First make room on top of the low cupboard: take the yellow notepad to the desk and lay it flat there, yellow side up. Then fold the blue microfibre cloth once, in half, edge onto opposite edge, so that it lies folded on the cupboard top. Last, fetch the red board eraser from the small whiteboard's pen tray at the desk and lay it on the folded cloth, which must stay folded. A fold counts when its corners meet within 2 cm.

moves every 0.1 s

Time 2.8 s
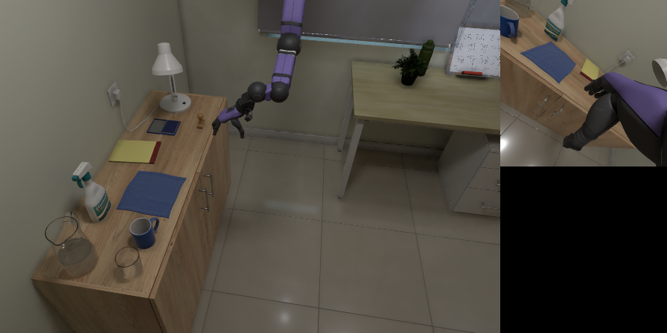C544 R475740539500600499401500515093t515490622i521603619m504605623r487605619l472601598e534674599

hold
B495500500
B482500500
B467500500
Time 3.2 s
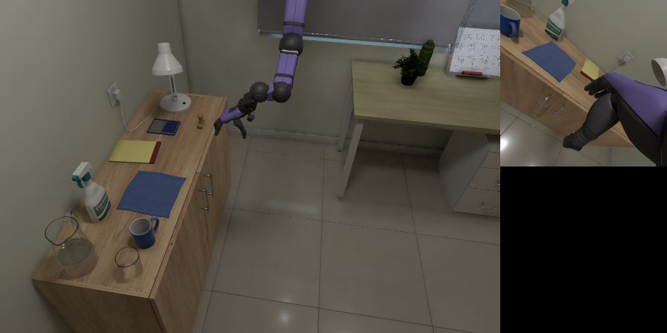C544 R479740539500600499401500515093t515490622i521603619m504605623r487605619l472602598e537674599

B459500501
B462500501
B477500500
hold
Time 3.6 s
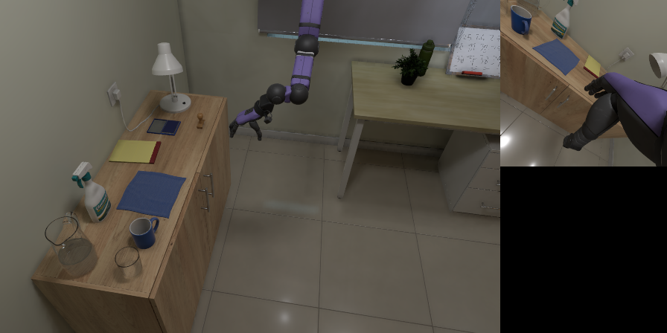C544 R492740537500600499401500515093t515490622i521603619m504605623r487605619l472601598e551674597

hold
hold
hold
hold
hold
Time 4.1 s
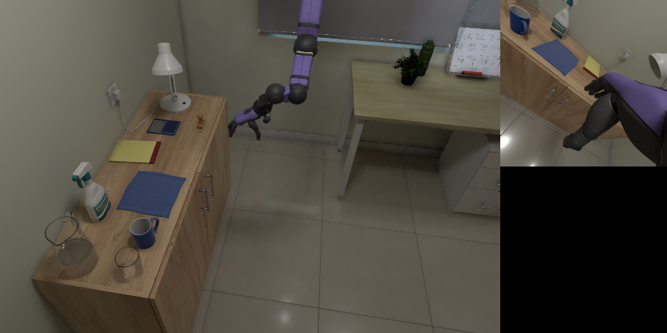C544 R491740537500600499401500515093t515490622i521603619m504605623r487605619l472602598e551674597

hold
R498499498
R492497495499499500500
R484493490498497500500
R476489486497495501500
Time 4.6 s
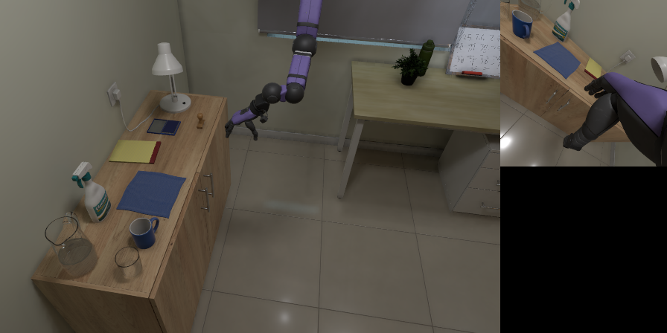C544 R487738534500600498401500512093t515490622i521603619m504605623r487605619l472602598e549673596

R468484482496494501500
R460480480495493502500
R452475479494492503500
R446470479494491504500
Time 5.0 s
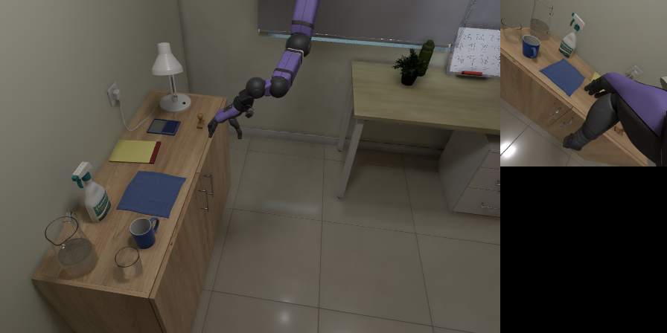C544 R470729525498600491400498502093t515490622i521603619m504605623r487605619l472602598e543671594

R439465482493490505500
R434459485493490507500
R431455492494489509500
R429450496494488510500
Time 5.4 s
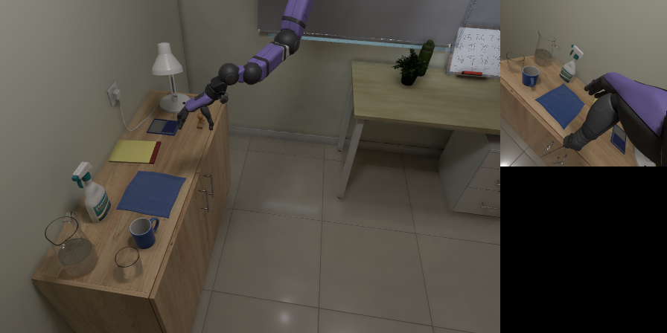C544 R443712519490598482402488487093t515490622i521603619m504605623r487605619l472602598e531667593

R429448505495488511500
R431445511496489512500
R436444517497490513500
R440445523498490513500
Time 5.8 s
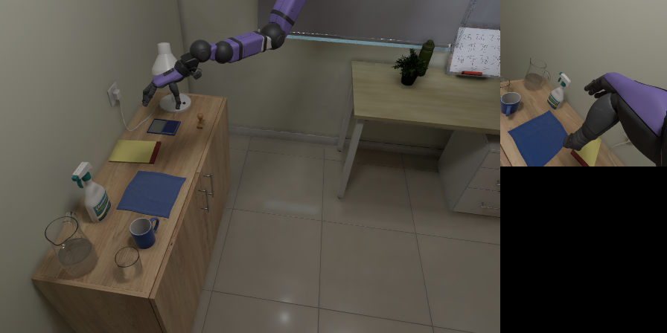C544 R415689524477594475408471473093t515490622i521603619m504605623r487605619l472602598e517663597

R446448527500490513500
R453452530501491512500
R461457530501492511500
R468463530502493510500
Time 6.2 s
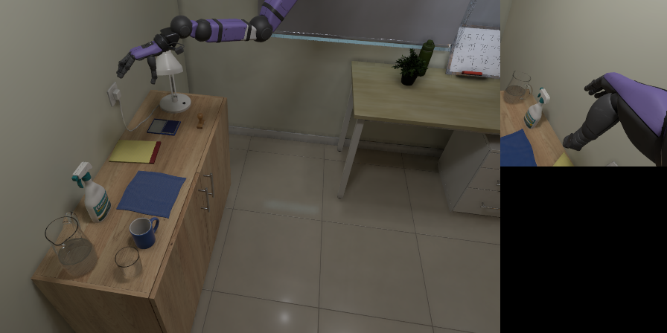C544 R397672534467590473417458463093t515490622i521603619m504605623r487605619l472602598e505659604

R474469527502494509500
R480475523502496508500
R486482519502497506500
R492488512
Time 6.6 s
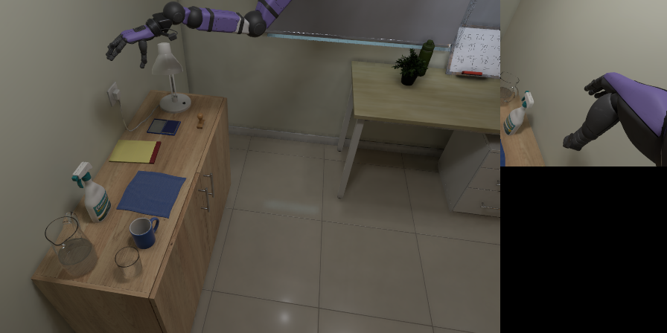C544 R388661545458587474425450456093t515490622i521603619m504605623r487605619l472602598e499656609

R495493506501499502500
hold
hold
hold
Rt519511499i500489503m500490500r499501499l500491504
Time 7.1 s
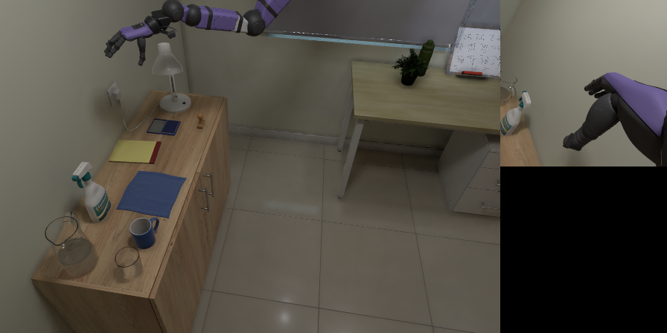C544 R387660545457587474426450455093t515490622i521603619m504605623r487605619l472602598e498656610

Rt523516500i500483504r499499500l498489506
Rt522529501i500485503m500491500r499498500l497490505
Rt515539498i500490501r500496501l498493503
Rt513532496r500496500l501490503
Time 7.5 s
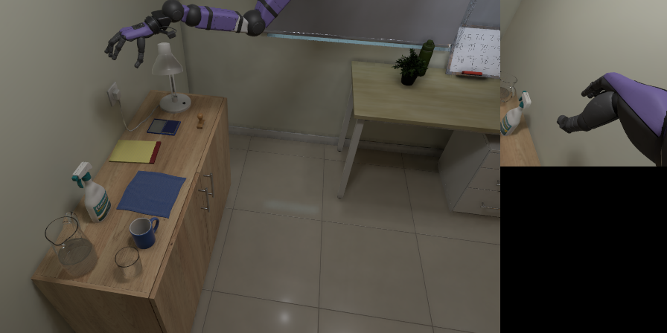C544 R387660545457587474426450455056t541519623i521586623m504594623r487603619l469590604e498656610

Rt511519495r501495500l503489503
Rt510508495r500495500l503490502
Rt510505495r500493500l502494501
Rt509505494r500493500
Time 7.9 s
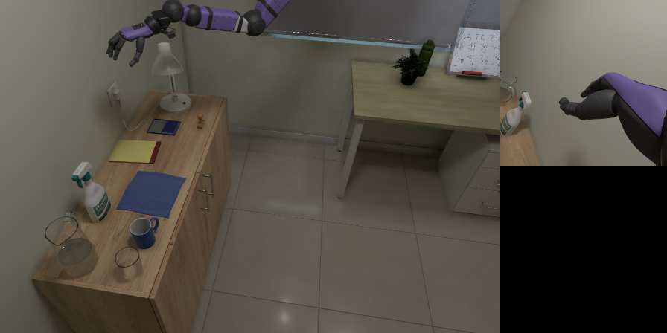C544 R387660545457587474426450455035t555539616i521584623m504594623r487597620l472578607e498656610

Rt509503495r501493500
Rt510501495
Rt510501495
Rt509501494
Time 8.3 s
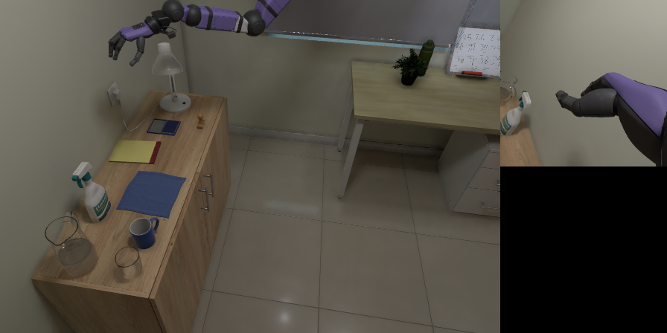C544 R387660545457587474426450455031t568542610i521584623m504594623r488590620l472577607e498656610

R500502501t509502494
R500507501t509502493e500507501
R500513500t509503493e499513500
R500518499t509503492e499518500
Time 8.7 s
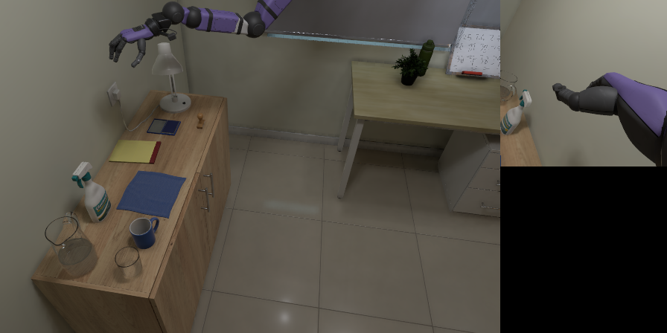C544 R387662546457587474426450455029t578545602i521584623m504594623r488590620l473577607e498659610

R500520499t511505489e500520500
R500525500t511506486e501522501
R500527500t510507484e501523501
R500525500t508507485e500523501
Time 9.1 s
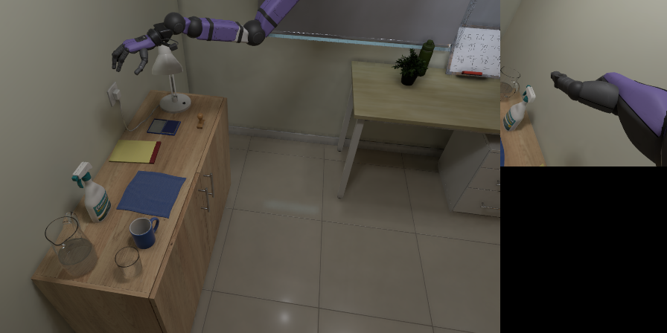C544 R387672545457587474426450455022t593552585i521584623m504594623r488590620l473577607e499667610

R500523500e500523500
R500522500e500522500
R500520500e499521500
R500521500e500521500
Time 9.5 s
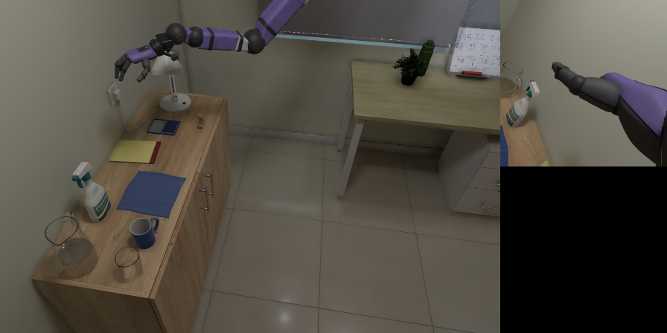C544 R387681545457587474426450455017t598557576i521584623m504594623r488590620l473577607e499676610

R500521500e500521500
R500522501e500521501
R500521500e500521501
R500521500e500521500
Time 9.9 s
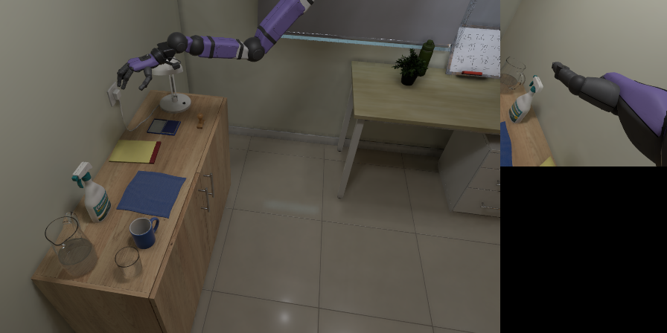C544 R387689546457587474426450455017t598557576i521584623m504594623r488590620l473577607e499685610

R500520500e499521500
R500521500e499522500
R500522500e500522500
R500521500e500521500
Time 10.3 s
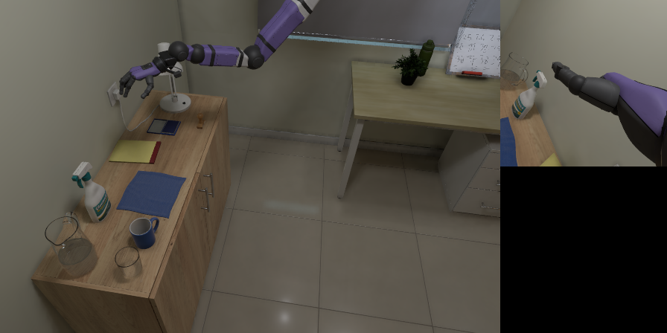C544 R387699545457587474426450455017t598557576i521584623m504594623r488590620l473577607e499694610

R500521500e500521500
R500521500e499521500
R500521500e500521500
R500520500e500521500
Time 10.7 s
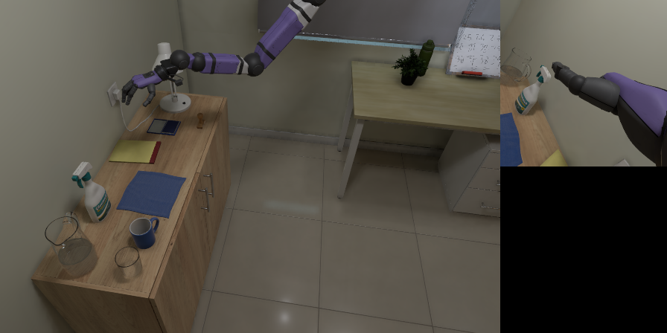C544 R387708545457587474426450455017t598557576i521584623m504594623r488590620l473577607e499703610

R500521500e500522500
R500523500e500522500
R500521500e500521500
R500519500e499520500
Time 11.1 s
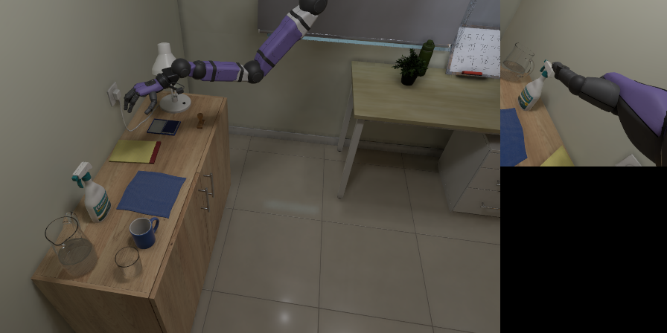C544 R387716545457587474426450455017t598557576i521584623m504594623r488590620l473577607e499711610

R500515500e498520500
R500510500e498515500
R500504500
hold
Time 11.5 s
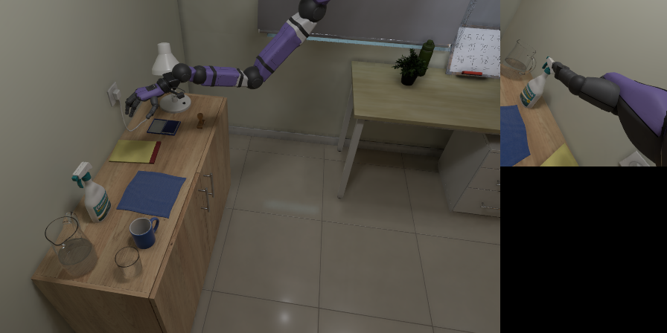C544 R387721545457587474426450455017t598557576i521584623m504594623r488590620l473577607e498717610

hold
hold
hold
hold
R500502500
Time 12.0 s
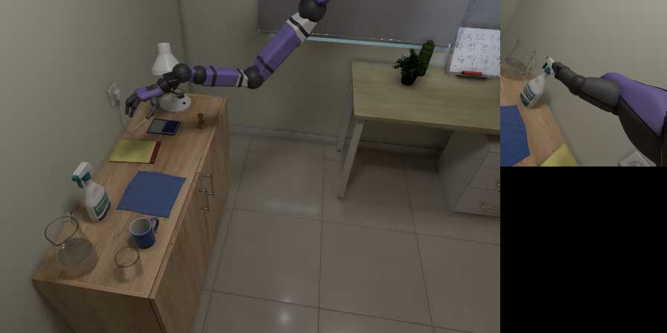C544 R387721545457587474426450455017t598557576i521584623m504594623r488590620l473577607e498717610

R500506500e500506500
R500512500e499512500
R500517500e499517500
R500520500e500520500
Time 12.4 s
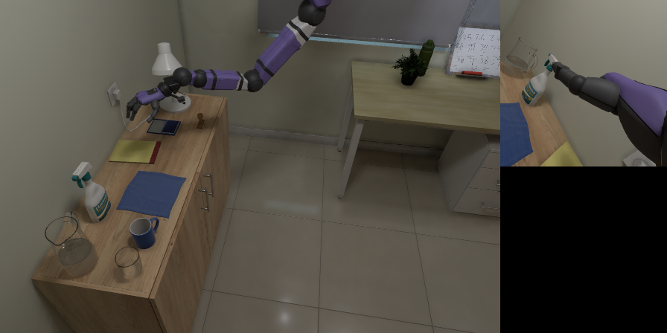C544 R387726545457587474426450455017t598557576i521584623m504594623r488590620l473577607e498721610

R500524500e500522501
R500528500e501523501
R500525500e500522501
R500522500e500522500
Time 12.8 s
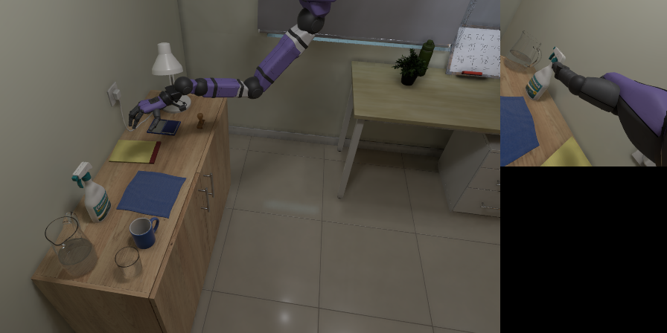C544 R387737545457587474426450455017t598557576i521584623m504594623r488590620l473577607e499730610

R500522500e500522500
R500522500e500522500
R500522500e500522500
R500522500e500522500
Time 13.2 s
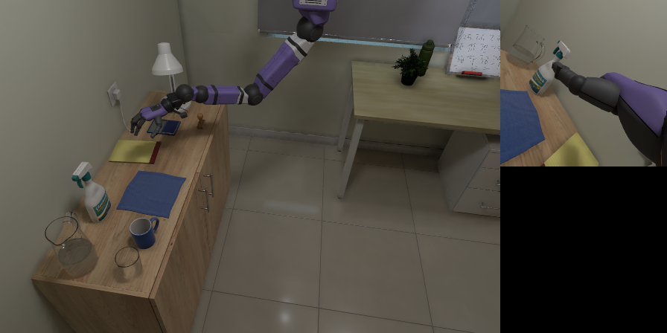C544 R387746545457587474426450455017t598557576i521584623m504594623r488590620l473577607e499740610

R500522500e500522500
R500521500e500522500
R500522500e500522500
R500521500e500522500
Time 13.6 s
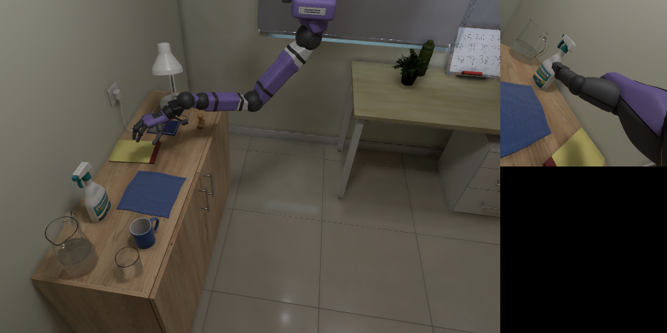C544 R387755545457587474426450455017t598557576i521584623m504594623r488590620l473577607e499749610

R500522500e500522500
R500522500e500522500
R500523500e500522501
R500521500e500521500
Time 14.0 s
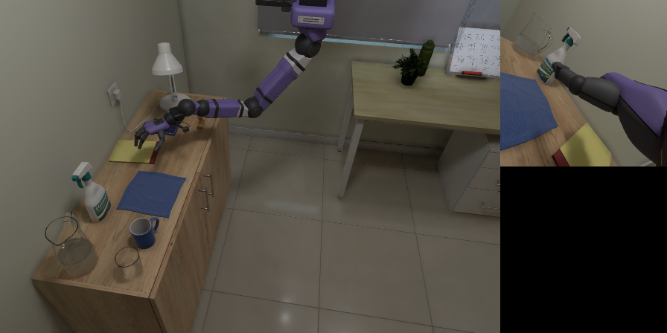C544 R387763545457586474426450455017t598557576i521584623m504594623r488590620l473577607e499758610

R500521500e500521500
R500521500e500521500
R500521500e500521500
R500521500e500521500
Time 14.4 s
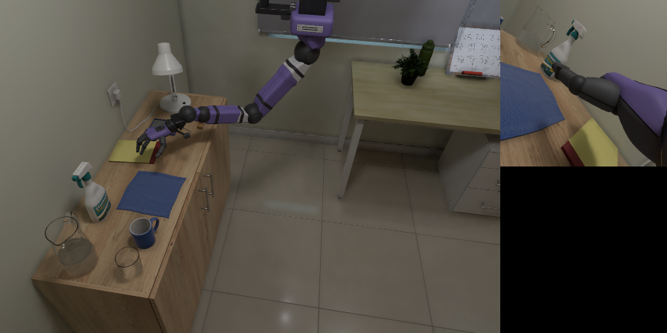C544 R387772545457587474426450455017t598557576i521584623m504594623r488590620l473577607e499766610

R500521500e499521500
R500521500e500522500
R500519500e499521500
R500515500e498520500
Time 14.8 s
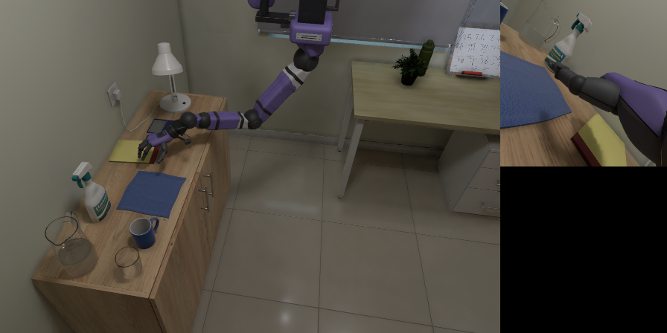C544 R387781545457587474426450455017t598557576i521584623m504594623r488590620l473577607e499775610

R500510500e498514500
hold
hold
hold
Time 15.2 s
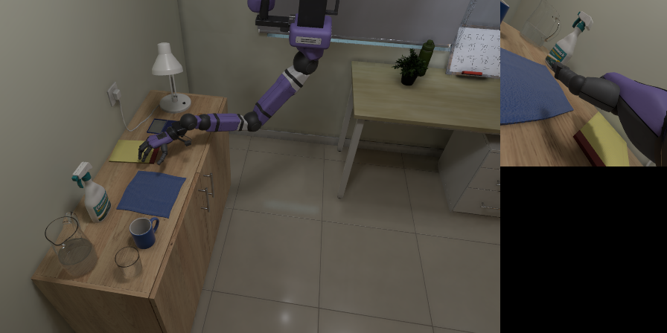C544 R387782545457587474426450455017t598557576i521584623m504594623r488590620l473577607e498778610

hold
hold
R494502510500502500500
R488503521500504500500
R482503532500506500500
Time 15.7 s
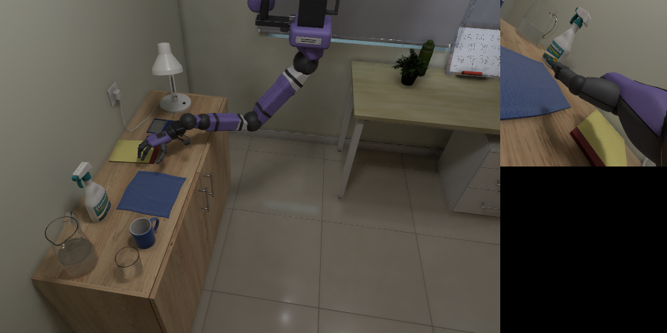C544 R385783549456587476425450457017t598557576i521584623m504594623r488590620l473577607e498778611

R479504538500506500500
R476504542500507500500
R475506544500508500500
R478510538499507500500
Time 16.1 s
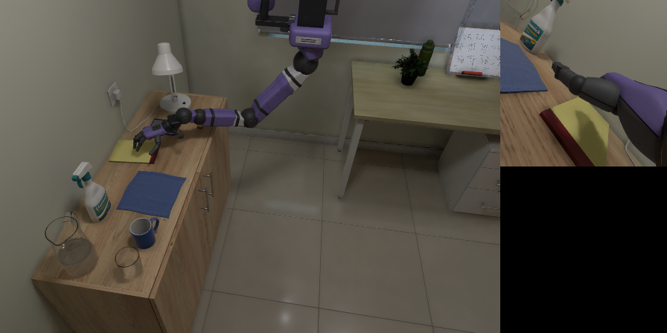C544 R375785566454587480421450465017t598557576i521584623m504594623r488590620l473577607e494777617

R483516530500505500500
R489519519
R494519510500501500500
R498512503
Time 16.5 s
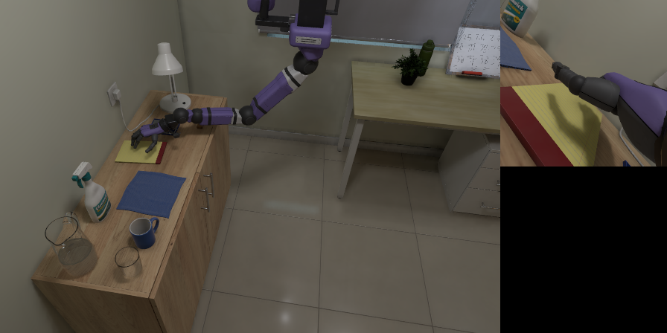C544 R370791575454587482419450468017t598557576i521584623m504594623r488590620l473577607e493777620

hold
hold
R489501500500501500500
R477503500500502500500
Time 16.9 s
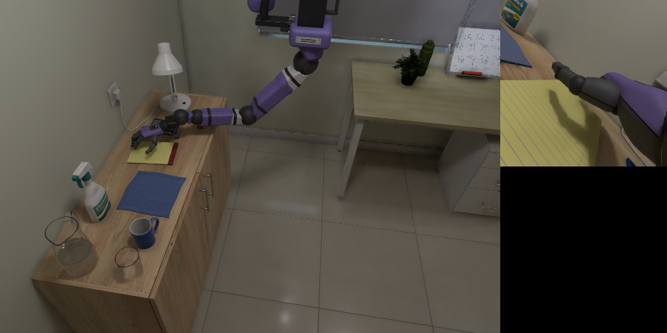C544 R369793575454587482419450469017t598557576i521584623m504594623r488590620l473577607e492776620

R466502499500503500500
R464503500500504500500
R469503500
R477503500501502500500
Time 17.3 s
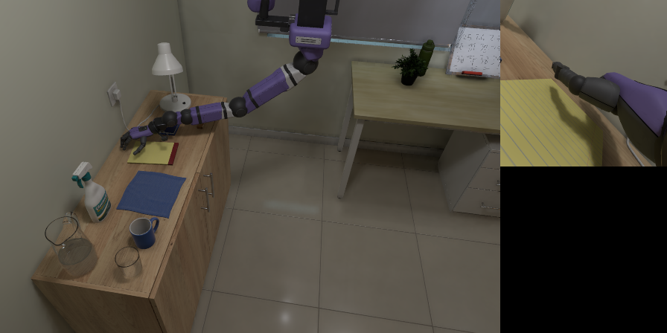C544 R355794575453587484418450472017t598557576i521584623m504594623r488590620l473577607e481760617

R487501500
R496501500500501500500
hold
hold
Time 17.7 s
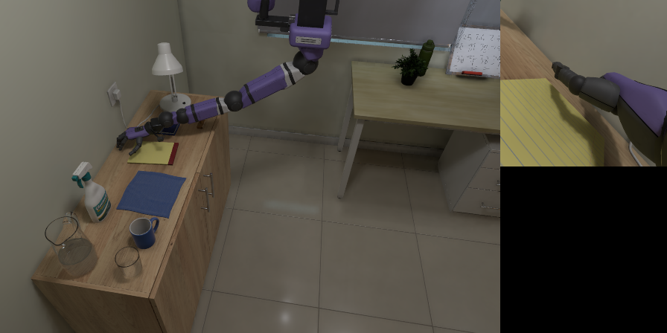C544 R352795575453587485417450473017t598557576i521584623m504594623r488590620l473577607e477753616

hold
R500501499
R500504500
R500505500
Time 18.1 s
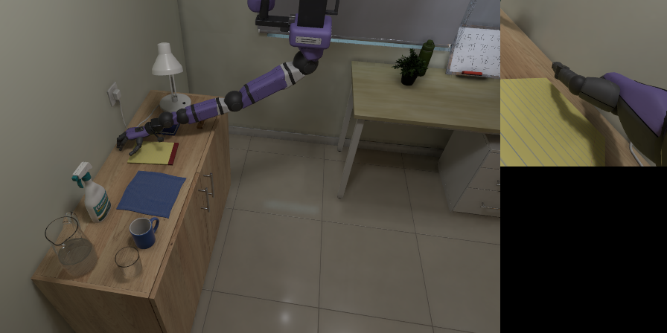C544 R352795575453587485417450473017t598557576i521584623m504594623r488590620l473577607e477753616

R500504500
R500505500
R500506500
R500505500
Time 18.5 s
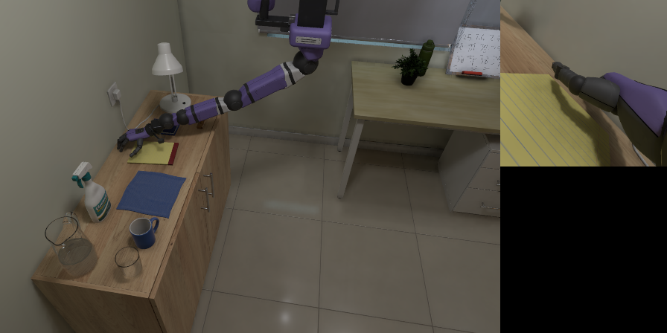C544 R352797575453587485417450473017t598557576i521584623m504594623r488590620l473577607e476751616

R500504500
R501505500
R500505500
R500500500i500498501
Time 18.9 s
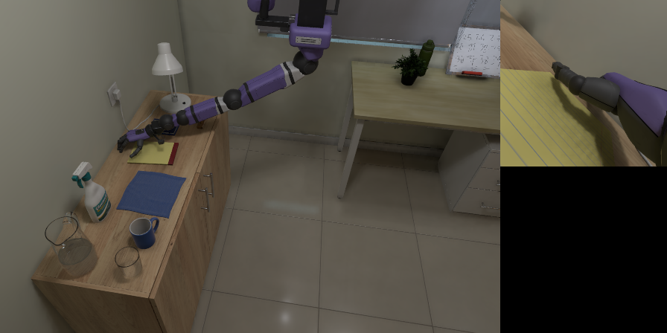C544 R351799575452586484418450474018t598557576i521585623m504594623r488590620l473577607e476750616

Ri499496501
Ri499495501
Ri499494500
Ri500503499
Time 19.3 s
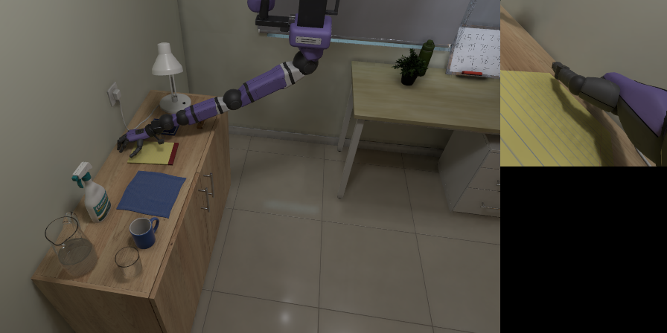C544 R351798575452587484418450473017t598557576i521584623m504594623r488590620l473577607e476750616

Ri501508499
Ri502508498
R505500499
R513499499i500496500
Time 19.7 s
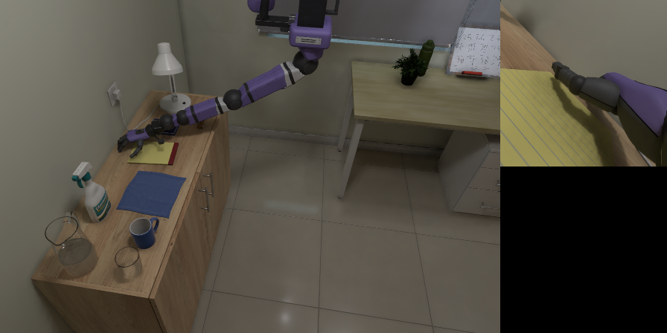C544 R352798575453587485417450473021t598557576i522591622m504594623r488590620l473577607e477752616

R523501498i499493501
R531501498
R536500497i499496501
R540500498i499495501
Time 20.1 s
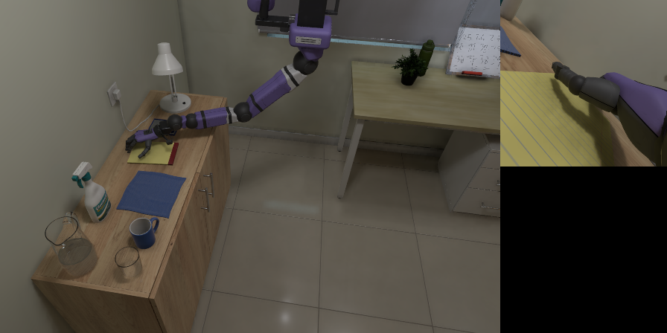C544 R363798574453587485417450473018t598557576i521586623m504594623r488590620l473577607e489772617

R541500498i500493501
R541501497i500491501
R540501496i501492500
R540502497i501498500
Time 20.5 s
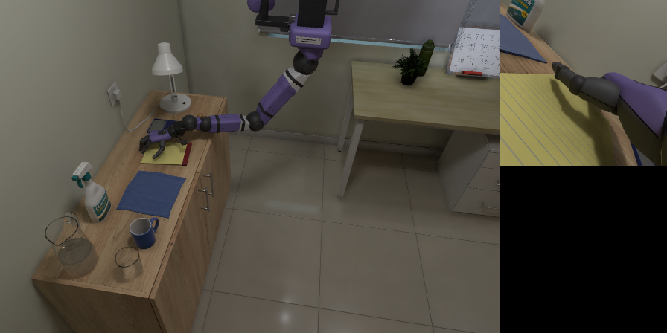C544 R380798573452586484418450474016t598557576i521582624m504594623r488590620l473577607e504786618

R540502497i502507499
R541502497
R540501497i501508498
R539500497i499504499
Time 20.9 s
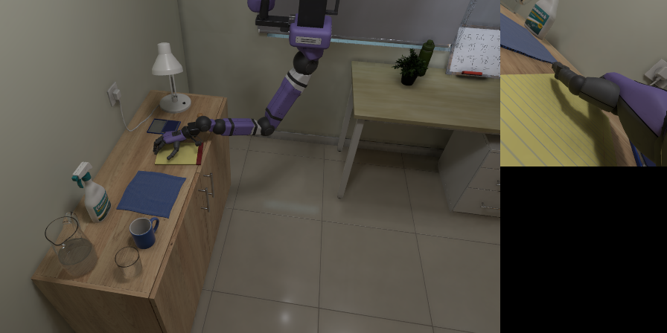C544 R395798573453587484418450474020t598557576i522590622m504594623r488590620l473577607e517794620

R537500497i498496500
R530500498i497487501
R520501499
R509501500
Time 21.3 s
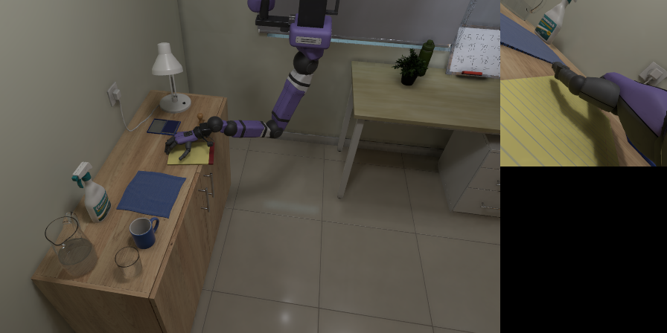C544 R409798572453587484417450474018t598557576i519585622m504594623r488590620l473577607e526798621

hold
hold
hold
R500489500500500502500t493490514i502498501m500494500r500495500l500499501
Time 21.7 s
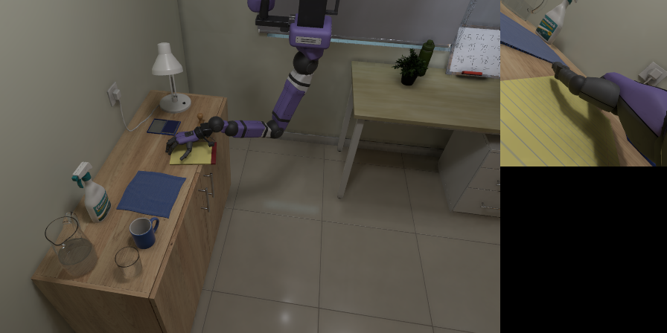C544 R410798572453587484417450473017t598556576i519583622m504594623r488590620l473577607e527799621

R500477500499500505500t476478532m500488500r500489500
R505467501497499509500t452471540m500488500r500489500
R512466503495499512500t430476531i500502500m500488500r500489500
R527475506494499515500t441487515i500503500m500499500r500499500l500505500
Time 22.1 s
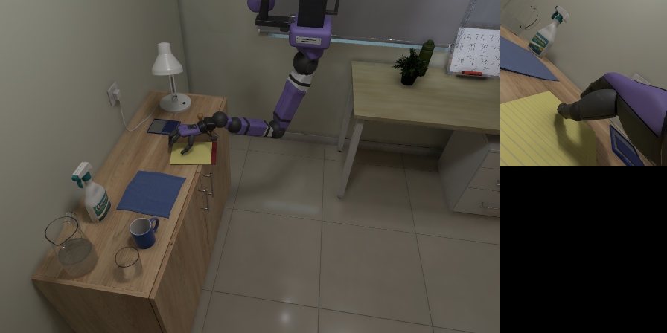C544 R412785572441578480425438476040t538525621i521582623m504579623r488576620l472576607e529800622

R539487506494499517500t466494504i500492500m500493500r500496500l502500500
R546496507494499518500l501499500
R547498507494499519500t496499500l500498500
R546498507494498519500
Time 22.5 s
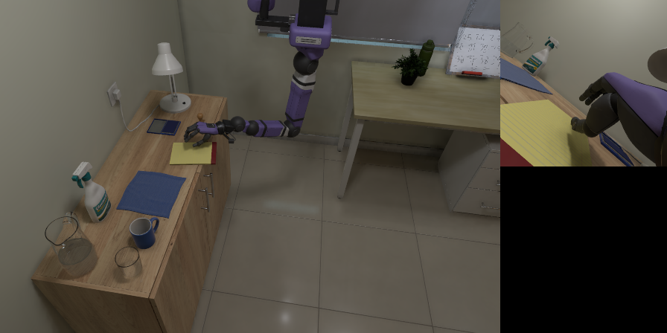C544 R430782575424559473444419481037t516522622i521574623m504574623r488574620l472576607e549805631

R547498506493498518500l500498501
R547499507493499518500
R546499506493499518500l501499500
R545500506494499518500l500501500
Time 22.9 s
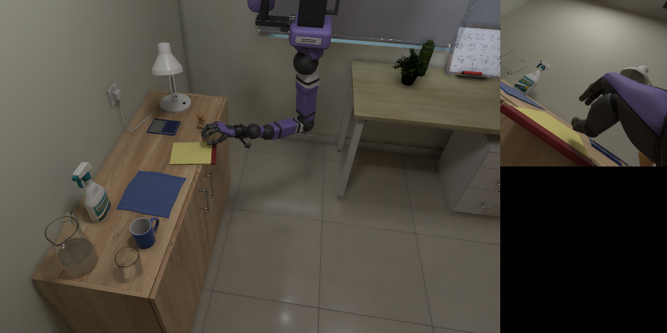C544 R449780578413536467466407488036t515522622i521573623m504574623r488574620l473574608e568805643

R544503506494498519500
R540514505494498519500
R534527505493499518500
R518539502494499516500
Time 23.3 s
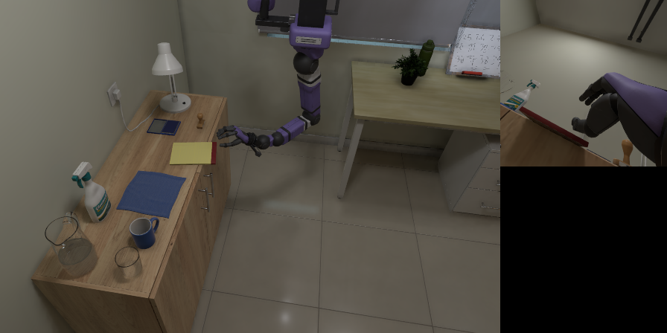C544 R464786580407510463491400497036t515522622i521573623m504574623r488574620l472575608e577802653

R500543500496499513500
R480530499498499508500
R469514499
R469504500499500500500
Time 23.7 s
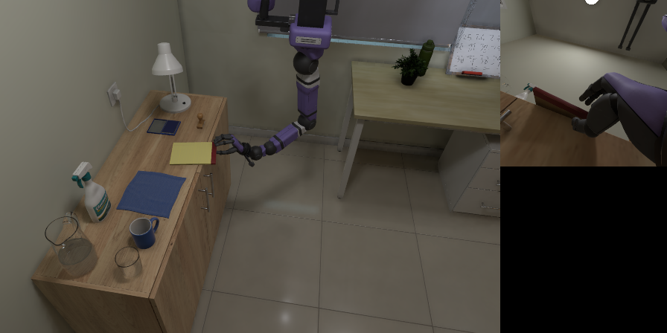C544 R457795580407500462501400500036t515522622i521573623m504574623r488574620l472575608e571804645

R477502501
R488501500
hold
hold
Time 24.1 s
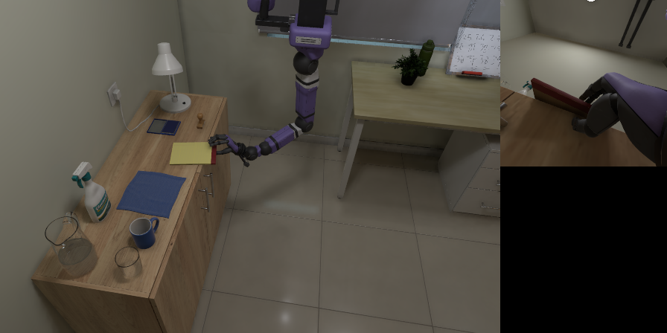C544 R451796580407500462500400500036t515522622i521573623m504574623r488574620l472575608e567805642

hold
Rt500505500i500492500m500495500r500495500l500496500
Rt500506500m500494500r500494500l500495500
Rt500506500i500491500m500494500r500494500l500495500
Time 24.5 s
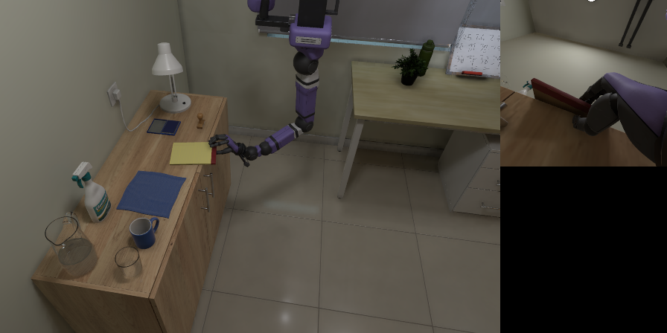C544 R451796580407500462500400500028t515526622i521568623m504570623r488570620l472572608e567805642

Rt500505500i500492499m500494500r500494500l500494500
Rt500505500i500493499m500494500r500494500l500494500
Rt500505500i500495499m500494500r500494500l500495500
Rt500505500i500495499m500494500r500494500l500495500
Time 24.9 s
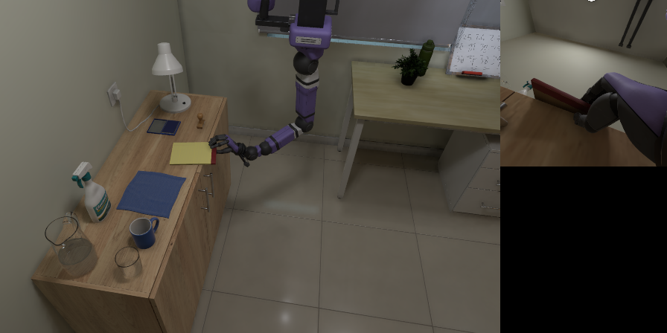C544 R451796580407500462500400500013t515532622i521559622m504562623r488562620l472564608e567805642

Rt500505500i500495499m500494500r500494500l500496500
Rt500505500i500501500m500494500r500494500l500496500
Rt500505499i500501500m500494499r500494500l500496500
Rt500506499m500499499r500499499l500496500
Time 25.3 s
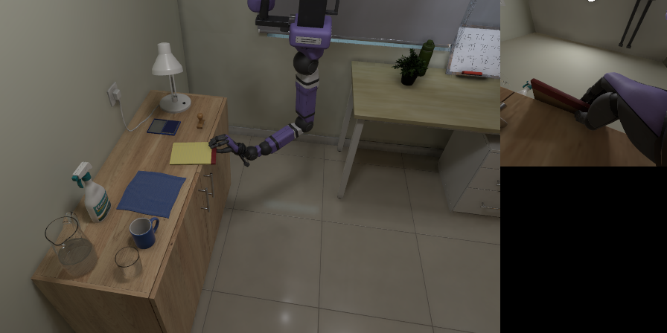C544 R451796580407500462500400500006t515537623i521558622m504557624r488557620l472560608e567805642

Rt501510496i500494498m500496498r500496498l500493499
Rt503526487i499485495m501491496r500493497
Rt506538475i498477491m501485493r501492497
R500501501t507540472i498476490m501484492r501491497l502498499
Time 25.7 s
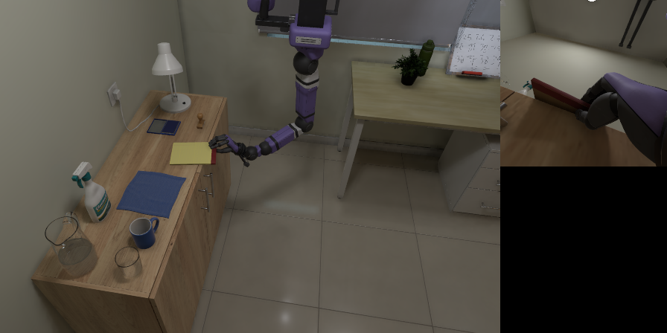C544 R451796580407500462500400500002t515539622i522556621m505556623r487556620l471554607e567805642

Rt507541472i498476489m500484492l502497499
Rl501499500
Ri498476489m497484492r502491496l501505501
R500501500t507541471m496483491l501500500
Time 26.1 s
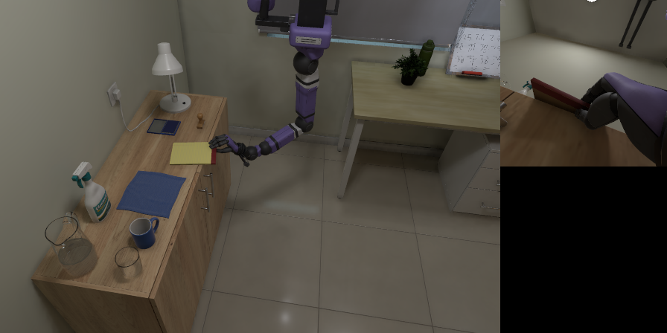C544 R451796580407500462500400500001t516539622i521556621m510556623r487556620l472554607e567805642

hold
hold
Rm501484492
hold
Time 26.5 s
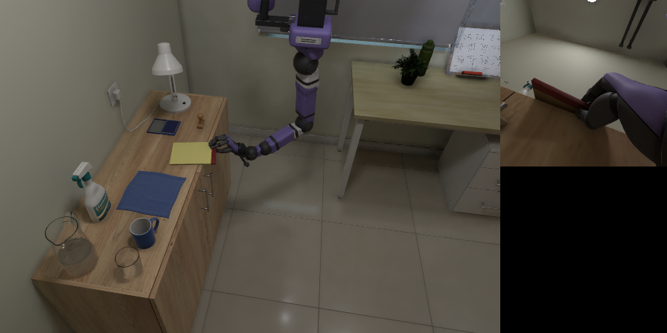C544 R451796580407500462500400500001t515539622i520556621m501556623r488556620l471554607e567805642

hold
R500499501
R501492501
R502482501
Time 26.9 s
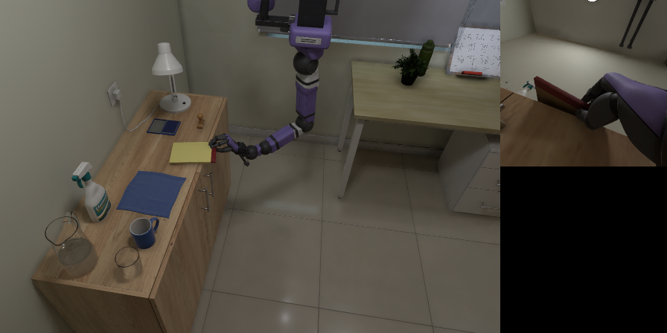C544 R451795580407500462500400499001t515539622i520556621m501555623r488555619l472553607e568805642

R504470501r500494498l501499500
R506462502
R513457506t506540472i499474488m504487493r500496499l500499500
R519456510
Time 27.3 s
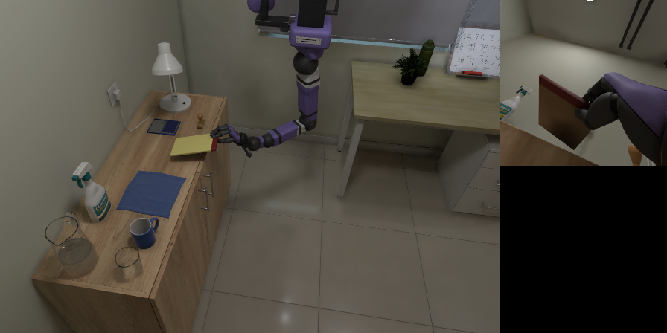C544 R454781581407501462499400500001t517540621i520558622m503554623r488552619l473552607e572804645

R522462512
R520469511500500501500t504540472m499486492r501496498l501498500
R512482507
hold
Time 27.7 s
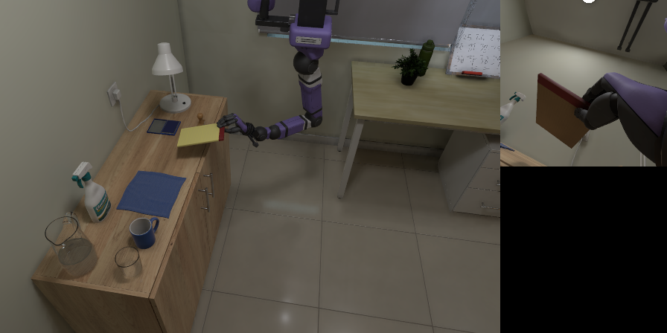C544 R462768586407501462499400499001t518540621i522557622m509555623r488552619l473550606e579802649

hold
hold
R499499511499505501500
R499497523499511501500
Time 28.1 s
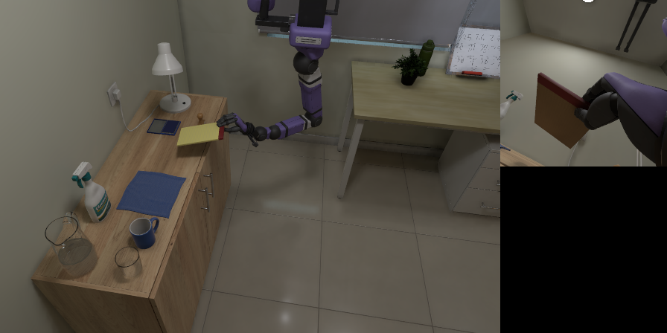C544 R461768588406500466500400500001t518540621i522557622m509555623r488552619l473550606e580802650

R500496533500516501500t502540473m496484492r500497499
R501497537500519501500
R502496540500521501500
R503496540500521501500
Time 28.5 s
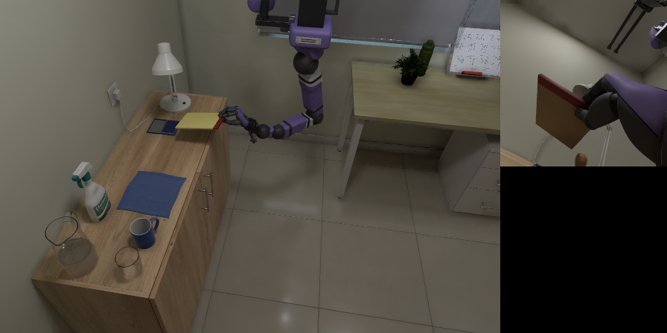C544 R461767602401500488500400500001t517540621i521557622m506555623r488552619l473550606e581801654

R505496539500521500500
R506496539500521500500
R506496540500521501500
R506496542500521501500
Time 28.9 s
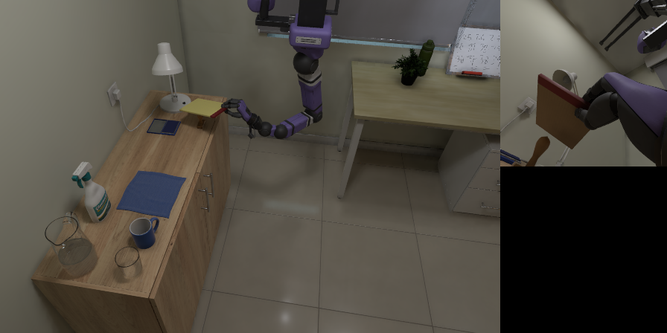C544 R464765622402500521500400500001t517540621i521557622m506555623r488552619l473550606e580801657

R506497544500521501500
R506497546500521501500
R506498550500521501500
R506498553500521501500
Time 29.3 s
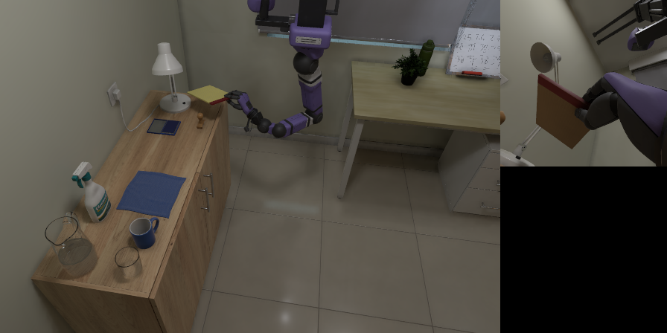C544 R467764643412500548500400500001t517540621i521557622m506555623r488552619l473550606e581801655

R508500555500520500500
R510500555500519500500
R514500555500519500500
R517500554500519501500
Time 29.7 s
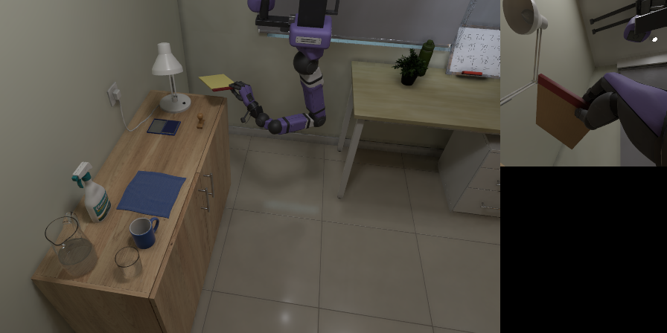C544 R471764663426500567500400500001t517540621i521557622m506555623r488552619l473550606e584801649

R521500552500518501500t502539473i498472487m499484491
R524500551500518501500
R527500550500518500500
R529500549500517500500m501487493
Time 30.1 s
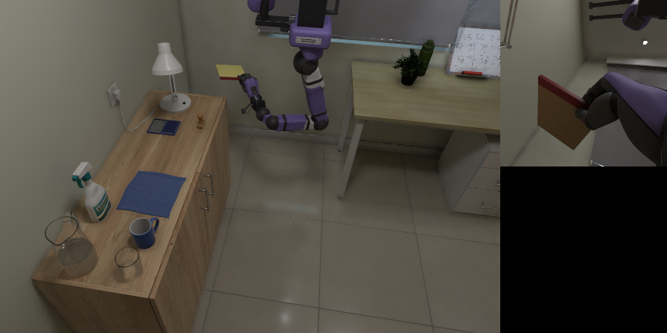C544 R481765685445500583500400500001t516540621i521557622m503554623r488552619l473550606e587801642

R531501547500515500500
R534501545500514501500
R536502543501513501500t502539474m504489494
R538502542501512500500
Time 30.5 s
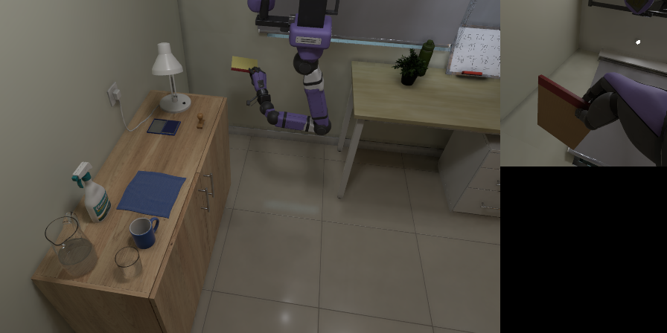C544 R496765707465500594500400500001t516540621i521557622m503554623r487552619l473550606e589800632

R541502540500512500500
R544502537500511500500t501539474m502486493
R545502534500511501500
R547503532500511501500m499485492
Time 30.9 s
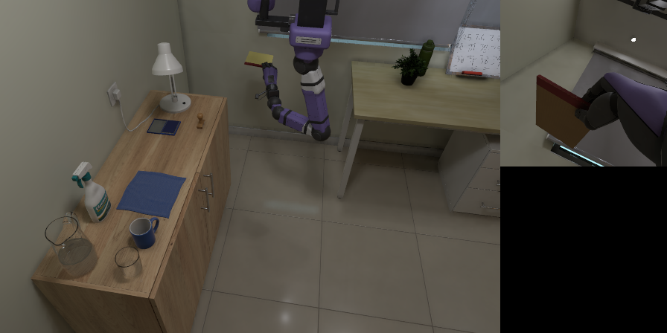C544 R515766722480500598501400501001t516539622i521557622m509555623r487553619l473551606e586799618

R549502529501511500500m496483490
R552502526501511500500
R554502521501511500500
R554503519500511500500m499485491l502499500
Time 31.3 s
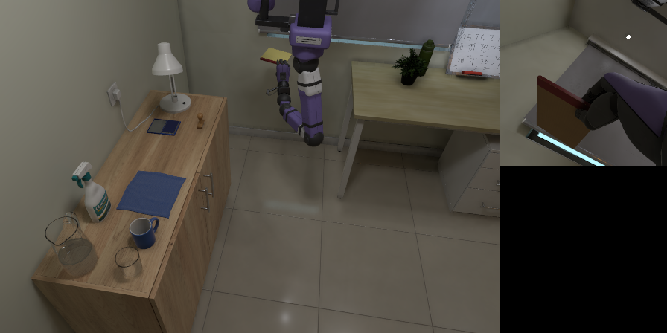C544 R537767733495500600500400500001t516539621i521557622m506555623r487553619l473551606e575799607

R555503515500511500500
R556503512501511501500m500486492
R557505508501512501500m503489494
R557506505500513500500m501487493
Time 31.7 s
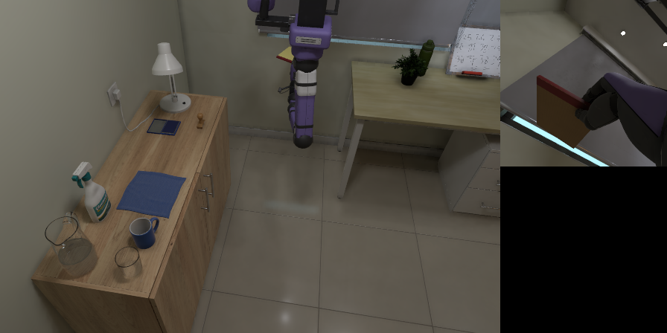C544 R560769738511500599501400500001t516539621i521557622m507555623r487553619l473551606e562800604

R557508501500514500500m498484491
R556510497501515500500m500485492
R555511494501515500500m503489494
R555511491500516500500
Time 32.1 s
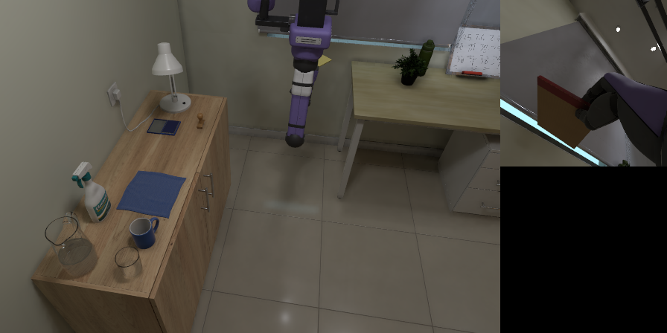C544 R581773737528500596500400500001t516539621i521557622m503554623r487553619l473551606e552800606

R554512487500516500500
R553513484501516500500m500486492
R552513481501516500500
R551513478500516500500t501539474m498484491
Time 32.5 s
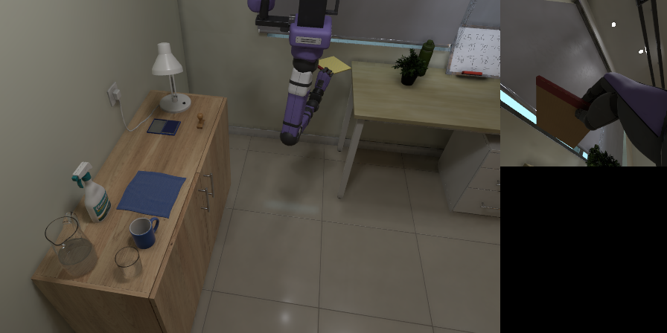C544 R606779729551500586500400500001t516539622i521556621m509555623r487553619l473551606e546801610

R549512475500516500500m496482490
R548512472500516500500
R546512470501516500500m498485491
R544514468501516499500m500487493r501497499
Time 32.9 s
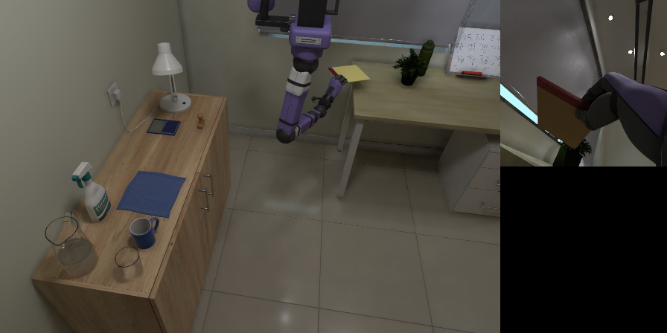C544 R626784718568500573501400500001t515539622i521556621m506554623r487553619l473551606e541801615

R539520469500515499500
R533528472500513500500m499485491
R521535482500508500500
R509539491m499486492l502499500
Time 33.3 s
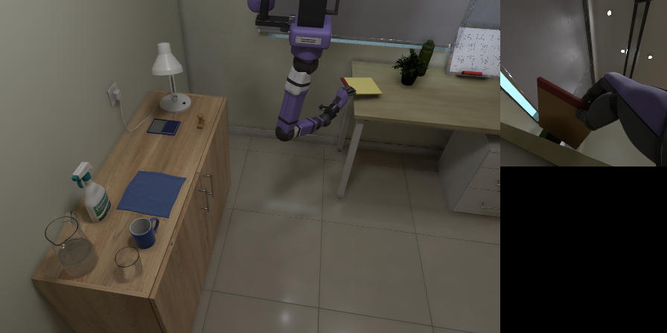C544 R638796707578500562500400500001t515539621i521557621m502554622r488553619l473551606e540802620

R502534498m503491496
R500525500m501489494
R500513501m498484491
Ri498474488m500486493
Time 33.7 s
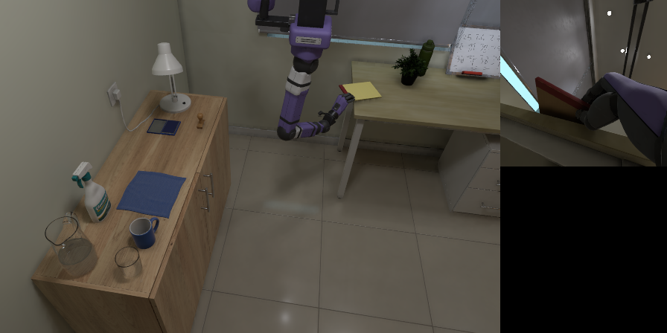C544 R638805707578500562500400500001t514539622i521556621m503554622r488554620l473551606e542803622

Rm502489495
R500500500
R500501500501501500500t503540474i498475488m500487493
R500502500
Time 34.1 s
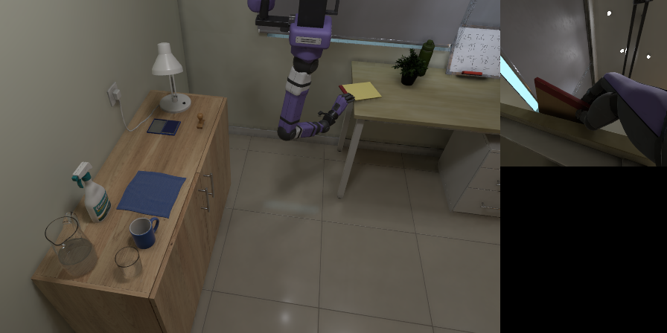C544 R638805707579499562500400499001t514539622i521556621m502554623r488554620l473552606e543803622

R501503500m501488494
R501504500m503491496
R500505500
R500505500m503490495
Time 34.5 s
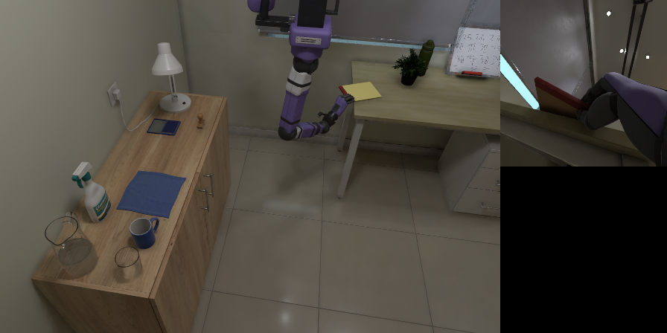C544 R638807707579499561499400499001t514539622i521556621m502555623r488554620l473552606e544803623

R500505500
R500505500m502488494
R500505500
R500499500
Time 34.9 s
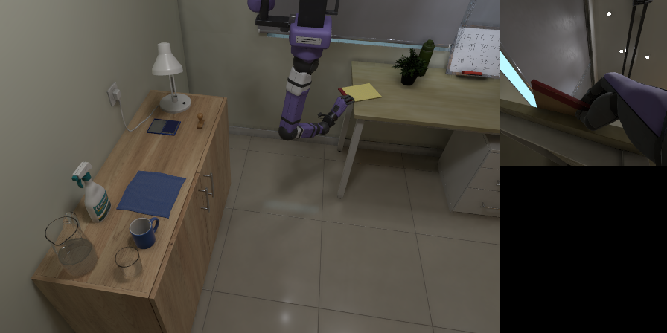C544 R638808708579499561499400499002t514539622i521555621m504556623r488556620l472553607e544803623

Rt504539475m501486493r501492497
hold
Rm502488494r501494498l504498499
hold
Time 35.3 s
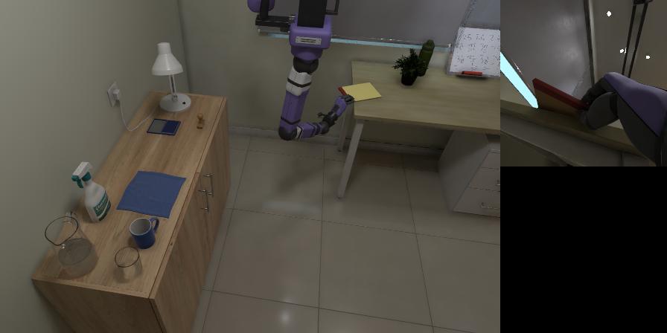C544 R638808708579499561499400499002t514538622i521555621m503555623r488555620l472552607e544803623

hold
Rt502533482i499480492m500490495r500495498l503499500
Rt500514494i500492497m500496498r500498499l501499500
R501500499t500499500i500501500m499501500r500501500l499500500
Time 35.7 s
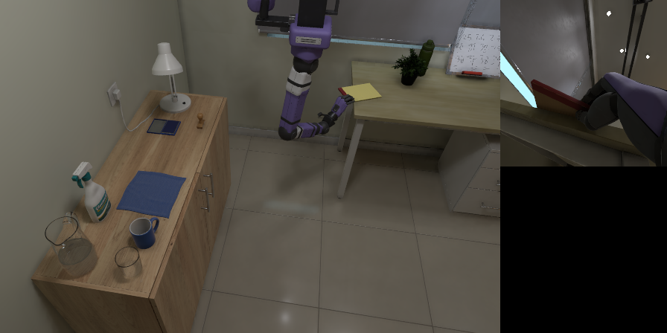C544 R638808708579499561500400499003t514537622i521554621m504555623r488555620l472553607e544803623

Rt500499500i501503501m500502500r500502500l500502500
R500500500t500498499i500504501m500504500r500503500l500503500
Rt500498499i500504501m500504500r500504500l500504500
Rt501491499i500510501m500510500r501507499l501512501
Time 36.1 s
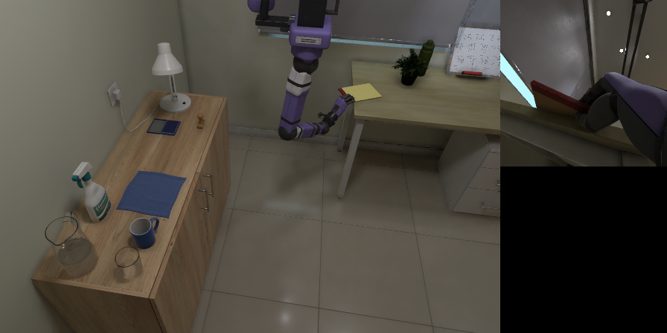C544 R638808707579499562500400499011t514533622i521559622m504560623r488559620l471557607e544803623

Rt501484500i500517501m500514500r500518500l501520501
Rt501487500m500514499r500514500
Rm500509500r499510500l500511499
Rt500498500r499504499l500505499
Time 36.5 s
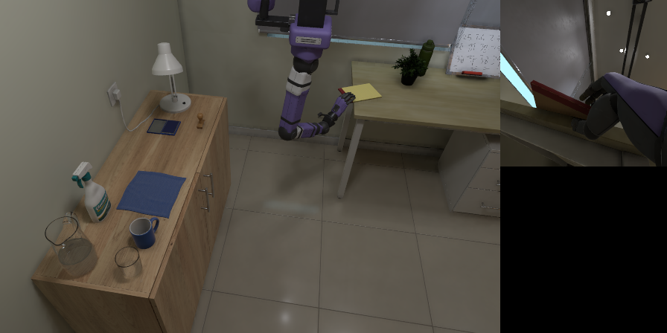C544 R638808707579499561500400499040t515520622i521575623m504575623r488575620l472576608e544803623

hold
hold
hold
R499500500
R491500497
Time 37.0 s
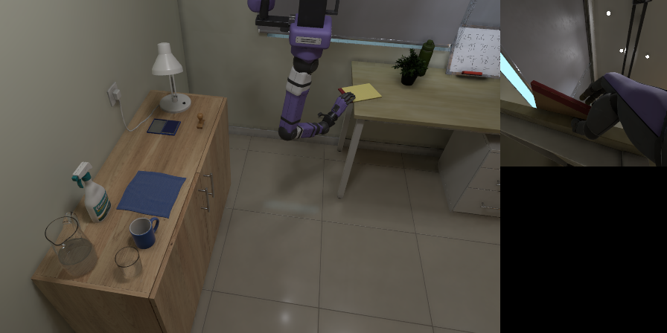C544 R638808707579499561500400499041t515519622i521575623m504575623r487576619l472578607e544803623

R481500494
R474498494497499503500
R475495497494498507500
R484492502491498511500
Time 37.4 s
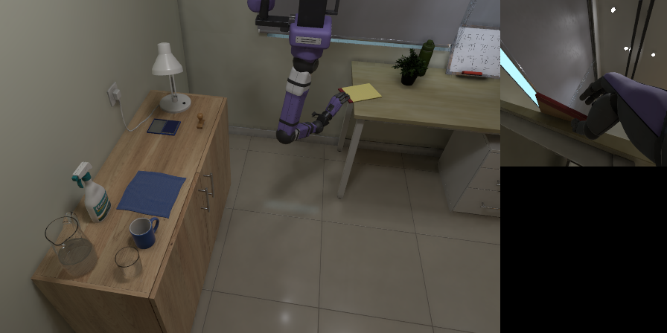C544 R629807706578508563506400505041t515519622i521575623m504575623r487576619l472578607e541801613

R493490507489498513500
R498488510487497515500
R499488511487497515500
R499489511487497515500
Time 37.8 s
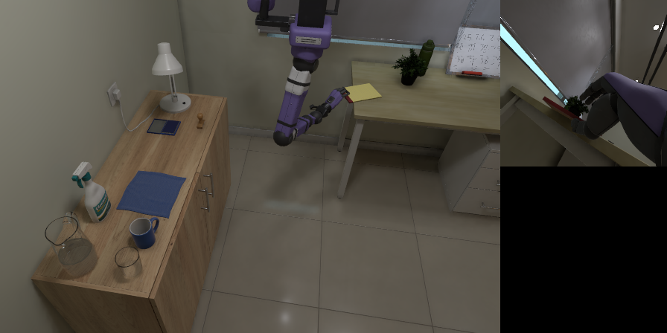C544 R627804709571534561526406523041t515519622i521575623m504575623r487576619l472578607e537797605

R499489512487497515500
R500489512487497515500
R501490511487497515500
R512494511489498513500
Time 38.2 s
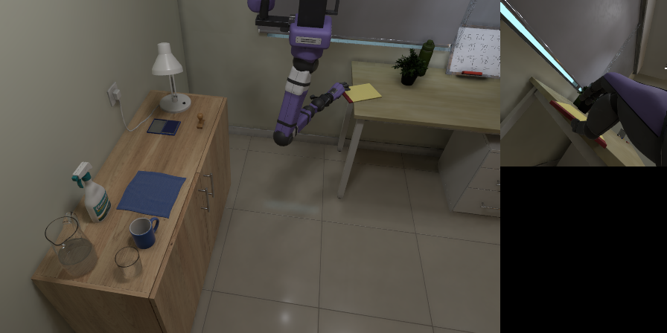C544 R627800714559559555543419541041t515519622i521575623m504575623r487576619l472578607e537798606

R525498512491498511500
R537501513495499507500
R543500513
R544500513
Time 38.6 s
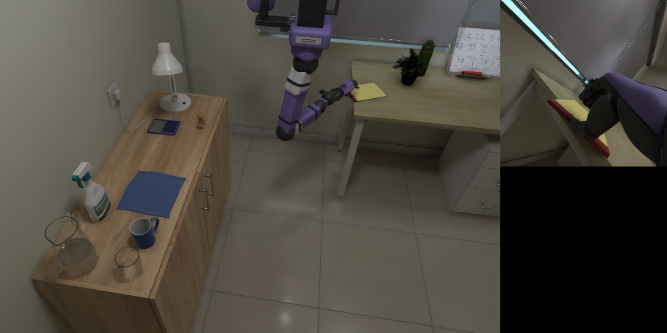C544 R642801719553567552549426546042t515519622i521575623m504575623r487576619l472578607e541803621

R544500513
R542500513
R540500512t499501500
R534500509
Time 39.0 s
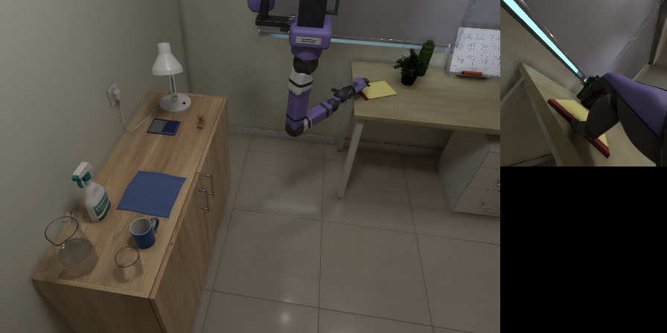C544 R659801725553567552549426546042t515519622i521575623m504575623r487576619l472578607e554805633

R525500507
R513500504t499502500
hold
R500500500
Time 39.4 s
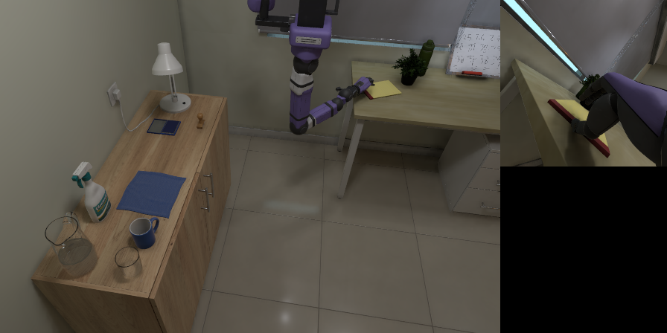C544 R664801726553567552549426546040t514520622i521575623m504575623r487576619l472578607e560806637

Rt500501500
R500498499t501497500i500503500m500503500r500503500l500503499
R494489495t501487500i500511500m500511500r500511500l501509498
R485478490t500486500i500512500m500512500r500512500l501509498
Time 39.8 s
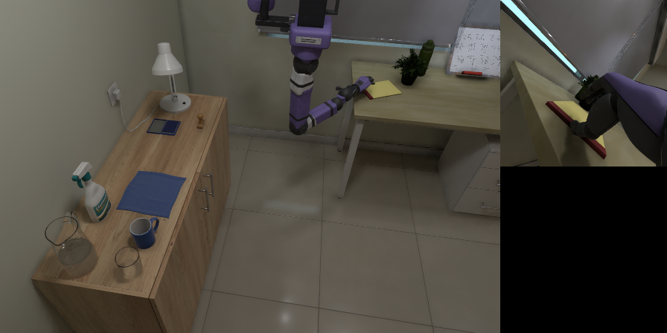C544 R662797725553567552548425546054t515513622i521582623m504582623r487583619l473583606e559806637

R471473495500497500500t500490500l500508498
R459474506500494499500
R449482522500490499500i500501500
R442491533501487499500
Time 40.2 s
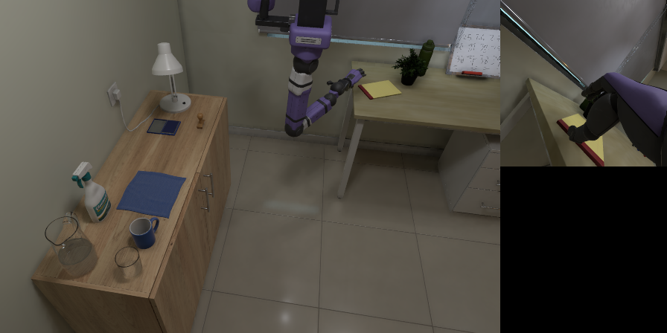C544 R644789729548566557543425550066t515506622i521588623m504588623r487589619l472589604e553805633

R437497536502485499500
R434498534502484498500
R431497529502484498500
R430498525502484499500
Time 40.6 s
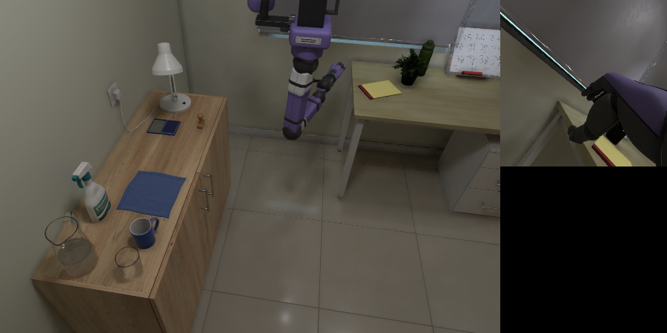C544 R616787742537563568529423556067t515506622i521588623m504588623r487589619l472589604e550805626

R428498521501483499500
R428498517501482500500
R427498513502482500500
R427499509502482500500
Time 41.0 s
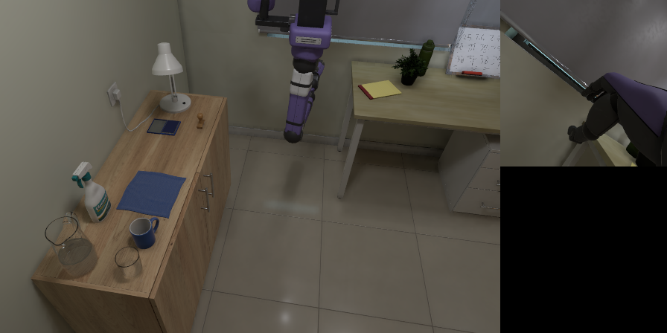C544 R590787748522562575517422560067t515506622i521588623m504588623r487589619l472589604e551803618

R426499504501481500500
R427498500502480500500
R427499495502480500500
R427500490501480500500
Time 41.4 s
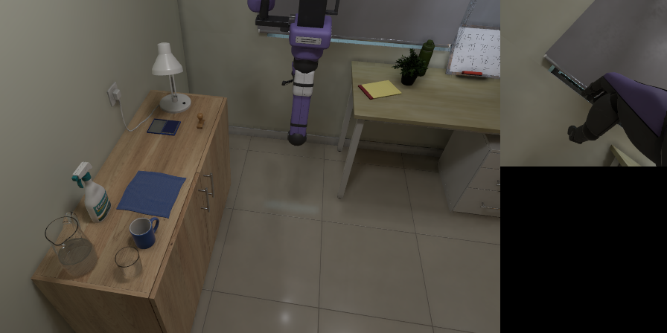C544 R555786748498560580498420560067t515506622i521588623m504588623r487589619l472589604e555802612

R427499485501480500500
R429499481501480501500
R431499475501479501500
R432499470501479501500
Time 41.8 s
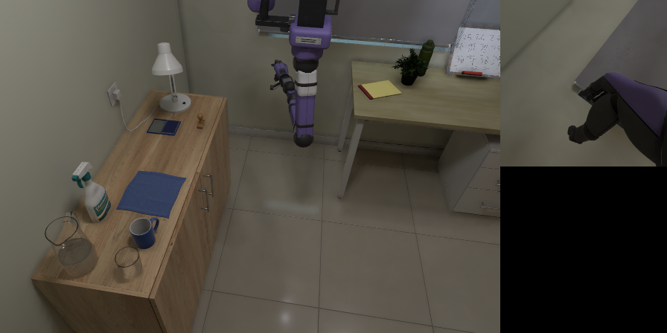C544 R526786739476559577482419556067t515506622i521588623m504588623r487589619l472589604e563801607

R435499465502479501500
R437499462501479501500
R440499458501479501500
R440499456501478500500
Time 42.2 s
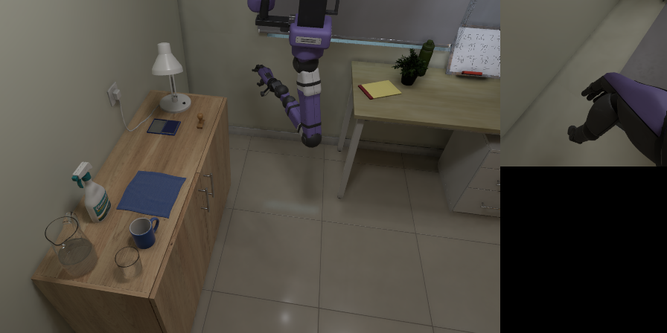C544 R499785722454558568467418547067t515506622i521588623m504588623r487589619l472589604e573799605

R443499453500478500500
R446499451500478500500
R449499447500479501500
R453499444500479501500
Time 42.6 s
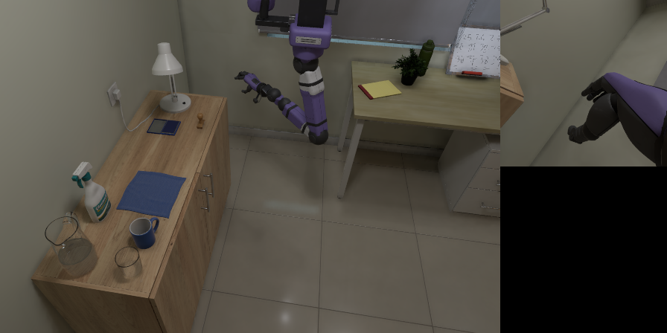C544 R477785700436557551455418535067t515506622i521588623m504588623r487589619l472589604e582799610

R457499440500478500500
R461498438500478500500
R466498434500478500500
R471499432500478500500
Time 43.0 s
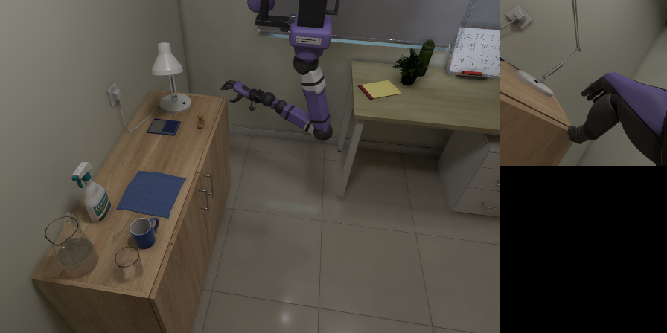C544 R462784673424558530446418520067t515506622i521588623m504588623r487589619l472589604e588799618

R474499431499478500500
R474497431499479499500
R473495431499480497500
R472494431500480496500
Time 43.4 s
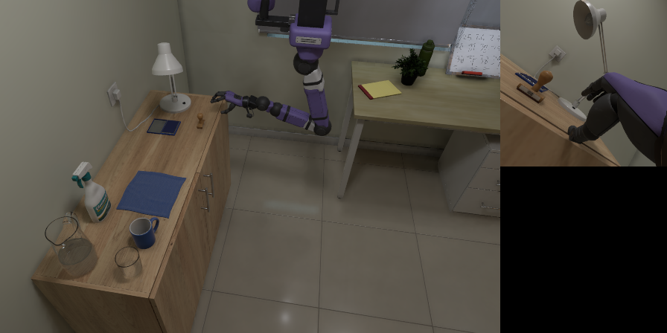C544 R451783644420560507440420504067t515506622i521588623m504588623r487589619l472589604e588800630

R471493432500481495500
R471493432500481495500
R474492430500482494500
R478492429500483494500
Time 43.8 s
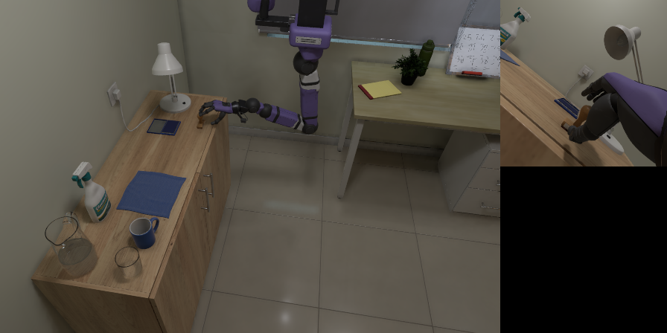C544 R441780615426566487435425488067t515506622i521588623m504588623r487589619l472589604e573804637

R482492427501484494500
R485493427501484494500
R486493427502485494500
R486494427502486494500
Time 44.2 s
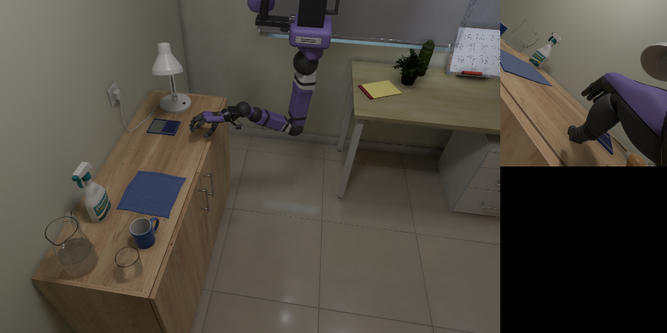C544 R436778584436572474434431472067t515506622i521588623m504588623r487589619l472589604e553805635

R485495426502487494500
R483496426502489494500
R481497427503491494500
R480498427503492495500
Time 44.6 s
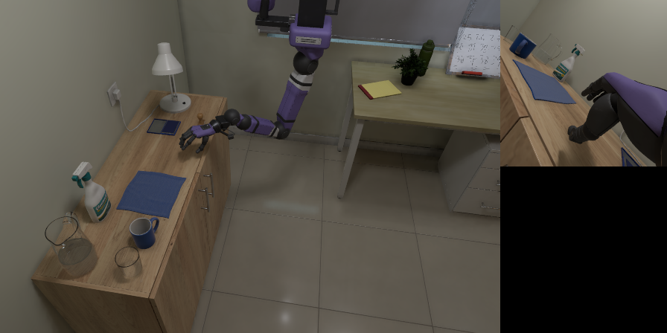C544 R429776553447578468433438459067t515506622i521588623m504588623r487589619l472589604e534801623

R480499426503492495500
R482499427503493495500
R486499427503494495500
R489499429503494496500
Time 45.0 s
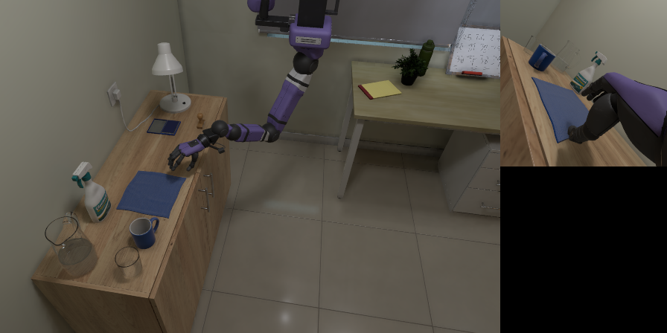C544 R424776523456583467433445450067t515506622i521588623m504588623r487589619l472589604e520791605

R493500436503494496500
R495499445503495497500
R497500456502497498500
R499500465501498498500
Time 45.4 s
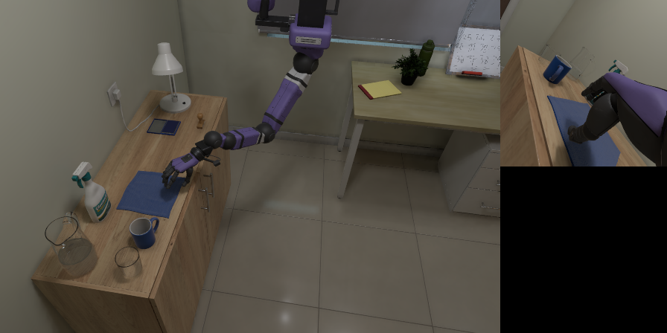C544 R423776501461586467435450443067t515506622i521588623m504588623r487589619l472589604e513780591

R499501480
R498500494500499500500
R499501501
hold
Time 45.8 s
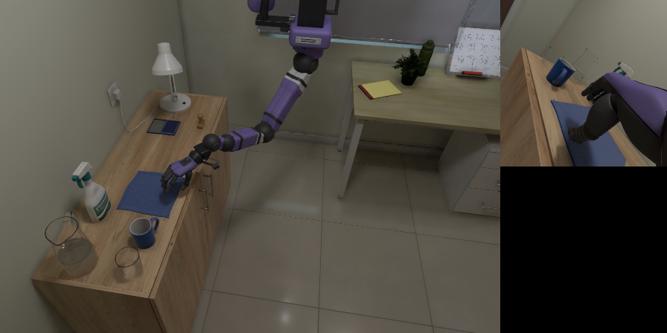C544 R423776497462587467435450442067t515506622i521588623m504588623r487589619l472589604e512777588

hold
B508500500
B523500500
B540500499
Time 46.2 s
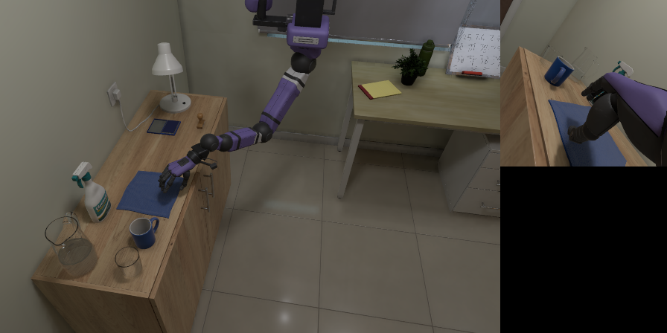C544 R418776498462587467435450442067t515506622i521588623m504588623r487589619l472589604e509777588

B550500499
B552500499
B544500500
B529500500
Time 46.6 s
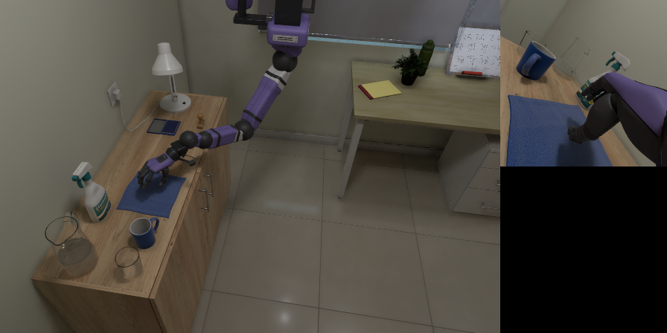C544 R397776502462586467435450443067t515506622i521588623m504588623r487589619l472589604e489777591

B512500500
hold
hold
hold
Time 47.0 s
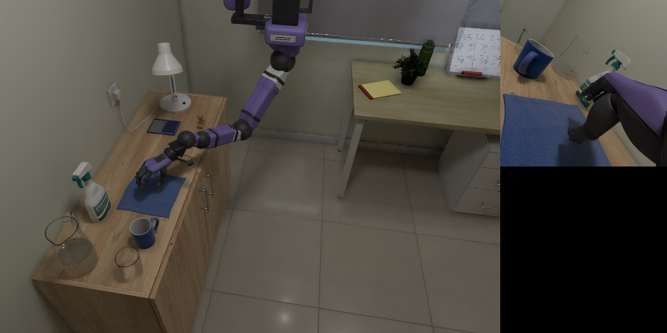C544 R397776502462587467435450443067t515506622i521588623m504588623r487589619l472589604e486777592

hold
hold
hold
R500511500
R500522500
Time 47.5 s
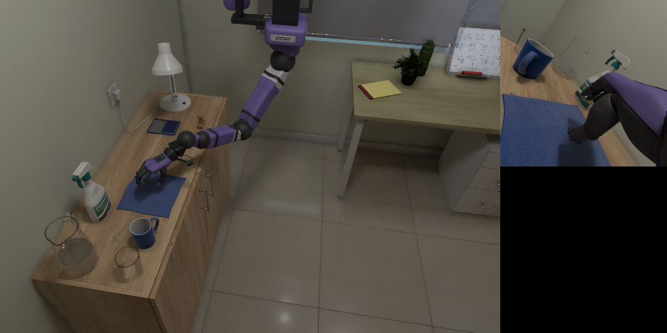C544 R396777502462587467435450443067t515506622i521588623m504588623r487589619l472589604e486777592

R501527500
R500521500
R500511499
hold
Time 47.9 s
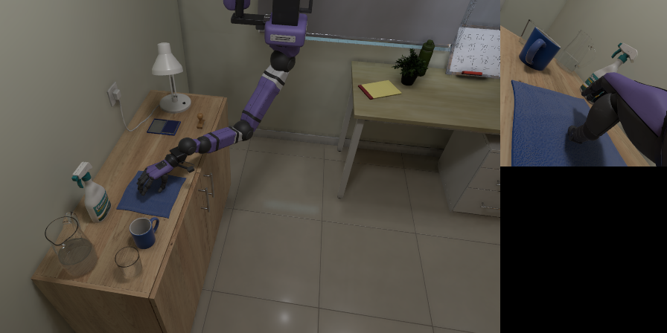C544 R396785501462587467435450443067t515506622i521588623m504588623r487589619l472589604e488779594

R500501500
hold
hold
R500502500
R500504500
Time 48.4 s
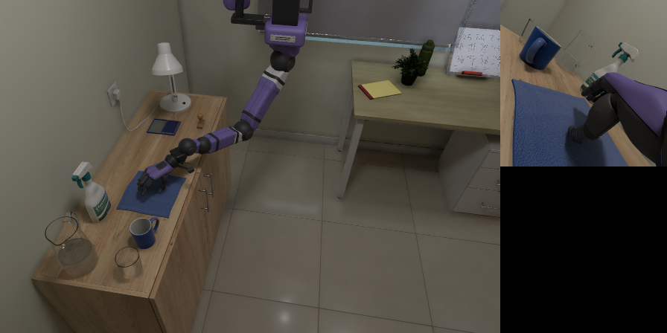C544 R396786501462587467435450443067t515506622i521588623m504588623r487589619l472589604e488779594

R500505500
R500505500
R500505500
R501505500
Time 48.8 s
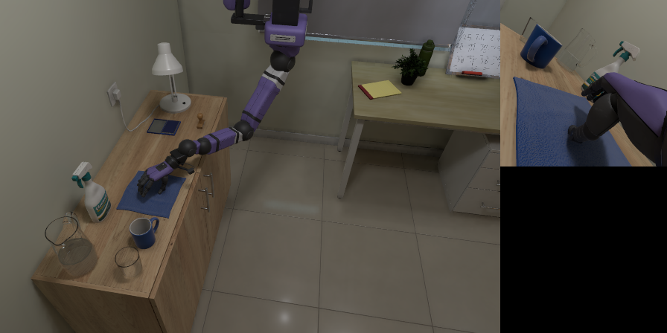C544 R396787501462586467435450443066t515507622i521588623m504588623r487589619l472589604e488780594

R500500500
Rt500499500
hold
Rt500499500
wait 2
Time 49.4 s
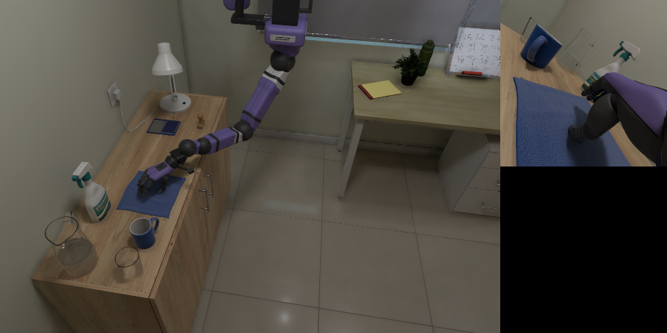C544 R396787501462587467435450443066t515507622i521588623m504588623r487589619l472589604e488780594

R511500499t500498500
R522500497
R531501495
R530500495
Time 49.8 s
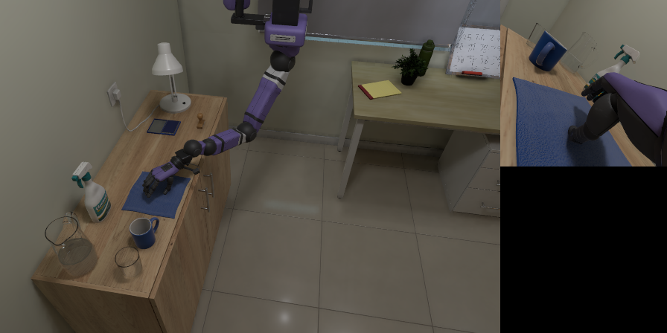C544 R404787500462587467435450443066t515507622i521588623m504588623r487589619l472589604e492783594

R527500495t501499500
R523501496
R517501497
R510500499
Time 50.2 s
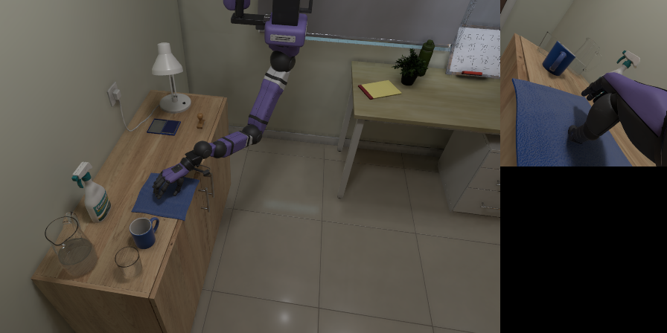C544 R413787499462587467435450443066t515507622i521588623m504588623r487589619l472589604e498786594

R505500500
hold
hold
hold
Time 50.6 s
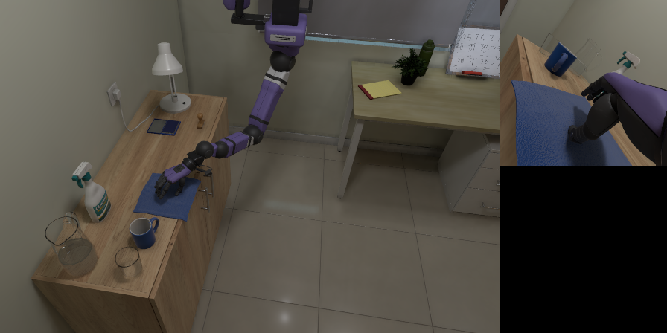C544 R415787499462587467435450443066t515507622i521588623m504588623r487589619l472589604e499786594

R502491500499500501500t501498500
R507483500497500503500
R518486500494500507500t500499500
R530496501491500511500t500501500
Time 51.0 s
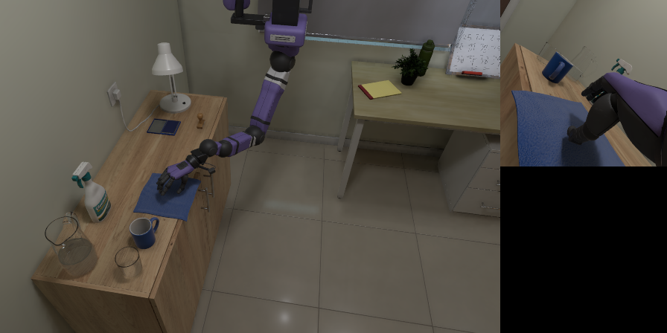C544 R419782499457582462439443446068t516505622i521588623m504588623r487589619l472589604e501788595

R539503503488499513500t499501500
R540503503487499515500
R539503502486499515500
R539503501486500515500
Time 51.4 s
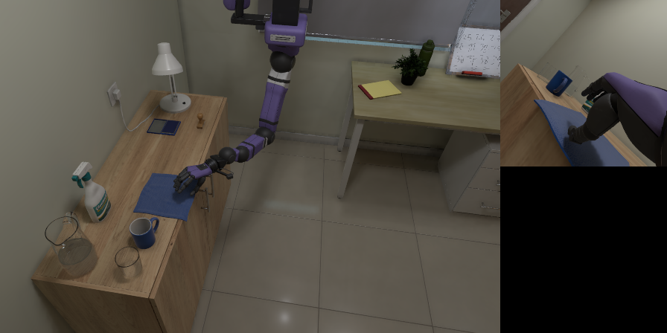C544 R435783499443563448453423458067t515506622i521588623m504588623r487589619l472589604e514797605

R538504502486500515500
R534507502487499515500
R524512502487499516500
R515517502486499516500
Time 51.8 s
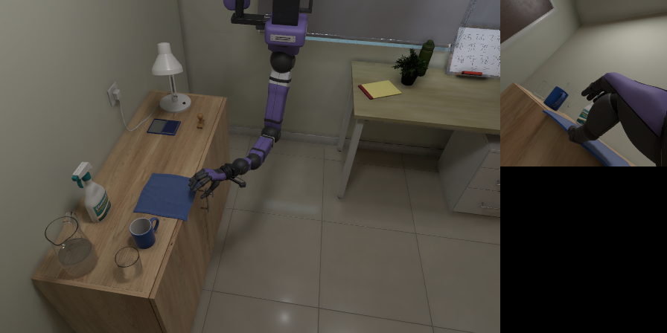C544 R446785500432539438471408473067t515506622i521588623m504588623r487589619l472589604e522801614

R508522502486499515500
R505523502486499515500
R503524502487499515500
R500522501487499514500
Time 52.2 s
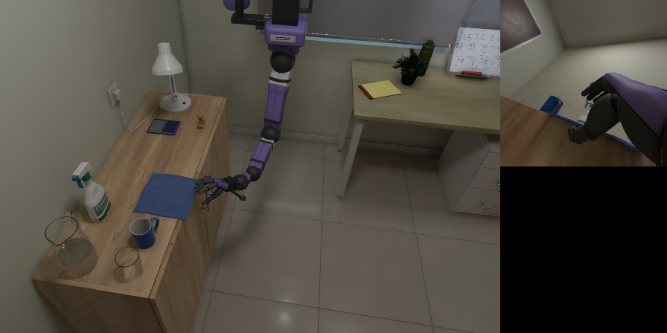C544 R448794501428512432492401492067t515506622i521588623m504588623r487589619l472589604e522801613

R488516502490499511500
R475509501494500507500
R470504501497500503500
R476501500
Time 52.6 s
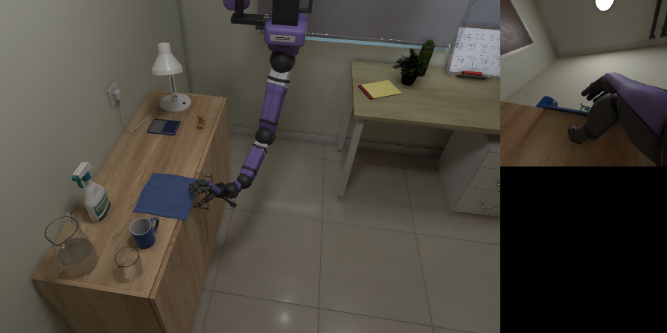C544 R439797501427499431500400500067t515506622i521588623m504588623r487589619l472589604e515796603

R488500500
R496500501
hold
hold
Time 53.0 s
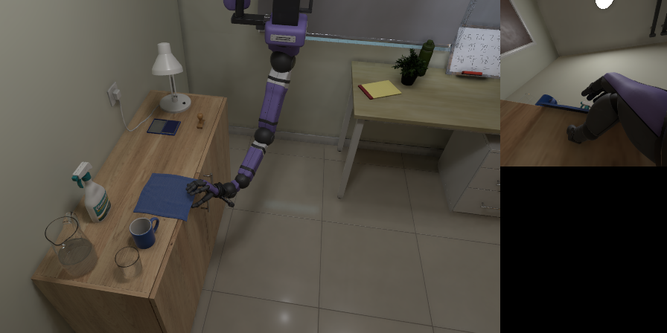C544 R438797501427500431500400500067t517506622i521588623m504588623r487589619l472589604e513795602

Rr500486500
Rr498488502
Rr499489502
Rr500489501
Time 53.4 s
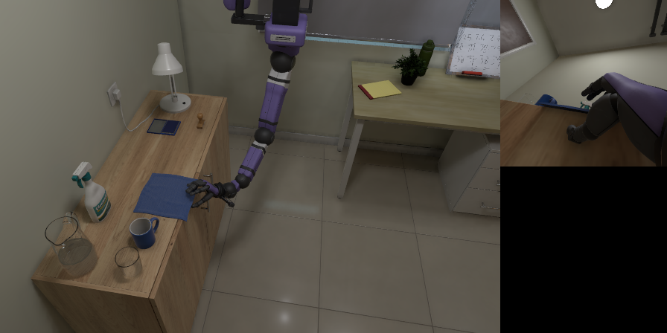C544 R438797501427500431500400500067t517506622i521588623m504588623r486576621l472589604e513795603

Rr501487499
Rr501486498
Rr501490499
hold
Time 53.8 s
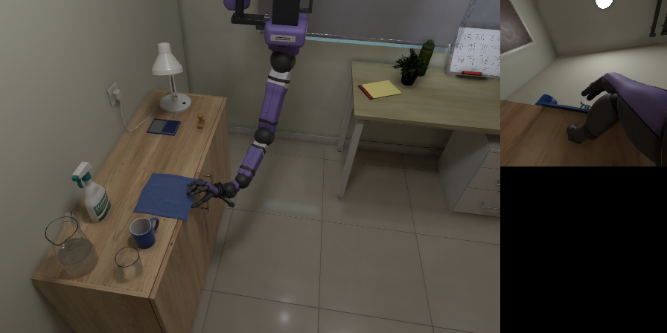C544 R438797501427500431500400500067t517506622i521588623m504588623r487560620l472589604e513795603

hold
Rr500494499
hold
hold
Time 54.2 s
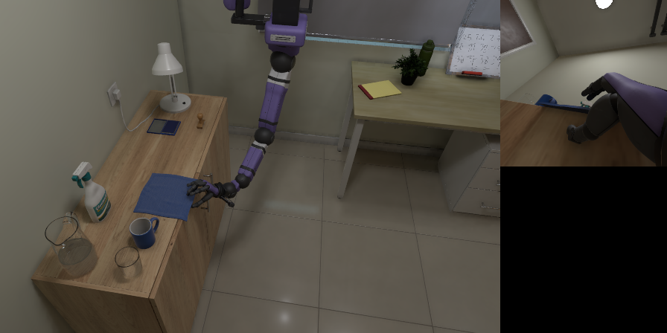C544 R438797501427500431500400500067t517506622i521588623m504588623r487556619l472589604e513795603

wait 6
R499501500
R501502500
R503502499
R505501499
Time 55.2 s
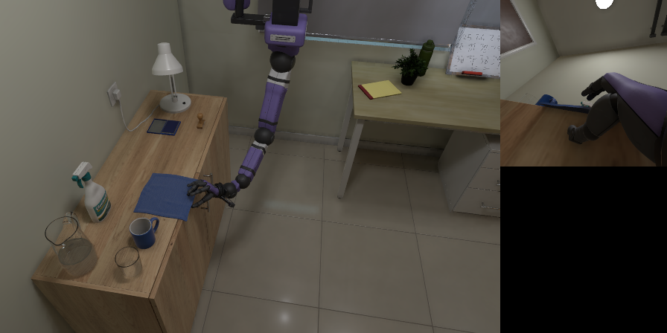C544 R439797501427500431500400500066t515507622i521588623m504588623r487556620l472589604e513795602

R506501499
R505501500
R503500500
R502500500
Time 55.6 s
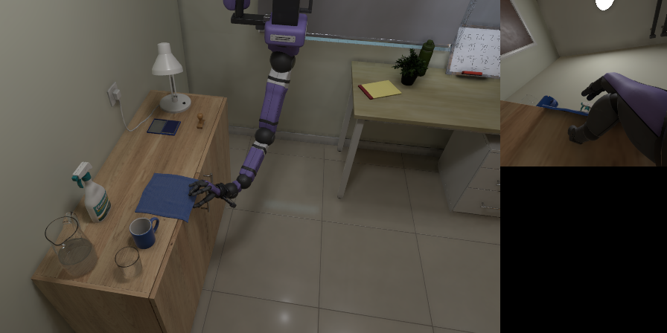C544 R440797501427500431500400500066t515507622i521588623m504588623r487556620l472589604e514796603

hold
hold
R500497500t500501500i500499500m500498500r500497500l500499500
R500495500t500504500i500496500m500495500r500494500l500496501
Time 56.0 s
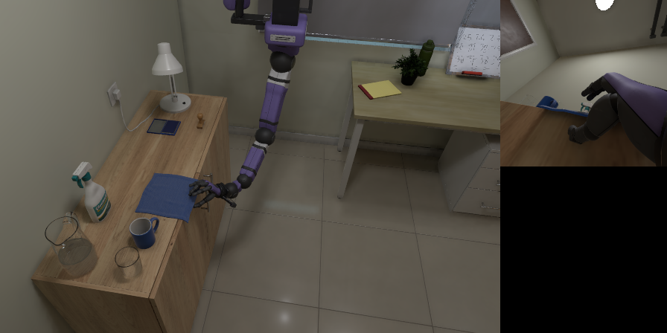C544 R440796501427500431500400500065t515507622i521587623m504587623r487555620l472588604e514796603

R499495500i500496500r500494500l500497501
R497497500t500505500i500495500m500495500r500494499l500501500
R496499501t500505500i500495500m500495500l501500500
R496499501t500505500i500495500m500494500l500497501
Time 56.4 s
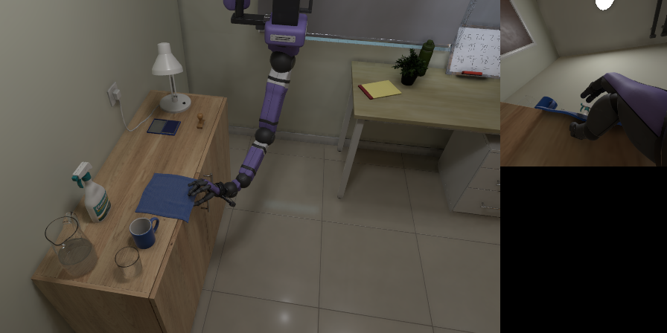C544 R439795501427500431500400500052t515513622i521581623m504580623r487550620l472587605e514796603

R497500501t500505500i500495500m500494500
Rt500505500i500495500m500494500r501498500l500497501
Rt500505500i500495500m500494500l500496501
Rt500505500i500495500m500494500l500495501
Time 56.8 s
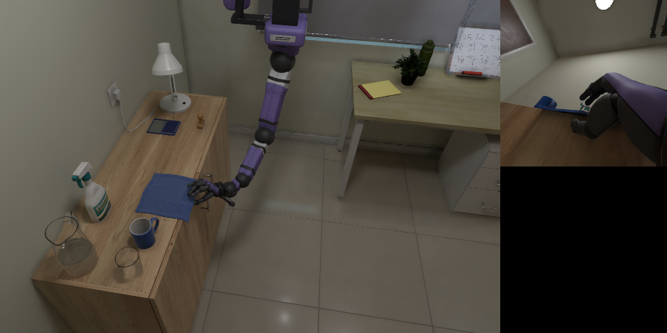C544 R439795501427500431500400500039t515519622i521575623m504573623r487550620l472582606e514796603

Rt500505500i500495500m500494500l500495501
Rt500505500i500495500m500494500l501496501
Rt500505500i500495500m500494500l501497501
Rt500505500i500495500m500494500l500495501
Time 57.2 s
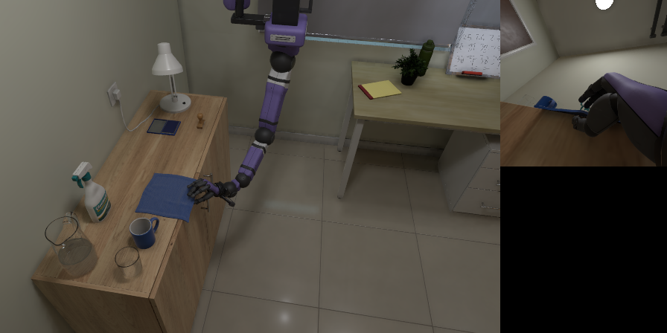C544 R439795501427500431500400500027t515525622i521569623m504565623r487550620l473576607e514796603

Rt500505500i500495500m500494500l500495500
Rt500505500i500494500m500494500l500495500
Rt500505500i500494500m500494500l500495500
Rt500505500i500494499m500494500l500493500
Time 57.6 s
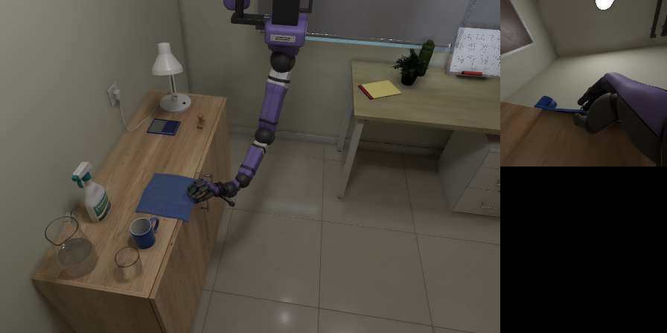C544 R439795501427500431500400500013t515531622i521562623m504557623r487550620l472570608e514796603

Rt500505500i500495499m500494500l500494500
Rt500505500i500495499m500494500l500494500
Rt500505500i500495499m500494500l500496500
Rt499505500i500495499m500494500l500496500
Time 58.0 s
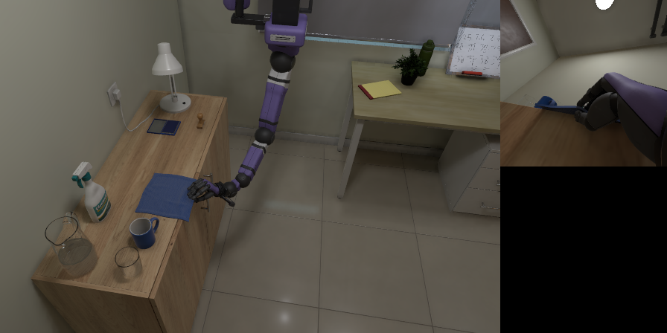C544 R439795501427500431500400500002t515536622i521555621m504551624r487550620l472562608e514796603

Rt500506500i500496499m500496499l500496500
Rt500507500i500496499l500496500
Rt500508499i500496499l500496500
Ri500496498l501495499
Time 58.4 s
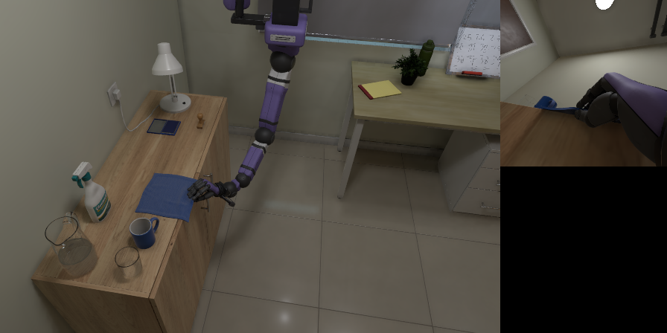C544 R439795501427500431500400500000t515538624i521553621m503552625r487550620l472557608e514796603

Rt501513495i499495499m501493497l501492498
Rt504530484i498486494m502488494
Rt507543471i498478489m503483491
Rt509545467i500477489m502482490r501508501l499506502
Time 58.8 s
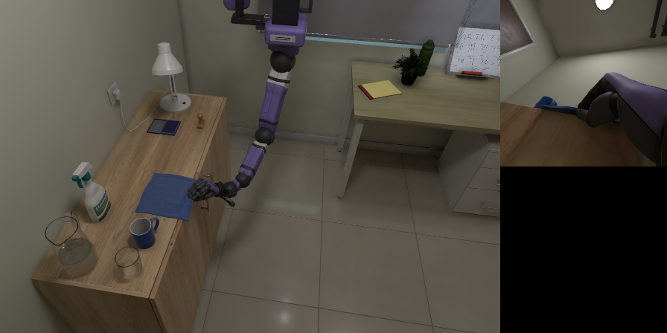C544 R439795501427500431500400500000t514540623i518553620m503551625r487550620l473551606e514796603

Rl496516502
Ri499477488r502508501l497516502
Rm502482490r501508500l500514500
Rr500508500l501513499
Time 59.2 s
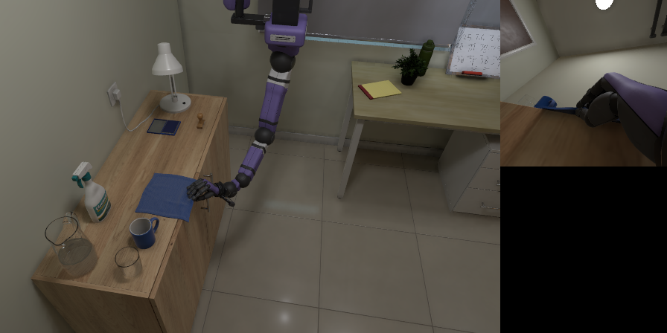C544 R439795501427500431500400500000t515542622i521553620m504551625r489561621l470569608e514796603

Rr500508500l502513498
Rr499509500l503513498
Rr499510500l502511497
Rr499511499
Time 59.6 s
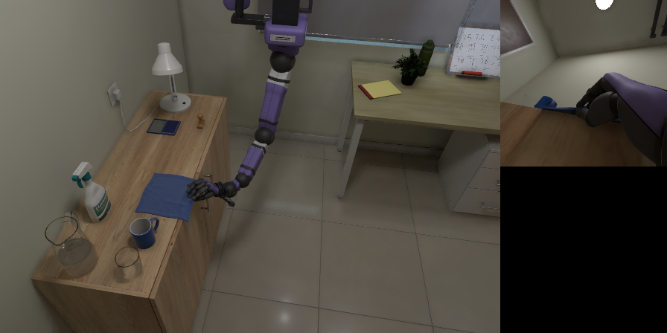C544 R439795501427500431500400500000t515542622i521553620m503551625r488571621l473584606e514796603

Rr500512499
Rr500513499
Rr500512499
hold
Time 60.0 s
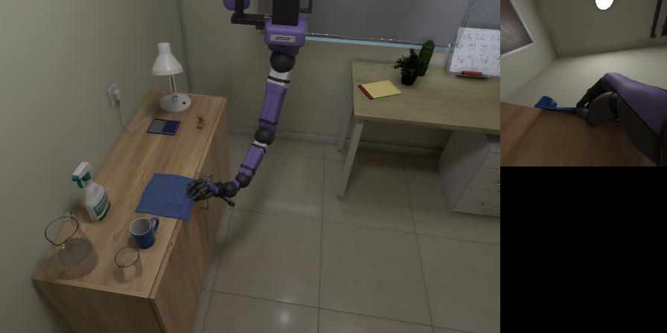C544 R439795501427500431500400500000t515542622i521553620m503551625r488588620l473587605e514796603

R500499500500500499500
R499495500499500495500
R497490501498500490500
R496484501498500485500
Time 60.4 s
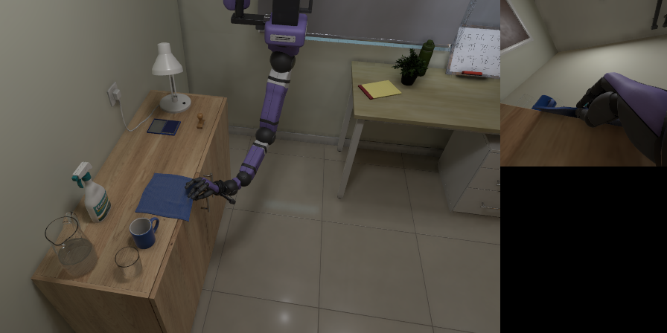C544 R438793501428504431493400501000t515542622i521552620m503551624r488590620l473587605e515797605

R494481502497501482500
R493480501497501481500
R491482501496500480500
R489482502496500480500
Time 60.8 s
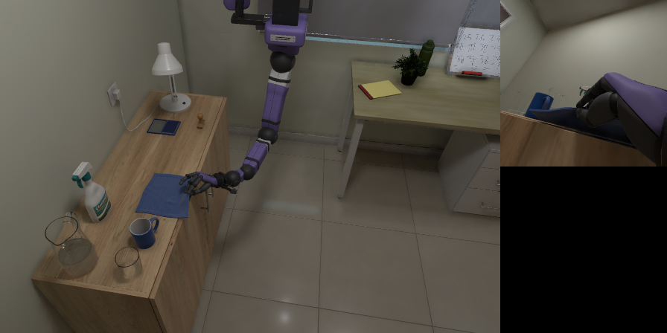C544 R435787502431520431467406505000t515542622i521552620m503550624r488590620l473587605e518798608

R488484503497500480500
R488484502497501480500
R488485502497501480500
R487485502497500480500
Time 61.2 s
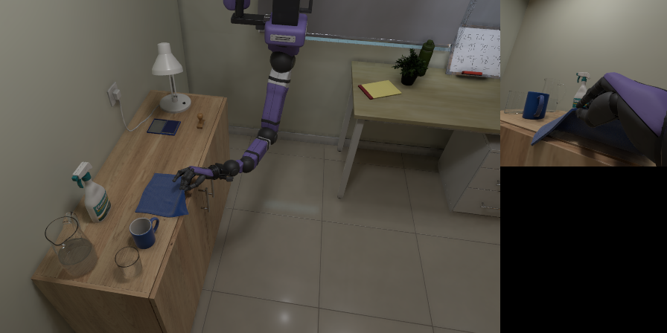C544 R430780502440538429439421510000t515542622i521552620m503551624r488590620l473587605e517798606

R484488503497500480500
R482490504496500480500
R481491503496500480500
R480493503497500480500
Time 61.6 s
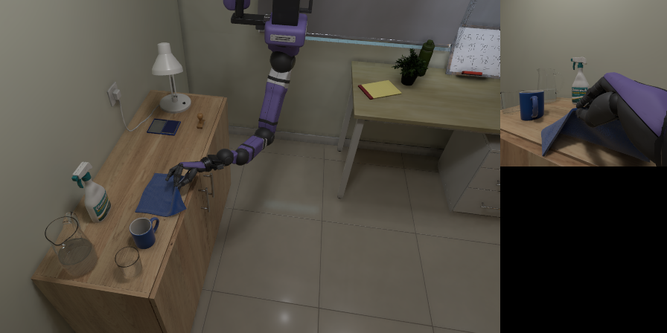C544 R423776504453549427419442513000t515542622i521552620m503551624r488590620l473587605e513795603

R479493504497501480500
R478495504497501480500
R478497504497500480500
R475500505497500480500
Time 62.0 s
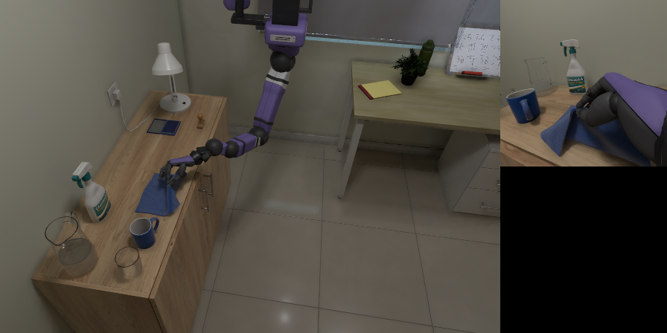C544 R415775505468557425407468515000t514542622i521551620m503551624r488590620l473587605e506791598

R473503505497500480500t509543468
R472507505497500480500
R472510505497500481500
R475511505497500484500
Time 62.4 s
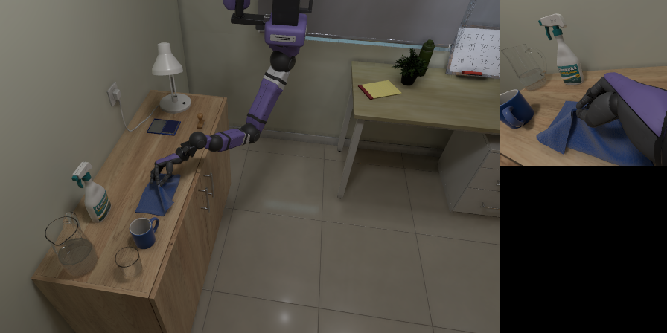C544 R404778507484561422401495516000t514542622i521551620m503551624r488590620l473587605e495785596

R480510504498500488500
R490507502499500493500
R497503501
hold
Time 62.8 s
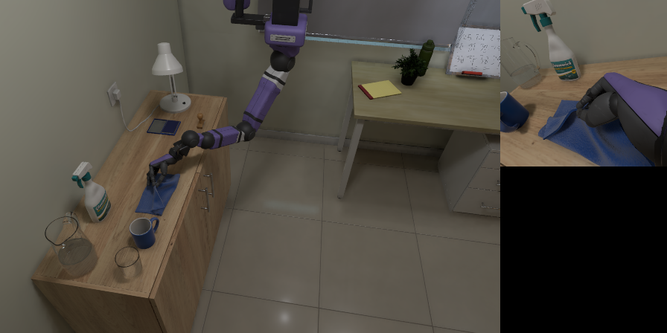C544 R400781507489561421401504516000t514542622i521551620m503551624r488590620l473587605e490783597

hold
hold
hold
R504498499501499504500
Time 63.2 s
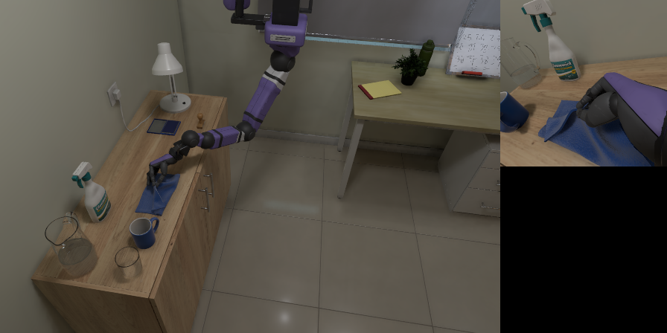C544 R400781507489561421401503516000t514542622i521551620m503551624r488590620l473587605e490783597

R508495499502499509500
R513494498503500514500
R515493497503500517500
R516492496503500519500
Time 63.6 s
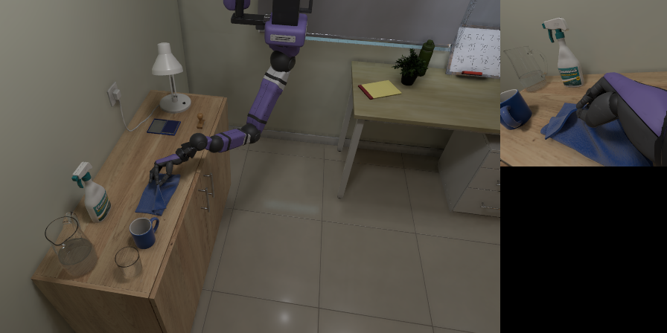C544 R405778507477560424403482515000t514542622i521551620m503551624r488590620l473587605e496786597

R515493497503500519500
R516494497503500519500
R516497498503500519500
R516498497503500519500
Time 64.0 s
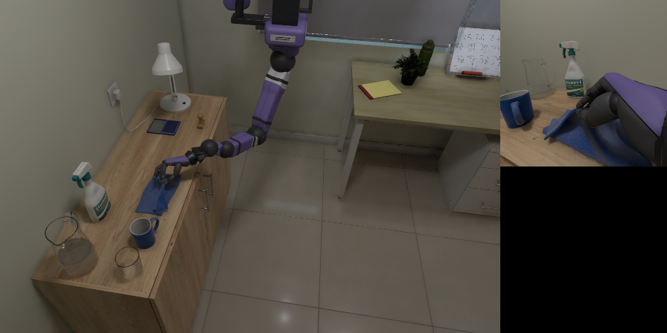C544 R411776506462555426411456514000t514542622i521551620m503551624r488590620l473587605e504791599

R516499497503500519500
R516499497503500519500
R516500497503500519500
R515502497503500519500
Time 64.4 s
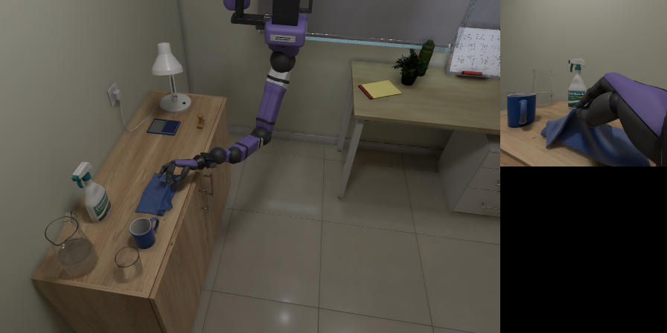C544 R417775505448546429426434511000t514542622i521551620m503551624r488590620l473587605e509794602

R515503497503500519500
R515505497503500519500
R515506497503500518500
R515506497503500518500
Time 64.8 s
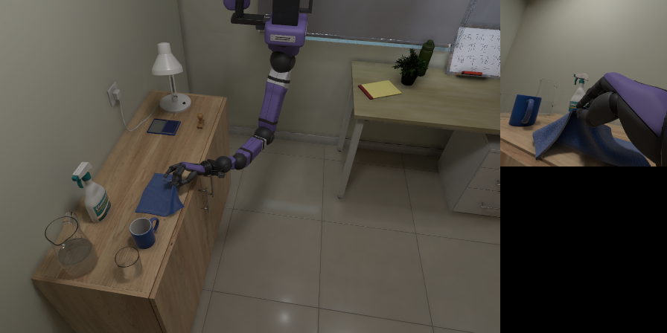C544 R423776504437534430446416508000t515542622i522552620m503551624r488590620l473587605e513796605

R515506497503499518500
R513506498502499517500
R510505498502500514500
R506503498501500508500
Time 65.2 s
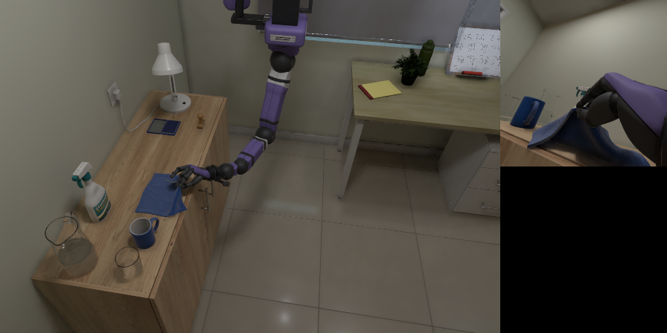C544 R428778503431522431466406505000t515542622i522552620m503551624r488590620l473587605e515798607

hold
hold
hold
hold
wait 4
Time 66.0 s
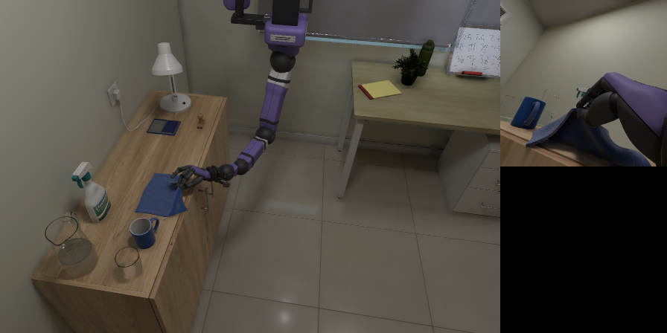C544 R428778503431521431466406505000t515542622i522552620m503551624r488590620l473587605e515798607

R507507499501500506500
R514514498502500512500
R519521497503500516500
R520522496503500517500
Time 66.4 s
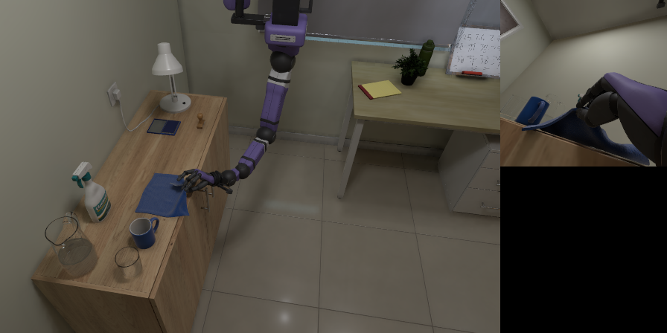C544 R433784502428511432482402502000t515543622i522552620m503551624r488590620l473587605e516798608

R520524496502499515500
R518524497501499512500
R515523498501500509500
R512518497501500506500
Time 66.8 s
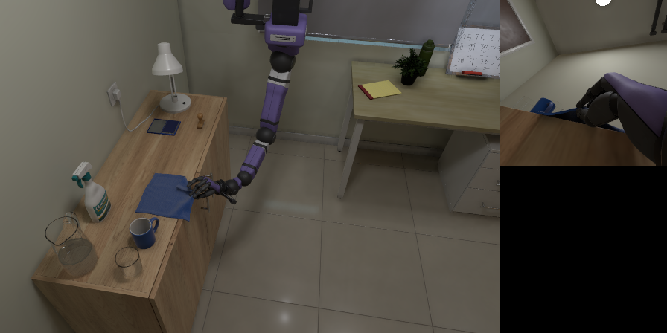C544 R440792501427502432497400501000t515543622i522552620m503551624r488590620l473587605e516797605

R507510497501500503500
R503504499
hold
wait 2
Rt499510493i499508502m501509501
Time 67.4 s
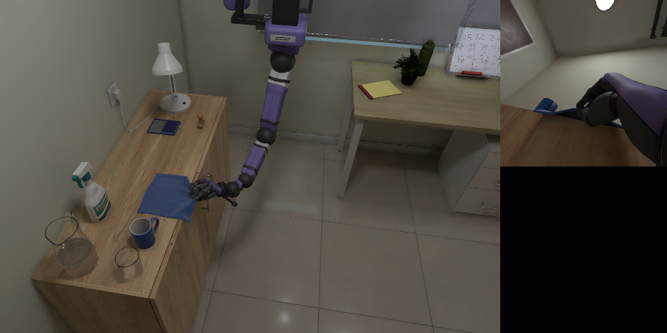C544 R442795501427500432500400500000t515543622i522552620m503551624r488590620l473587605e516796604

Rt492472501
Rt492470501i499508502m501509501
Rt494470501i499508501m501509500
Rt498486498i500508501m500509500
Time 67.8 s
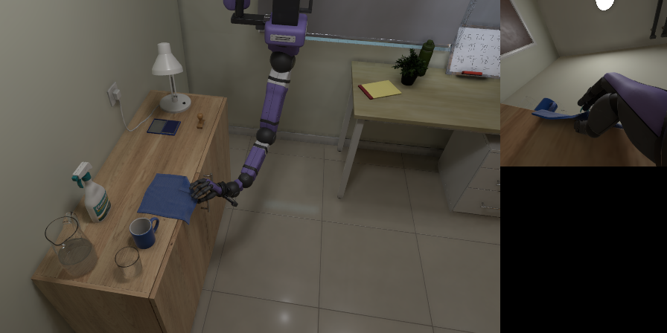C544 R442795501427500432500400500030t508516623i520562623m504561625r488590620l473587605e516796604

Ri500508501m500509499
Ri500508500m500509498
Ri500508500m500508498
Ri500508500m500509498
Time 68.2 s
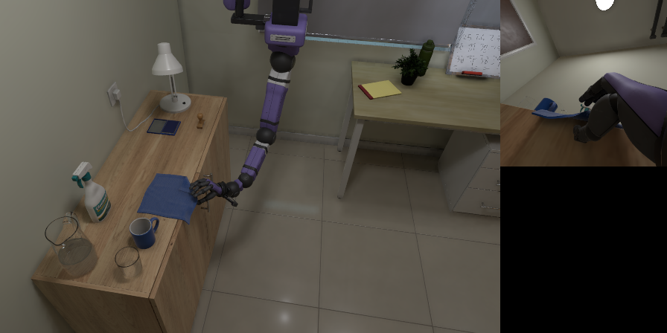C544 R442795501427500432500400500046t507511621i520572624m504573624r488590620l473587605e516796604

Ri501508500m500507499
Ri501508499
Ri500504499
B499500500
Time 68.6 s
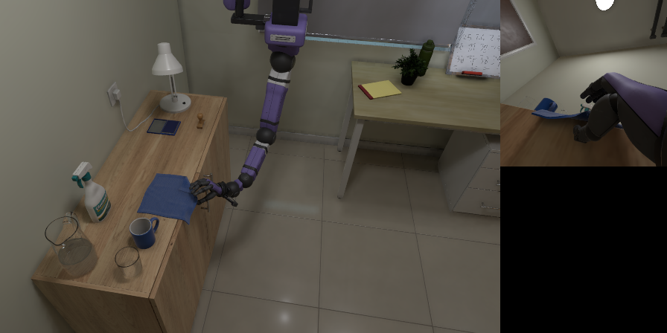C544 R442795501427500432500400500054t507511621i521581623m504580623r488590620l473587605e516796604

Ri500499500 B490500500
B476500500
B463500500
B460500500
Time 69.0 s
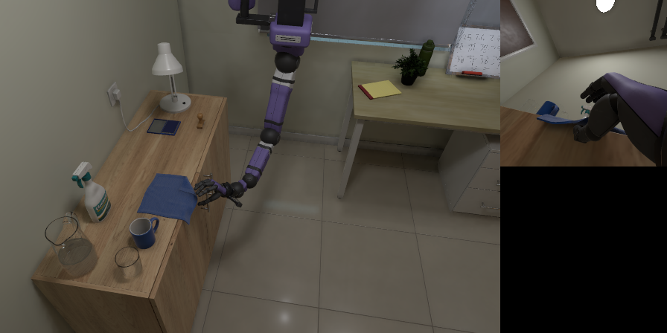C544 R449794499427500432500400500054t507511621i521581623m504580623r488590620l473587605e524796603

B469500500
hold
hold
hold
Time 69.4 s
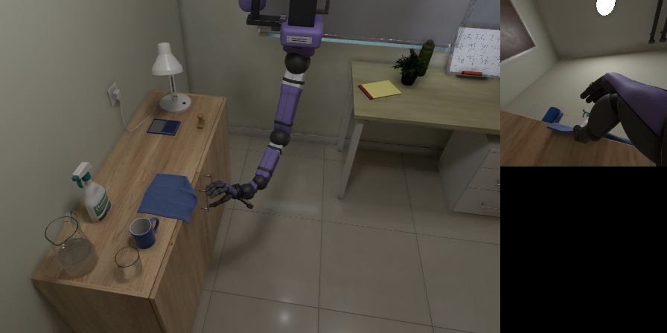C544 R458795498427500432500400500054t507511621i521580623m504580623r488590620l473587605e532797602

hold
R502501500
hold
hold
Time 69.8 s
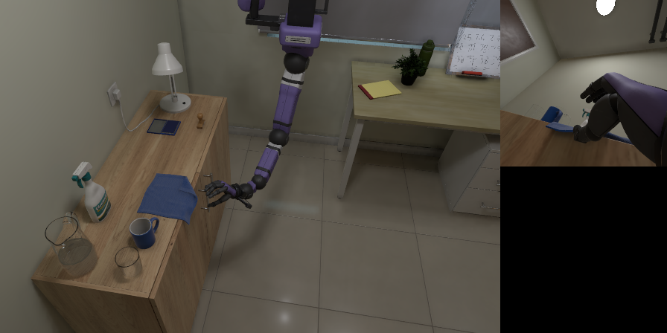C544 R457795498427500432500400500054t507511621i521580623m504580623r488590620l473587605e531797602

hold
R500499500501500499500t503499501i500501500l500499500
R498494500503500496500t508507501i500492500m500491500r500492500l500492502
R496487501507501491500t507510501i500489500m500489500r500489500l500490502
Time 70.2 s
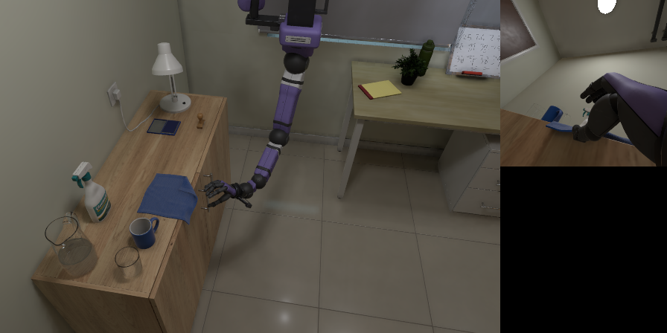C544 R457794498427503432498400498052t510512622i521579623m504578623r488588620l473585605e532797603

R494480501511501487500t505511500m500490500r500490500l500493502
R493476501513501484500i500494500r500489500l500492501
R491473501515502482500t501504500r500488500l500492501
R490472501516502480500t500504500r500494500
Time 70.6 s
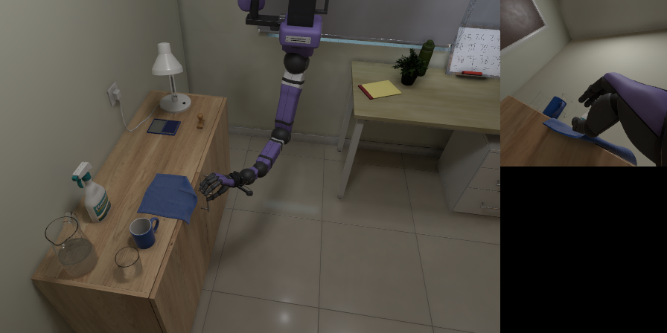C544 R454786499429530436477405481031t515523622i521569623m504568623r488573620l472573608e535800610

R487475504516501479500r500495500
R482481509517501479500t500501500i500499500
R476488515517502480500t500504499i500497499m500498500
R472494519517502480500t500502500i500500499m499500500
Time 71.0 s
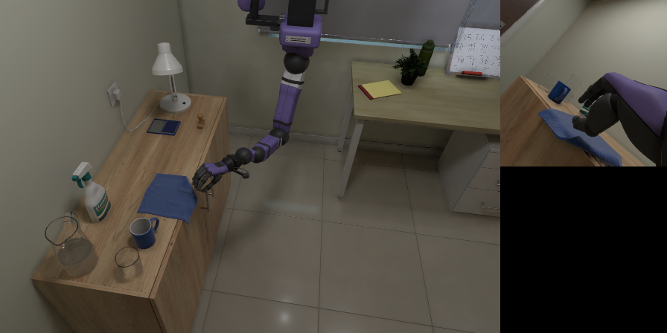C544 R447779503441563449451422461027t515526622i521567623m504568623r488568620l472570608e531798606

R469498522517502479500i500501500
R468499523517502479500m500501500
R468499522517501479500
R468501519517501479500
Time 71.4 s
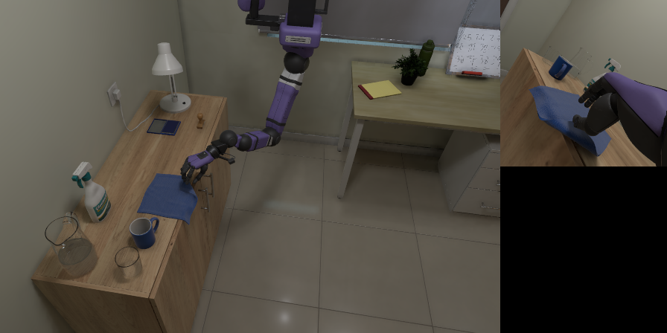C544 R435779512462587468432450447026t515527622i521568623m504568623r488568620l472570608e519791598

R470506510517502479500
R473511499516502480500
R478514490515501482500
R481515489513501484500
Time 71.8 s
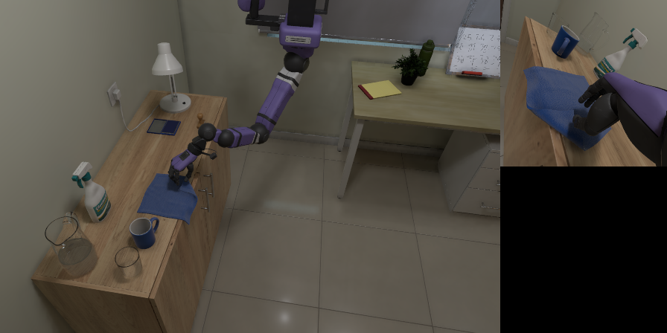C544 R425783514488599489421483441026t515527622i521568623m504568623r488568620l472570608e504775584

R485513491511501487500
R489510493508501491500
R495505496504501495500
R499503498
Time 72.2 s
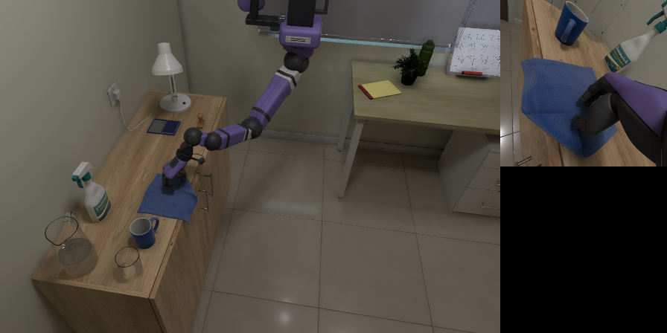C544 R421788511502600501419502441026t515527622i521568623m504568623r488568620l472570608e497762578

R500501500500500500500
hold
hold
R500501500
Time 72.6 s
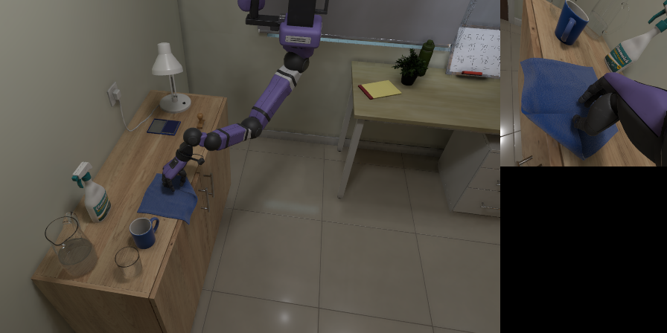C544 R421788511502600501419502441026t515527622i521568623m504568623r488568620l472570608e497762578

R500503500
R500505500
R500505500
R500505500
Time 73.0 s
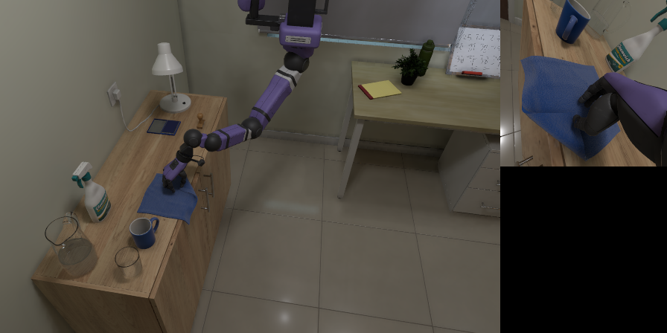C544 R421790511502600501419502441026t515527622i521568623m504568623r488568620l472570608e497764579

R500505500
R500505500
R500505500
R500505500
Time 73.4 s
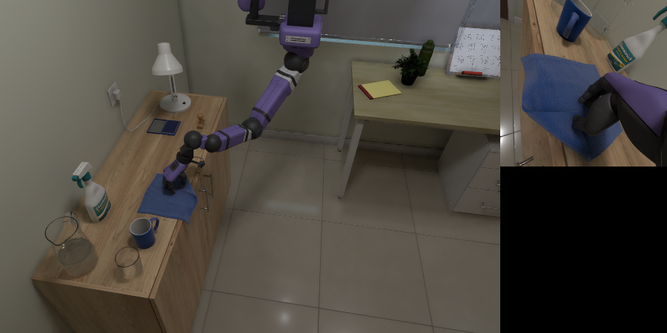C544 R421792511502600501419502441026t515527622i521568623m504568623r488568620l472570608e498765580

R500505500
R500505500
R500500501t500501500
R501499501
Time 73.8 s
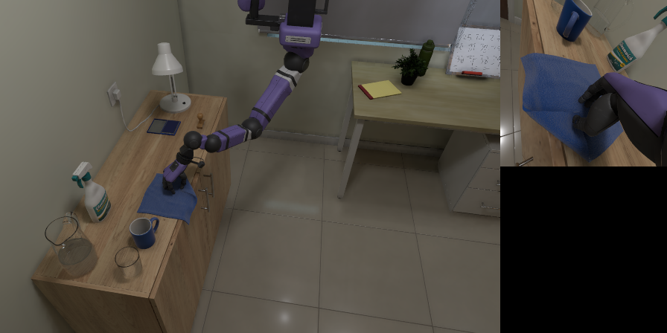C544 R420792511502600501419502441026t515526622i521568623m504568623r488568620l472570608e498765580

hold
hold
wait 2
R500501500501500499500t500492500i500508500m500508500r500508500l500508499
R499501500502500497500t500481500i500516500m500516500r500515500l501512498
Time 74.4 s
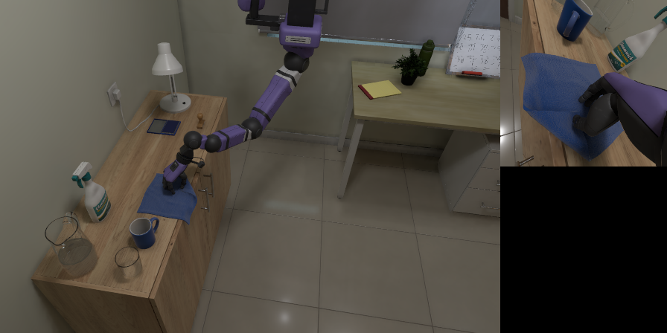C544 R421792511503600502419503441032t515525622i521572623m504572623r488572620l472574608e498765580

R499501500503500496500t500469498i500523499m500520500r500518500l499521495
R500502500503500496500t501463496i500525497m500526500r500526499l500520494
R502502501t501463493i500526494m500528499r500521500l499519492
R503502502500500500500t500484498i500522493m500527497l500510495
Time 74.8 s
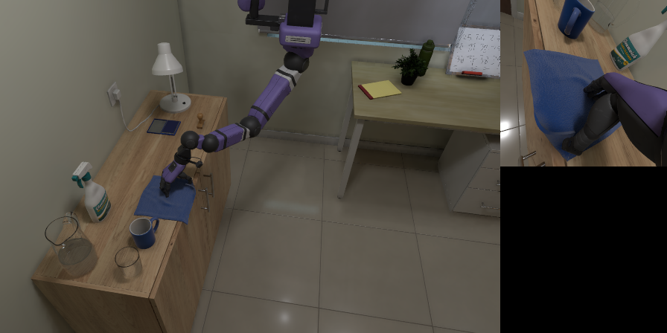C544 R421792511507600505420508441093t516486619i521599621m504596623r488598620l472596601e496761578

R504503503t499501502i500510497m500521497l500505497
R504503503t501510504i500499500m500513497r500504499
R503501502500500500500i500494502m500505499
R503501502t500504501m500501500
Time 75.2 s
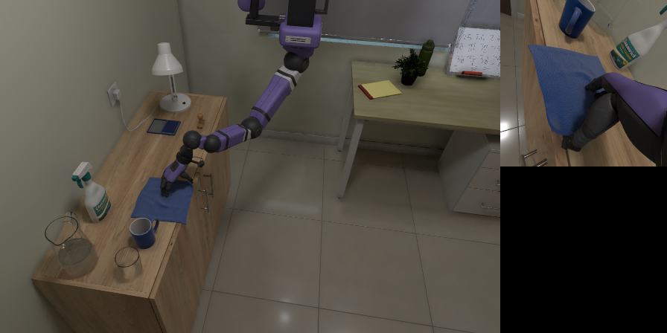C544 R422792512505600504420507441093t517489622i521605618m504617620r488606619l472601598e497763578

R503501502500500500500i500498501m500497501l500499501
R503501502500500501500m500493502
R503501502m500491502l500501500
R504501502500500500500m500491502
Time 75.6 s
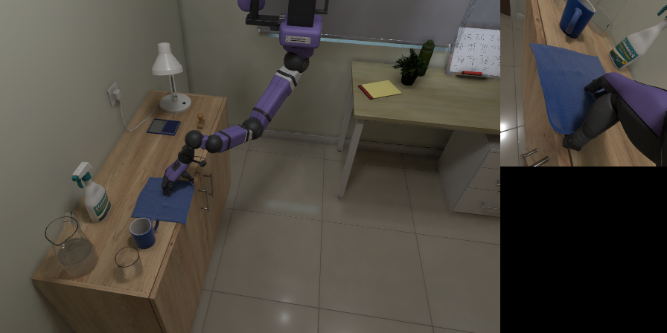C544 R423792513504600504419505441093t516490622i521604619m504612621r488606619l472601599e498764578

R503501502m500491502
R503501503500500500500m500492502
R504501503m500493502
R504501502500500500500m500494502
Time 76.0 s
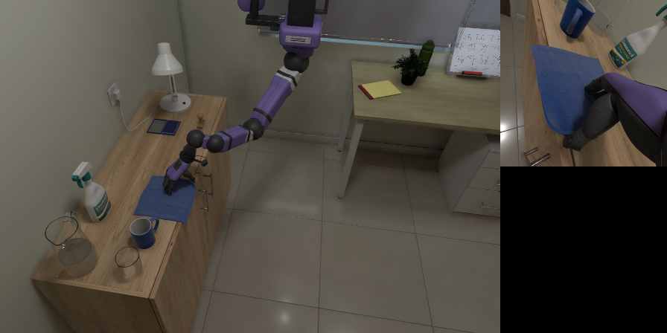C544 R424792514504600503419505441093t515490622i521604619m504606622r488606619l472602598e499765578

R503501502m500495502
R503501503500500500500m500495501
R504502503
R504502503
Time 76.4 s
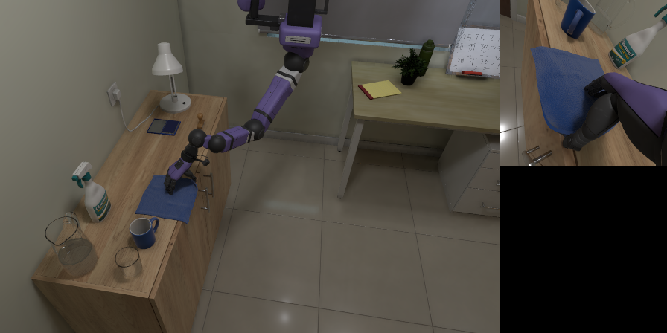C544 R425792514503600502419504441093t515490622i521604619m504604623r488606619l472602598e500766579

R503501502
R503501502
R503501503500500500500m501498501
R503501503
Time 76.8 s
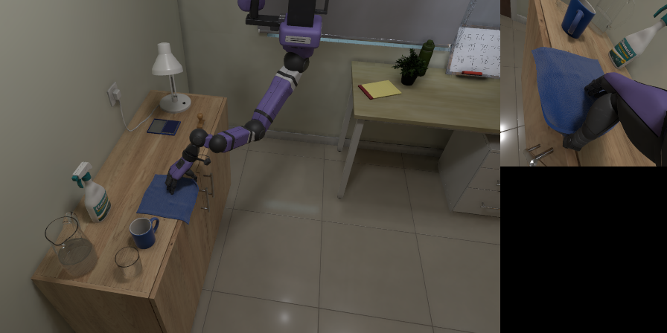C544 R426792515502600502419503441093t515490622i521604619m504604623r488606619l472602598e501766579

Rm501499500
R502501501
hold
Rm500499500
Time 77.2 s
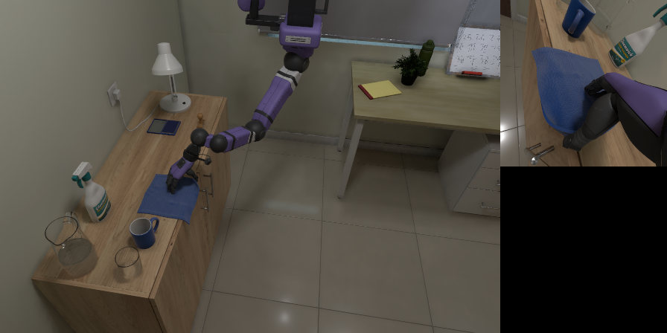C544 R427792516502600502419503441093t515490622i521604619m505604623r488606619l472602598e501767579

R500501500
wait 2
R502498502497500503500t500505500i500496501m499495500r500495500l500497502
R504495503494500507500t500513500i500489503m500488500r500487500l500491504
R508491505491500512500m500488500r500487500
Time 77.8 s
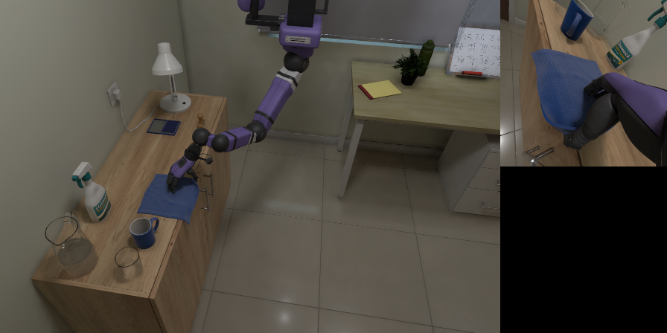C544 R427791516498600498419497441088t515496622i521599620m504599623r488600619l472598600e503771581

R510486505489499515500t500511500m500490500r500489500l500493503
R513481506486498518500t499505500i500494501
R516478507485498520500t499504500i500495501
R520481502484498522500t500513500i500486502m500496500r500493500l500492503
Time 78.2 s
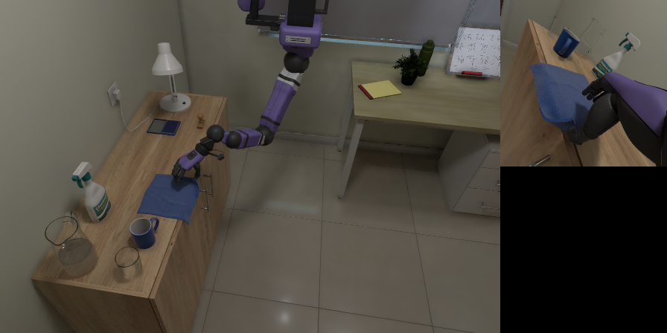C544 R431784518475595481425468443069t515506622i521590622m504589623r488589619l472591603e513786593

R523487493483498522500t501500500i500499501m500499500r500499500l500503499
R527496483483499522500t500504500i500494500m500498500r500495500l500498501
R529503477482499522500t500495500i500505500m500501500r500503500l500501500
R530507472482499522500
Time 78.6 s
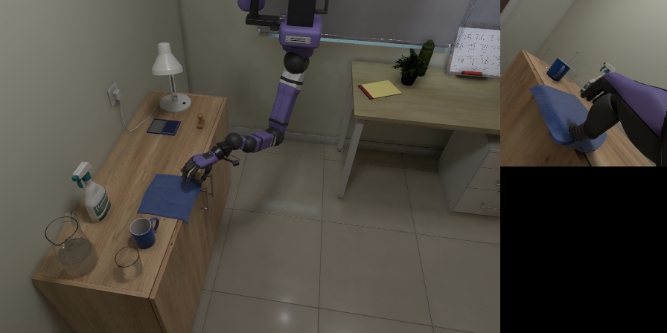C544 R441781512449576460440435453060t515510622i521584623m504587623r488585620l472589604e527797605

R528510473483499522500
R523513477483500522500m500501500
R517518482483501522500
R511524489483501522500
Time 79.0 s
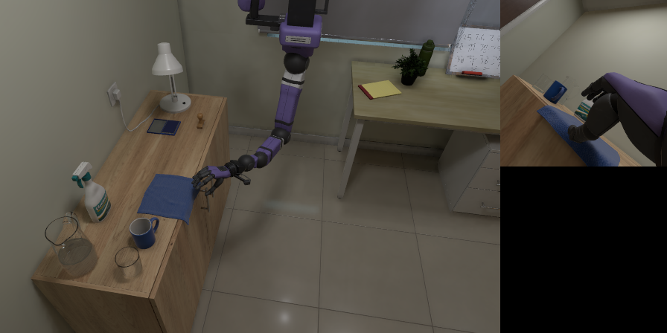C544 R449784503432550447460414469066t515507622i521588623m504588623r488589619l472589604e535800610

R506527493483501522500
R503526496485501520500
R501523496487501517500
R501518496490501514500
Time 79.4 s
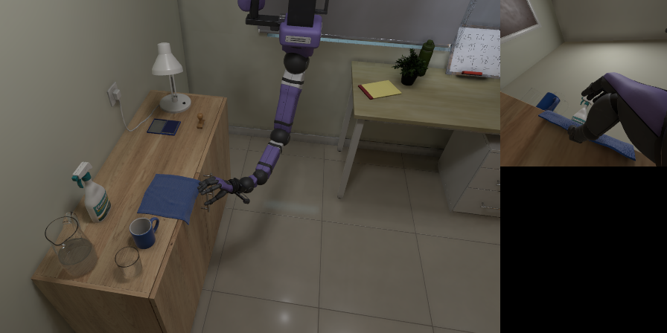C544 R451794500421513440489401492066t515507622i521588623m504588623r488589619l472589604e533797603

R501513497492501511500
R501507498496501506500
hold
hold
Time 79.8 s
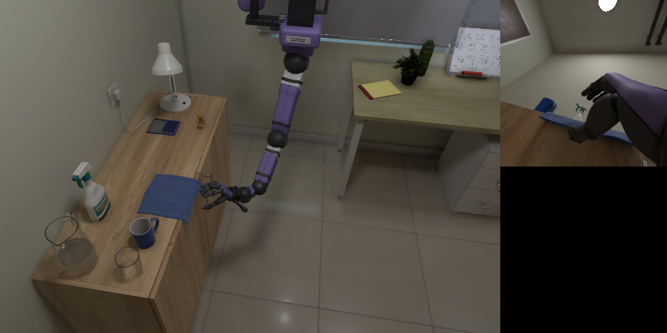C544 R452797499420500440500400500066t515507622i521588623m504588623r488589619l472589604e529792593

R499500500500500500500
hold
hold
R492502502t500504500i500498500m500497500r500497500l501497501
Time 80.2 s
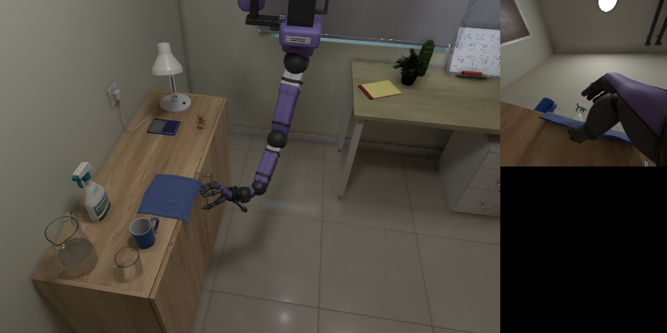C544 R452797499420500440500400500066t515507622i521588623m504588623r488589619l472589604e529791592

R484503502t500506500i500496500m500495500r500495500l501496501
R478503502i500496500m500495500l500496501
R478502501i500495500m500495500r500495500l500497501
R482502502i500495500m500495500r500495500l500499500
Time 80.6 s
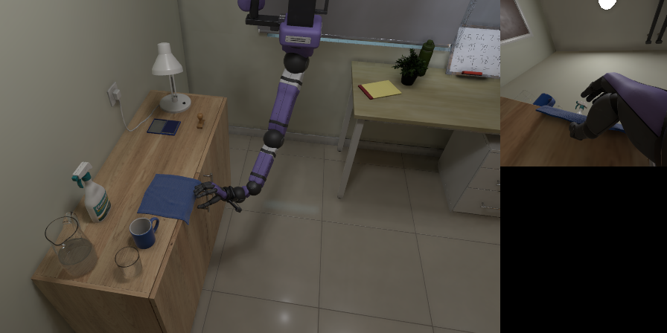C544 R444798500420500440500400500055t515513622i521583623m504583623r488584620l472585606e523787588

R486500501i500495500m500495500r500495500l500499500
R492499500t500502500i500495500m500495500r500495500l500498501
R496498500t500503500i500495500m500495500r500495500l500501500
R499497500t500504500i500495500m500495500r500495500l500501500
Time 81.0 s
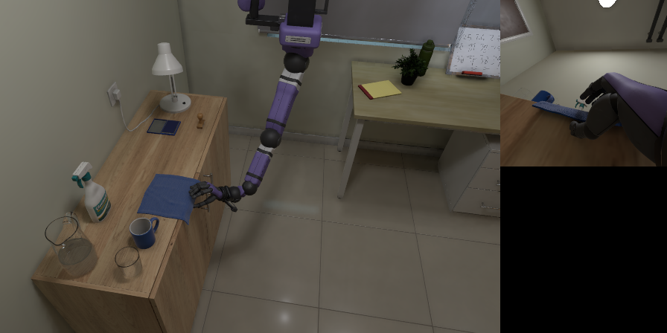C544 R440798500420500440500400500047t515515622i521577623m504577623r488577620l472583606e520785586

R500497501i500495500m500495500r500495500l500497501
R501496500t500503500i500494500m500495500r500495500
R501496499t500503500i500495500m500495500r500495500l500495501
Rt500505500i500494500m500495500r500495500l500495501
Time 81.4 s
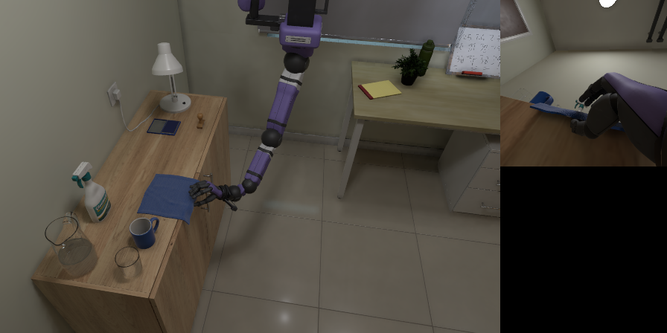C544 R440796500420500441500400500037t516518622i521570623m504570623r488571620l472580607e522788590

Rt499505500i500494500m500495500r500495500
R500500501t499505500i500494500m500495500r500495500l500495501
Rt500506500i500494499m500495500r500495500l501495500
Rt500506500i500494499m500495500r500495500l501495500
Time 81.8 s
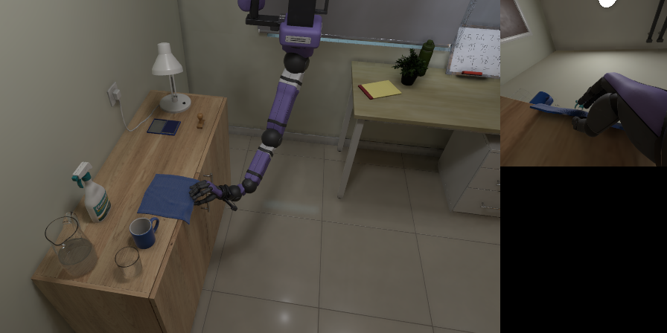C544 R440796500420500440500400500024t515524622i521563623m504564623r488564620l472574608e522788590

Rt500506500m500495500r500495500l500495500
Rt500506500m500495500r500495500l500494500
Rt500506500i500497500m500495500r500495500l500494500
Rt500506500i500496499m500494500r499495500l500495500
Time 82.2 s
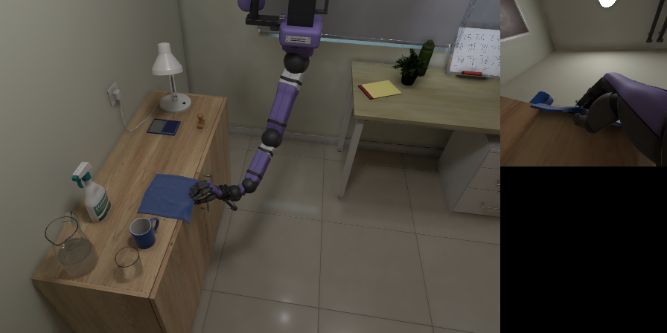C544 R440796500420500440500400500011t515532623i521558622m504558623r488558620l472567608e522788590

Rt500506500i500496499m500494500r500495500l500496500
Rt500506500i500496499m500494500r500495500l500496500
Rt500507499m500494499r500494500l500496500
Rt500508499i500496499m500494499r500494500l500496500
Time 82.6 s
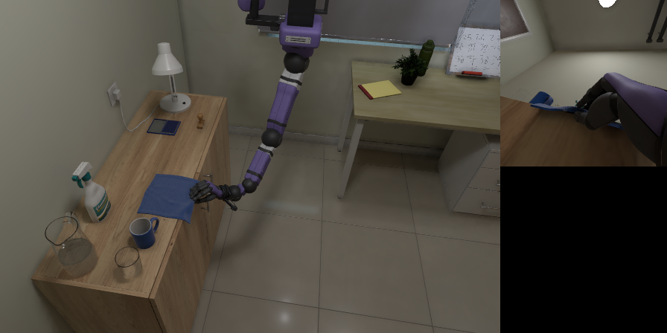C544 R440796500420500441500400500004t515535623i521555621m504553624r487552620l472561608e522788590

Rt500504499i500496499l500496500
Ri500496499m500497499l500496500
Ri500496499m500497498l500495499
R500501500t500505498i500496499r501508501l500504500
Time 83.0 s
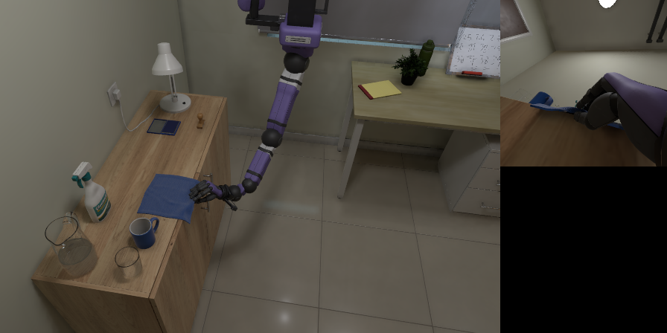C544 R440796500420500441500400500003t515534624i521553621m504552625r487551621l472557608e522788590

Rr502508501l500514501
Rr502508501l499517501
Rr501508500l501517499
Rr500508500l502514498
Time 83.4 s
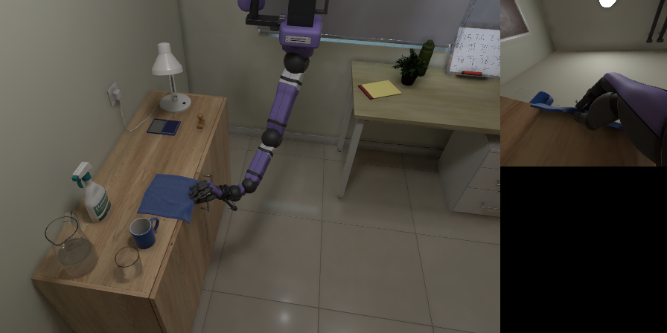C544 R440796500420500440500400500003t515534623i521552620m503553624r489561622l472573608e522788590

Rr500508500l501512498
Rr500508499l500510498
Rr500508499
Rr499510499
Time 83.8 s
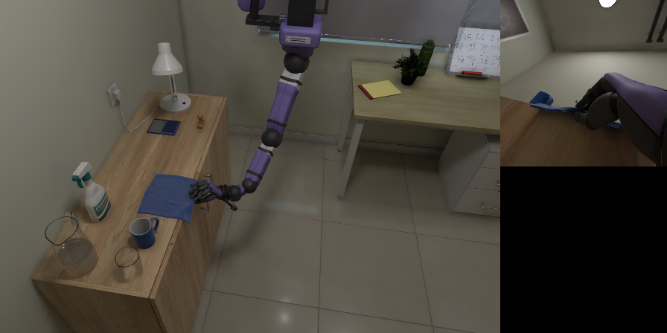C544 R440796500420500440500400500003t515534623i521552620m503553624r489572621l473587605e522788590

Rr499512499
Rr499513499
Rr499512499
hold
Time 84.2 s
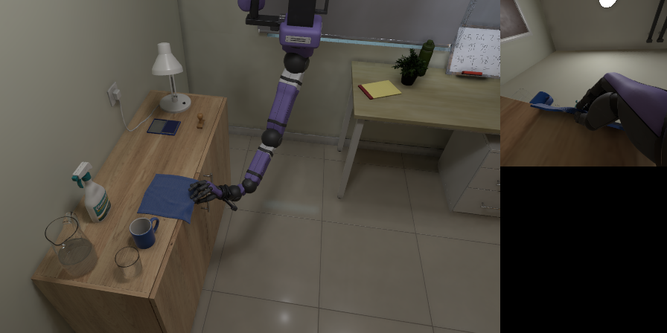C544 R440796500420500440500400500003t515534623i521551620m503553624r488587620l473587605e522788590

R499499500r500504499
R497493500500500498500
R495487501499500496500
R493480501498500493500
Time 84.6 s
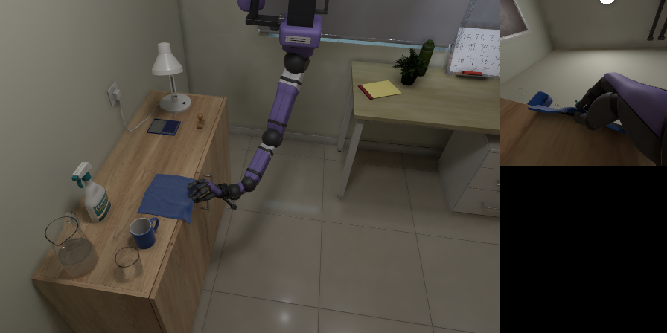C544 R439793500420502441497400500003t515534623i521551620m503552624r487591619l473587605e523790593

R490475501498501491500
R486473502498501489500
R483475503498500488500
R483479504498500488500
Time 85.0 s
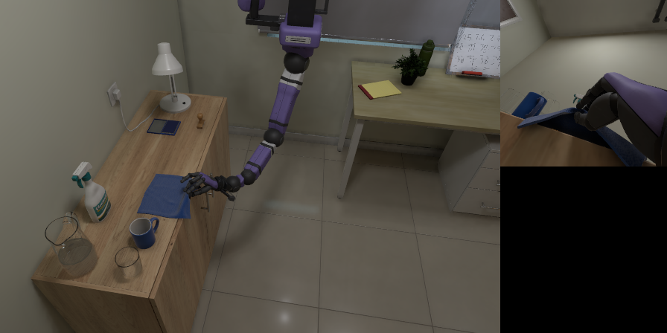C544 R434784501420513441482402503003t514534623i521551620m503552624r488591619l473587605e525793598

R486482502498500490500
R492490501499500494500
hold
R500500501
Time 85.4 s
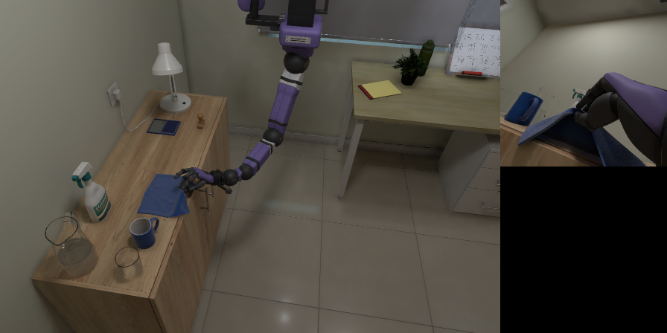C544 R430779502422520440473404504002t514534623i521551620m503552624r488591619l473587605e524793598

hold
hold
R494498501499500495500
R487495502498499489500
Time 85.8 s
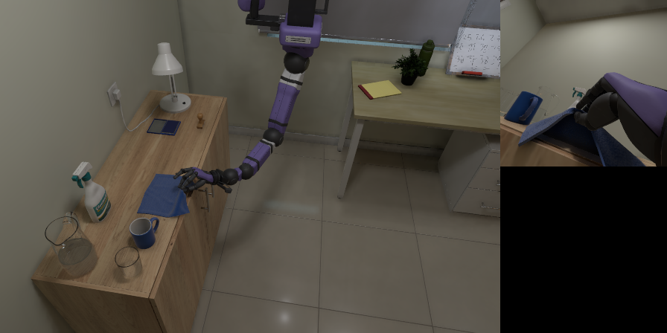C544 R429779502423521440470405504002t514534623i521551620m503552624r488591619l473587605e524793598

R481492502497499485500
R478492503497499483500
R478493504497499481500
R479496504497499481500
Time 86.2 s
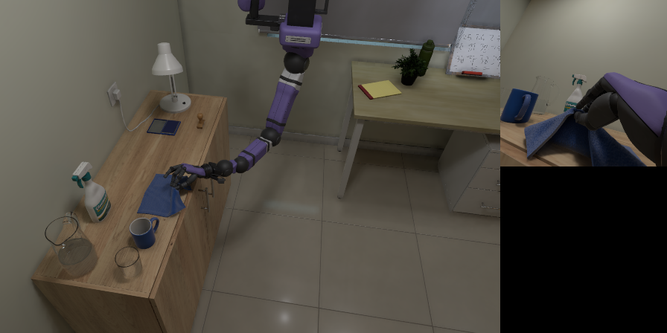C544 R420777503432538438446416508001t514534623i521550620m504551624r488591619l473587605e521792597

R480498504496499481500
R481500503496499481500
R481501504496499481500
R481502504496499481500
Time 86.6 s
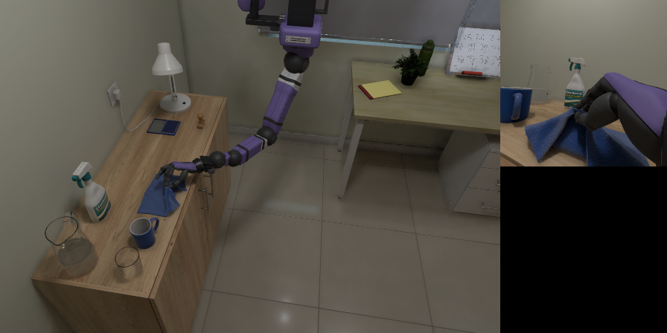C544 R413777504445551434426434511001t514535623i521550620m504551623r488591619l473587605e516789596

R482504504495499481500
R484504502495499481500
R485506503496499481500
R487505502496499482500
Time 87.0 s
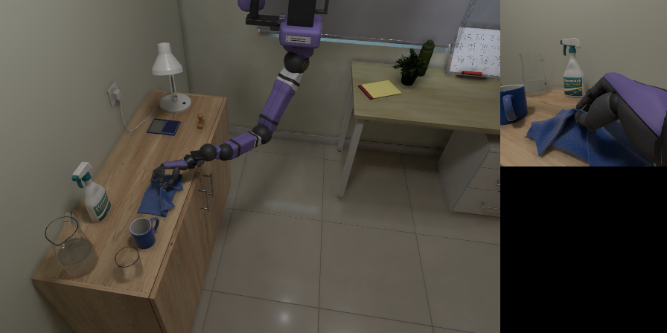C544 R407780505461559430411457513001t514535623i521550620m504551623r488591619l473587605e509785594

R489505503497499485500
R491503502497500488500
R495503501
hold
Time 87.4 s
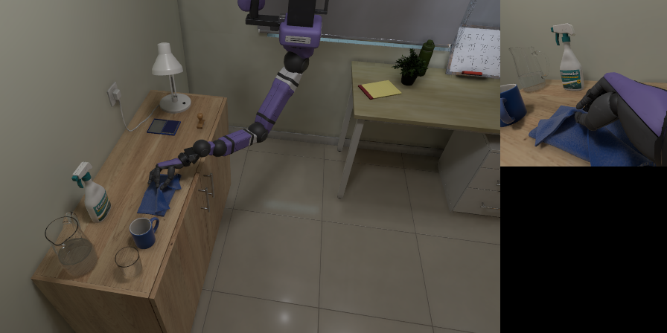C544 R404781505470562427406470514001t513535623i521550620m504551623r488591619l473587605e505782594

hold
hold
hold
hold
hold
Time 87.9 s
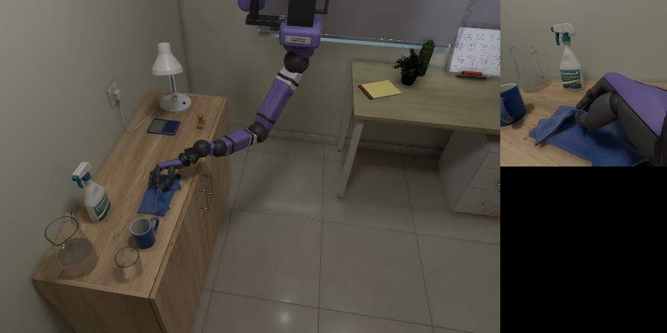C544 R404781505469562428406470514001t513535623i521550620m504551623r488591619l473587605e505782594

hold
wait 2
R494502501498499493500
R487505502497499487500
R480507504496500483500
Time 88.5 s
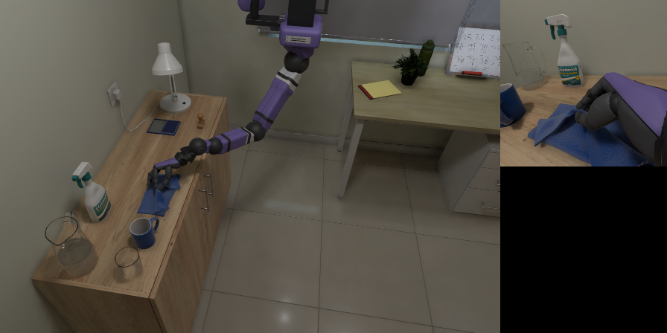C544 R401783506477563426403482514001t513535623i521550620m504551623r488591619l473587605e502780594

R480508504495500482500
R483509503495499483500
R486507503496499486500
R492504502498500491500
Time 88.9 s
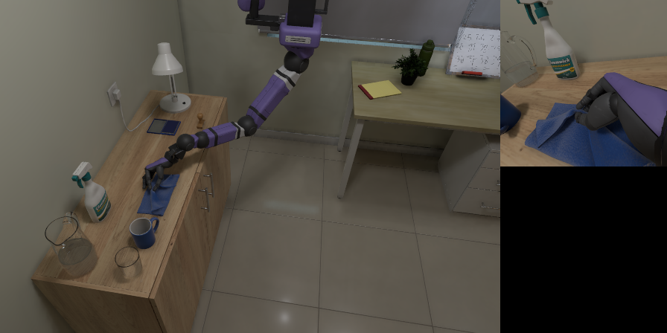C544 R395786507491562422401504514001t513535623i521550620m504551623r488591619l473587605e492774595

R497501501
hold
hold
hold
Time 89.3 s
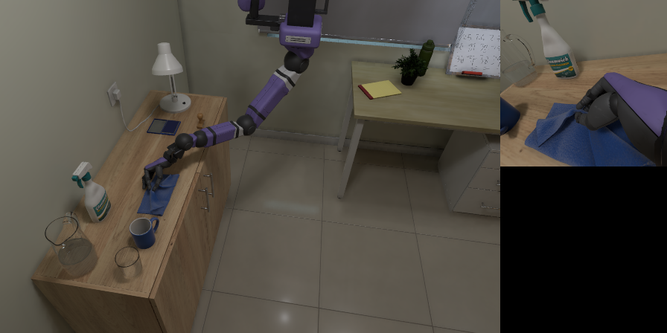C544 R395786507492562422401506514001t513535623i521550620m504551623r488591619l473587605e491772595

hold
Rt502502499i500501501m500501500
Rt500488499i499508502m501509501
hold
Ri499508502m501509500
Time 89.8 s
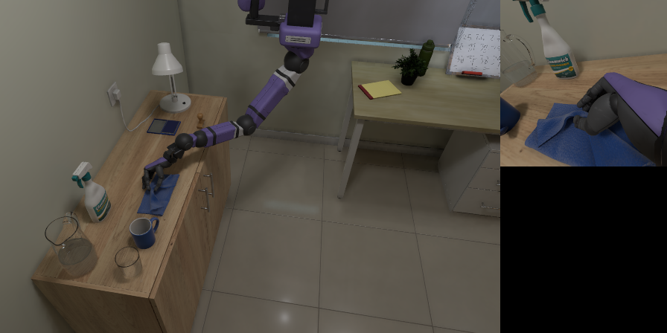C544 R394786507492562422401506514018t513525622i520557622m504559624r488591619l473587605e491772595

Ri500508501m500509499
Ri500508501m500509499
Ri501508501m500509499
Ri501509501m500507500
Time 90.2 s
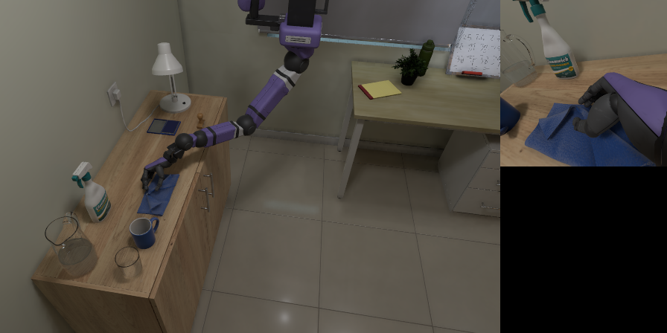C544 R395786507492562422401506514030t513523622i521567623m504570623r488591619l473587605e491772595

hold
Ri500504500
hold
hold
hold
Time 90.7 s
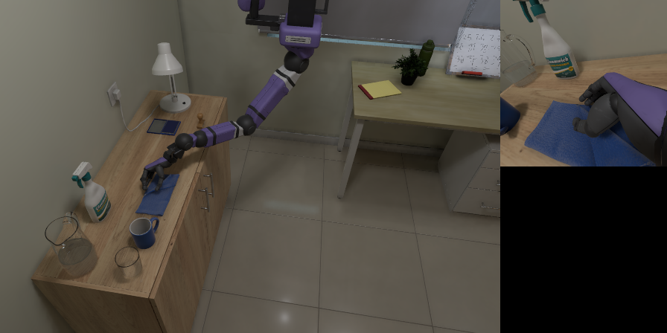C544 R395786507492562422401506514035t513523622i521572623m504573623r488591619l473587605e491772595

R500499500503499502500t502496500i500504500m500503500r500486500l500491502
R501497499507499503500t502488500i500512500m500512500r500494500l500498500
R503495498510499505500t502485500i500515500m500515500r500501500l500504499
R503494496513498507500l500506498
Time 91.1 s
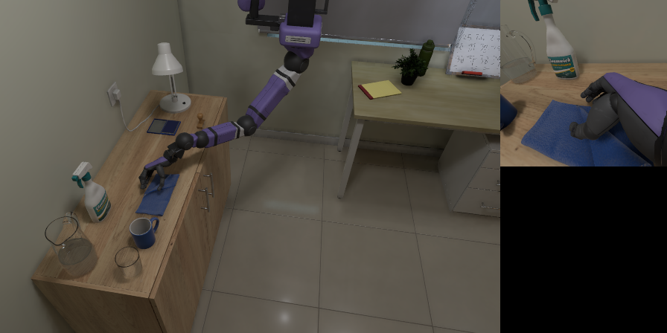C544 R395785507490569428401499513060t515511622i521585623m504585624r487586620l472587605e492772593

R503496497515498508500l500503499
R503495497517498508500l500502500
R504495496517498508500l500499500
R505495496517498509500l500501500
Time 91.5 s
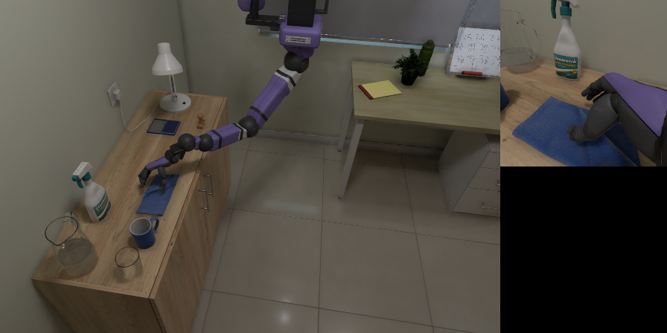C544 R396783506483582445401485508066t515507622i521588623m504588623r487588620l472588604e494768586

R505497496518498509500
R504498496518498509500
R504500495518498509500
R504501496518498509500
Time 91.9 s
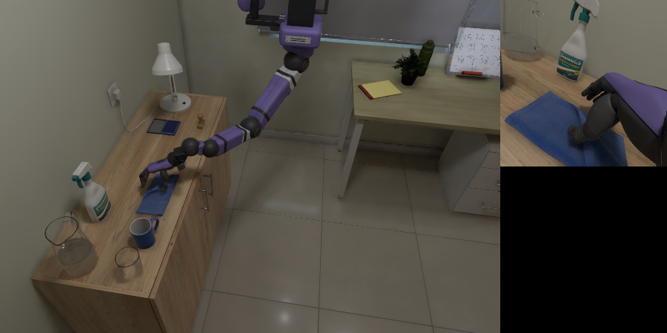C544 R398783505473590466404471499066t515507622i521588623m504588623r487588620l472590604e496762579

R505502496517498509500
R505503495517499509500
R505503496515499508500
R505502496513498506500
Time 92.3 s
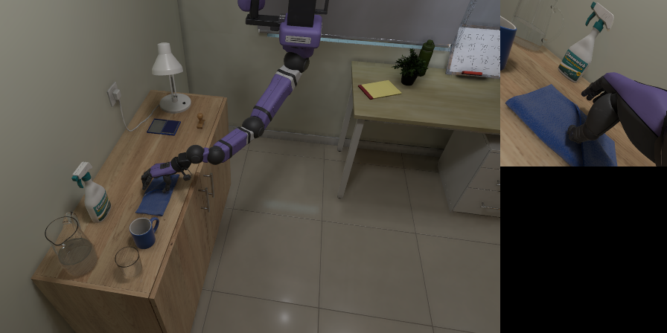C544 R399784504462591485409461490066t515507622i521588623m504588623r487588620l472589604e499757572

R503502498510499505500
R502502499508499504500
hold
R500500500
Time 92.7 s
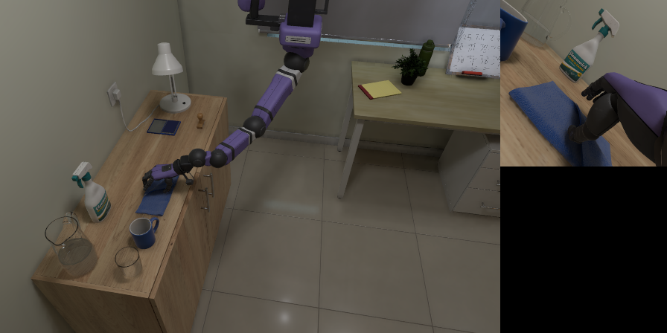C544 R400785504459591493411458485066t515507622i521588623m504588623r487588620l472589604e501755570

hold
hold
R496503504
R492505508
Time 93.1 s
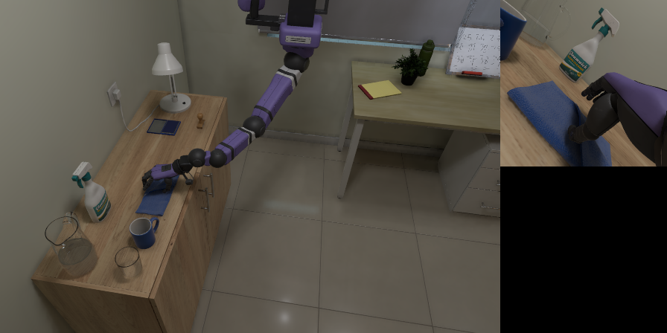C544 R399785505459591493410458485066t515507622i521588623m504588623r487588620l472589604e500755570

R488504512
R488501512
R488500512
R489500513
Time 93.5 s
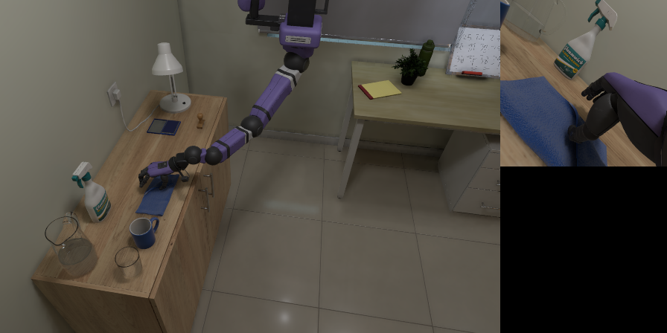C544 R394786510459591493411458485066t515507622i521588623m504588623r487588620l472589604e498756573

R489499513
R490499511
R493499507
hold
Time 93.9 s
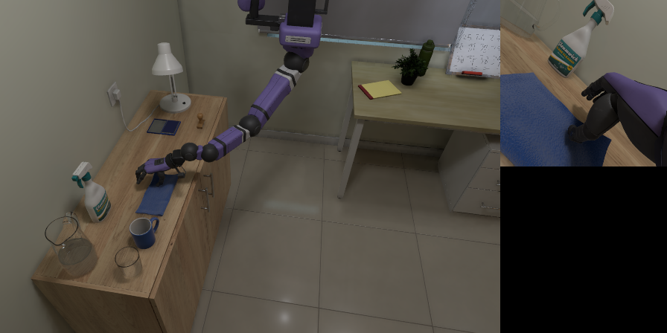C544 R390786514459591493411458485066t515507622i521588623m504588623r487588620l472589604e496758576

hold
hold
hold
R500490500
R502481501
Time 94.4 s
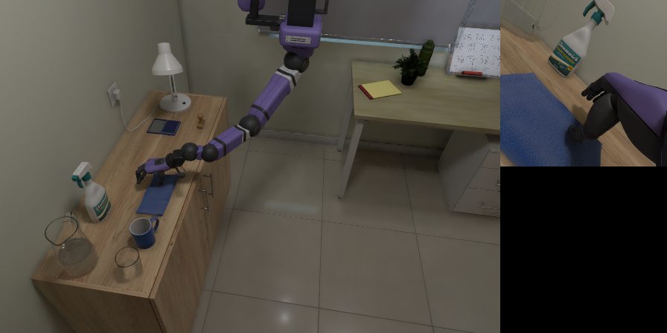C544 R391785514459591493410458485066t515507622i521588623m504588623r487588620l472589604e496758575

R508475506
R516478512
R519483516
R517487514
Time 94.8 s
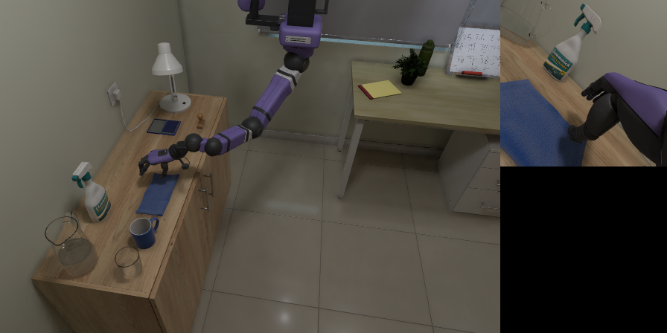C544 R396776518458591493411458485066t515507622i521588623m504588623r487588620l472589604e499762576

R510492509
hold
hold
hold
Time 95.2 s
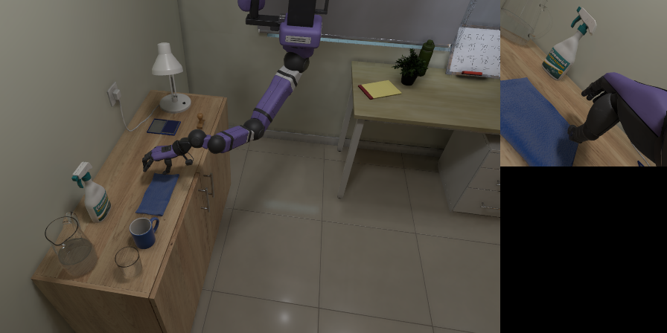C544 R398774520459591493411458485066t515507622i521588623m504588623r487588620l472589604e500764577

hold
Ri500501500
Rt499494501i500508498m500503499r500501500
Rt499480500i500523492m500515496r500509498l500503499
Rt498467493i500534483m500527491r500519495l499513494
Rt500465484i500531481m500533485r500531489l497525484
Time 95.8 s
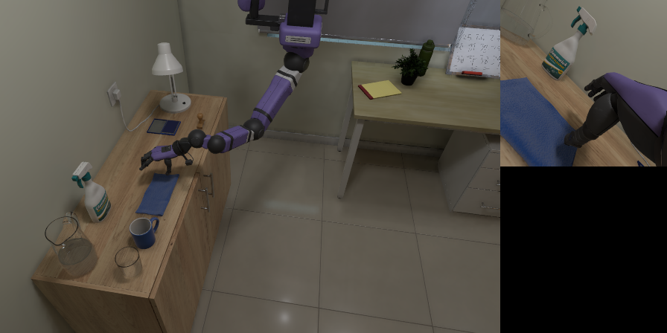C544 R398774520459591493411458485093t514488622i521610616m504603620r487598618l472594602e500763577

Rt500476483i500518485m500528484r500530486l497528477
Rt498488489i500509490r500525485l498519483
Rt501496495m500508494
Rt501499498l499504494
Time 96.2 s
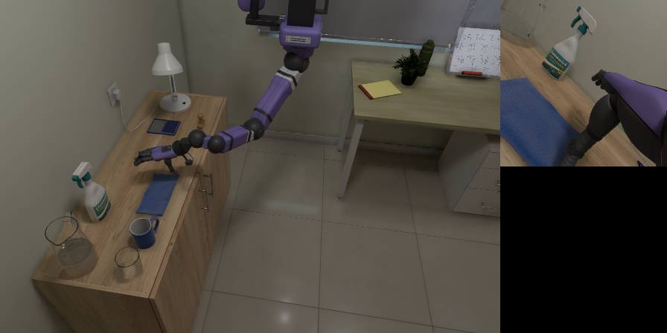C544 R398774520459591493411458485093t513463606i521630600m504631604r487631601l469621581e500763577

Rl499503495
Rr500500499 B499500499
B496500498
B492500496
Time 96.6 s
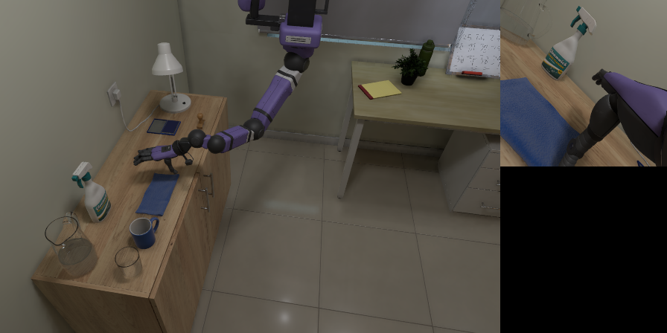C544 R398773520458591493411458485093t515463605i521630599m504632603r487632599l468624576e500763577

B489500494
B486500492
B483499491
B480499489
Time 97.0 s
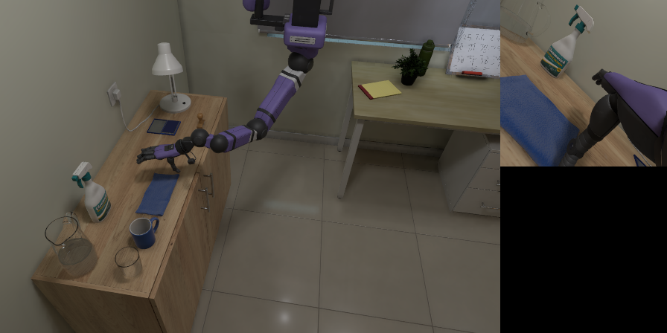C544 R401773522458591494410458487093t515463605i521630599m504632603r487632599l468624576e504763577

B477500487
B474500486
B470498484
B467497483
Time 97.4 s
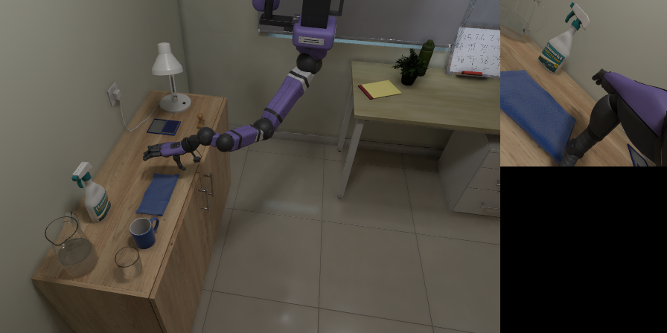C544 R407773527458591495410458491093t515463605i521630599m504632603r487632599l468624576e512763577

B464498481
B461498480
B458496478
B455494476
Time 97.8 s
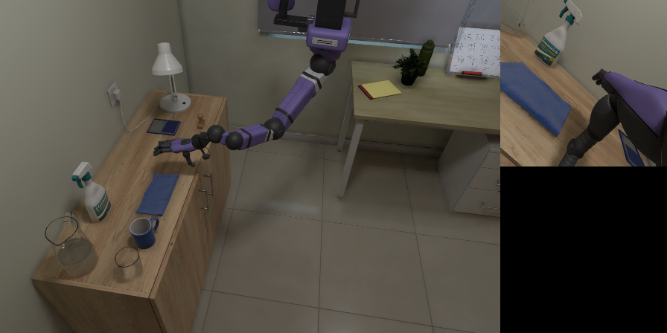C544 R417773534458591498409458496093t515463605i521630599m504632603r487632599l468624576e525763578

B452494475
B449493474
B447491473
B444490472
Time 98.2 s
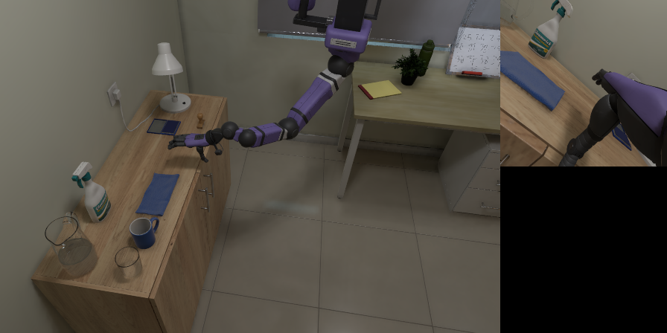C544 R431773543458591501409458502093t515463605i521630599m504632603r487632599l468624576e541763579

B441489470
B439487469
B437484468
B435482468
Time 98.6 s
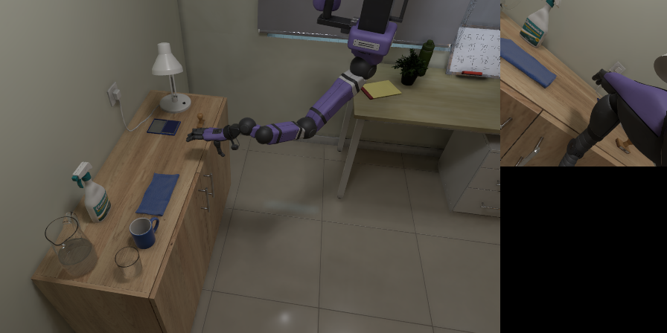C544 R449774554458591505410458510093t515463605i521630599m504632603r487632599l468624576e562763581

B433480467
B432479466
B431476465
B430474464
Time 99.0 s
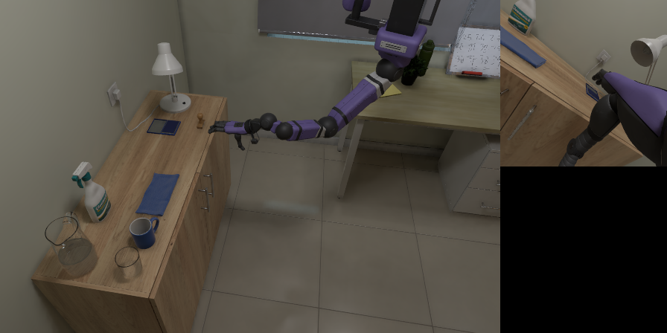C544 R471774567459591509411458519093t515463605i521630599m504632603r487632599l468624576e587763583

B429471464
B428469463
B428467463
B428465462
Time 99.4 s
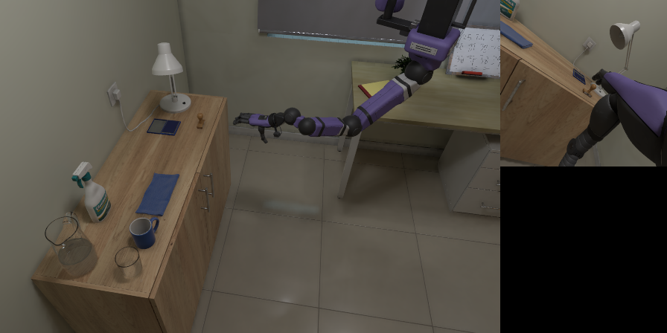C544 R498774582460591513414458528093t515463605i521630599m504632603r487632599l468624576e614763585

B429462462
B429460462
B430458462
B431456462
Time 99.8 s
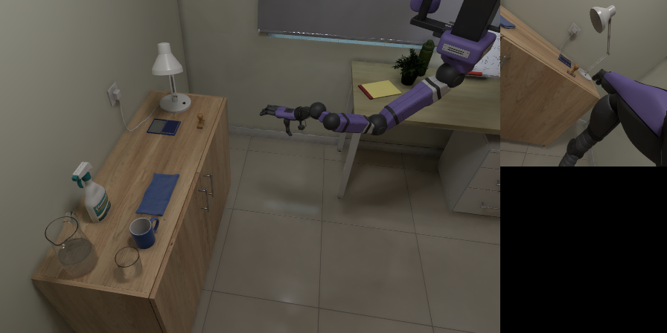C544 R528774598462591517417458537093t515463605i521630599m504632603r487632599l468624576e644763588

B433454463
B435453463
B437452463
B438451463
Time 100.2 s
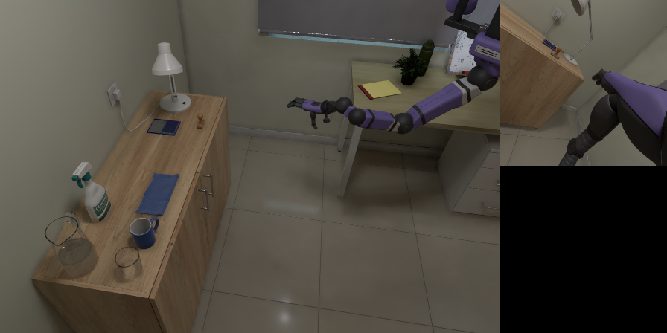C544 R561774613464591521422458546093t515463605i521630599m504632603r487632599l468624576e675763592

B440450463
B443449463
B446448464
B448448465
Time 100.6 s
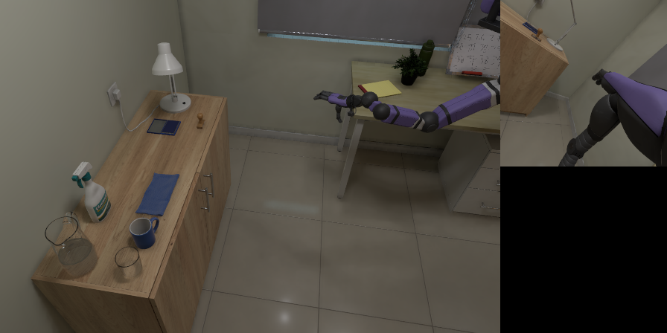C544 R593774629466591525427458554093t515463605i521630599m504632603r487632599l468624576e705763595

B451449466
B454449467
B456449467
B458450468
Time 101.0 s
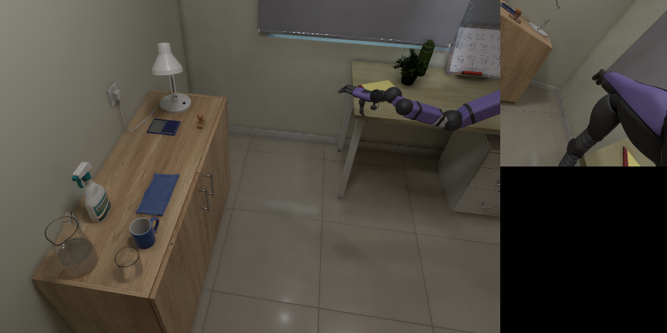C544 R621774641468591528432458560093t515463605i521630599m504632603r487632599l468624576e733763598

B461451469
B465453471
B467454472
B470456473
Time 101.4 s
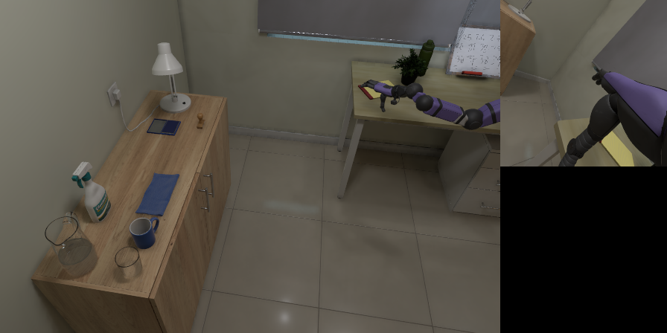C544 R654774654471591531438458566093t515463605i521630599m504632603r487632599l468624576e757763601

B472457473
B474460475
B477462476
B480464478
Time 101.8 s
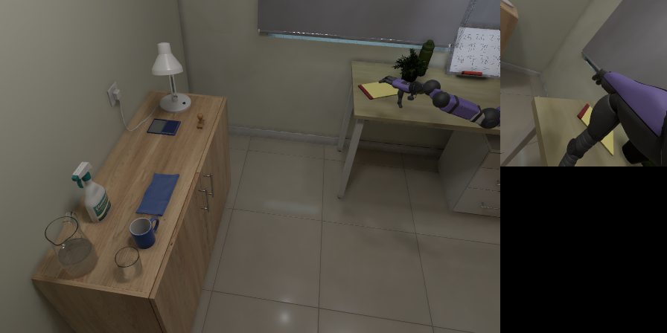C544 R678774664473591532443458571093t515463605i521630599m504632603r487632599l468624576e778763604

B481466479
B482468481
B485471483
B487474484
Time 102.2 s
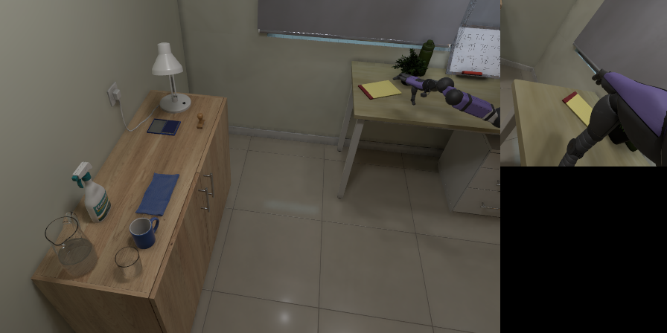C544 R698774671475591534447458574093t515463605i521630599m504632603r487632599l468624576e793763606

B489477486
B490479487
B491482489
B493484490
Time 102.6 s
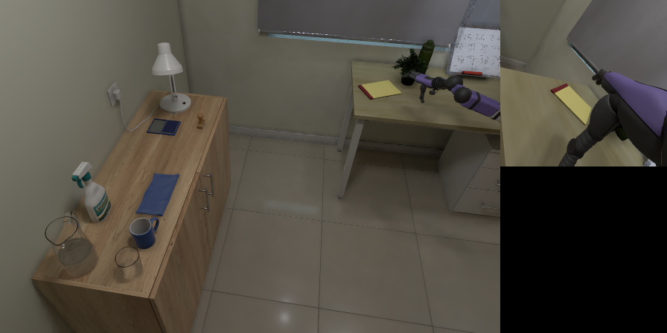C544 R710774677477591535450458576093t515463605i521630599m504632603r487632599l468624576e804763607

B495487493
B496490494
B497493496
hold
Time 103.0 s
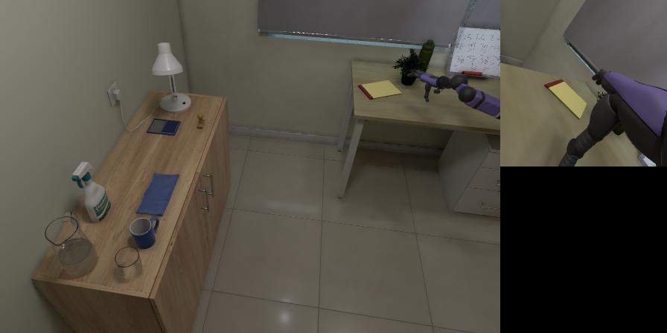C544 R717774679477591535451458576093t515463605i521630599m504632603r487632599l468624576e809763608

hold
hold
hold
hold
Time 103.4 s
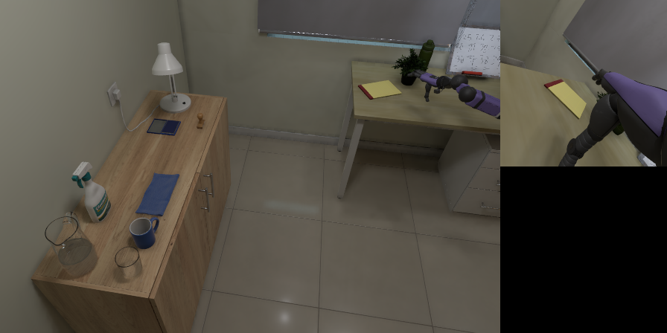C544 R717774679477591535451458576093t515463605i521630599m504632603r487632599l468624576e809763608

hold
hold
R510501506502499499500t500507504i500494506m500493506r500493506l502495507
R521503513503498497500t501509509i500488511m500488511r500488511l503491511
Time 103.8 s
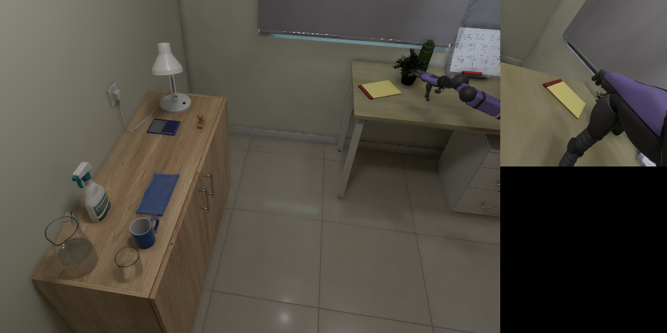C544 R719774681478590537450457575093t514467607i521627602m504628606r487629602l469622580e810764608

R534506521505496495500i500496505m500496504r500494506l502496506
R539505524506495495500t500509506i500496502m500498501r500495504l501496504
R545506525507495494500t500501500i500497502m500497502r500497502
R548507524507495493500t500503502i500497502m500499501l501498503
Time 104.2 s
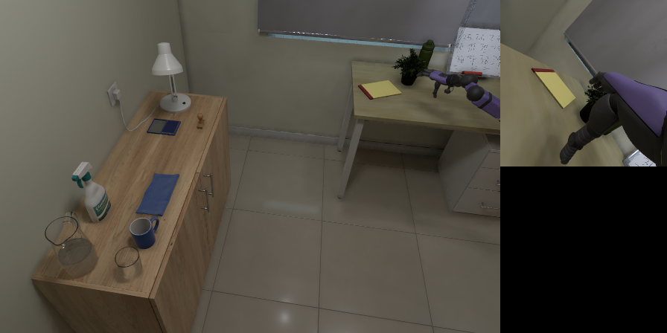C544 R733775689481589542443455569093t515475614i521621607m504623610r487622609l471616586e819775612

R550507523507494492500t500513506i500493504m500496502
R551506522507494492500t501527511i500487506m500493502
R551507521507494492500t501527509i500487505m500492502
R551507520507494492500t500487494i500504498m500501501
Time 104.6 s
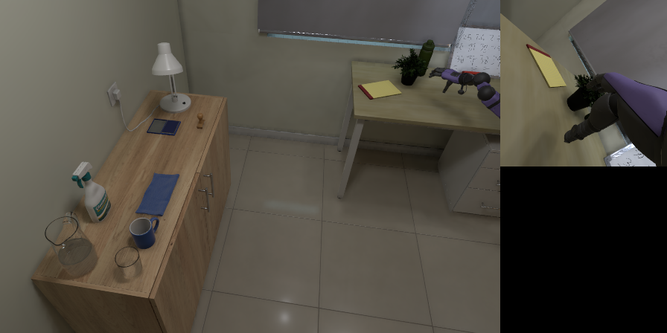C544 R757779700488585551431456558093t516499624i521608613m504615613r487620610l471615588e833785615

R551507520507494491500t499482493i500507497m500504499
R551507521507494491500t499478491i500509497m500504500
R550507522506494491500
R550506524506493490500i500502499
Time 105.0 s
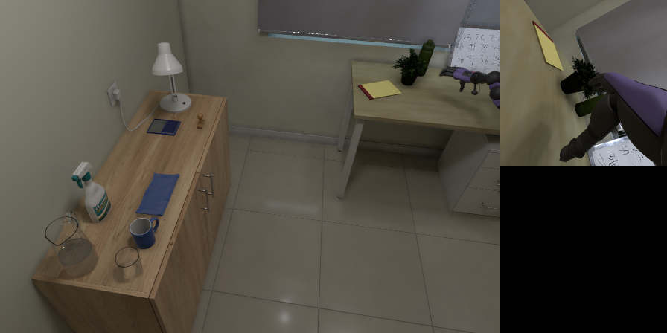C544 R778781709494581558421460547093t515475615i521618610m504620613r487620610l471615588e848793617

R549506526506493489500t500499499
R548506527506493489500
R547506528506493489500
R546506529505492489500
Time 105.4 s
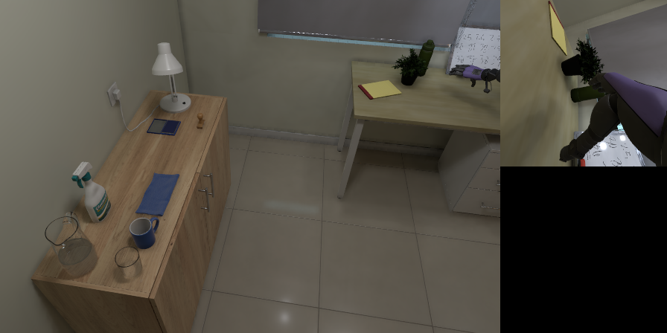C544 R798783721501576565411470536093t515476615i521618609m504620614r487620610l471615588e862796622

R545506531504492488500
R545505532504492488500
R544504532504492488500
R545504531503493488500
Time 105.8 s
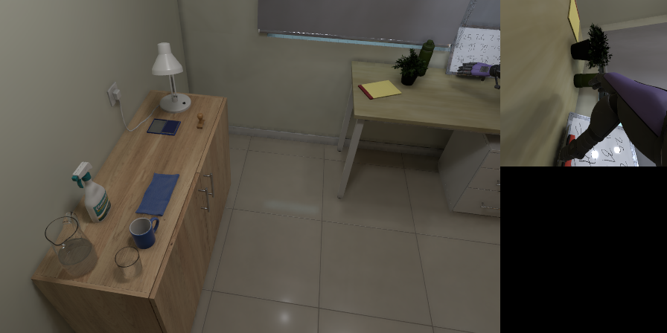C544 R816785734506571571404484524093t515476615i521618609m504620614r487620610l471615588e871793633

R544504529502493489500
R541504526502494490500
R536504521501495491500
R528503515501496492500
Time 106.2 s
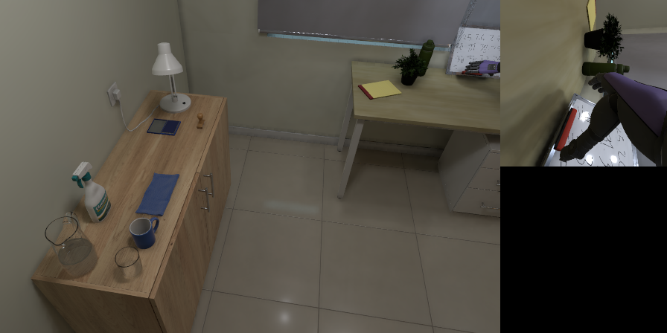C544 R831786744510568573402496517093t515476615i521618609m504620614r487620610l471615588e878787643

R516501508
hold
R500500500499499500500
hold
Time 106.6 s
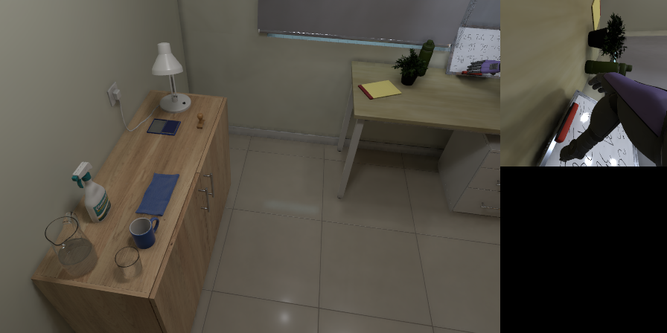C544 R835786746510567573401500514093t515476615i521618609m504620614r487620610l471615588e880786645

R500499501500500500500
hold
hold
hold
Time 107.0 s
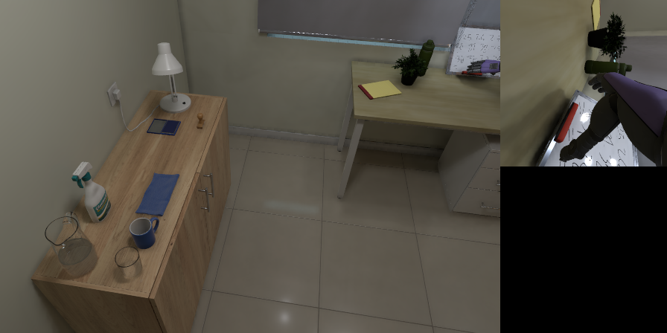C544 R835786746511567574401500514093t515476615i521618609m504620614r487620610l471615588e880786645

hold
R501503510
R502506522
R504508533
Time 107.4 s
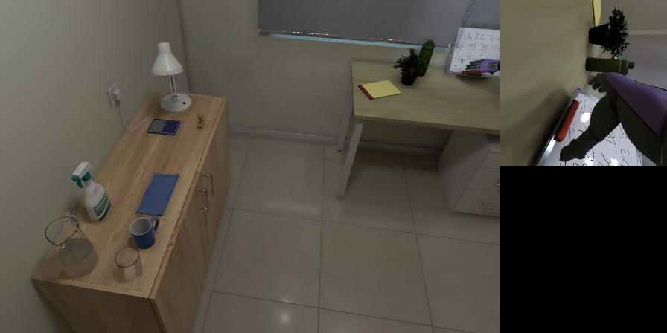C544 R836788752511567573401500514093t515476615i521618609m504620614r487620610l471615588e880784647

R504510536500499500500
R504517531
R503521524
R502522514
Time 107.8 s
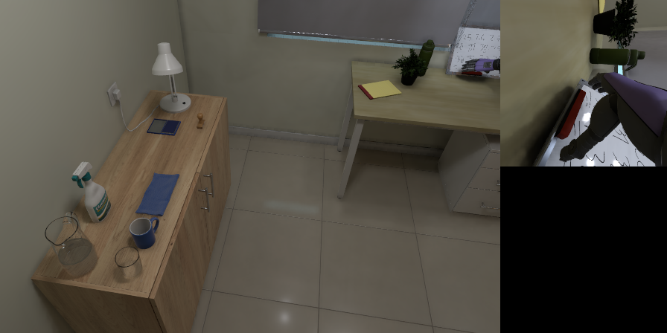C544 R837795763510568573401500514093t515476615i521618609m504620614r487620610l471615588e880779652

R501518507
R501510503
hold
hold
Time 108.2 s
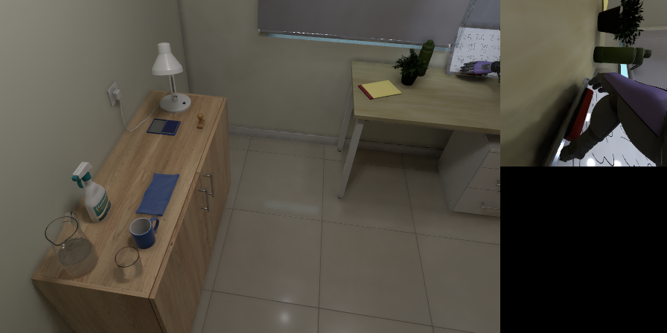C544 R837799765510567573401500514093t515476615i521618609m504620614r487620610l471615588e880780652

R501502503t500504501i500497502m500495503r500497503l500496504
R501504505t500512506i500489508m500488508r500489508l501489509
R501503504t500512506m500488508r500488508l500489509
Rt500510505i500488507m500489506r500490505l500491507
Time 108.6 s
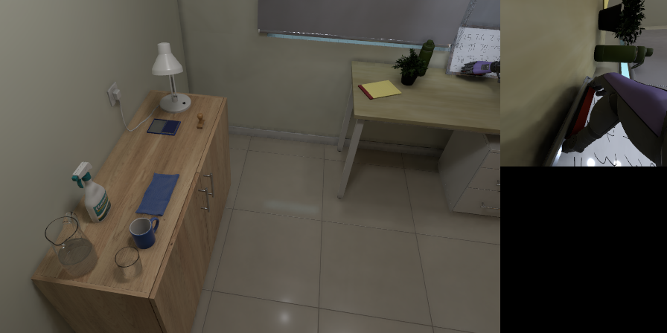C544 R837799766510567573401500514093t515485620i520611616m504609621r487610617l471605596e880779653

Rt500501501i501495503r500493503l500495503
Rt500500499i501493503m500498500r500495502l500497502
Rt502520503i500484504m500494500
Rt504540504i500476505m500490501
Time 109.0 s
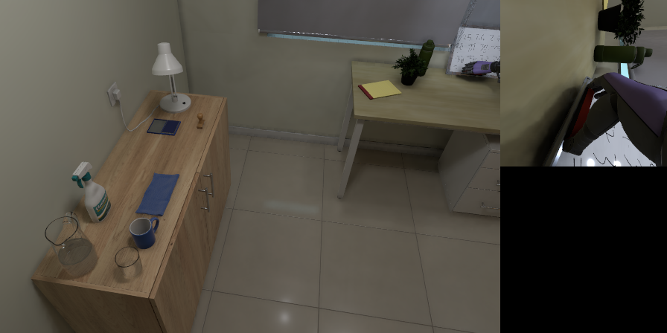C544 R837799766510567573401500513093t515486620i520607617m504605622r488604620l471601599e880779653

Rm500489501
Rt503542501i500473506m500483502r500496500l501497501
Rr500494500l501496502
R500500500t502540500i500474506
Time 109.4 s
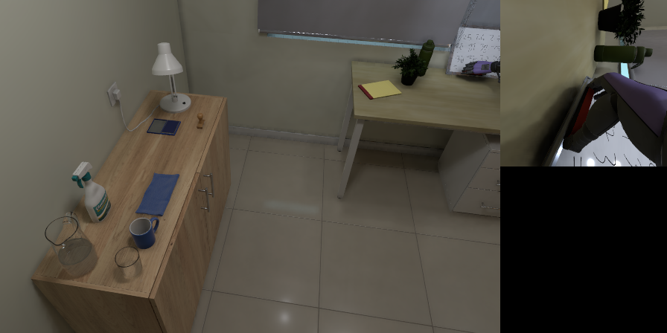C544 R838799766510567573401500513093t515489621i521608617m504605622r488599620l472597600e880779653

R500492502t502536501i500475506m501484502
R500482501t501531501i500476506m501485502
R498474489t499526501i499477506
R495473472t498520501i497479507m502489502
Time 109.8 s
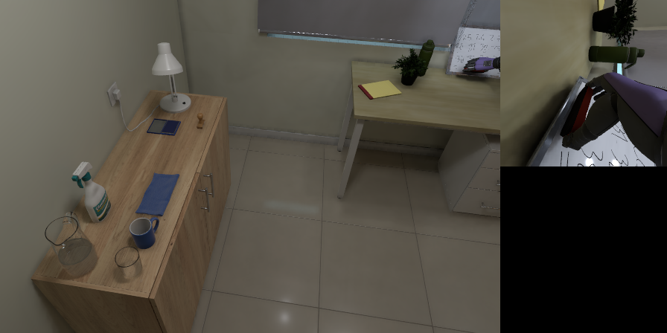C544 R837792763510567574401500514093t516490622i523610616m503603623r488598620l472597601e880778654

R491475457t498514500i496481506m502492501
R487476451500499500500t498509500i496483506m503494501
R481480449501498500500t497506500i496486505m503496501
R474486449501497500500t497504499i496487504
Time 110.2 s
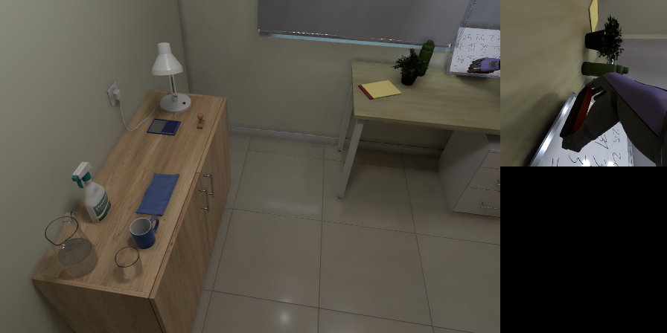C544 R831783744509566575401500512093t516488621i522609617m503602623r488598620l472597601e880784647

R467492451502497500500t497504499m503498500
R463495453502496500500t498506500
R462497453502495500500t500513502i497487504m503497500
R462497454502495500500t500520503i498485505m502495501
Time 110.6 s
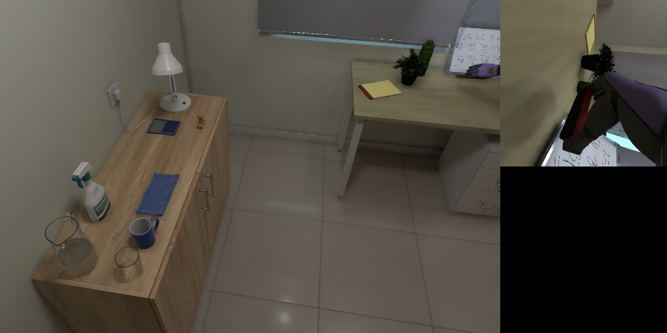C544 R817780724504563577400499506093t515487621i521608617m504602623r488598620l472597601e874790639

R462497455502496500500
R462497455502496501500t499517502
R462496454503495501500t499514501i498486504
R464497456503495500500t499513501i498487504m501496500
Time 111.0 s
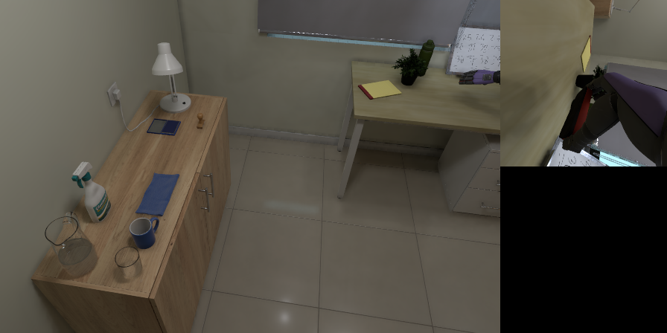C544 R801779705499560580400499500093t515488621i521608617m504602623r488598620l472597601e868794629

R471498465502496500500t499512501
R479498475t499511501i498488504
R484498481501498500500t499510501
R484498482502498500500t499509501i498489504e498509474
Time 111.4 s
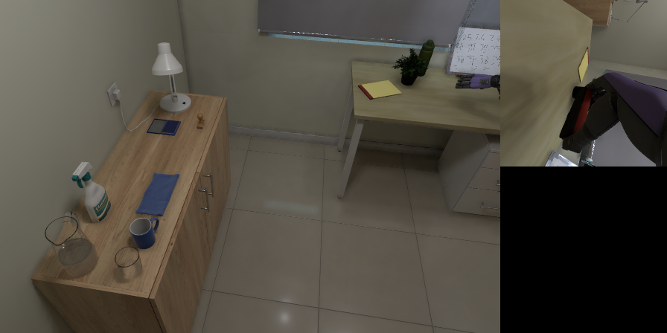C544 R792778695496559581400499496093t515488621i521608617m504602623r488598620l472597601e865798620

R485498482502498500500t499507500m502497500e499510470
R488499483e498507474
R491497488502499500500t499507500i498490503e496504480
R492498490502499501500t499509501i498489504m502497501e494503484
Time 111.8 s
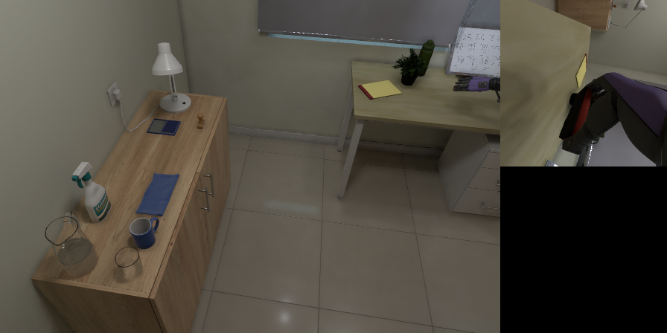C544 R787777688494558581400498494093t515487620i521608617m504602623r488598620l472597601e863801609

R492498490502499500500t499512502i498488504m502496501e491501488
R493499489t499515502i498487504e487499491
R491500489501499500500i498486504m501495501e485497493
R491501489t499513501i498487504e484497495
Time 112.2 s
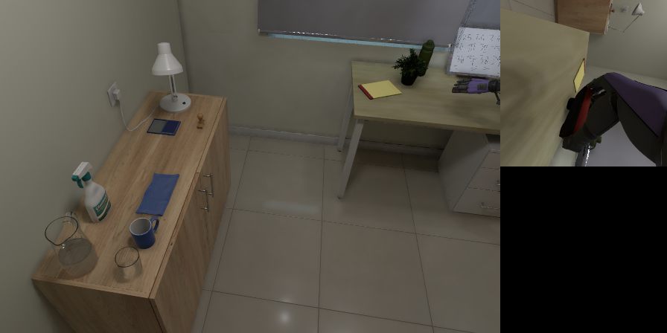C544 R783777683492557582400498492093t516489621i521609617m505603623r488598620l472597601e859800605

R487500485501499500500t499511501
R480498477502498500500
R475499472502497499500
R472499466502497499500
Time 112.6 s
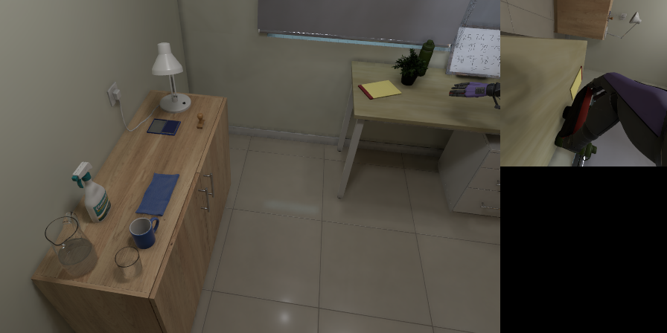C544 R775776673489555583401498488093t516489621i521609617m504603623r488598620l472597601e851798602

R467498461502497500500
R463498455502496500500
R462497454502496500500
R463497455503496500500
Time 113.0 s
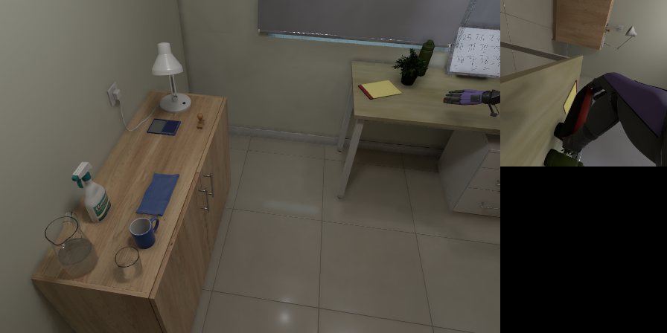C544 R760775655485552584401498483093t516489621i521609617m504603623r488598620l472597601e842795595

R463496455503495500500
R463496454502495500500
R462496455502495500500
R462496455503495501500
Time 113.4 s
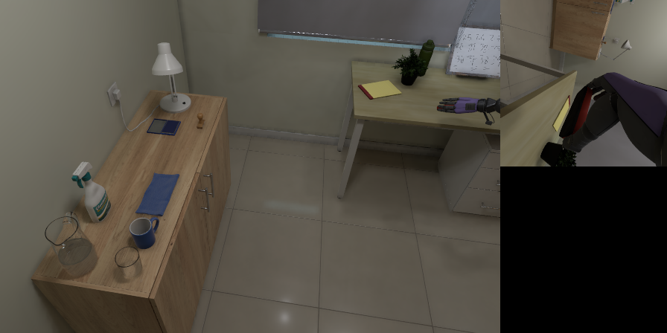C544 R745773636479549585403499477093t516489621i521609617m504603623r488598620l472597601e835792586

R463497455503495501500
R463497454503495501500
R462496454503495500500
R463496455502495500500
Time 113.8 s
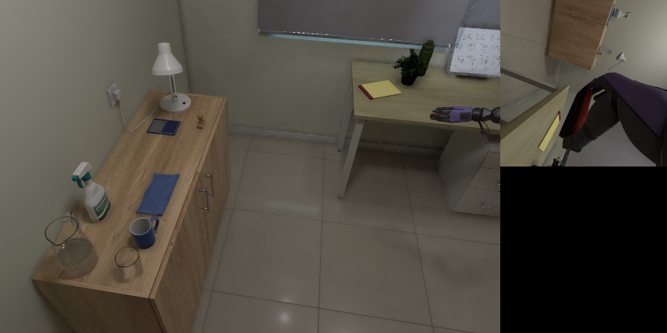C544 R730772617474545585404500471093t516489621i521609617m504603623r488598620l472597601e830788578

R465497457502496501500
R469498463502496501500
R474498469502496500500
R483498480
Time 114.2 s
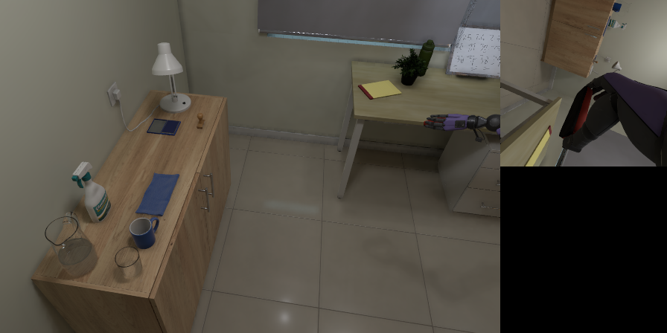C544 R717771602469543585406501466093t516489621i521609617m504603623r488598620l472597601e824782571

Rt498510501i497485505m502493501
hold
R501500501
R500500500t498509500i498488504m502495500
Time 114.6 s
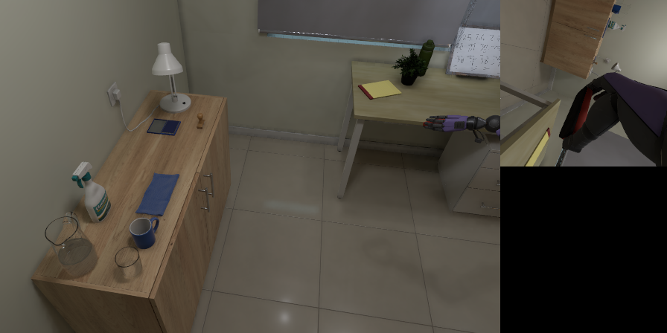C544 R717770601469543585406501466093t515488621i521608617m504602623r488598620l472597601e823781570

B500501501
B501504502
B503507504
Rt499511501i498488504m502495501 B505510505
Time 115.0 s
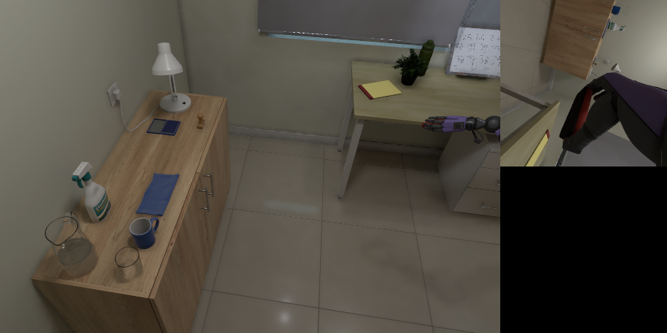C544 R715771600468543585406500465093t515488621i521608617m505602623r488598620l472597601e822781570

B506513507
B506516509
Rt499512501i498487504 B508519511
Rt499513502m502494501 B510522513
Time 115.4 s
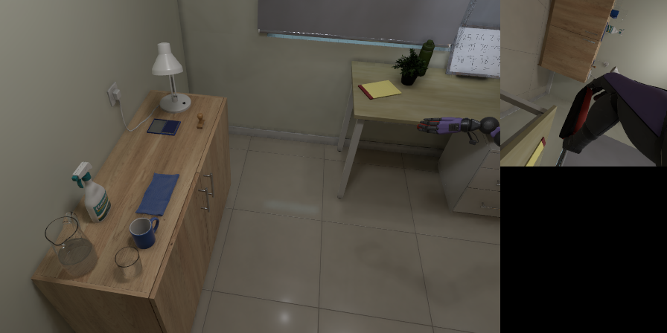C544 R707771597466543584407500462093t515488621i521609617m505603623r488598620l472597601e816781569

B512526515
Rt499512501i498485505 B513529517
Ri498486505 B515532518
Rt499511501i498487504 B517534519
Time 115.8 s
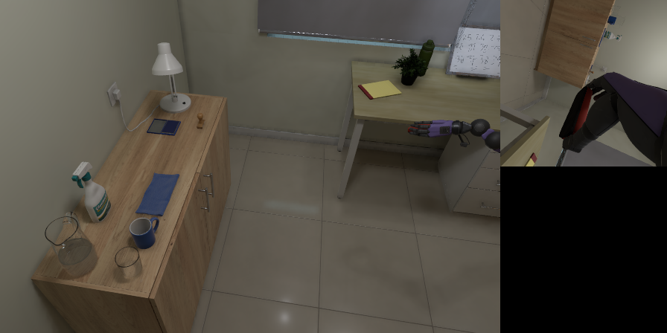C544 R694771590462543582409500458093t515488621i521609617m505603623r488598620l472597601e804781568

B519537521
Rt499509501i498488504m502494501 B521540523
B524542524
Ri498489504m502495501 B526544525
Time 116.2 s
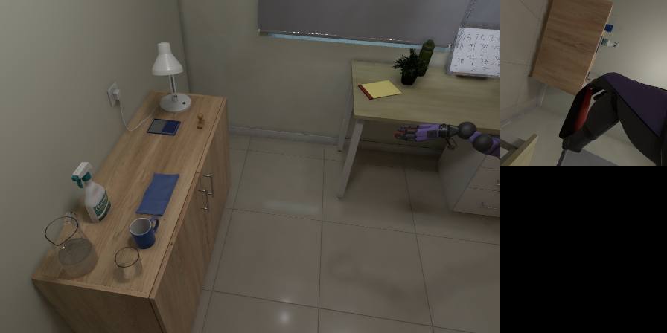C544 R678771583457543580412500453093t516488621i521608617m505603623r488598620l472597601e788781568

B527547527
B530549528
B533551529
B536552530
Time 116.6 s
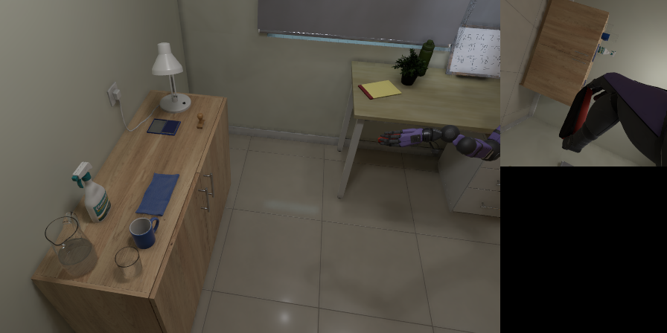C544 R653771573451543576416500445093t516488621i521609617m505603623r488598620l472597601e767781566

B538554532
B540555533
B543556533
B546556534
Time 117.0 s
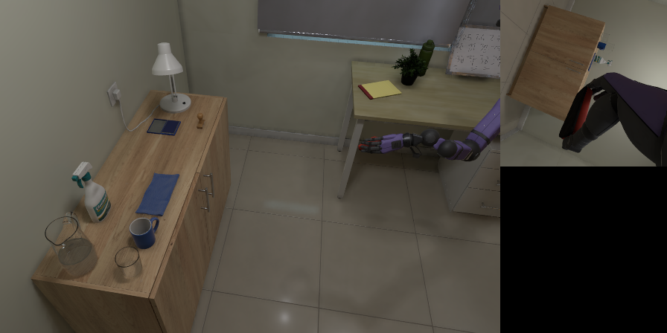C544 R629771561444543571422500438093t516488621i521609617m505603623r488598620l472597601e743781565

B549556535
B551556536
B553557536
B555556536
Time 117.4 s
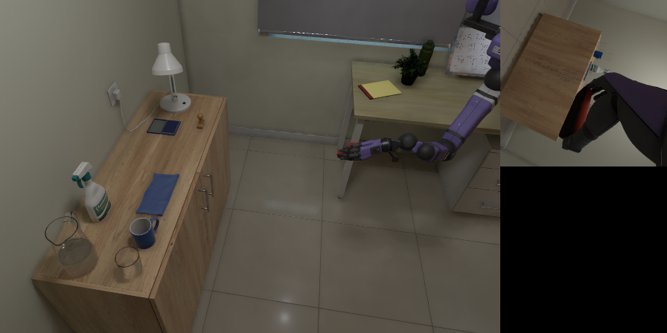C544 R603771549437543565429500430093t516488621i521609617m505603623r488598620l472597601e716781565

B558555537
B560554537
B562553537
B563551537
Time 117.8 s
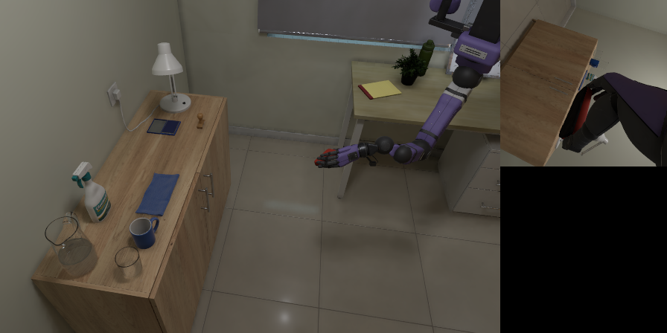C544 R577770538430543558436500423093t516488621i521609617m505603623r488598620l472597601e688781565

B564550538
B565548538
B567545537
B567543536
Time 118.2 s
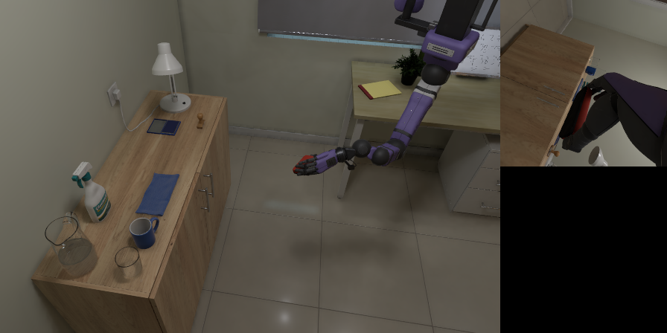C544 R552770527425543550445500416093t516488621i521609617m505603623r488598620l472597601e660781566

B567541536
B567539536
B566536536
B566533535
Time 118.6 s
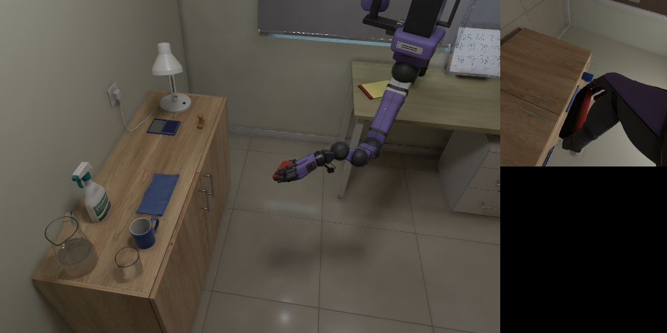C544 R531770518420543542454500411093t516488621i521609617m505603623r488598620l472597601e634781566

B565531534
B564529533
B562526532
B560523531
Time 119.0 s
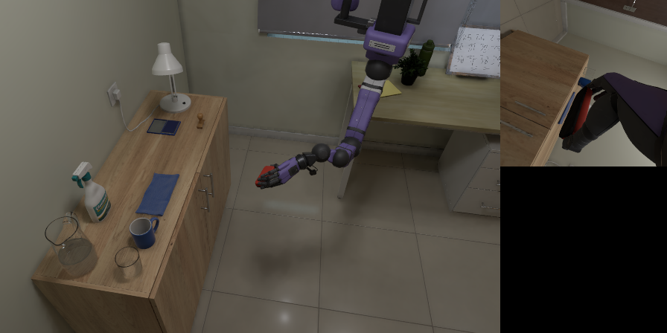C544 R513770510416543534462500407093t516488621i521609617m505603623r488598620l472597601e611781568

B558521530
B557519530
B554518528
B552516527
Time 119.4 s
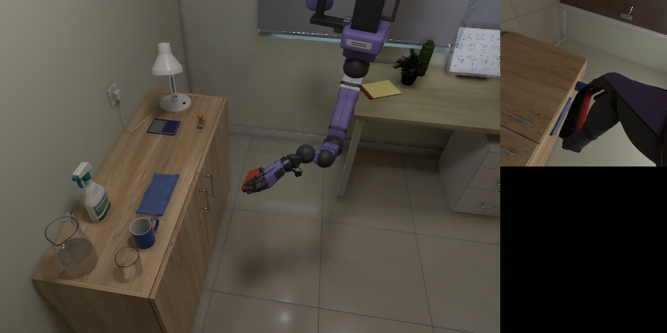C544 R499771504414543527470500405093t516488621i521609617m505603623r488598620l472597601e591781569

B549513525
B546511524
B543510522
B540509521
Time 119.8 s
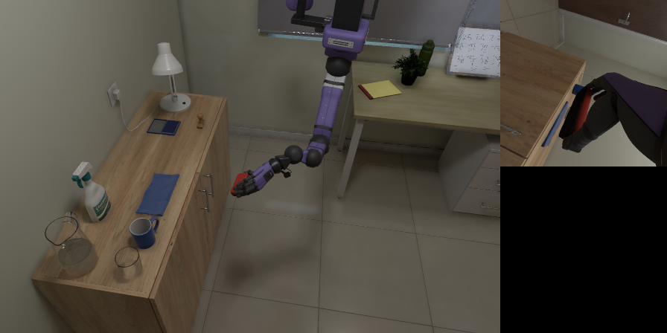C544 R489770499412543521477500403093t516488621i521609617m505603623r488598620l472597601e576781571

B537507520
B533506518
B530505516
B527504514
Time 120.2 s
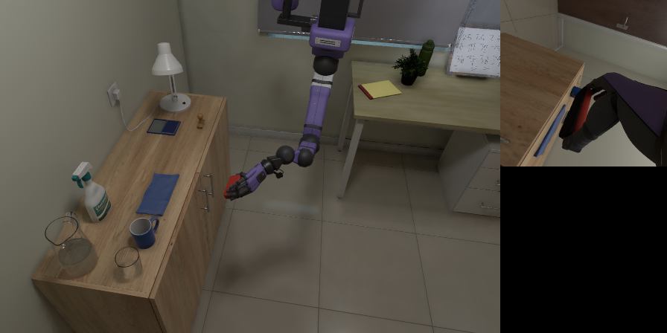C544 R482770496411543517482500402093t516488621i521609617m505603623r488598620l472597601e565781572

B524504513
B520503511
B517502509
B513501507
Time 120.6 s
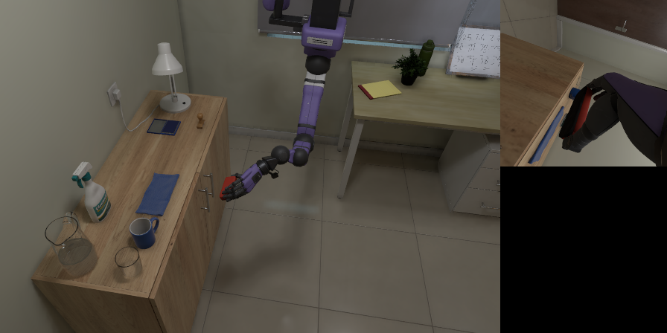C544 R478771495411543514485500401093t516488621i521609617m505603623r488598620l472597601e558781573

B510501505
B506501503
hold
hold
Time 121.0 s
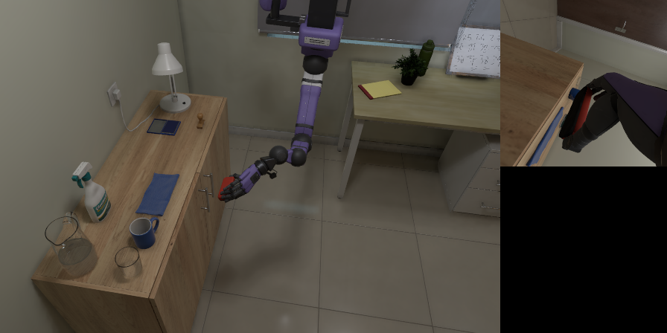C544 R477770494411543513485500401093t516488621i521609617m505603623r488598620l472597601e556781573

hold
hold
hold
R489501502
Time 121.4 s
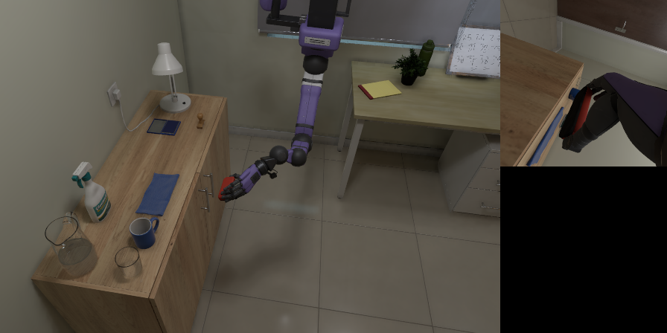C544 R477770494411543513485500401093t516488621i521609617m505603623r488598620l472597601e556781573

R477501504
R463502506
R456502507
R451502508t498509501m501494501
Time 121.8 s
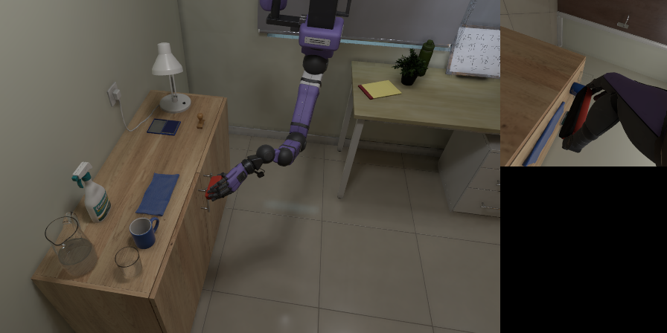C544 R462771497411543514485501401093t516488621i521609617m505603623r488598620l472597601e549780574

R449502508
R447503508
R447503509499499500500
R447502509
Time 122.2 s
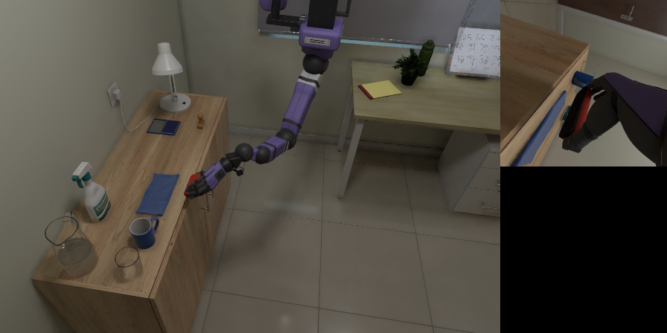C544 R440772500411543514485500401093t515488621i521608617m504603624r488598620l472597601e537778577

R447502509
R447502508500499500500
R447503509
R448506509
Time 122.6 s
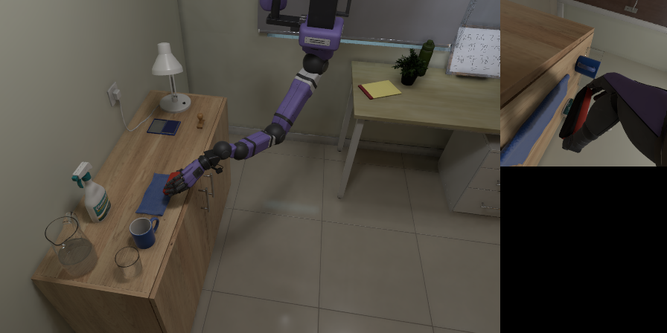C544 R419773503411543514485501401093t515488621i521608617m504603624r488598620l472597601e524772579

R452511508
R465520505499499500500
R479527503
R491528501
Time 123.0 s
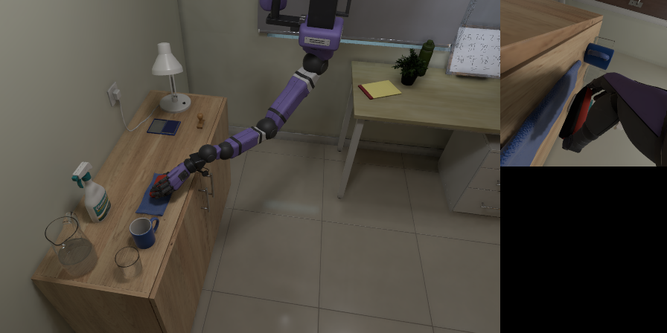C544 R406782505411543513486500401093t515488621i521608617m504603624r488598620l472597601e515766581

R495521500
R497511500
hold
hold
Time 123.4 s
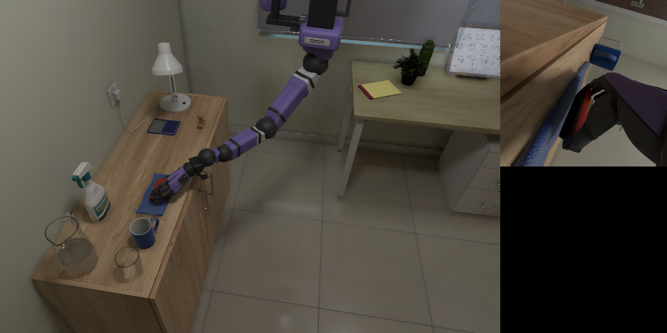C544 R405786505411543512486500401093t515488621i521608617m504603624r488598620l472597601e514765582

hold
hold
R500502500
R500504500
R500505500
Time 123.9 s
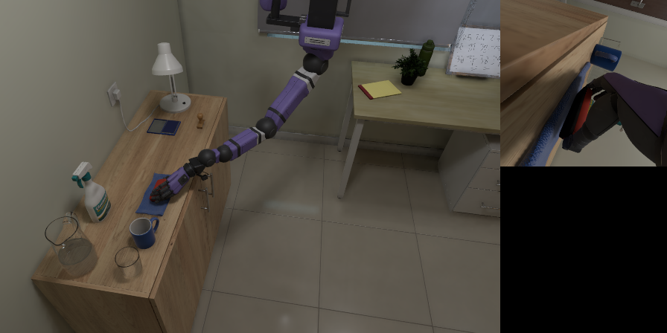C544 R405787505411543512486500401093t515488621i521608617m504603624r488598620l472597601e514766582

R500505500
R500505500
R500505500
R500505500
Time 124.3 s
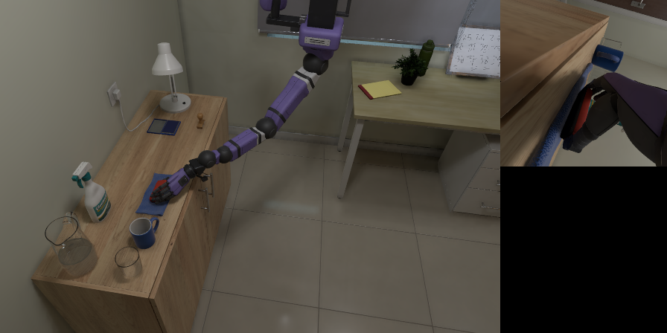C544 R405789505410543512486500401093t514488621i521608617m504603624r488598620l472597601e514766582

R500506500
R500507500
R500500500500500500500
R500497501
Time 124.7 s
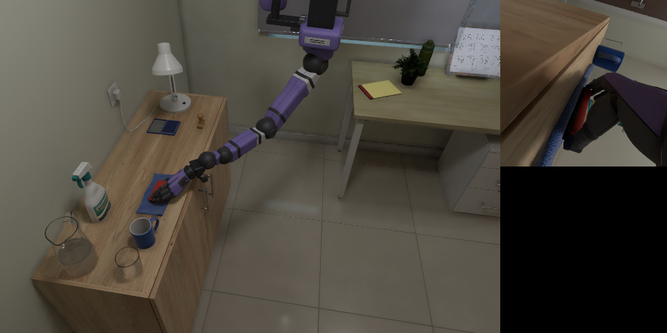C544 R405789505410542512486499401093t514488621i521608617m503603624r488598620l472597601e514766582

Rt501510500
hold
R500500500
hold
Rt498509501i498491503
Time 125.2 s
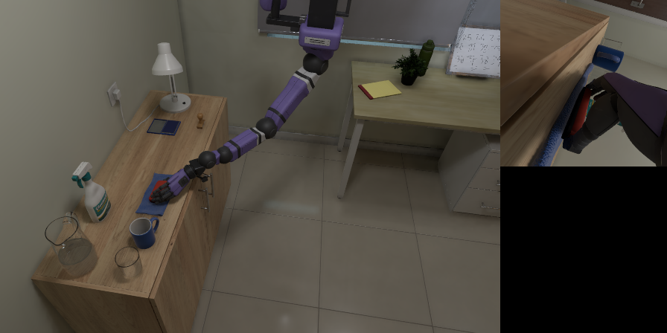C544 R405789505410542512486499401093t515488621i521608617m504603624r488598620l472597601e514766582

Rt500504500i499496501m501497500
Rt500499500i500501500m500501500
Rt500498499i500502499m500502499r500502500l500502499
Rt500497498i500503498m500503498r500504500l500504498
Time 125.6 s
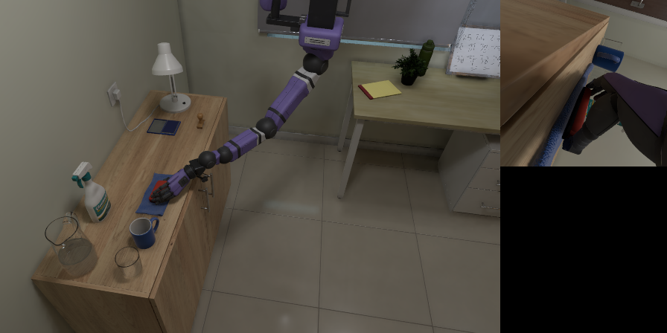C544 R405789505410542512486499401093t515487620i521609617m503604623r488598620l472597601e514766582

Rt498497498i500505497m500504498r500505500l500505497
Rt502492497i500511493m500511494r500515494l500508495
Rt502492497i500506495m501512493r500517492l499511492
Rt500494497l499510493
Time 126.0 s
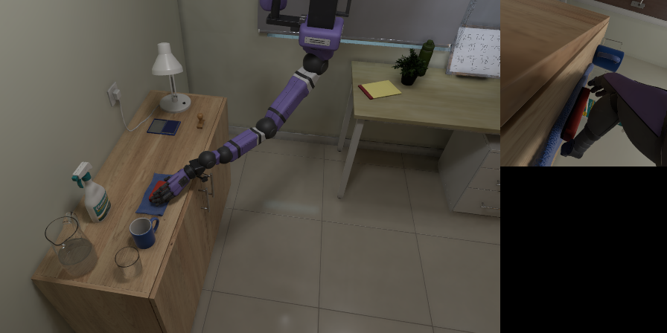C544 R405789505410543512486500401093t516479617i521619611m503614617r487613615l472606595e514766582

Ri500499499r500506496l499507494
Rt499499499i500499500
Rl500502498
hold
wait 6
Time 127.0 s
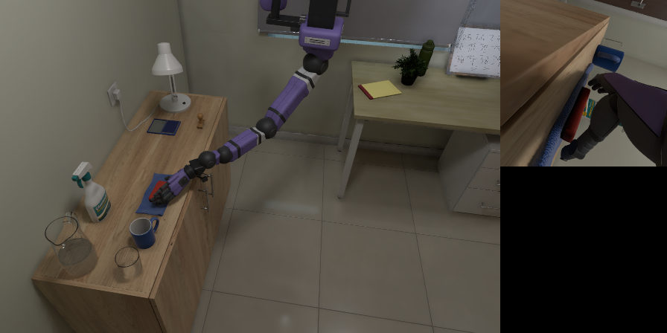C544 R405789505410543512486500401093t514477615i521617611m504618615r487619611l471614589e514766582

R504496500
R509489499
R517483497
R522478496
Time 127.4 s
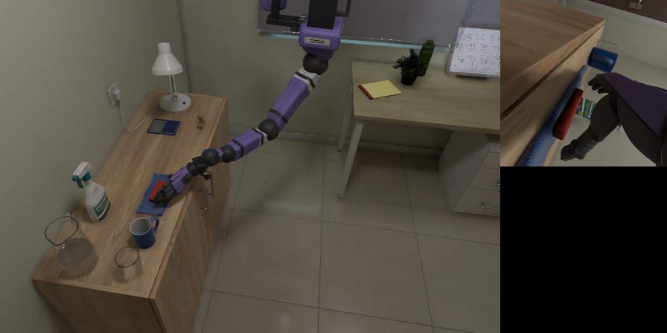C544 R409784504410543512486500401093t514477615i521617611m504618615r487619611l471614589e517768582

R529475495501500500500
R534472495
R537472493
R536474494
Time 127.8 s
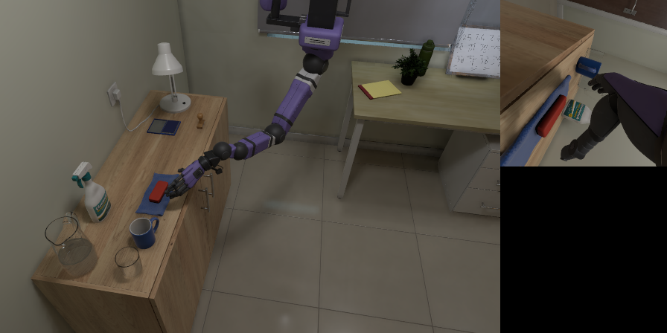C544 R423773502410543512487500401093t514477615i521617611m504618615r487619611l471614589e524773581

R530478495
R525482496
R515488497
R507495498
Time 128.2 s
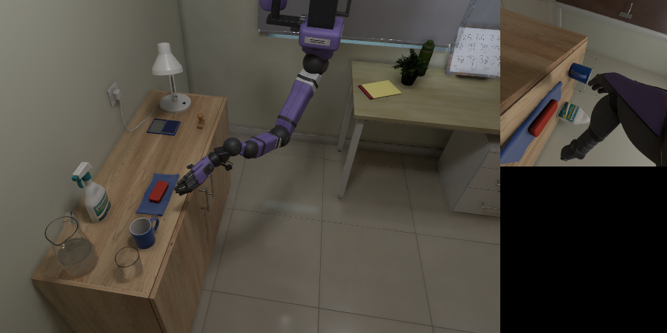C544 R432767501410543512487500401093t514477615i521617611m504618615r487619611l471614589e530774578

hold
hold
hold
R500499500
hold
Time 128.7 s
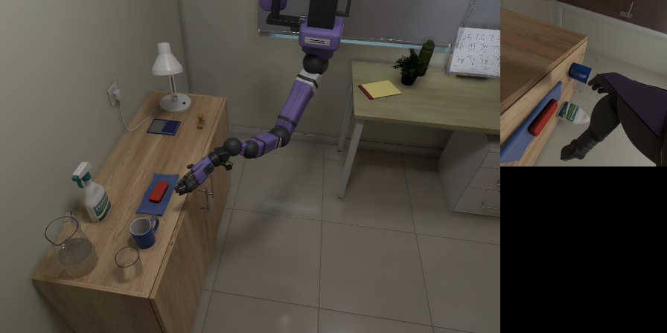C544 R432767501410543512486500401093t514477615i521617611m504618615r487619611l471614589e530774577

hold
hold
hold
hold
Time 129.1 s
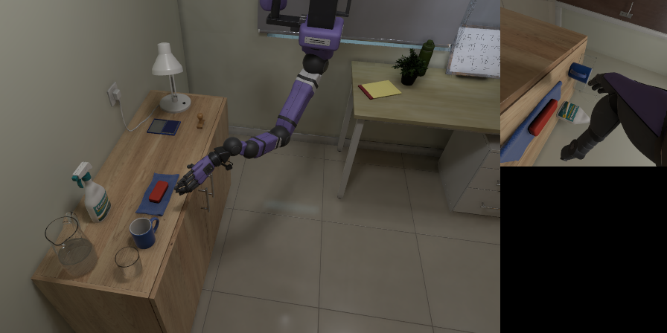C544 R432767501410543512486500401093t514477615i521617611m504618615r487619611l471614589e530774577

hold
hold
hold
hold
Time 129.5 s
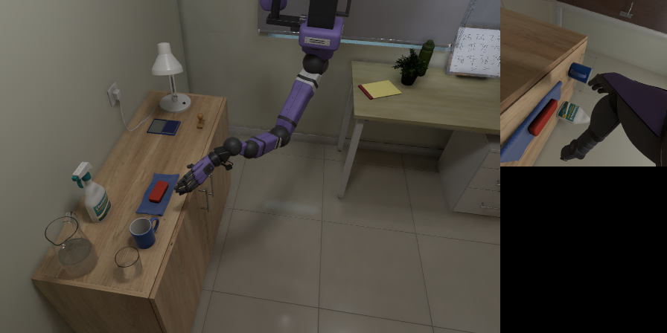C544 R432767501410543512486500401093t514477615i521617611m504618615r487619611l471614589e530774577

done
